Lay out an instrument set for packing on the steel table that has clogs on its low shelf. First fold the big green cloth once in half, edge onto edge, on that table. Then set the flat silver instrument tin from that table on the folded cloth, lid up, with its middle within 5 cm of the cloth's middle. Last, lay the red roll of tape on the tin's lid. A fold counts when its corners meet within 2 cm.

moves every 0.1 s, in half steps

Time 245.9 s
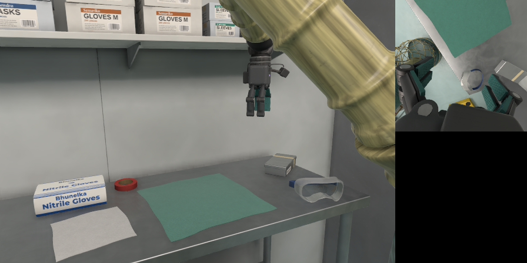C512 R546533467500600500537500593112e504450357

hold
R499500501
R494506506501500504500
R486518517505500509500
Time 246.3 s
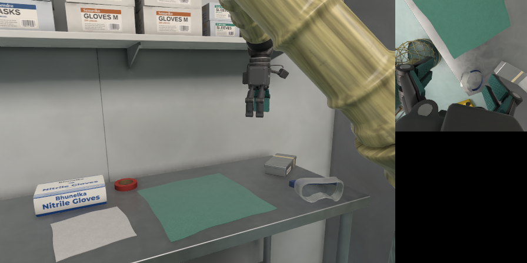C512 R545534468498600501537500593112e505450357

R475530529507498513500e518486522
R465540539510498519500e530476532
R457546547512502524500e536474537
R447550551514504529500e540474545
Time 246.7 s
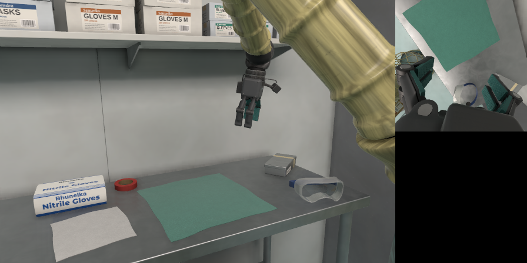C512 R538542476486599507537499593112e510446364

R434554555515506533500e548470550
R428554555515510536500e555468555
R427550554516514537500e563468556
R424546548515520538500e567468558
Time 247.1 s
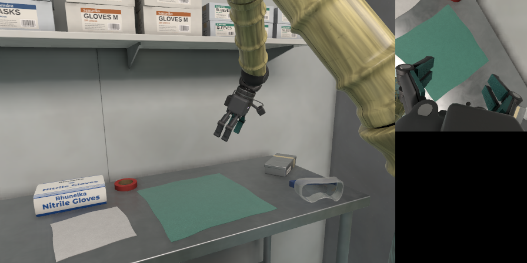C512 R522554488463591519543499590112e521440376

R423540541512524536500e572470558
R427534534508526534500e575474558
R433530526504530533500e574478557
R437526516499530528500e574480554
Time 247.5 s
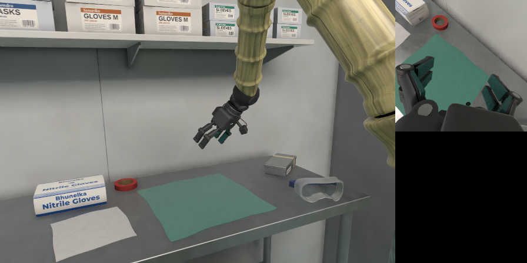C512 R505563496446577534562509578112e536435389

R442522506497530525500e571484551
R449518499493528521500e567488547
R456514492491524517500e560492539
R462512487491522514500e552496534
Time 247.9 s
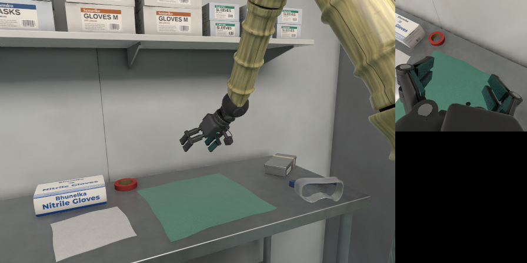C512 R494567496443571541574523563112e550433399

R471508484488518511500e543496528
R478506485490512507500e533498523
R483504488494508506500e524500516
R490502493496504504500e514500509
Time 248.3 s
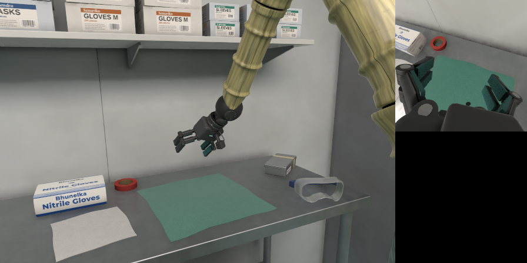C512 R490568493443571542578531555112e557433403

Re507500504
hold
hold
R496512504499502484460
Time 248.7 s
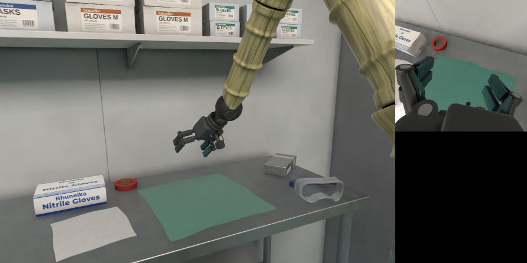C512 R489569493444572541579530554112e557433404

R490524510498506469460
R488522514498508469460e590522585
R493518515498508472465e598534597
R497516514498506474500e555536572
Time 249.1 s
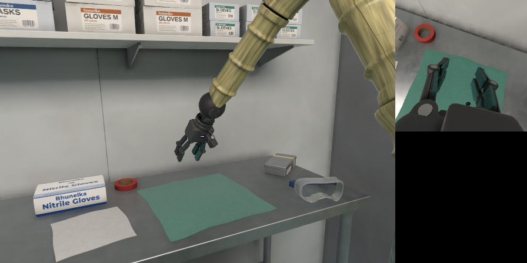C512 R488574497464583542586512549062e572437419

R491518508496504473500e505528540
R484524512494506467500e482536542
R483534519485506462500e480562572
R485546536468504464500e488588597
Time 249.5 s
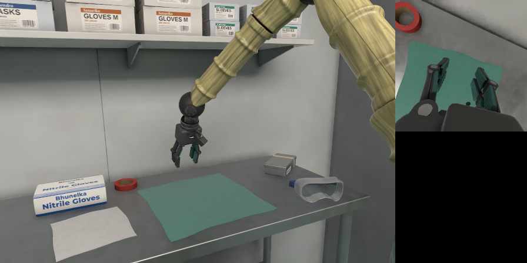C512 R484579500488593535589494546062e571447431

R488556551452502474500e492606605
R486552546449500485500e497610598
R488534531461500491500e499594574
R494516514476500495500e499562545
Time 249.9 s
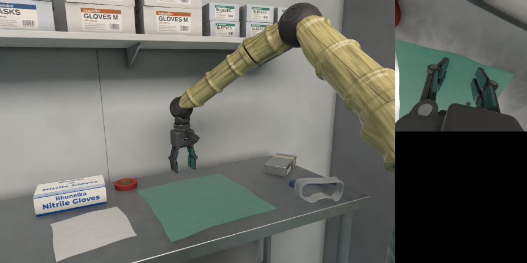C512 R482590510500600502588499547062e569469451

R499502501490500498500
hold
hold
hold
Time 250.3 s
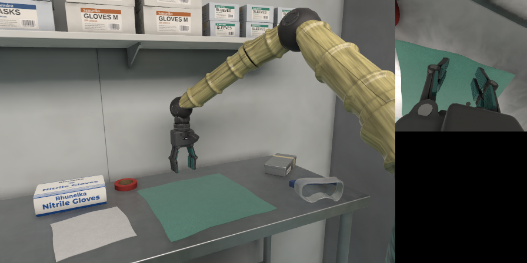C512 R482590510500600500588500547062e569471452

hold
hold
hold
R503508506
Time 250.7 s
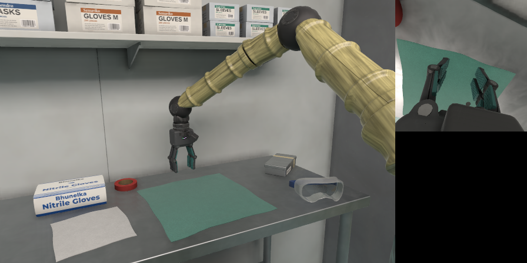C512 R481589510500600500588500547062e569472453

hold
hold
hold
hold
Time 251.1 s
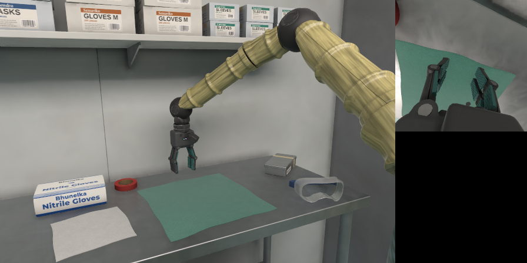C512 R481590510500600500588500547062e569472453

R499496496
hold
hold
hold
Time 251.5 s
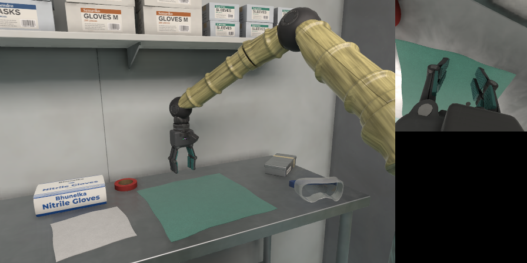C512 R481590510500600500588500547062e569472453

R499514499
R497524494
R496534493
R496540496
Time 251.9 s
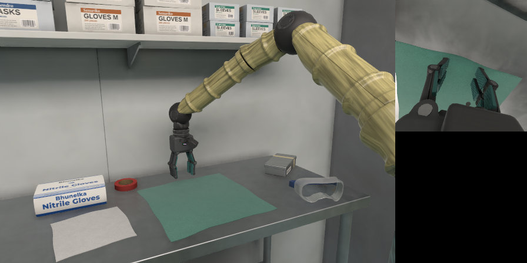C512 R481596509500600500588500547062e567474454

R499536499
R499524499
R497508497
hold
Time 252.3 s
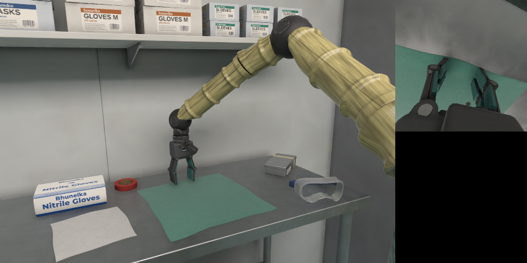C512 R480601509500600500588500547062e565477455

R500498497
hold
hold
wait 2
R501496499
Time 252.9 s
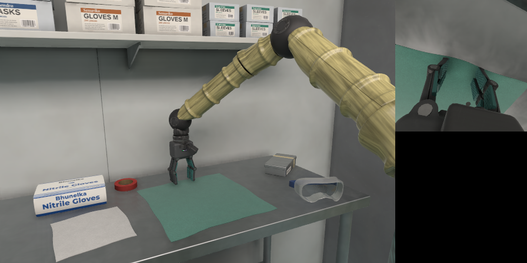C512 R480601509500600500588500547062e565477455

hold
hold
hold
R499502499
R499506499
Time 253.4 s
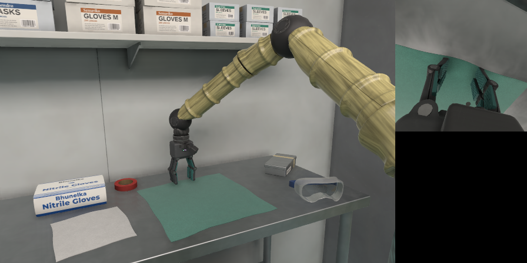C512 R481601509500600500588500547062e565477455

R500508500
R501510499
R500510497
R499508499
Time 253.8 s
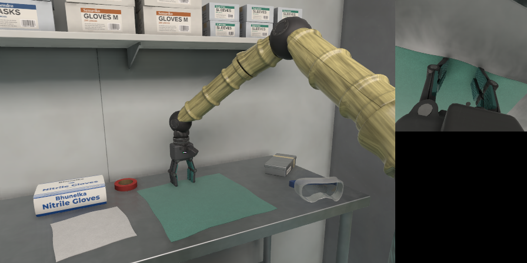C512 R481603509500600500588500547062e564478455

R500498500
hold
hold
R500498497
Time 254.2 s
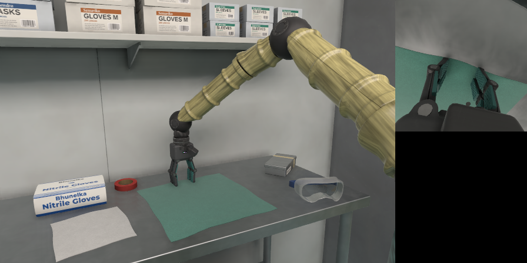C512 R481603509500600500588500547062e565478455

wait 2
R499500499
R499502499
R500504497500498500490
R501504496500498500490
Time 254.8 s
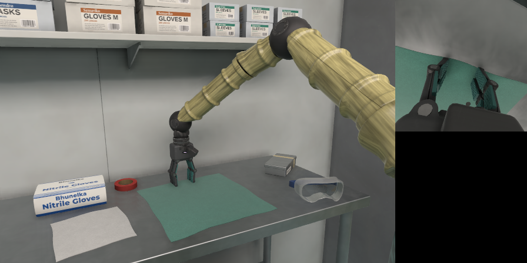C512 R481603509500600500588500547061e564478455

R501504496500500500490
R503506497500500500490
R504506496499500499490
R504508496499500499490
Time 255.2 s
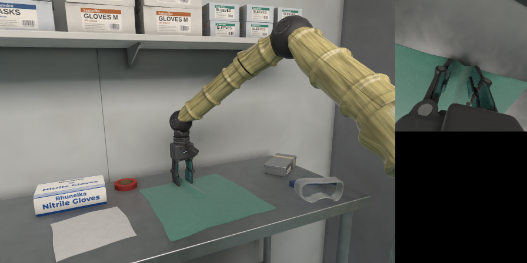C512 R481602508500600500588500548042e565477455

R503508494500500500490
R503508494501500499490
R503506494500500497490
R504506496499500499490
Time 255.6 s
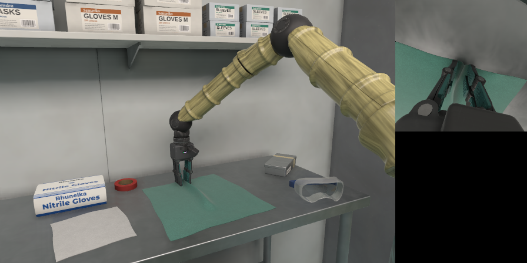C512 R481602508500600501588499548023e565476454

R504506496500500500490
R503506497500500500492
R501506499499500499493
hold
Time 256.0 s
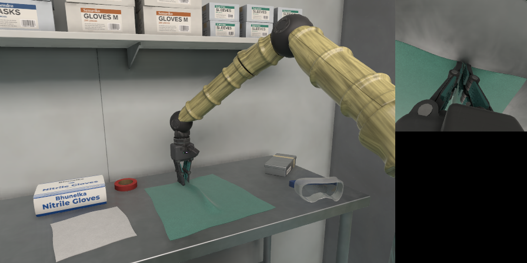C512 R481603507500600500588500548003e565476454

hold
hold
R501504499e507506504
Re524518516
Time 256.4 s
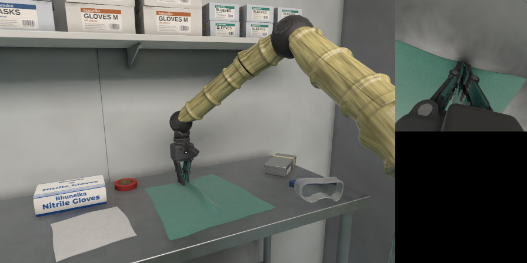C512 R481603507500600500588500548003e566477455

Re538530528
Re542536532
Re543540531
Re542542529
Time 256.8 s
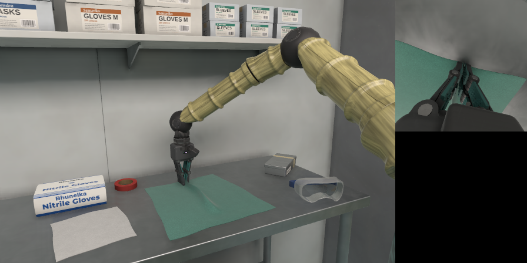C512 R481603507500600500588500548003e574484461

Re540546528
R501506499e538548528
Re536548526
Re535550525
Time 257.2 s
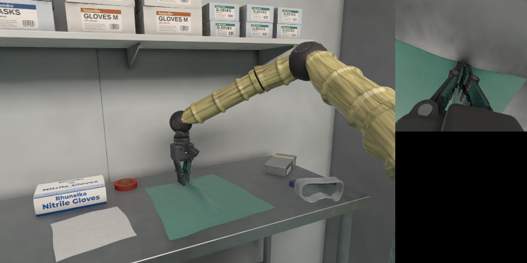C512 R481603507500600500588500548003e582493466

R503494494504502499500
R504474490511504497500
R505446482523504495500
R505420470530506494500
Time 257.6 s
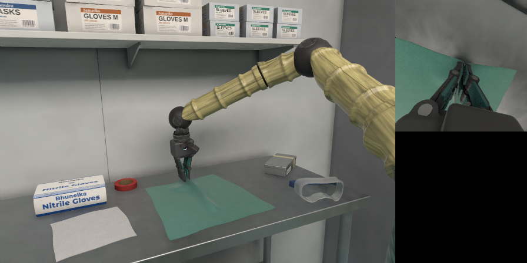C512 R483595506503599512589492545003e585490465

R505408465534506492500e497414456
R504406463536506491500e492416452
R504408463536508491500e487418446
R505410465536508491500e483420442
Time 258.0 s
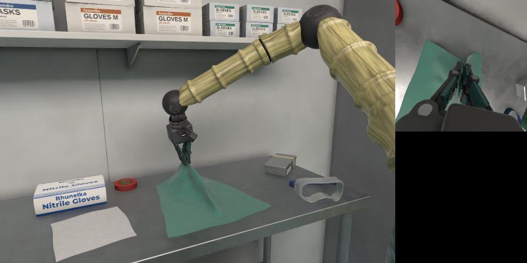C512 R484575498509592537590476536003e584470454

R508414465536508491500e480424439
R511418465534508492500e476426434
R512420463527510491500e476430432
R512416458520514489500e476436432
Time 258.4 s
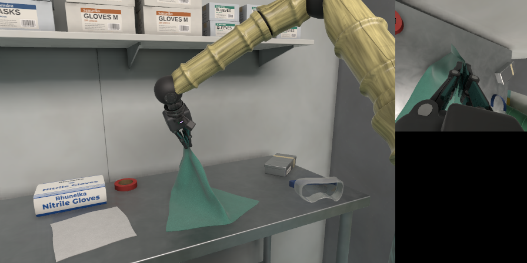C512 R486559491517582555590465524003e579453439

R510410441519518488500e475440430
R508408431517518489500e475442427
R510412429517518489500e475446425
R513414432516518488500e476448423
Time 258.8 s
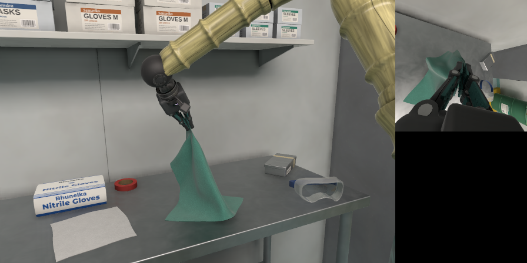C512 R488540477530572563590456507003e575440423

R514420428516518488500e478452422
R517422420516518488500e479454420
R520428414516518490500e485460420
R523436411513520493500e493462423
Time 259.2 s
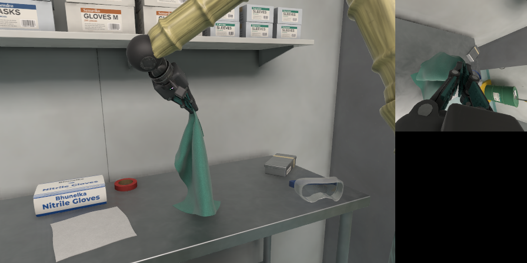C512 R492523461543561567586450490003e572430406

R529446409509520497500e506466431
R530454404504520504500e520468437
R535462400503520509500e531474448
R536470399503520509500e542492498
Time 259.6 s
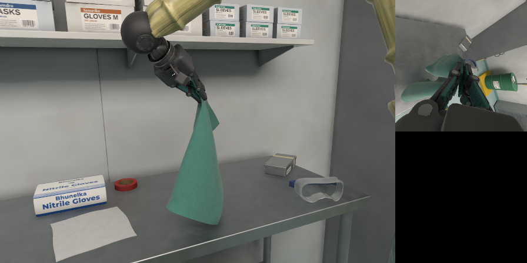C512 R500512438551558563585454474003e576423392

R536478399503520509500e551518559
R540484403503520509500e546532583
R544496405503520509500e531528567
R543510403503518509500e516516540
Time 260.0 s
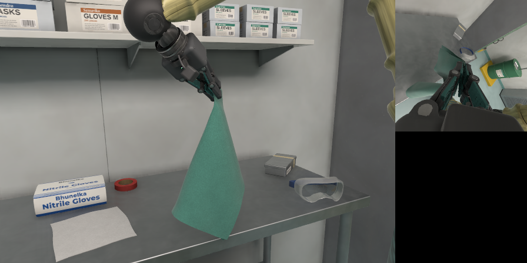C512 R509510417555560558584461461003e586428405

R537538412501512513500e512514530
R531570437501502521500e515518536
R525594468499494525500e515522541
R517606492499492528500e510524543
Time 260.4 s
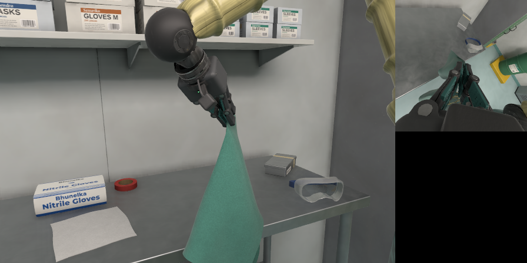C512 R516526406544567560589476461003e589431411

R510606502499492528500e506526541
R506600506499490525500e502538559
R505584509500490523500e500540561
R504564510498494518500e501526541
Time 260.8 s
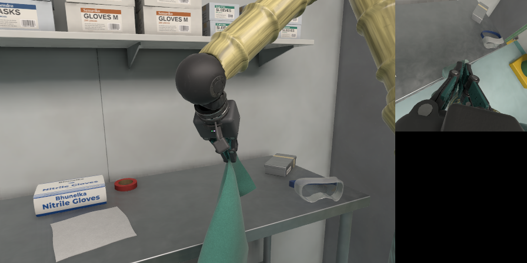C512 R517545407529573562594492466003e588438422

R503536503500496511500e501512518
R500512497
hold
hold
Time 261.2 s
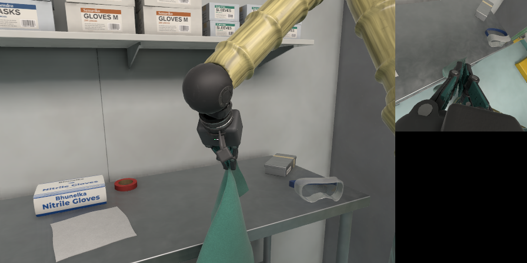C512 R517549408524574563595496468003e588439424

R500500500499500501500
hold
hold
R494516511496500501500
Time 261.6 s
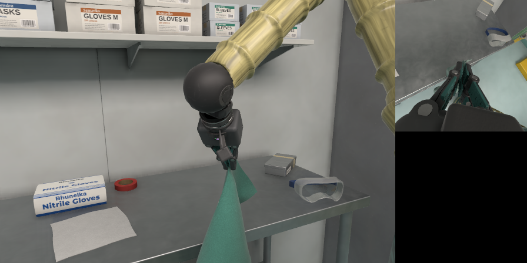C512 R517550408523575562595497468003e589439425

R487536527491498503500
R481552538489498505500e496542551
R475560541486496505500e499550559
R471562539484496507500e496552557
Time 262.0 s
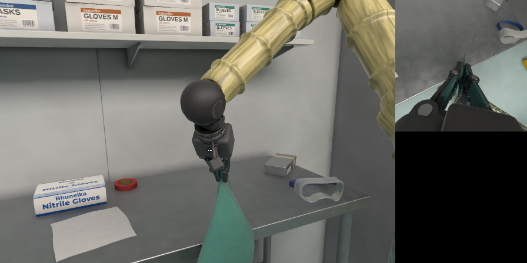C512 R512562417520581555595497470003e588448434

R468562533486496505500e489550549
R467556523486492494500e470540535
R467546515486486483500e450530520
R466540505486484474500e435522510
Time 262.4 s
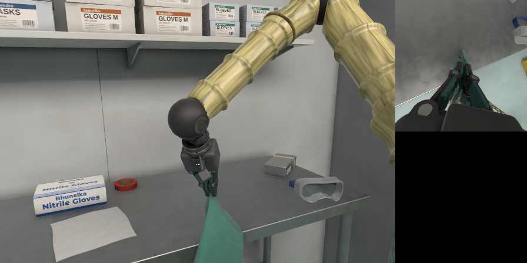C512 R505574421523585547597486478003e581456442

R466538499486484471500e424520504
R465536495485484470500e419520500
R463534491485484470500e419522497
R465534489485484473500e421526496
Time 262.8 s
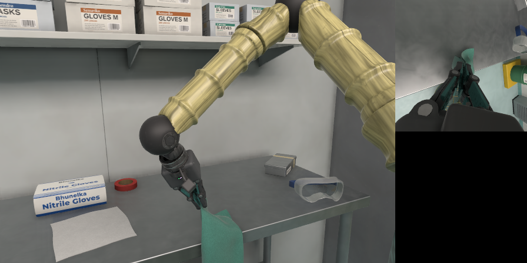C512 R497582420537583541592462492003e563461442

R469534488485482473500e427528496
R473532490485482473500e434530497
R478532488484482474500e441532499
R480530488484482474500e445532497
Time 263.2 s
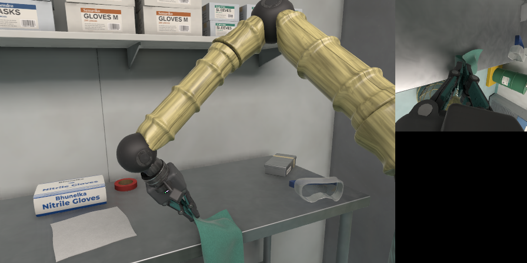C512 R492589418549579537582444510003e548468442

R480530488482482476500e445534497
R482532487482482473500e443536496
R480532491484482474500e445538495
R480530511485488478500e460538502
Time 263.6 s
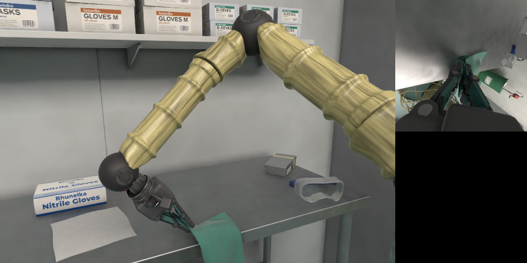C512 R487596416559573534567432528003e535476441

R479526536488496484500e477536511
R482516570495510491500e501534524
R483508594499522499500e519530532
R481504604500526500500e522526529
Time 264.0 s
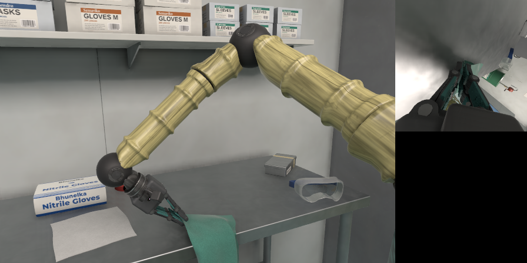C512 R483599430566571526565429527003e535483445

R477502606501524501500e512528524
R468500603501518501500e504528518
R464500601501512501500e493528513
R461500601503506500500e484530507
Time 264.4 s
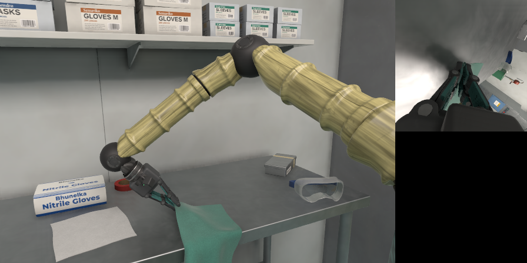C512 R476600456569571515569429516003e536490450

R458498601503504500500e477532502
R456500598e472536499
R456498598501502501500e466536496
R454498600503502500500e461542494
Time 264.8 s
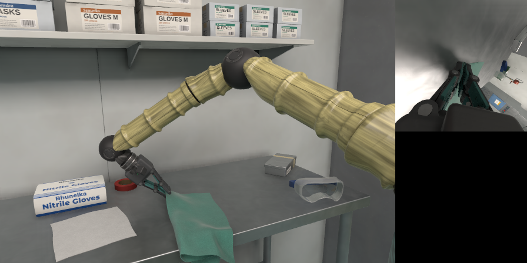C512 R466600478570571512569429514003e530498450

R456498598503502500500e458550493
R456500592503502500500
R459498587503502500500
R468498567
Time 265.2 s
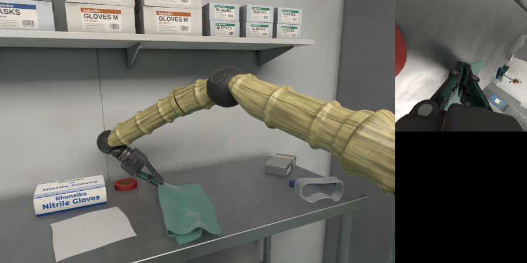C512 R458600496570570511569429512003e519510448

R479498545501500501500
R490498521
R496498504
hold
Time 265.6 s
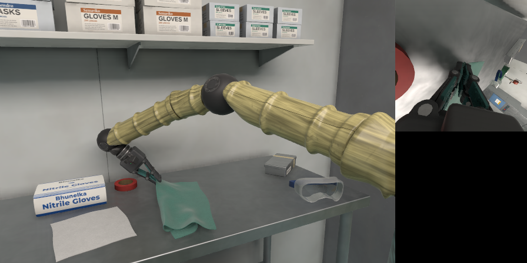C512 R455600503570571510570429512003e516515446

hold
R499498499503500500500
R499498499501500499532
R499498499500500500500
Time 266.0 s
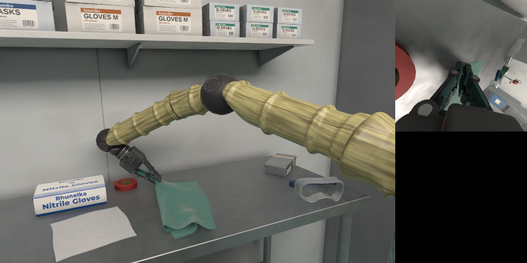C512 R455600503570570511570429511005e515515446

R497496497
R492484497
R485470495
R482456493e496490493
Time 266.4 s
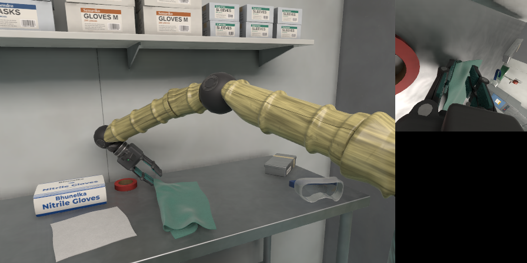C512 R453595502570571511570429511035e514514445

R487446490500500500540e499476490
R511458492497498514540e542442512
R536480491494496537540
R554494493490496551540
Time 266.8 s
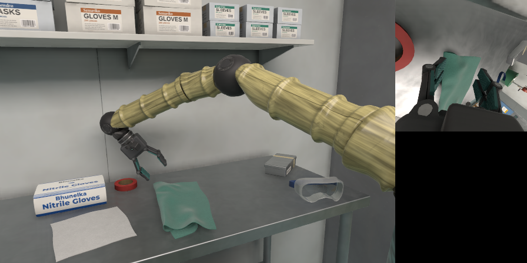C512 R457588501556582510581443514080e525502449

R558502491488496554527
R553510488488496554500
R547510488489496552500e676500564
R550510491489496549500
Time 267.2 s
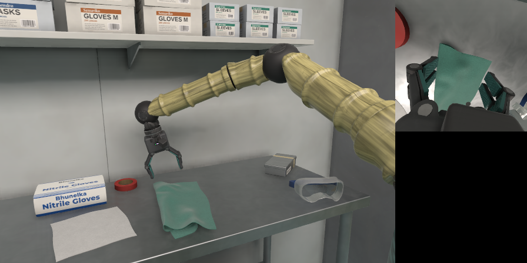C512 R466590499525597506595475520100e561494463

R548520492489498544500
R541534491491498534500
R526548492495498518500
R511554495
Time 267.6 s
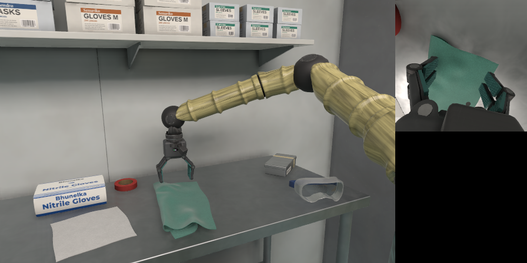C512 R475598498500600500597500523100e586502470

R504552496e496522507
R501540496
R500520497
hold
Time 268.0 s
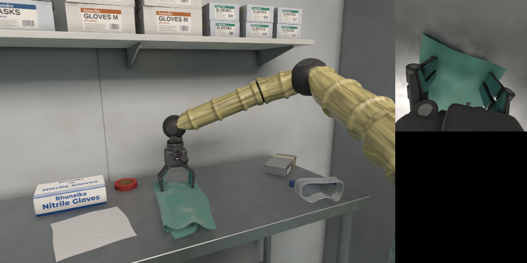C512 R476605497500600500597500523100e586505471

hold
R501504501
hold
R501502499
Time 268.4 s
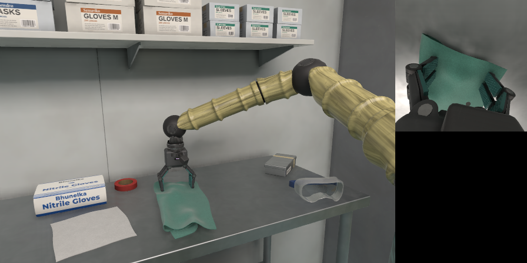C512 R476605497499600500597500523100e586505471

hold
hold
R507502490
R516502473499498499500
R526502455499494499500
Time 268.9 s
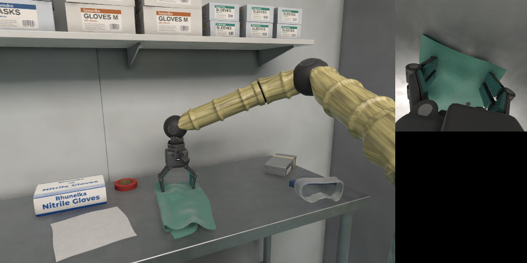C512 R477605495499600500597501523101e588505471

R538502439501492499500
R542502429501490499500
R544502427499490499500
R544504427499490499500
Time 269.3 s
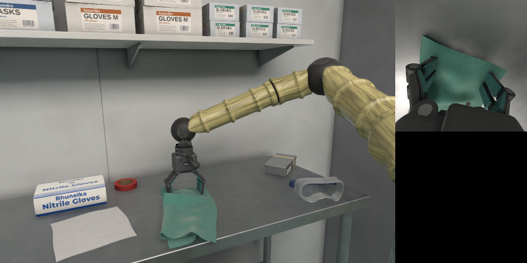C512 R486605481499600501595501530100e599505471

R544504427499490499500
R545502426499490499500
R543502426499490499500
R543502426499492499500
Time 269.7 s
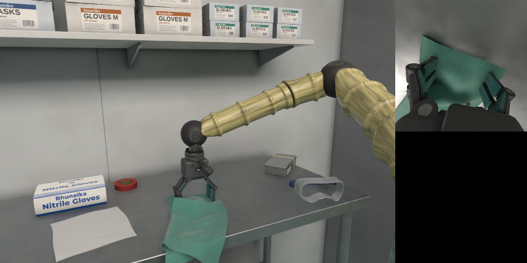C512 R495605465499600501593501537100e609507471

R541504424499492499500
R541502424499494499500
R540502423
R537504423
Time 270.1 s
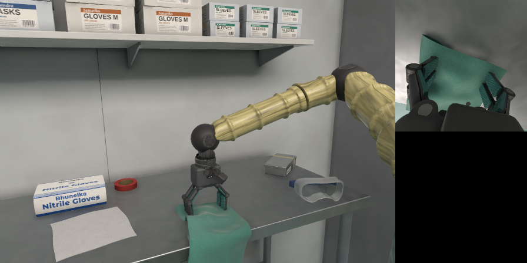C512 R503605451499600500591501540100e617510471

R537502423
R537502423
R535502424
R530502436
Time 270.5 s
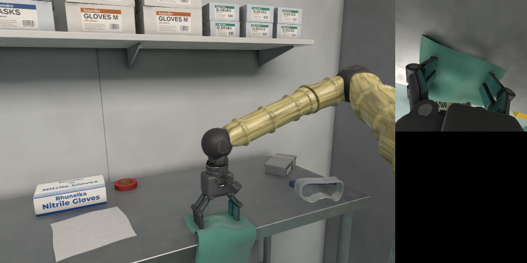C512 R511605433499600500591500540100e620511470

R521502449
R513504468
R507504485
hold
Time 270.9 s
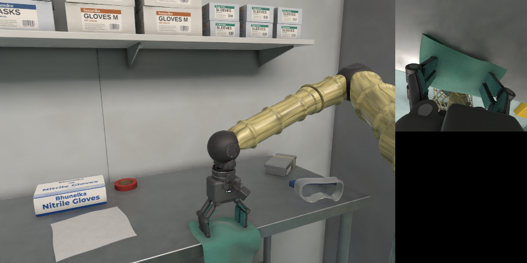C512 R515605426499600500591500540101e620510470

hold
hold
hold
hold
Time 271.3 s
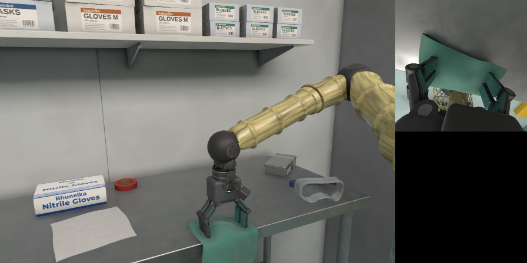C512 R515605426499600500591500540101e620510470

hold
R500502503
R491502520
R482504539
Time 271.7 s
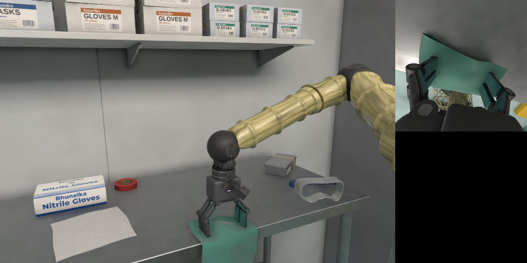C512 R514605427500600500591501541100e620510470

R472504560
R467502576
R466502580
R464504581
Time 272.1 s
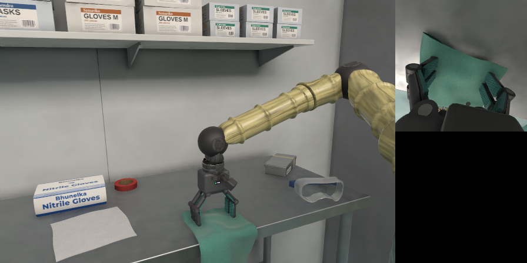C512 R507605442500600499591500541100e618508470

R463504580
R463502580
R463502583
R463502583
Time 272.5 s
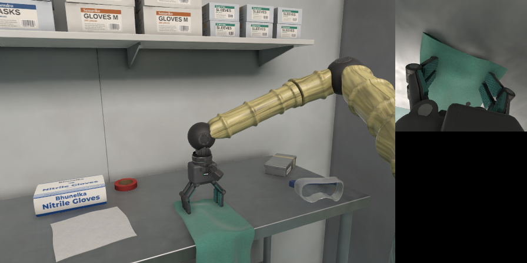C512 R500605457500600499591500541100e611504470

R464502581
R464502581
R464504581
R464502581
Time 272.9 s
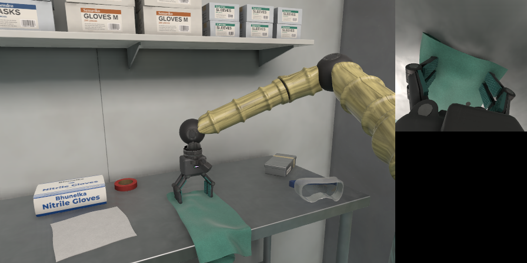C512 R492605477500600499591501541101e603502470

R464502581
R464502581
R463502580
R465502576
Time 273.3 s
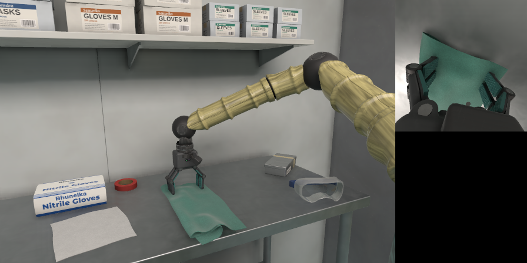C512 R484605494500600499591501541100e592501470

R473502562
R481502543
R490502524
hold
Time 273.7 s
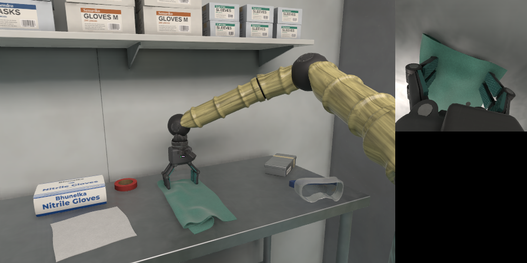C512 R479605504500600499591501541100e585501470

R500502500501500499500
hold
hold
R497502497501496499500
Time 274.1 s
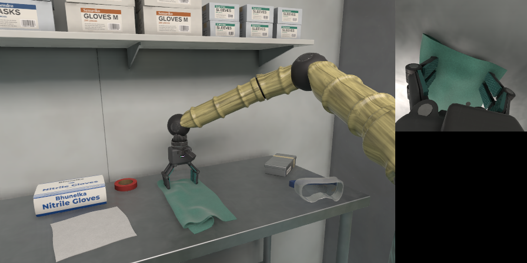C512 R479605504500600500591500541100e585501470

R490502490501488499500
R483502480501480499500
R478502471501472499500
R474504467501466499500
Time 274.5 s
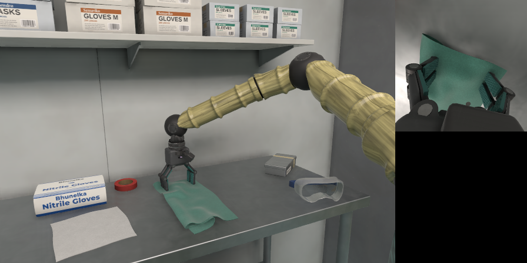C512 R476605501500600500585500553100e583500469

R474504464500464497500
R475502460500464497500
R478502457501464499500
R483504453501464499500
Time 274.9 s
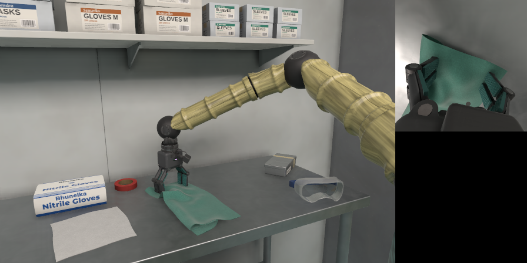C512 R471605493500600501567500574100e578499468

R487504449500464497500
R490504446500462497500
R493504446501462499500
R495504443500464500500
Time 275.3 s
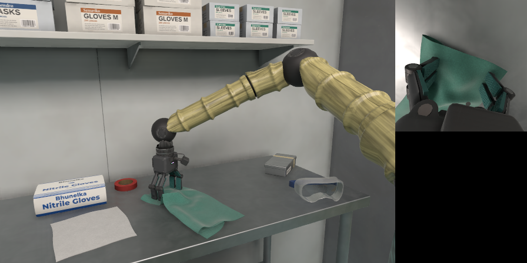C512 R468605483500600500548499588100e577497467

R497502439500464500500
R500502436501464499500
R503504434500464497500
R504504429500464497500
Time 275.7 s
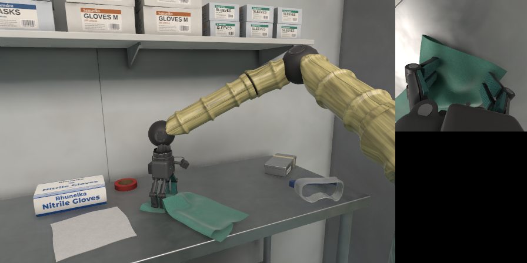C512 R468605470500600501523499597100e576495467

R507502429500464500500
R510502429500464500500
R511504428501464499500
R513504427501464499500
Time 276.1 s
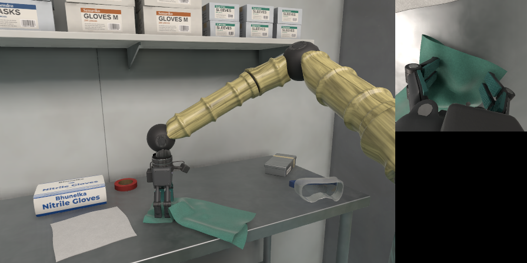C512 R470605453500600501492499600100e576493465

R513504427499462499500
R516502427499462499500
R517502428501464499500
R514504434500468500500
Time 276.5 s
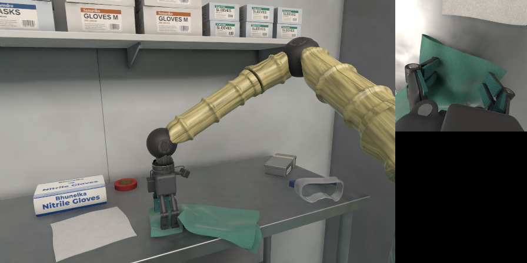C512 R473605438500600501465499594100e575490464

R511504448500476500500
R508502465500484500500
R505502482500492500500
hold
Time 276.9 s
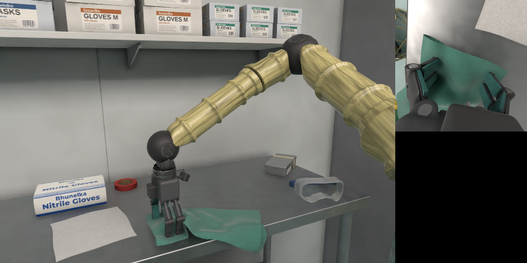C512 R475605430500600501454499589100e574488463

hold
hold
hold
hold
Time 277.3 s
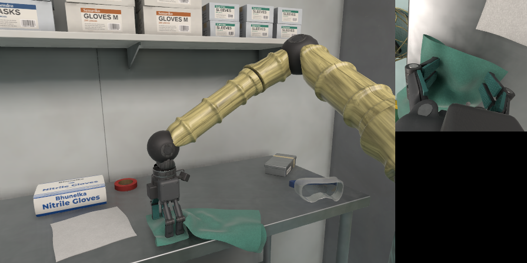C512 R475605430500600500453500588100e574488463

hold
hold
hold
R500482500
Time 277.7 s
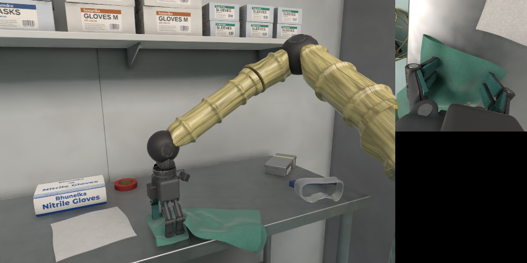C512 R475605430500600500453500588100e574489463

R503456500e520488498
R508430503e538486499
R517420506500502500500e548484498
R524442510500524500500e545486498
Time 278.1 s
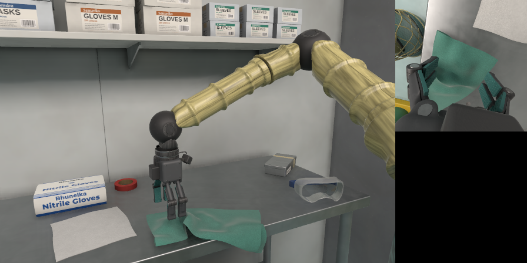C512 R477590431499600500456499590100e582486463

R528472512501548499500e535488496
R529492513500560497500e531492498
R529496513499562499500
R531498515500560500500
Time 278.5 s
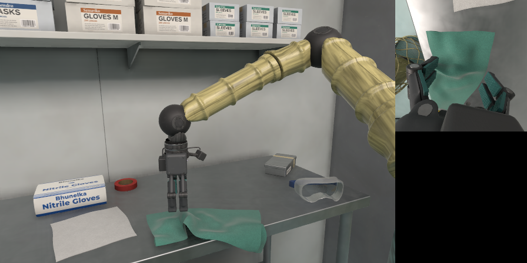C512 R484588434500600500500500600100e590484462

R532500513500560500500e530492496
R531500512500560500500e531494498
R529498513501562499500e527492496
R529498513501562499500e528492495
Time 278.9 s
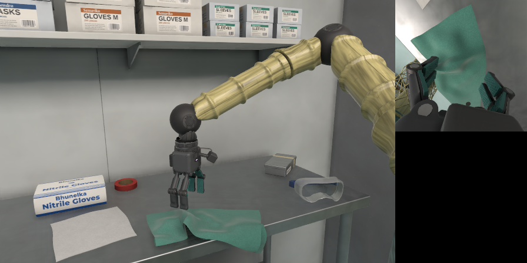C512 R491588437500600500545499589100e597482462

R529498513500560500500e530492494
R529498513500560500500e530490494
R531498512500560500500e527488491
R531500512501560499500e527486491
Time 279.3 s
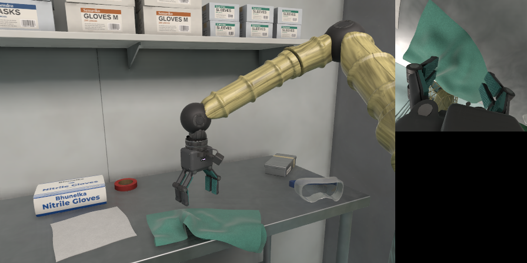C512 R498588441500600500581500559100e604480460

R529498513501560499500e526486489
R529498513500560500500e524482488
R531500515500562500500e524480485
R531502515500562500500e522480485
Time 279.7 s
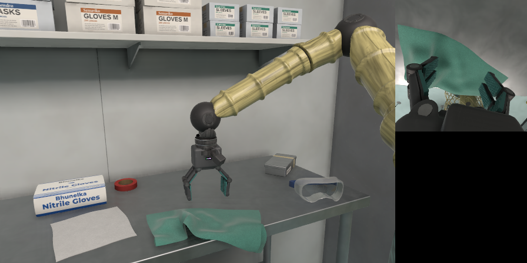C512 R504588444500600500599500516100e610477458

R528508512500556500500e517482486
R528522512501540499500e511492495
R527538510501520499500
R515552507
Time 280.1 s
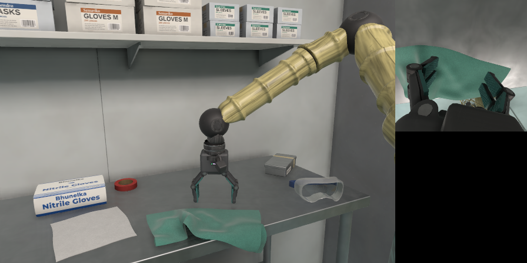C512 R510595447500600500600500490100e613475456

R506560503500502500500e478522515
R499554499e477524517
R500542497e481518512
R501522499
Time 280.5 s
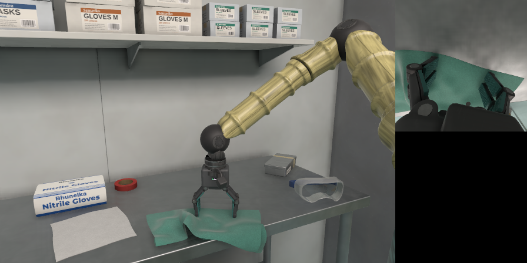C512 R510605447500600500599500490101e609479459

hold
hold
hold
hold
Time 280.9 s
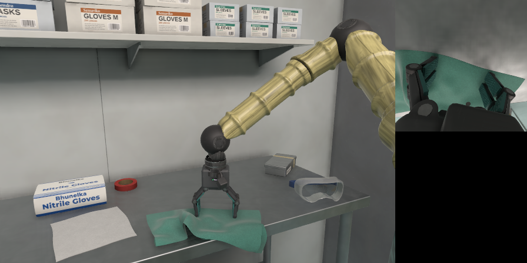C512 R511605447500600500599500490100e609479459

hold
hold
hold
hold
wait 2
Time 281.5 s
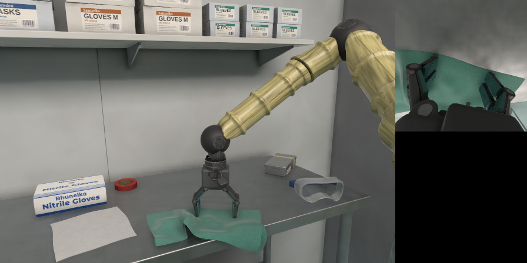C512 R511605447500600500599500490100e609479459

R500502506499492499500
R500502517499482499500
R499502528500472500500
R501502535500466500500
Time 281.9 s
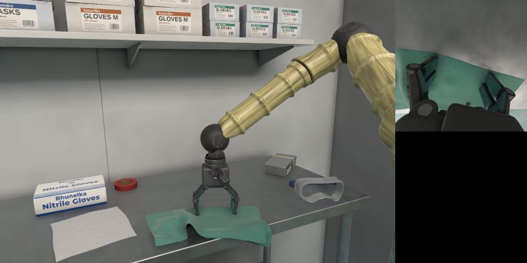C512 R510605451500600500600500505100e610481460

R499502534500464500500
R498502532500464500500
R498502527501462499500
R497502523501462499500
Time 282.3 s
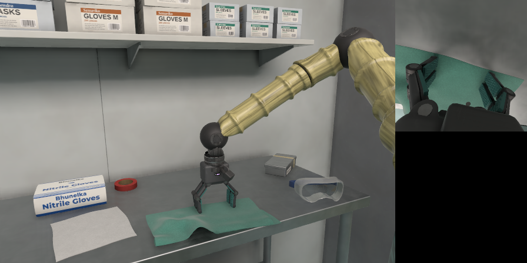C512 R510605457500600500596500529100e612485462

R496502504500462500500
R496502484499464499500
R501502463500468500500
R505502442500474500500
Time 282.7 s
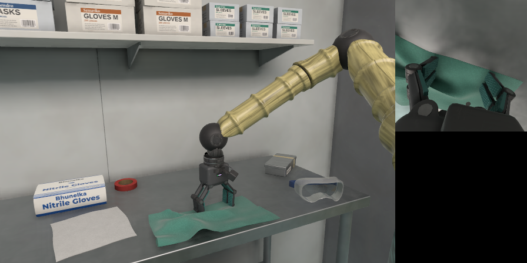C512 R510605453500600500584500555101e613486462

R513502427500484500500
R516502421499492499500
R514502431499494499500
R510502446
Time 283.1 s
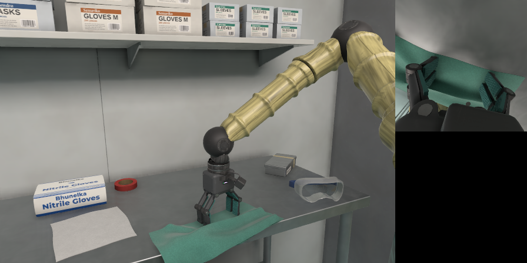C512 R512605438500600500580500560100e610480460

R508502468
R503502486
hold
hold
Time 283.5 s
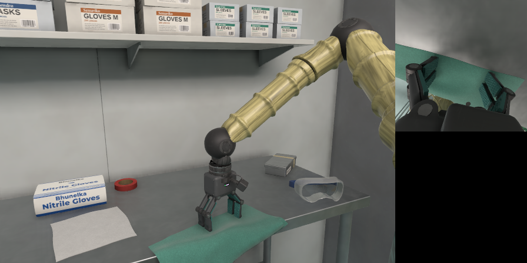C512 R513605436500600500580500560100e609479459

Re504510504
hold
hold
hold
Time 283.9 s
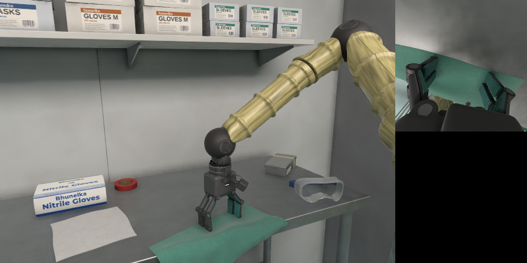C512 R513605435500600500580500560100e610480460

hold
hold
hold
hold
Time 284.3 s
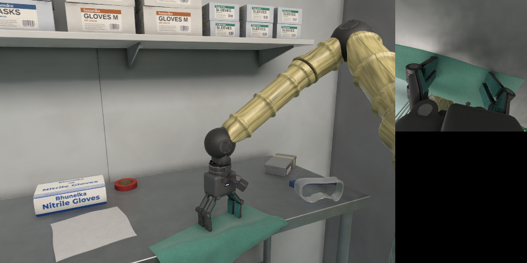C512 R513605435500600500580500560100e610480460

hold
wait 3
R503502492500504500500
R506502480500510500500
R509502466500518500500
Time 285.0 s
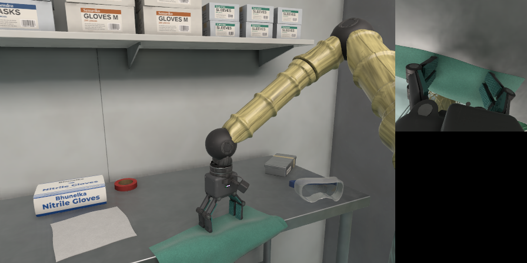C512 R514605433500600500583500556100e609479459

R514502456500524500500
R512502461500522500500
R509502469499516499500
R505502482499510499500
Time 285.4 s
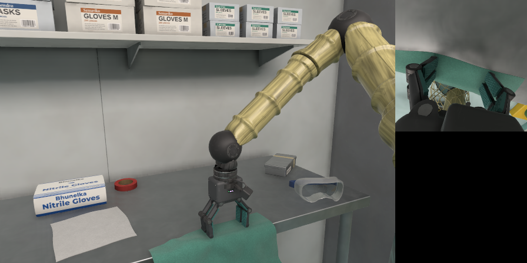C512 R516605425500600500590500543100e606474456

R503502492
hold
hold
R500502500
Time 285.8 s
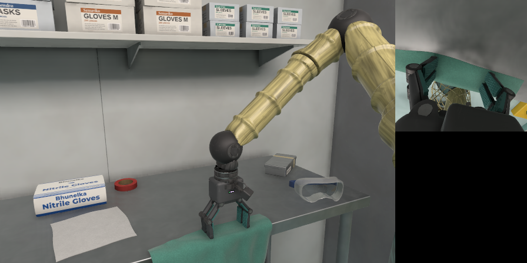C512 R516605425500600500590500543100e606474456

hold
hold
hold
hold
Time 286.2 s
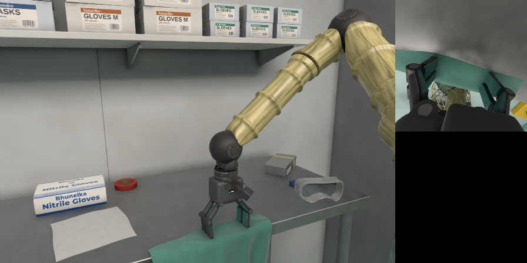C512 R516605425500600500590500543100e606474456

hold
hold
hold
hold
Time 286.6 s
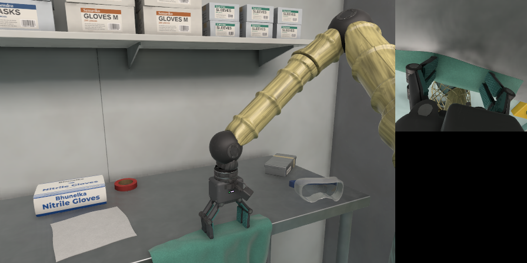C512 R516605425500600500590500543100e606474456

hold
hold
hold
hold
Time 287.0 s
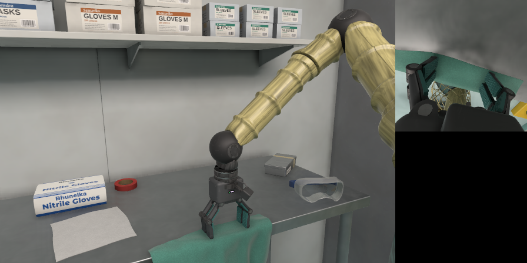C512 R516605425500600500590500543100e606474456

hold
hold
hold
hold
hold
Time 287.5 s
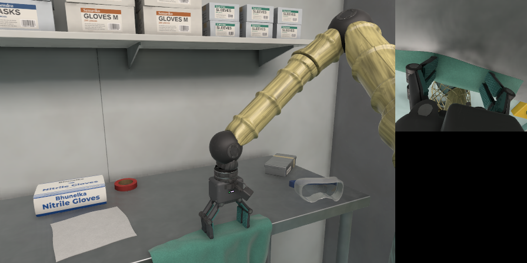C512 R516605425500600500590500543100e606474456

hold
hold
hold
hold
hold
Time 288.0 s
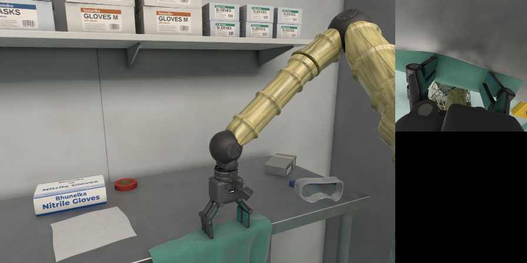C512 R516605425500600500590500543100e606474456

R499502501500494500500
R497502506500488500500
R493502510500478500500
R491502511500470500500
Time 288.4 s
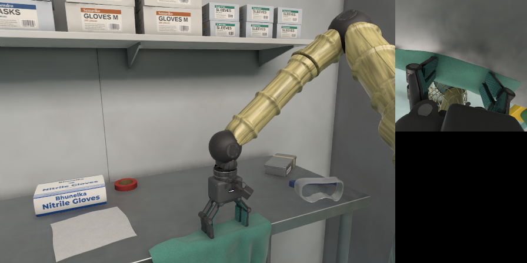C512 R515605426500600500586500551100e606474457

R490502513500468500500
R490502513500468500500
R491502511500472500500
R493502510500478500500
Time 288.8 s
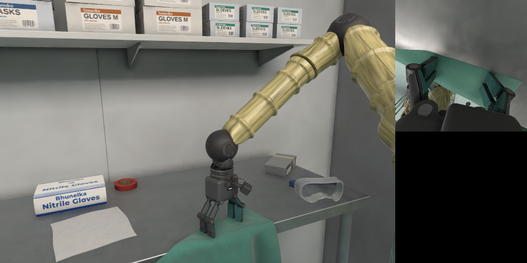C512 R514605429500600500572500569100e606476458

R497502506500486500500
R499502501
hold
hold
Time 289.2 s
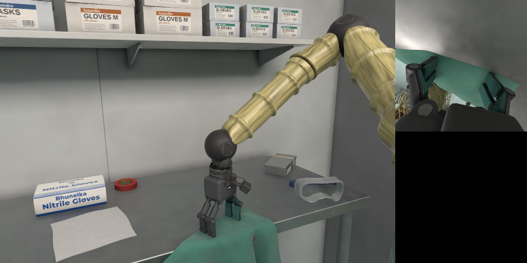C512 R513605430500600500568500573100e606477458

hold
hold
hold
hold
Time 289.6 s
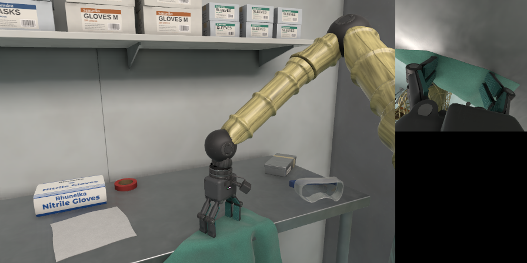C512 R513605430500600500568500573100e606477458

hold
hold
hold
hold
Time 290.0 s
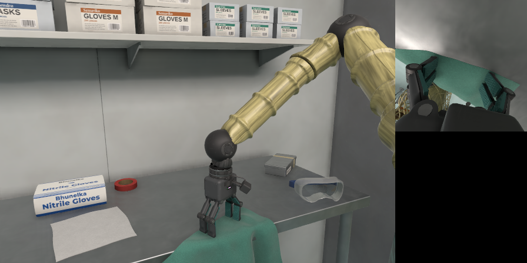C512 R513605430500600500568500573100e606477458

hold
hold
hold
hold
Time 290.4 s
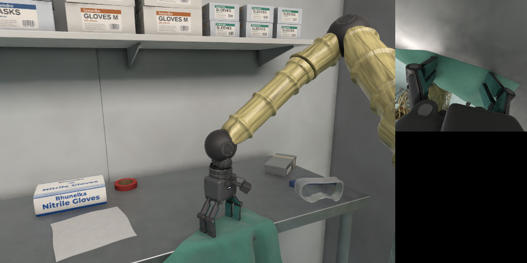C512 R513605430500600500568500573100e606477458

hold
hold
hold
hold
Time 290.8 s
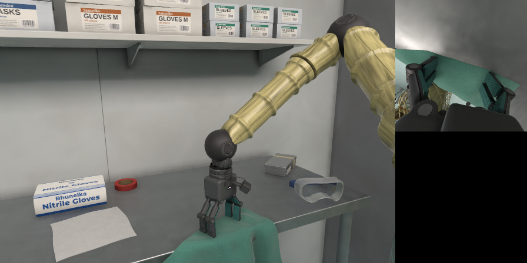C512 R513605430500600500568500573100e606477458

hold
hold
hold
hold
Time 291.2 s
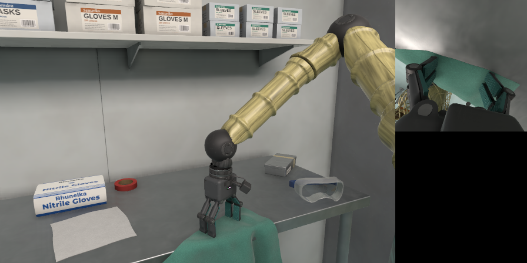C512 R513605430500600500568500573100e606477458

hold
hold
hold
hold
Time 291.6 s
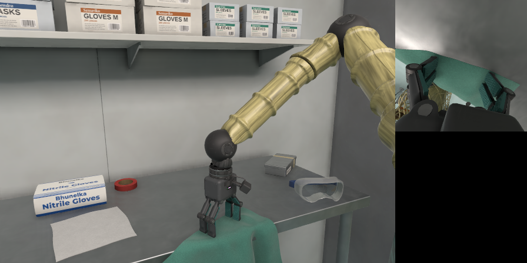C512 R513605430500600500568500573100e606477458

hold
hold
hold
R494502514500502500500
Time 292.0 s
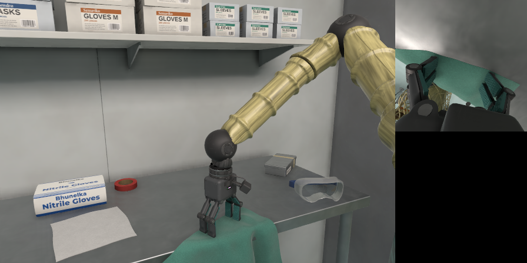C512 R513605430500600500568500573100e606477458

R488502534499506499500
R482502553499510499500
R476502567500514500500
R474504574500514500500
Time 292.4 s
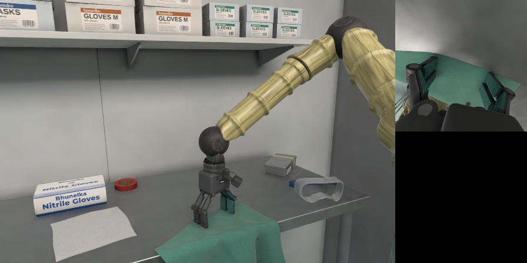C512 R509605442500600499574500567100e605478459

R474502574500514500500
R473502573501514501500
R472502574501512501500
R472502574501510499500
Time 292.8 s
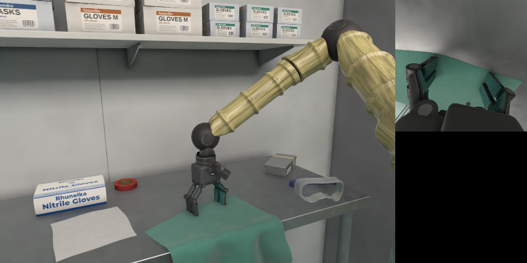C512 R503605458500600500580500559100e603480460

R470502573500510500500
R472504572500510500500
R472502574501510501500
R470502573501510501500
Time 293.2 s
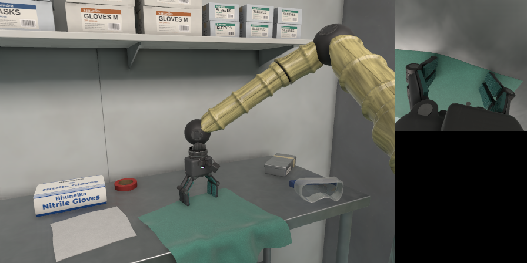C512 R496605474500600499585500553100e598482462

R470502573501508499500
R469502572500508500500
R469504572501508501500
R469502572503506500500
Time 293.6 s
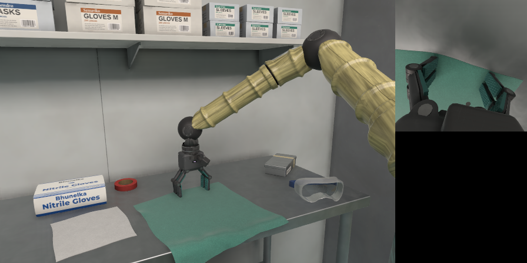C512 R490605490500600500588500548101e590485463

R470502570501506499500
R473502562500506500500
R479504548500506500500
R488504528
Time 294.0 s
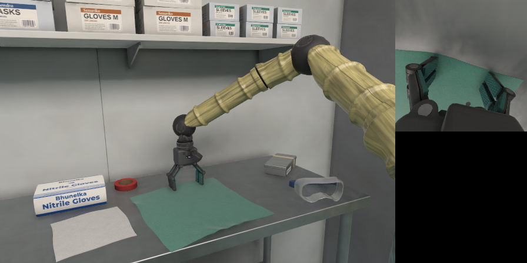C512 R484605502500600499590500544101e583489464

hold
hold
hold
R499482499
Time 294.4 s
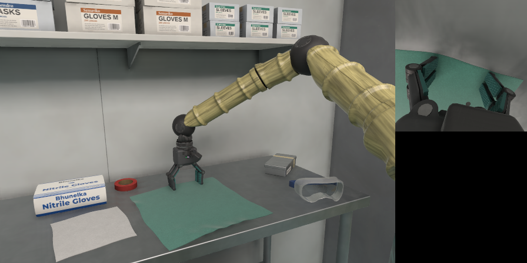C512 R484605502500600499590500544100e582489465

R494462497500500500490e509486495
R479444487501494501462e500480492
R465438478503490500500e488476487
R461450477501490499500
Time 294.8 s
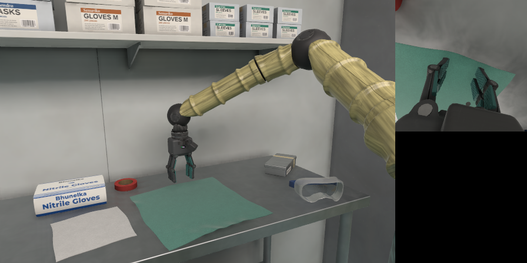C512 R479594500500600501587500549062e582485463

R469470482500492500500
R485486490500494500500
hold
hold
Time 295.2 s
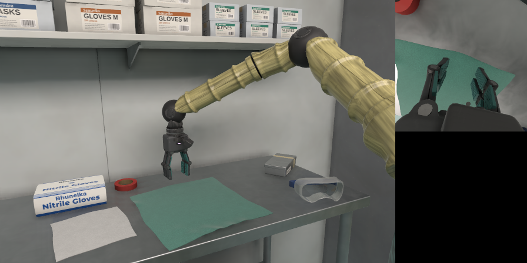C512 R476591498500600500586499551062e579483461

hold
R497510500
R497526503
R496538504
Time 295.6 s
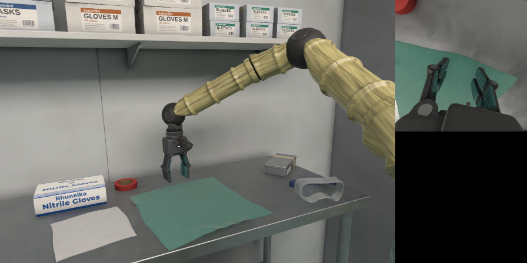C512 R476594498500600500586500552062e578484462

R496542504
R496534504e491518508
R499522501501502501500
R500510500
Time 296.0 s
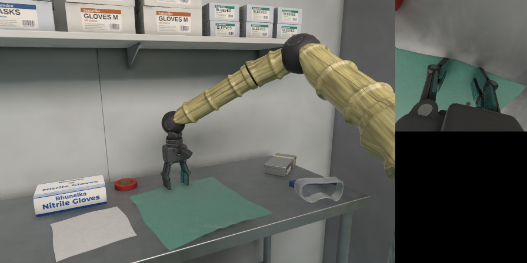C512 R475602499500600501586500551062e575488463

R499502499500500500500
R499498499
hold
hold
R501502499
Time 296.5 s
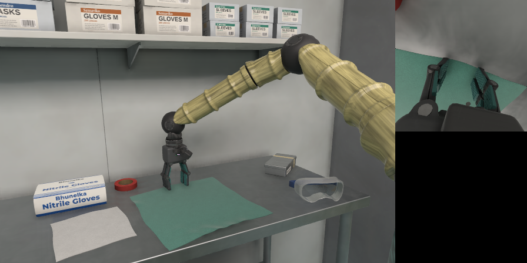C512 R475602500500600500586500551062e575488463

R500508497
R500510497
R501500499
hold
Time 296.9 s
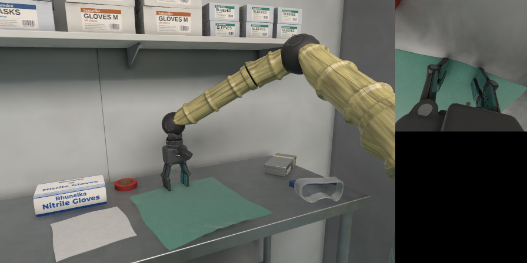C512 R475603499500600500586500551062e575488463

hold
hold
R499500499
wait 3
R501502499500500500490
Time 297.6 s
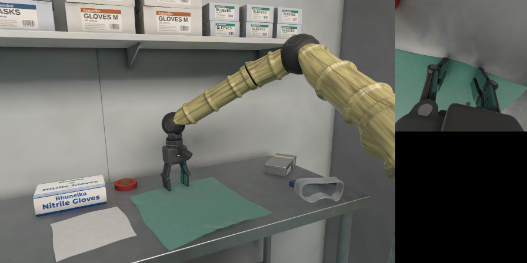C512 R475603500500600500586500551062e575488463

R500504497500500500490
R501504496500500500490
R501506496500500500490
R503506497500500500490
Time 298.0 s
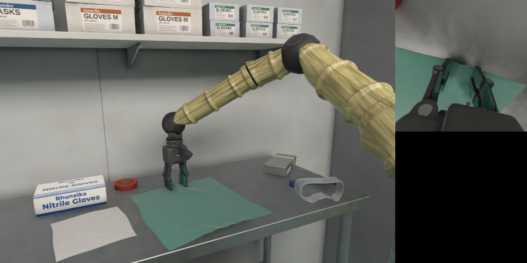C512 R475602499500600500586500551044e575488463

R504508496500500500490
R504506496500500500490
R503506497500500500490
R501506496500500500490
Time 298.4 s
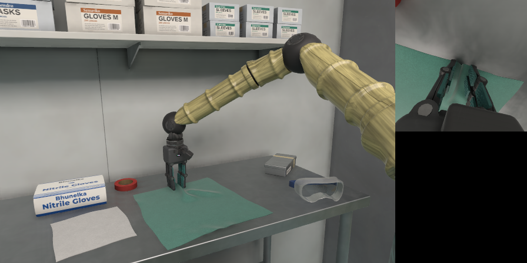C512 R475602498500600500586500551026e576488463

R503506494500500500490
R503506494500500500490
R503506497500500500492
R501504499500502500493
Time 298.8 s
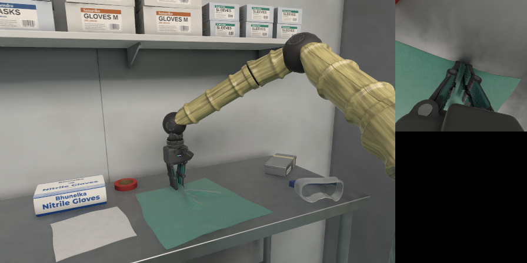C512 R476603498500600500586500551008e576487463

hold
hold
R503482494509502497500
R504460487517504492500
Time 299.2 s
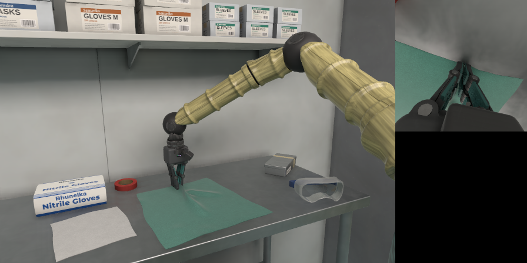C512 R476602498500600502587498550004e576485462

R503432477524504491500e481424454
R503418469531506489500e477412442
R505412468533508488500e472408430
R503412469533508488500e466412424
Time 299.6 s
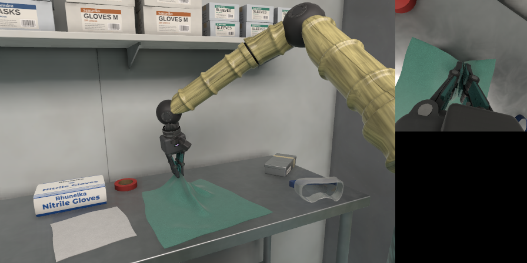C512 R477588493507598520588484545003e571467449

R505412470534508487500e463416419
R509414472533508485495e462420414
R512418472531510486500e462428412
R509416466531510486500e464432410
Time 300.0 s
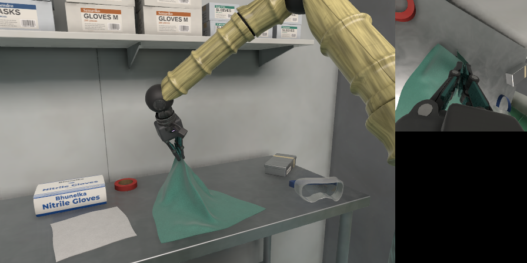C512 R479569487518589543588466534003e564449431

R511412456527512488500e469440413
R512410449521516488500e479448418
R514408448517518489500e485454420
R517410445516518488500e486456422
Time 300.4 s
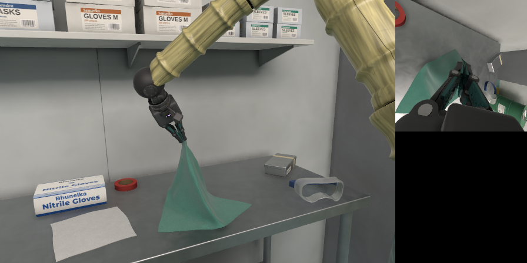C512 R482548476531576557587453515003e559437413

R518412441516520488500e486460419
R518412435516520488500e486464419
R520416434517518489500e489466416
R524422430517520489500e490468415
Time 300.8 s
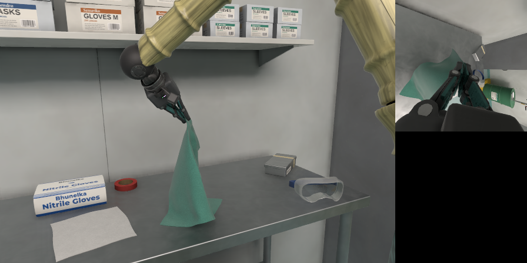C512 R487529463545565561584445497003e558428395

R530430421516520490500e497470419
R531440417511520495500e507472424
R534448414508520500500e521474430
R537456409506520506500e534476434
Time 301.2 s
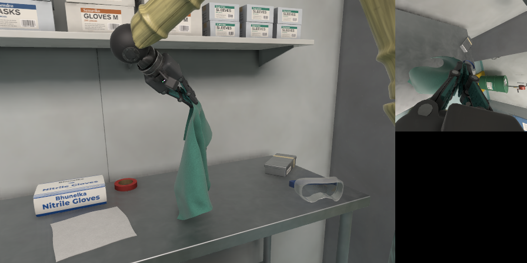C512 R494516446555558560580444480003e560422378

R540464406504520507500e538476436
R539474407503520509500e551484481
R530486430501514507500e561502569
R521494461500510503500e554516611
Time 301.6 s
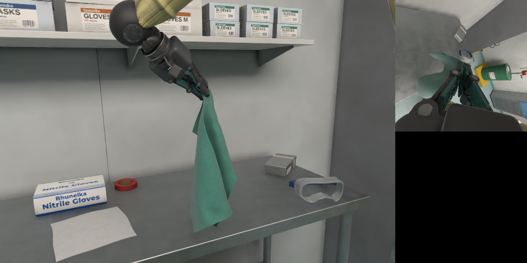C512 R501509426559559556580450468003e572419376

R516498476500508503500e535520591
R510498471500508503500e524516560
R512492461501508501500e519514546
R513494462501508501500e516514543
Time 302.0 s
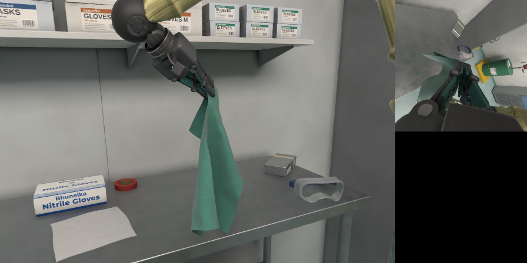C512 R504509422560560553580452464003e579422391

R524510455501510504500e520516547
R537526434503512509500e524518551
R540550431504508516500e524518551
R534576448504500521500e523518547
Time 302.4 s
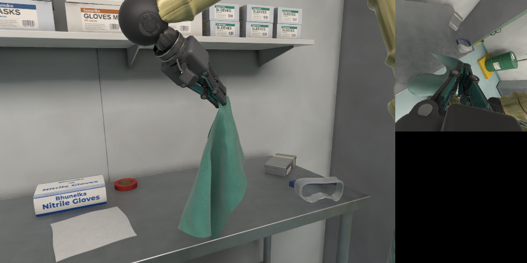C512 R511514408559562551581459457003e584426401

R522596476502494526500e514526555
R513606499502490528500e510532562
R508604509501490527500e505528554
R507594510502490526500e501522538
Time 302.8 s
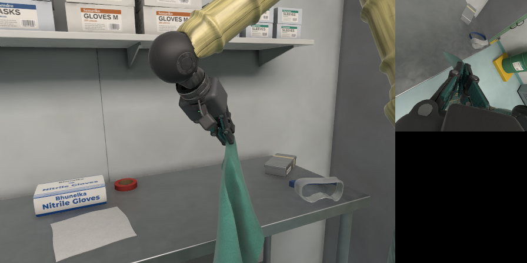C512 R515534406545570556588474461003e585431412

R504576507504492521500e498516527
R503554503501494516500e498512518
R501530501e501506510
Re503502506
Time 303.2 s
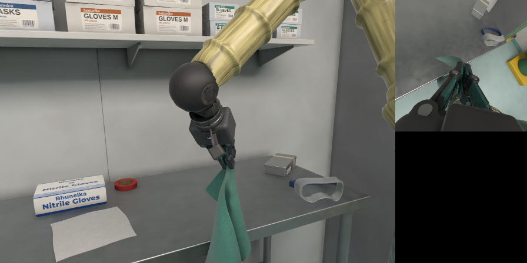C512 R516549408532574559593487465003e584434416

hold
R499498499501500501500
hold
hold
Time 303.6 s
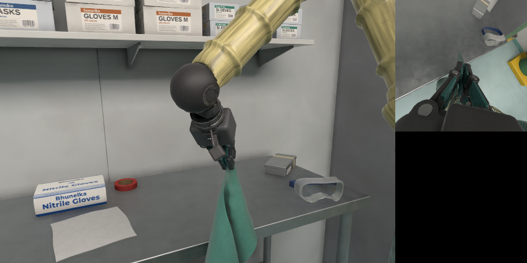C512 R516549408531574559593488465003e584434416

hold
hold
hold
hold
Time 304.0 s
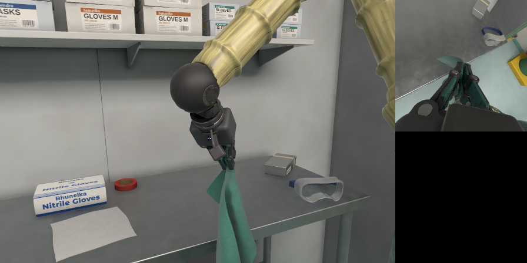C512 R516549408531574559593488465003e584434416

hold
hold
hold
hold
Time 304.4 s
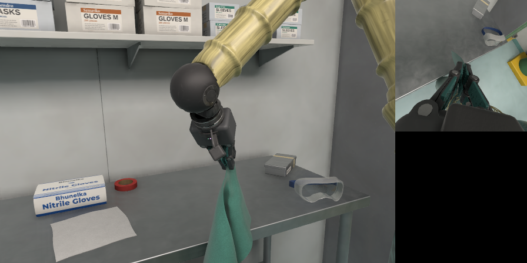C512 R516549408531574559593488465003e584434416

hold
hold
hold
hold
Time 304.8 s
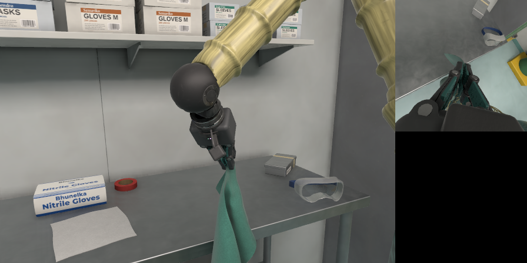C512 R516549408531574559593488465003e584434416

hold
hold
hold
hold
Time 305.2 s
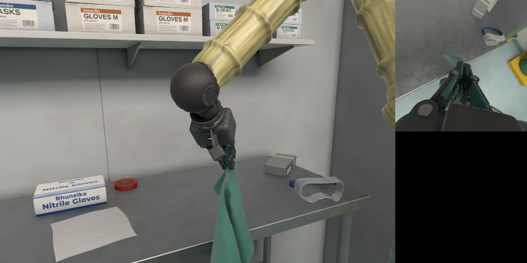C512 R516549408531574559593488465003e584434416

hold
hold
hold
hold
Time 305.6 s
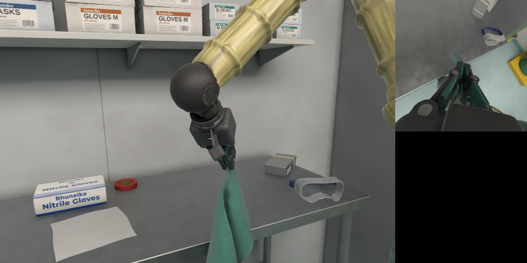C512 R516549408531574559593488465003e584434416

hold
hold
hold
hold
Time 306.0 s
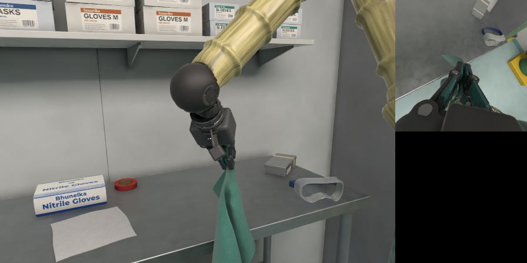C512 R516549408531574559593488465003e584434416

hold
hold
hold
hold
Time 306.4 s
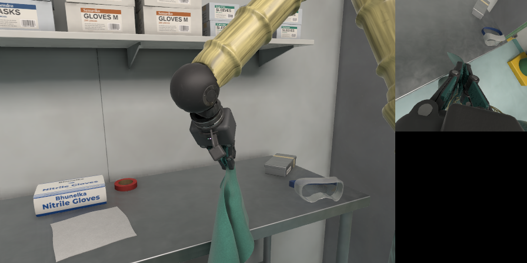C512 R516549408531574559593488465003e584434416

hold
hold
hold
hold
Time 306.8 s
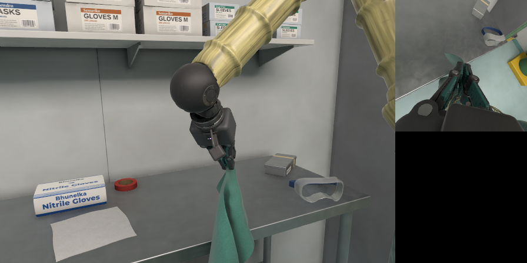C512 R516549408531574559593488465003e584434416

hold
hold
hold
hold
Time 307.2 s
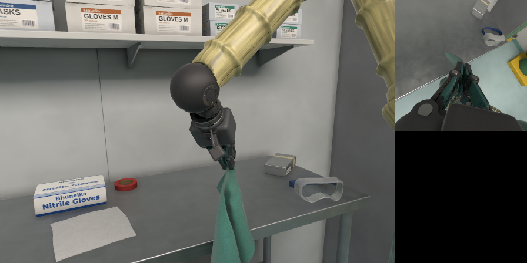C512 R516549408531574559593488465003e584434416

hold
hold
hold
hold
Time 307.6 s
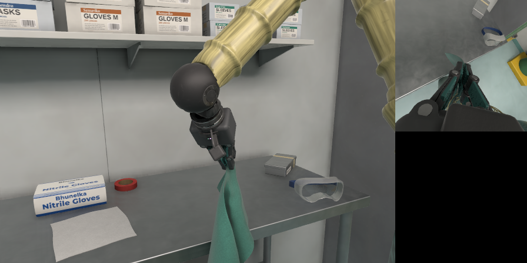C512 R516549408531574559593488465003e584434416

hold
hold
hold
hold
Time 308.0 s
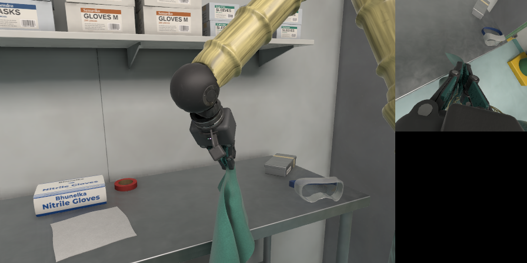C512 R516549408531574559593488465003e584434416

hold
hold
hold
hold
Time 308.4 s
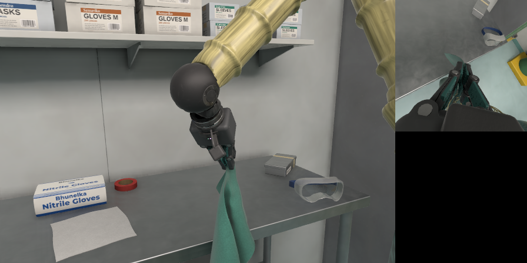C512 R516549408531574559593488465003e584434416

hold
hold
hold
hold
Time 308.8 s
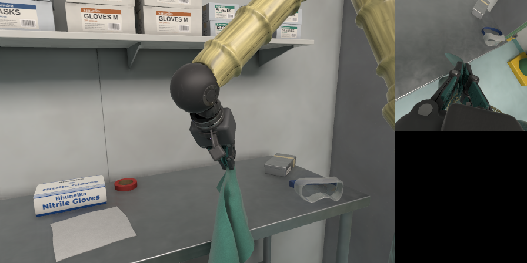C512 R516549408531574559593488465003e584434416

hold
hold
hold
hold
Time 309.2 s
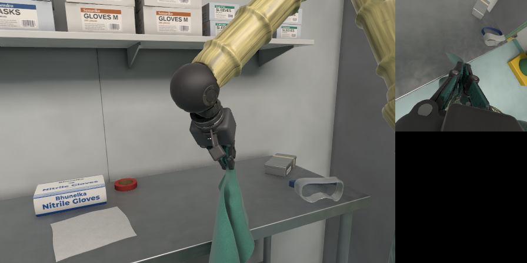C512 R516549408531574559593488465003e584434416

hold
hold
hold
hold
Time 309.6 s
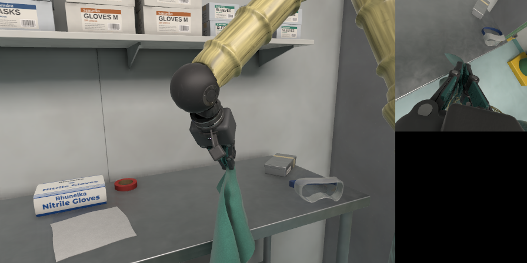C512 R516549408531574559593488465003e584434416

hold
hold
R490514513496506499500
R478530526490512496500
R467546538486516494500e455536543
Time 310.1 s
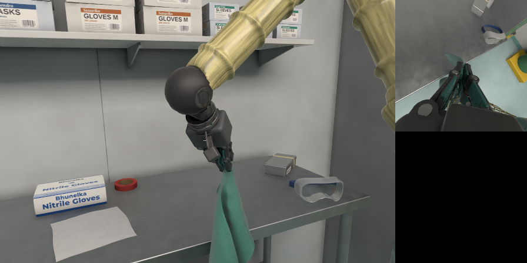C512 R514552411535575555591485462003e580436419

R458552537483516494500e447542548
R456556532485508493500e438542540
R453556520489500491500e433540528
R449558510489494491500e426540521
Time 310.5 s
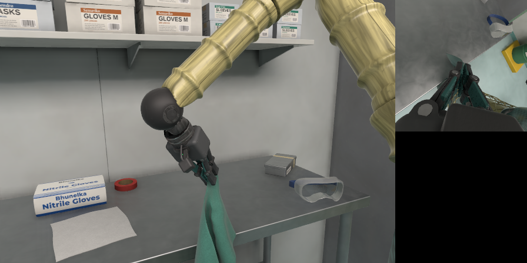C512 R504565418544578544587475457003e567445427

R448558503487488490500e423540515
R451556498486484488500e426540513
R455552493485482487500e432542510
R458548491483478483500e435542510
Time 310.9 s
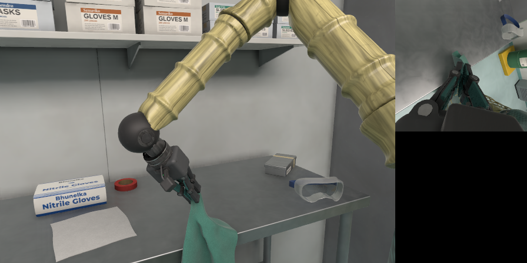C512 R493577418547578540588462470003e550454430

R459546489482476481500e438546510
R461546488481476483500e440544507
R465544487479476481500e443544505
R471536487481476480500e450542506
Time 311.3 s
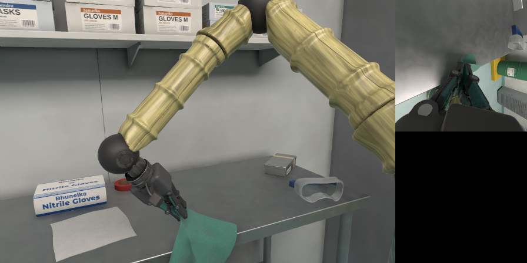C512 R485586416551577538585449489003e537464432

R476530487481476480500e460540508
R480526488479476481500e466536508
R483524488479478481500e466536505
R483526488479478478500e465538504
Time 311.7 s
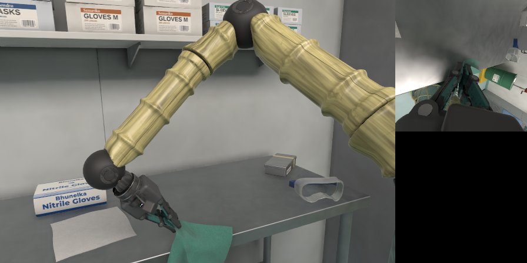C512 R480593413557574536574435516003e528472433

R483524488481478480500e466538502
R486520491485482484500
R493512493489488488500
R497506494
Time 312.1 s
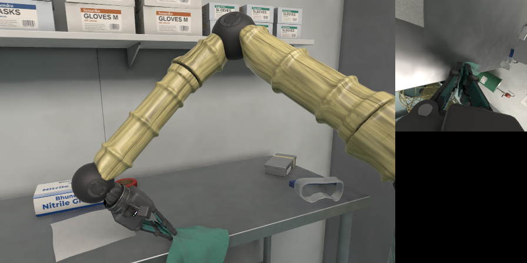C512 R477598411561571535563429532003e522478433

R499502499499498499500
R500500500
hold
hold
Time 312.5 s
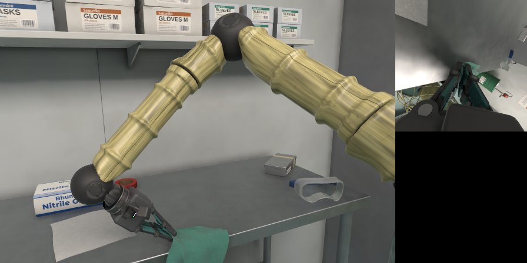C512 R477598411562570535561429534003e521479433

hold
R500500500
hold
hold
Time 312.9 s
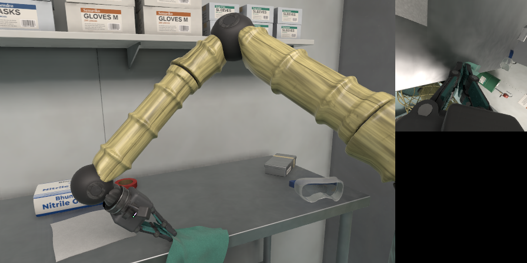C512 R477598411562570535561429534003e521479433

hold
hold
hold
hold
hold
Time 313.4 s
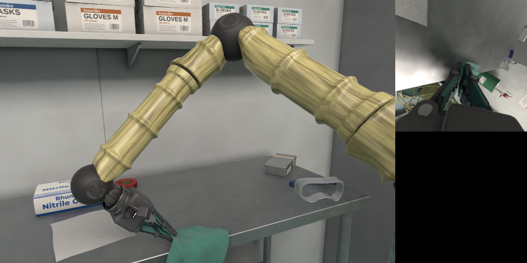C512 R477598411562570535561429534003e521479433

hold
hold
hold
R497500523500506500500
R492502547500510500500e515512522
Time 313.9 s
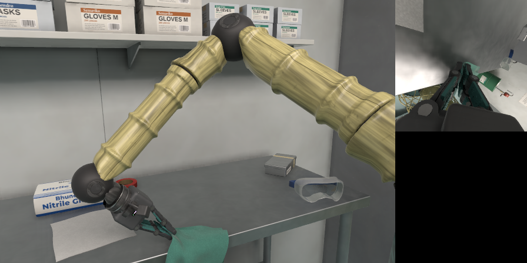C512 R476598412563570534562429533003e522479434

R489504572500516500500e521520530
R484504590500520500500e521524533
R481502601500524500500e521526533
R478502601500522500500e512528527
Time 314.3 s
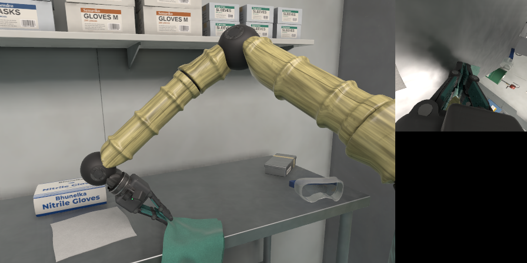C512 R472599434568571521567429522003e527484441

R475502601503518500500e507530521
R474502603503512500500e500530517
R471500603501506499500e493530513
R467498601501504501500e486530508
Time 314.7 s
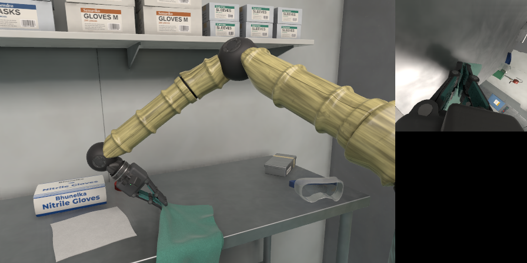C512 R466600457570570515568429516003e527491445

R465500600501504501500e482534504
R465500600503502500500e477540502
R465500600503502500500e473544501
R467498598503502500500e469546497
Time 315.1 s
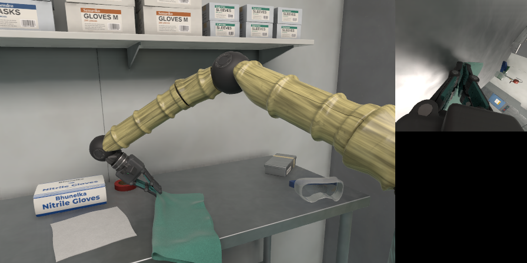C512 R459600480570570512569429513003e522500446

R467498596503502500500e463552494
R469498588503502500500e462556492
R475500569
R484500544
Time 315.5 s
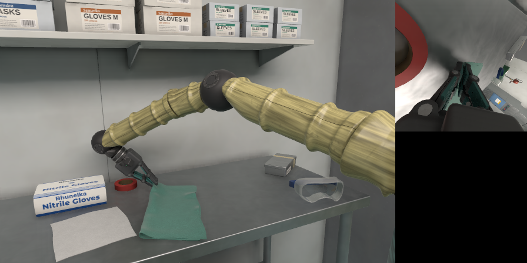C512 R453600497570570511569429512003e515512445

R491498520
R494496503500500500500
hold
R500500497
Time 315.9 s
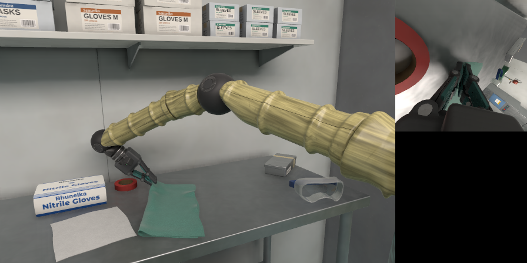C512 R452600499570570511569429512003e513515444

hold
hold
R503492494500500511532
R503482492498500521500
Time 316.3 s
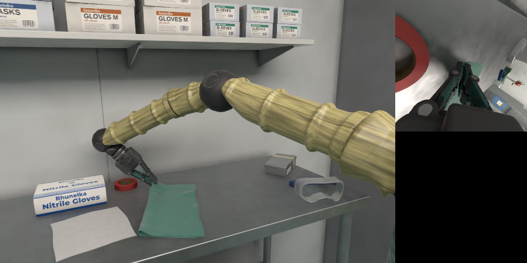C512 R452599498566574511573433512007e515512445

R497466491497500517500
R487456493498500507500
R490454490500502506500
R510456490500504514540e549458519
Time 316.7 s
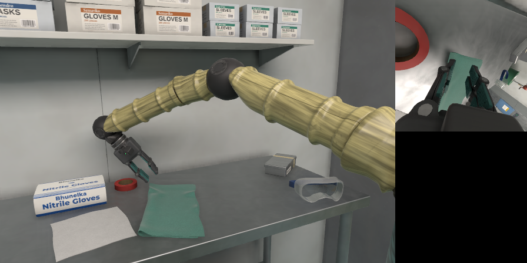C512 R451590496560579510578439512038e520504446

R538472494498508532540e605448549
R552494494495510549540e656450570
R557508493493512556530
R554512493493512556500
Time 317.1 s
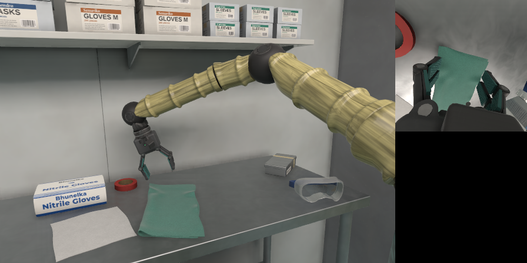C512 R462589495529596504595471507098e550494459

R550518491495510552500
R548528492495510547500e657536548
R538542494495506532500
R521556496
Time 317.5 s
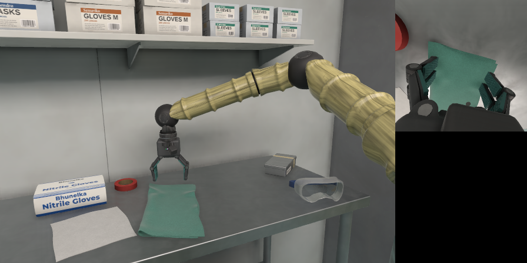C512 R471596494500600500600500502100e581500469

R506558497
R499550496
R503528494e497516506
R500508494
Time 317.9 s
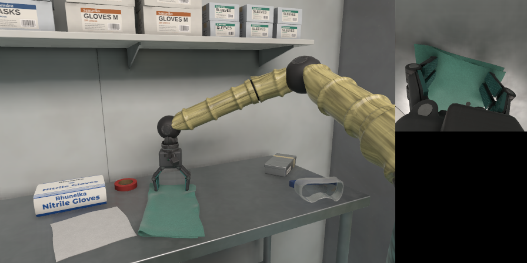C512 R471605494500600500600500502101e581503470

hold
R499504499
hold
R503502503
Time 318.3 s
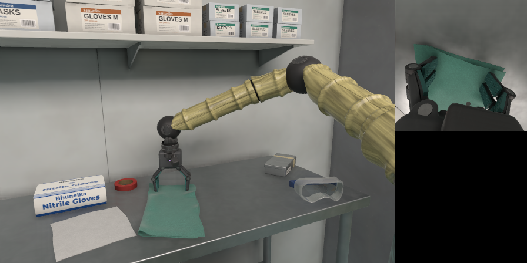C512 R471605494500600500600500502101e581503470

R501502501500502500497
R499502499500500500496
R500502497500500500509
hold
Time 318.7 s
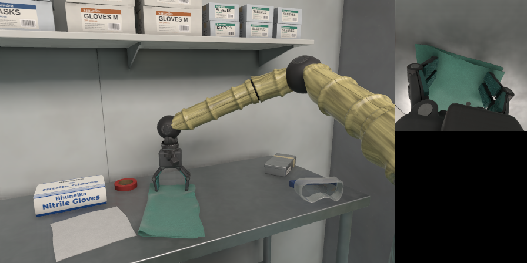C512 R471605494500600500600500501100e581503470

hold
R500502500
R503502494
R510504473500496500500
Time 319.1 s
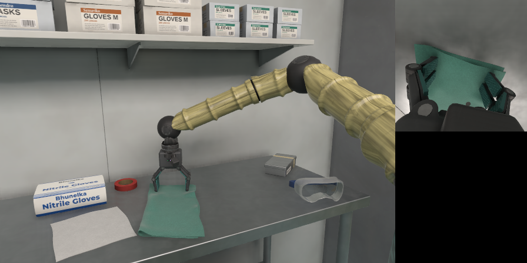C512 R472605493500600501600500502101e581503470

R519504451500494500500
R528502431499494499500
R534502417499492499500
R537502414500492500500
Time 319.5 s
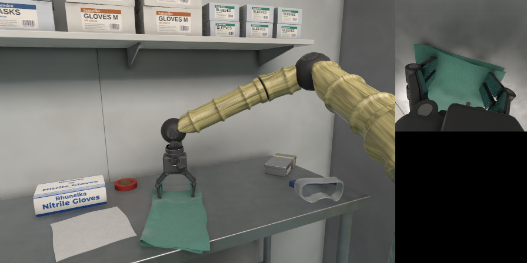C512 R478605478500600501600500507101e588501470

R541502416500490500500
R545502417499486499500
R547502419497482500500
R551504423497480500500
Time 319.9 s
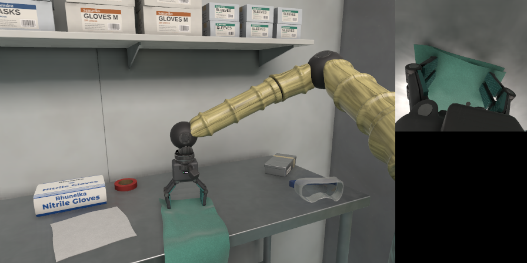C512 R488605460500600501598500518101e597500470

R555502425499480499500
R557502423499478499500
R555504425499478499500
R555502425499482499500
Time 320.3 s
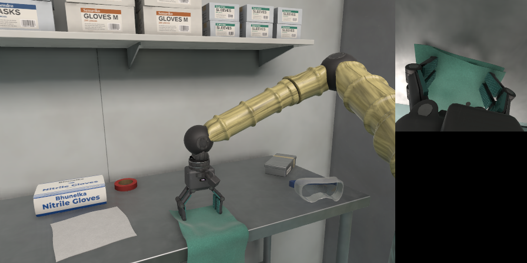C512 R498605446500600501595500532101e607502470

R554502423499486499500
R551504423499490499500
R547502427499494499500
R537502443499496499500
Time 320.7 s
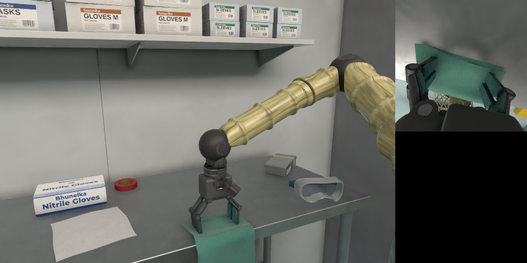C512 R509605430500600501592500540101e614503469

R525504459
R513504479499498499500
hold
hold
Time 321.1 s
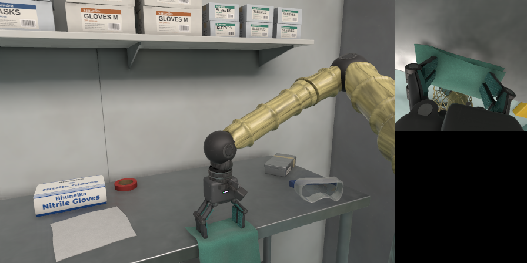C512 R512605425500600501591500541101e615502469

Re504516504
hold
hold
hold
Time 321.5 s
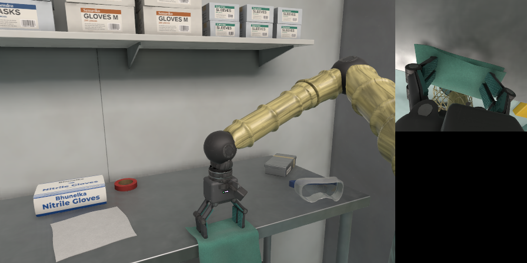C512 R513605425500600500591500541101e616504470

hold
hold
hold
hold
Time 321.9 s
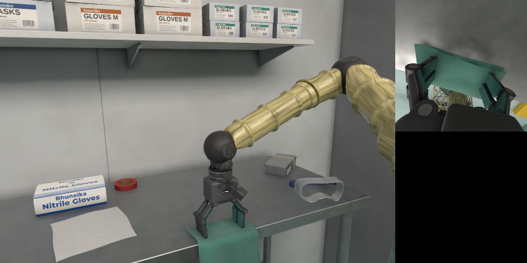C512 R513605425500600500591500541101e616504470

hold
hold
hold
hold
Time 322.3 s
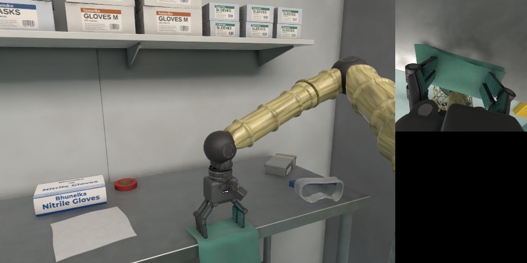C512 R513605425500600500591500541101e616504470

hold
hold
hold
hold
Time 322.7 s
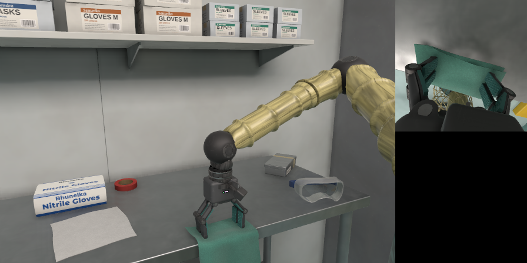C512 R513605425500600500591500541101e616504470

hold
hold
hold
R500502503
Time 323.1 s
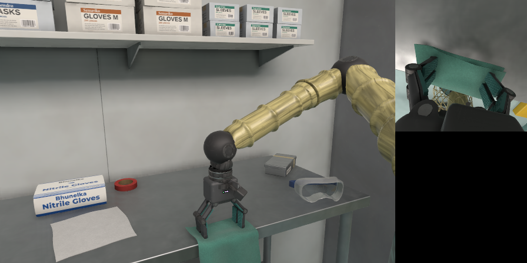C512 R513605425500600500591500541101e616504470

R493504518
R484504538
R475504557
R467504573
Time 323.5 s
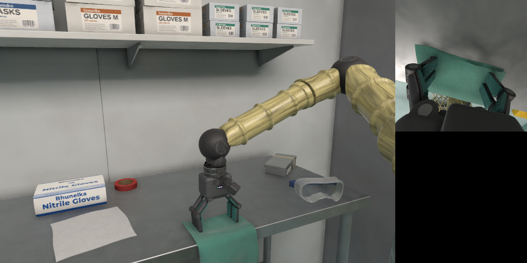C512 R509605432500600500591500541101e615504470

R464504579
R466504580
R466504583
R464504581
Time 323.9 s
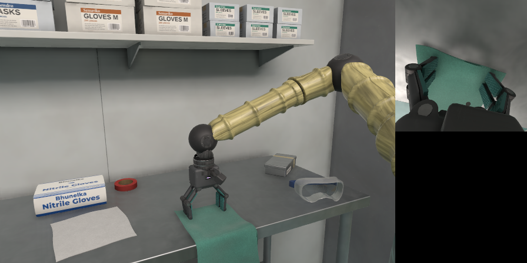C512 R502605449500600500591500541101e611503470

R464504581
R464504581
R466504580
R466504580
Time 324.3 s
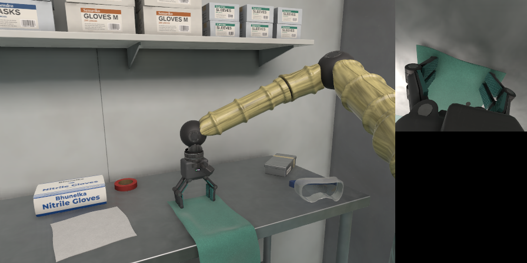C512 R493605469500600500591500541101e605500470

R466504580
R464504581
R464502581
R466504580
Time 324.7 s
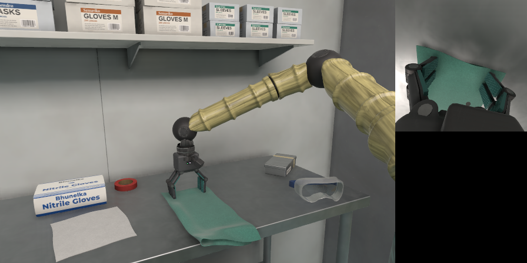C512 R486605484501600500591500541101e596499470

R466504580
R466504577
R472504563
R481504546
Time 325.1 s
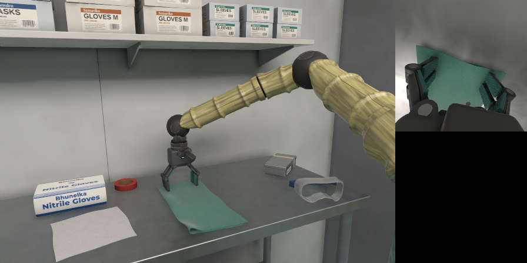C512 R479605499500600499591500541101e586500469

R491502525
hold
R499504501
hold
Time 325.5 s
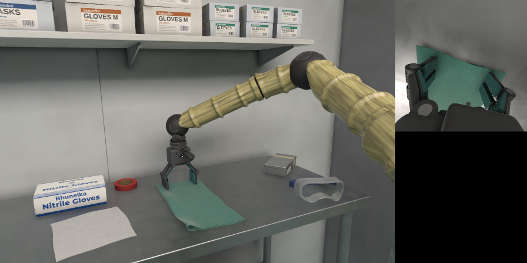C512 R478605503500600500591500541101e584500469

R500500500
R501486499
R501466496500500500490e513492499
R506448475500500500492e524484496
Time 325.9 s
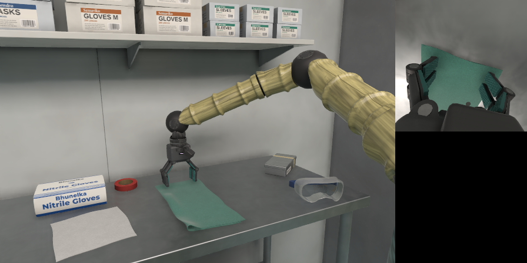C512 R478600502500600500591500541098e585499469

R511442448500500500464e534476492
R516454424e540476492
R522476410500500500460e538480494
R522488404500502500460e534484495
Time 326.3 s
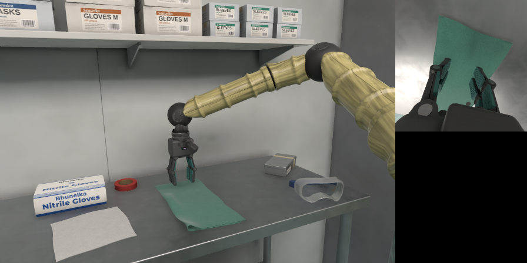C512 R482593485499600501591500541046e594494468

R523492403499502499460e528488495
R522492401499500499469e524488493
R522492401499500499473e521486493
R523494400e517484492
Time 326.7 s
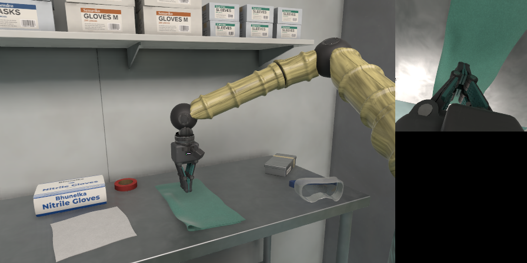C512 R487591464500600501591500541000e600491466

R525498401e513484493
R523502400e507486493
R522504401e502484493
R522506407e499484493
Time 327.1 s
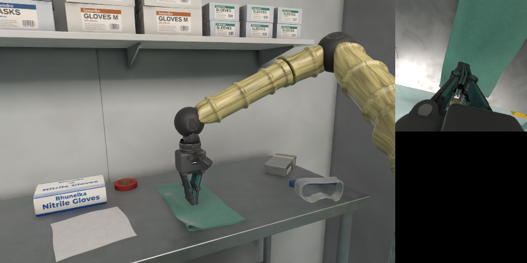C512 R492592445500600501591500540000e601487464

R520504414e493484493
R515504432
R509504455
R505502476
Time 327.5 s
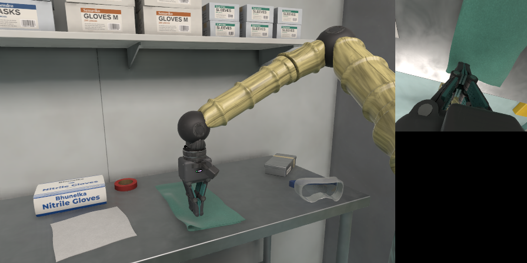C512 R496593430500600501591499540000e599484463

hold
hold
hold
R485508493
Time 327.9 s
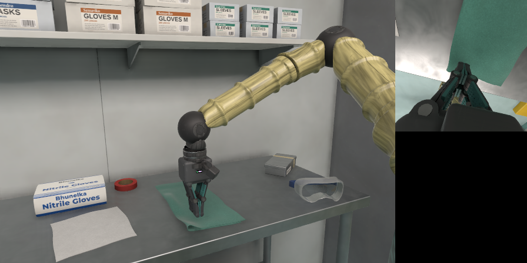C512 R495593429500600500591500540000e599484463

R469518485
R468522484
R473520487e460500499
R480520491e467504501
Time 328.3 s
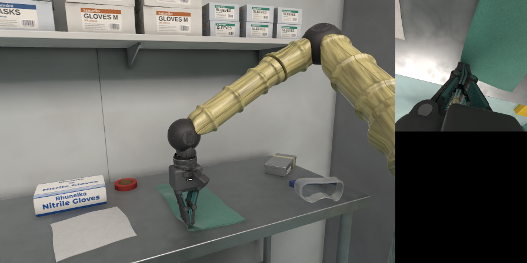C512 R489598426501600500591499540000e589482461

R482522493e469504499
R482522490
R486520491
R492510494
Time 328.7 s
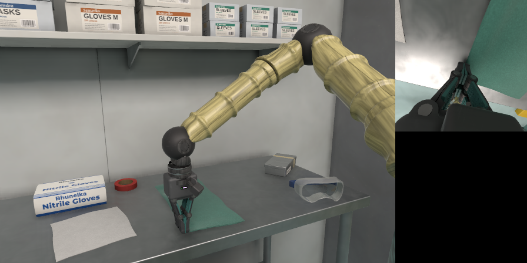C512 R486602425501600500591499541000e582482461

hold
hold
R500476500
R500452500501500501540e524490496
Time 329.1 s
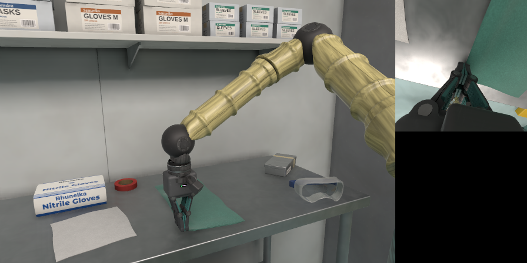C512 R485600425501600500591500540000e582481461

R503426503501500501540e541486497
R510412510500500500540e554484495
R528416532499502499540e575498500
R548434553499506499540e595518509
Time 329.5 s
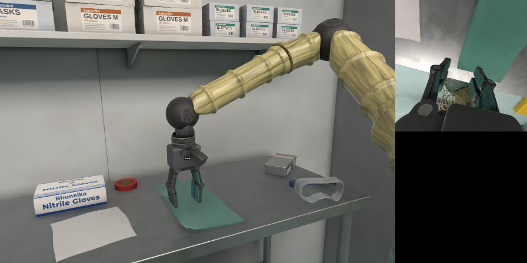C512 R488583428500600500592500540055e595479460

R562464571500512500540e603538515
R566488575501516499534e596550516
R553500558500514497500e572544511
R535502539500510497500e545530507
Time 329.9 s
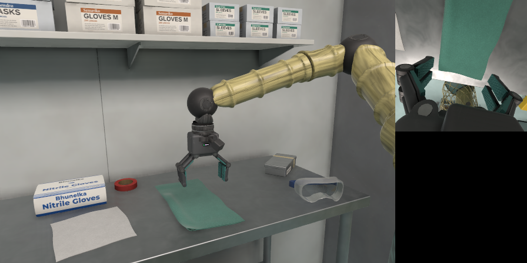C512 R502578444499600499595501530112e616489463

R526502530503508497500e535538511
R528502529503508497500e541574522
R529502530501508499500e545616532
R528502534500508500500e542642532
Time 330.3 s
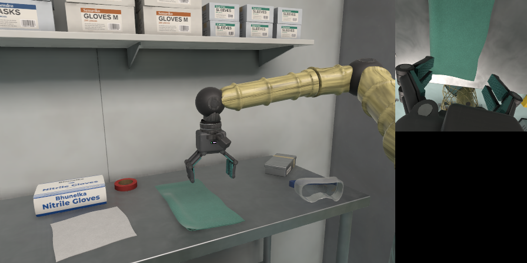C512 R508578450500600500597500524112e625506468

R529502536500508500500e536646523
R530500535501508499500e529630513
R533500535501510499500e524616505
R537500539501512499500e523616500
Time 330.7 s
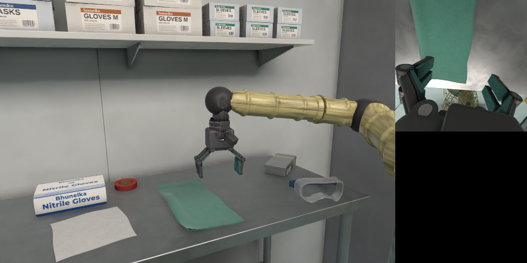C512 R515578459499600500598501518112e633536471

R547502552501514499500e530620491
R558504566500516497500e534606484
R566504575500518497500e536578479
R571500579501520499500e546558475
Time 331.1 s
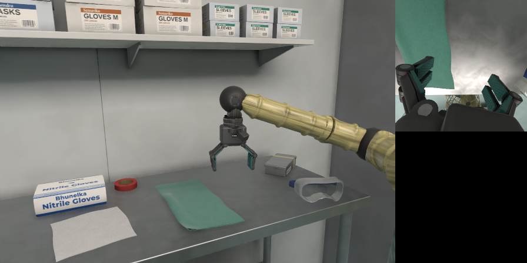C512 R528579474499600499600501505112e640560468

R572500581501520499500e549532476
R571498579503520497500e547516477
R569498578503520497500e536520479
R569498578503520497500e530532479
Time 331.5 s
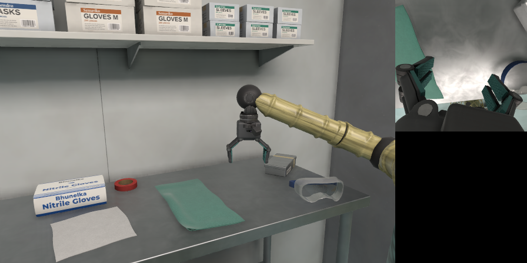C512 R544579492499600499599501490112e650567463

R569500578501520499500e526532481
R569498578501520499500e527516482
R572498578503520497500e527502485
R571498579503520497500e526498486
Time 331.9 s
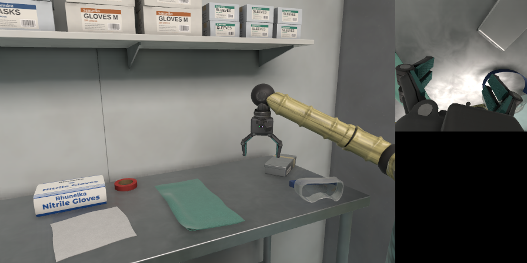C512 R560579510500600499597500475112e656571459

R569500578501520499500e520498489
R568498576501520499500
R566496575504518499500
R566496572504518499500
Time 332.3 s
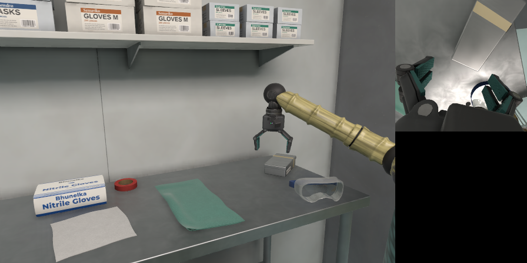C512 R575579529499600499592500461112e659571457

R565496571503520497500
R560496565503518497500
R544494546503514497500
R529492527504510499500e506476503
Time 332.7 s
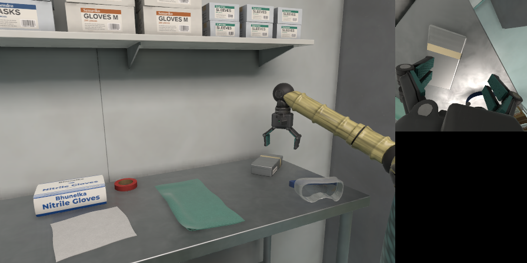C512 R588580543500600499586500450112e659570457

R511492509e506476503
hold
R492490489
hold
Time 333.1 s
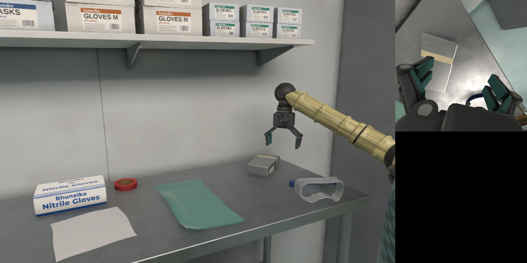C512 R589580544500600501586500449112e661568456

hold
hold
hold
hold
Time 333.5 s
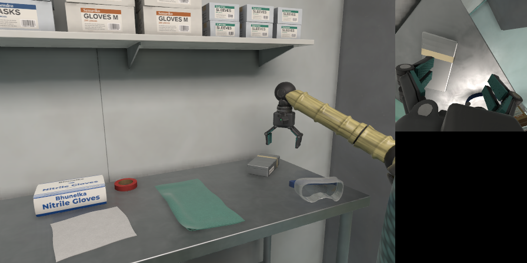C512 R589579543500600501586500449112e662568456

hold
R473504498e486474514
R448510500e478458521
R425516500e468450528
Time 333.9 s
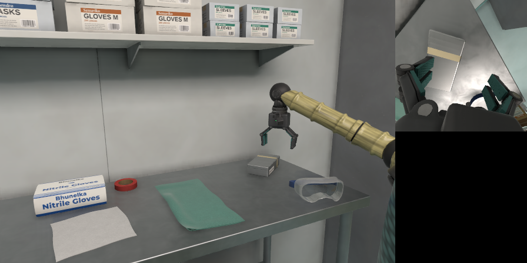C512 R582580544500600501586500449112e660564458

R418524498499498501500e460456530
R431536497e464474523
R453552498
R477564497
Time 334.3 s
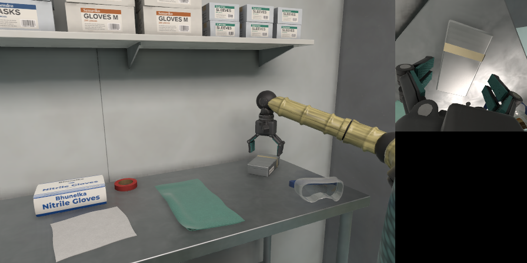C512 R570588544500600501586500449112e656559461

R493566498
R499560499
R499546499500500500460
R497528497500500500460
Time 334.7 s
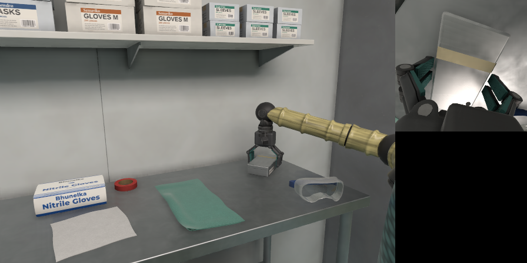C512 R570601544501600501586500449109e657561460

R496512496499498501460
R494502494499498501460
R497502494499500499490
R496502496499500499490
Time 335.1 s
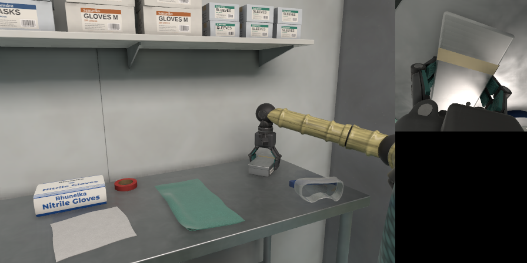C512 R570601544500600501586500449093e658561460

R496502496500500500490
hold
hold
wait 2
R496482496
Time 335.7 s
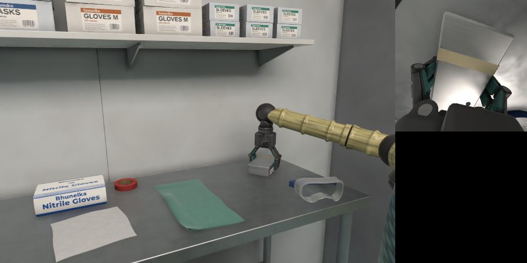C512 R570601544500600501586500449093e658561460

R494458494
R481434483
R465424464499496499500
R445442442499488499500
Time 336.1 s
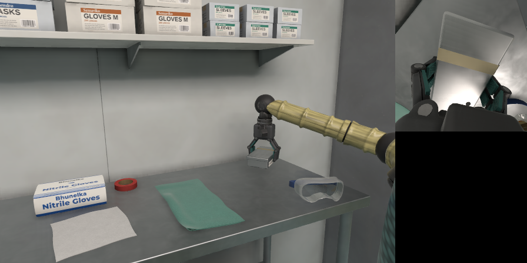C512 R567589542500600501587500450093e656559461

R427470426499478499500
R420488419499472501500
R418492418499470501500
R420496419497470500500
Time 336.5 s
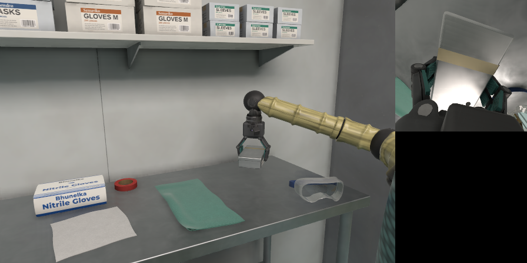C512 R552586526500600501594500467093e652556464

R418496418497470500500
R420498419497472500500
R421498421500472500500
R421498423499472501500
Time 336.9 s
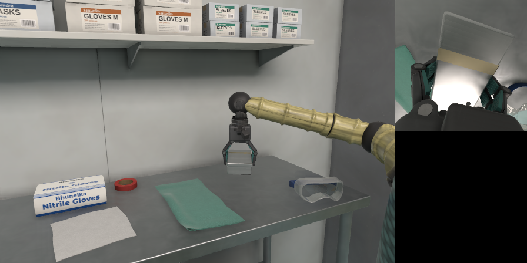C512 R535586509500600501599500488093e644550467

R421500423497472500500
R421500423497470500500
R422498425499470501500
R424500424499472501500
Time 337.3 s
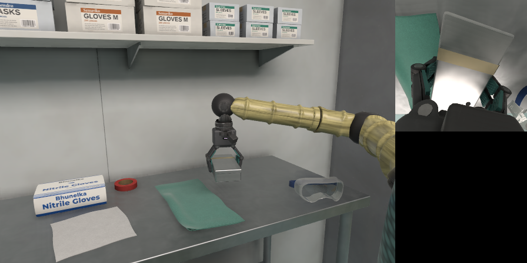C512 R519586492500600501599500510093e634542471

R424500426500472500500
R424500426500472500500
R426504429499472501500
R439512442499480501500
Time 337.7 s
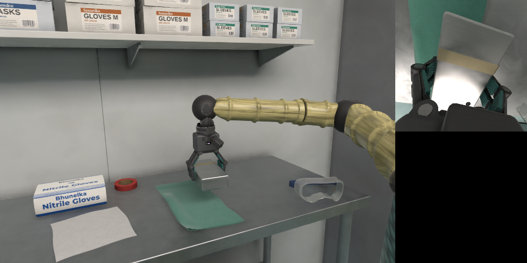C512 R502586475501600501595499531093e620534474

R451520455499486501500
R467538474
R480554488
R496554504
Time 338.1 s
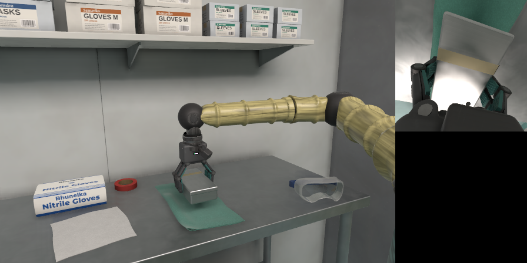C512 R493592465501600502593499537093e613531475

R505546514
R505528511
hold
hold
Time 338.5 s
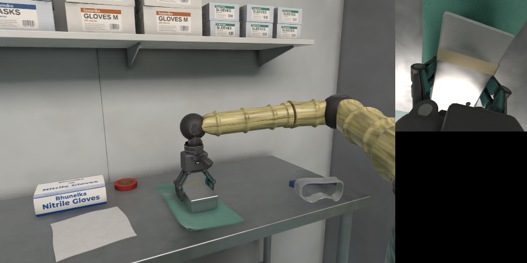C512 R494600469500600500593500537093e613532476

R497490489
hold
hold
R497496491
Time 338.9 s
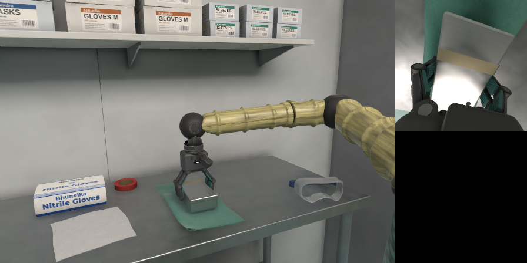C512 R493599468500600500593500537093e612532476

R497496491
R499498493
hold
hold
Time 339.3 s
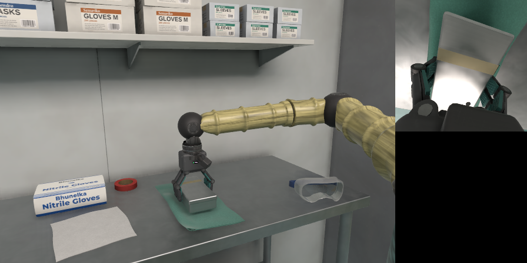C512 R493598465500600501593499537093e612532476

R504500507
hold
R501500501
R499500496
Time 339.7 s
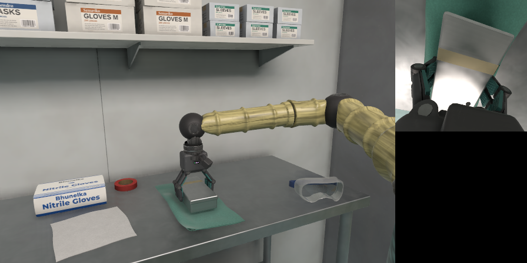C512 R493599467500600500593500537093e613532476

R499502493
R497504491
R497506494
R499508496
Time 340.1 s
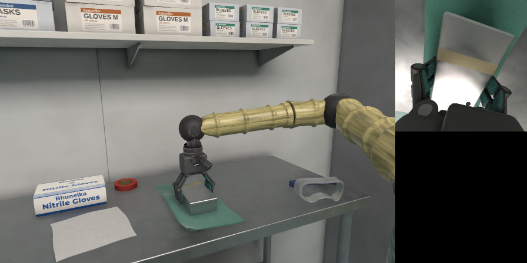C512 R493601466500600501593500537093e612532476

R500496497
hold
hold
hold
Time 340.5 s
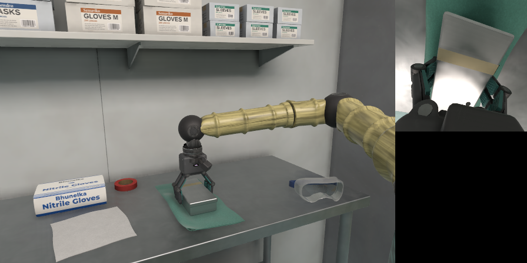C512 R493601466500600501593500537093e613532476

hold
hold
R500500497500500500519
hold
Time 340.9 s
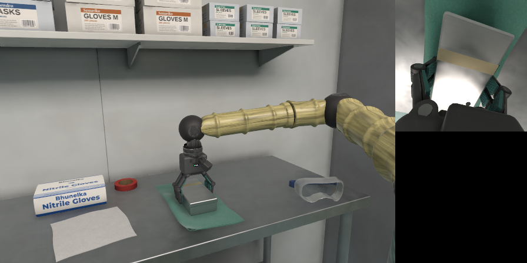C512 R493601466500600501593500537097e613532476

hold
hold
hold
R499482499
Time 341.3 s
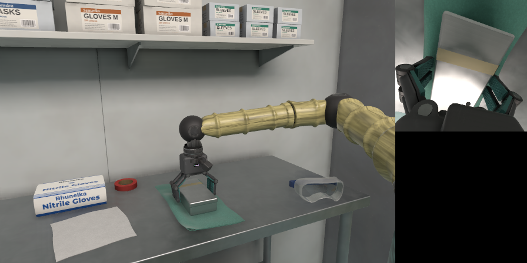C512 R493601467500600500593500537112e613533476

R500460497
R496434499
R490414504
R463424516500506500500
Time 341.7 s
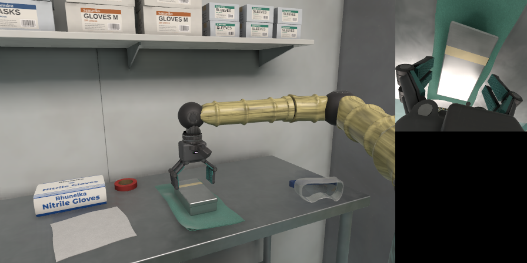C512 R492588467500600501593500537112e613530475

R433452531500514500500
R411478543501522499500e412462501
R406494546501526499497
R406502546503528500500
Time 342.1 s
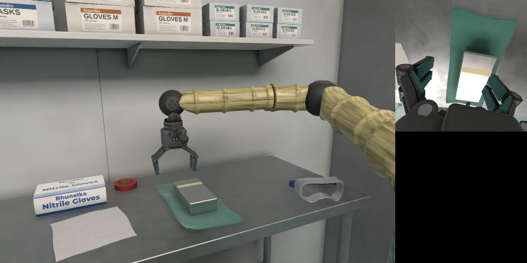C512 R475581476501600500597499523110e595521475

R404500548504528501500
R406502546503528500500e401480487
R406502546501528501500e401488484
R404504548503528503500e400490480
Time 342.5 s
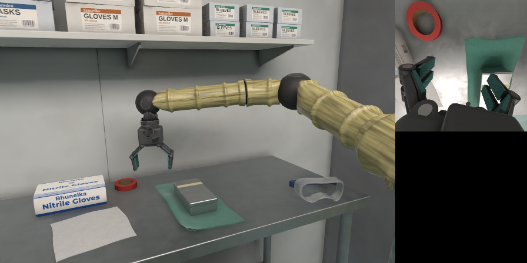C512 R454581486501600501600499501109e573516472

R404502548504528501500e394492474
R407502545504528501497e397502471
R410502542504528501500e399508467
R429502535504522501500
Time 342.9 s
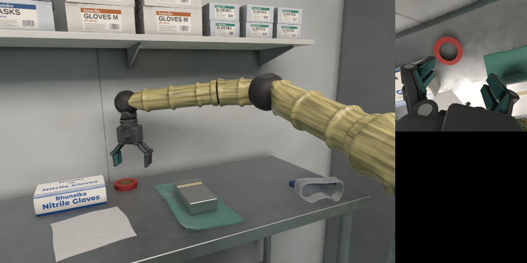C512 R433582496502600501598499480106e549516466

R450502526504514501500
R474500514504508501500
hold
R500500500
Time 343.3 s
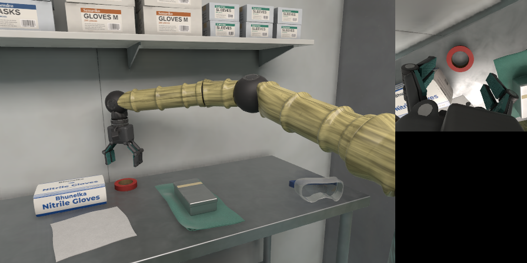C512 R426582500502600503596499473106e540516462

hold
hold
hold
hold
R503500503
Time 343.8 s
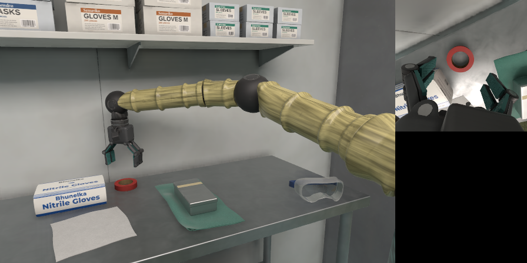C512 R426582500501600503596500473106e540516462

R503500506
R501500504
hold
R501498499
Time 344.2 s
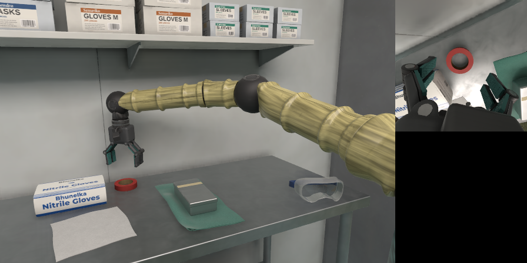C512 R426583501501600503596500473106e540516462

hold
hold
hold
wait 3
R497514497
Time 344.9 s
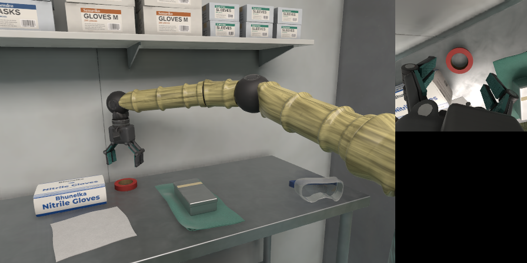C512 R427583501501600503596500473106e541516462

R496532496
R494550494
R494558494e493532504
R494558494e494532503
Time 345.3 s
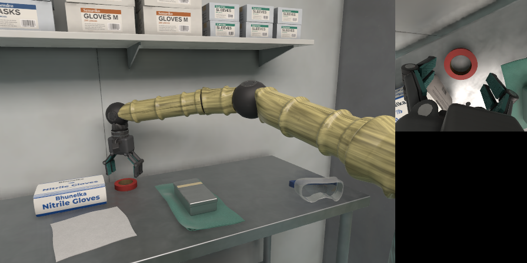C512 R426593500501600503596500473106e539521463

R497552497
R499540499
R500528500500500500460
R501516499500500500460
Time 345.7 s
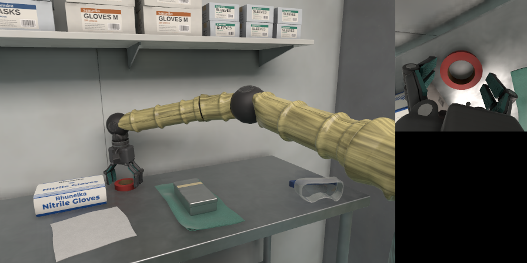C512 R425603501502600503596499473098e538525463

R500506497500500500460
R499500499500500500460
R499500499500500500490
R501500499500500500490
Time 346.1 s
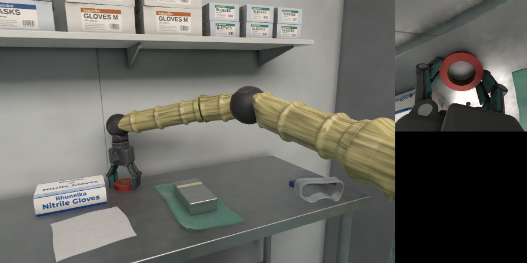C512 R425603500502600503596499473085e537525463

R501500499500500500490
hold
hold
hold
R504480496
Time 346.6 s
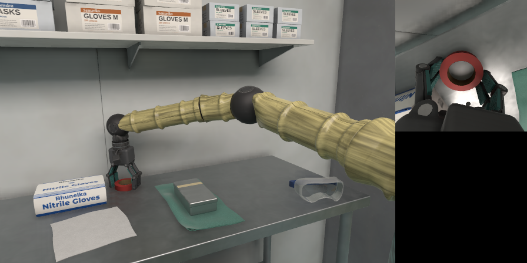C512 R425603500502600503596499473085e538525463

R511456492
R521428488e537468509
R531410484e546466514
R550416474500500500500
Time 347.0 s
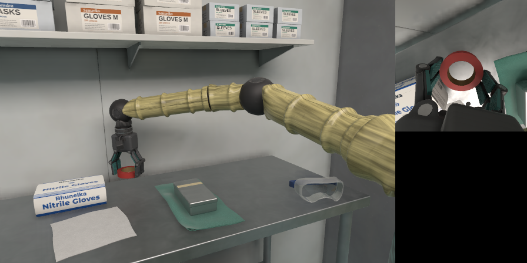C512 R431587498501600504596500473085e545518465

R566432465
R581458458
R593482452e601496527
R596496450e606508526
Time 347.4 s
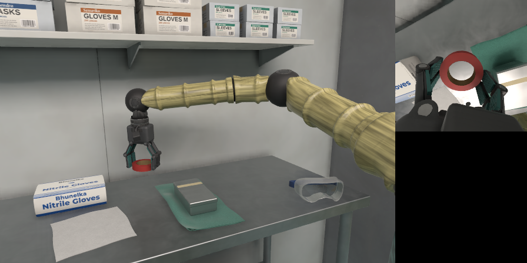C512 R449580488500600504596501473085e566513470

R594498451e601514522
R596498450e597516518
R596500450e594524515
R596498450
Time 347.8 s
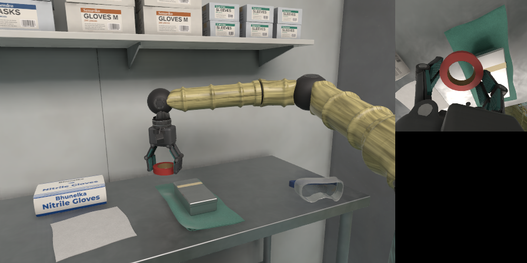C512 R470580478500600504596501473085e588517474

R594500451
R590502452
R580508456
R562524466
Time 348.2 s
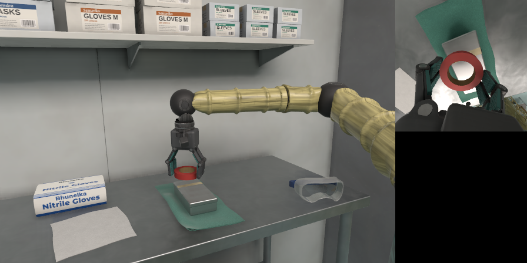C512 R489581468500600504596501473085e607524475

R543540475
R523542486
R509536495
R501520499
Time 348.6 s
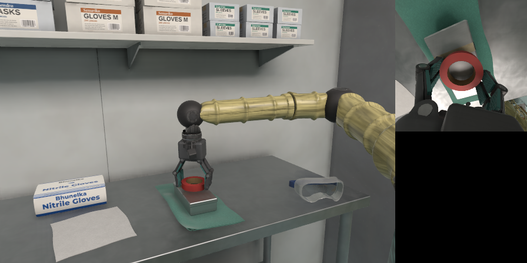C512 R493589466501600503596500473085e612528475

hold
hold
hold
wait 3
R497500497
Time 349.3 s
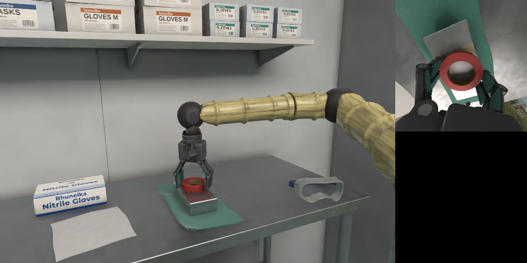C512 R493590466501600503596500473085e613528475

hold
hold
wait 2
R500502497
R500508497
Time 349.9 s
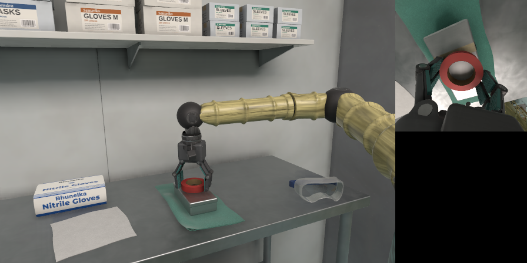C512 R493590466501600503596500473085e612528475

R500510500
R500510500
R500498497
hold
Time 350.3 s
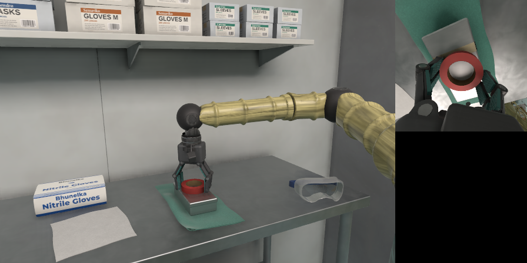C512 R493591466502600504596500473085e612528475

R500500500
hold
hold
hold
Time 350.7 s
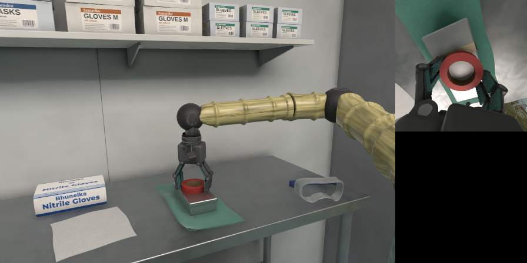C512 R493591466501600503596500473085e612528475

R500500500500500500527
hold
hold
hold
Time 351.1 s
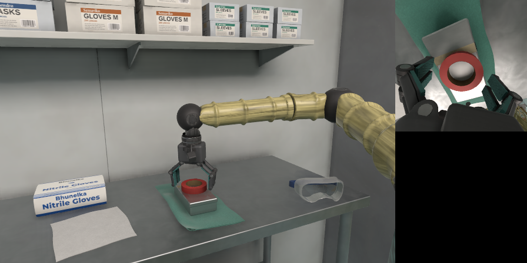C512 R493591466501600503596500473112e612528475

R500492497
R500472497
R501446496
R503420489
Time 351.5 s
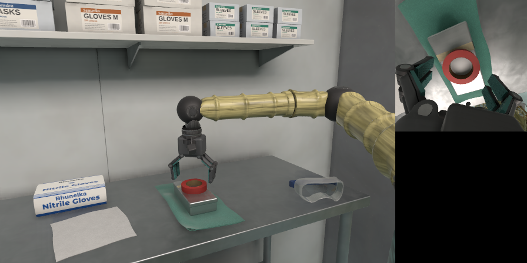C512 R493583466501600503596500473112e612527475

R510410473
R521416449500500500500
R530428430
R534438423
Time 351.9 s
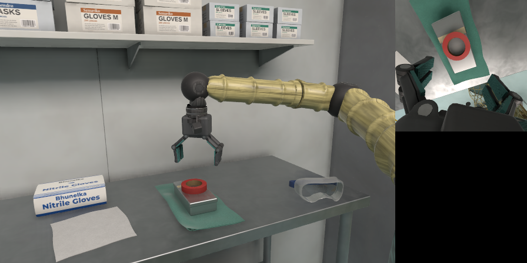C512 R497567456501600504596500473112e615524474

R533450427
R525464443
R516476462
R506490480
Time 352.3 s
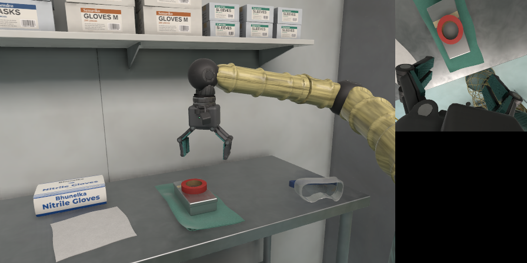C512 R503558443501600504596500473112e617522474

hold
hold
hold
hold
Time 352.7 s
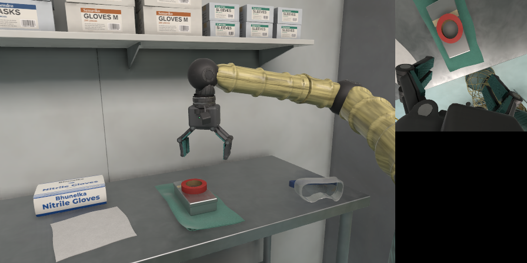C512 R503559443501600503596500473112e617522474

hold
hold
hold
hold
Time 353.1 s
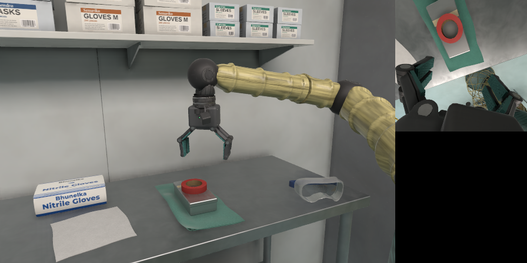C512 R503559443501600503596500473112e617522474

hold
hold
hold
hold
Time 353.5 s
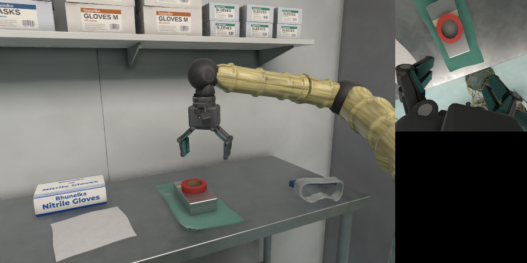C512 R503559443501600503596500473112e617522474

done
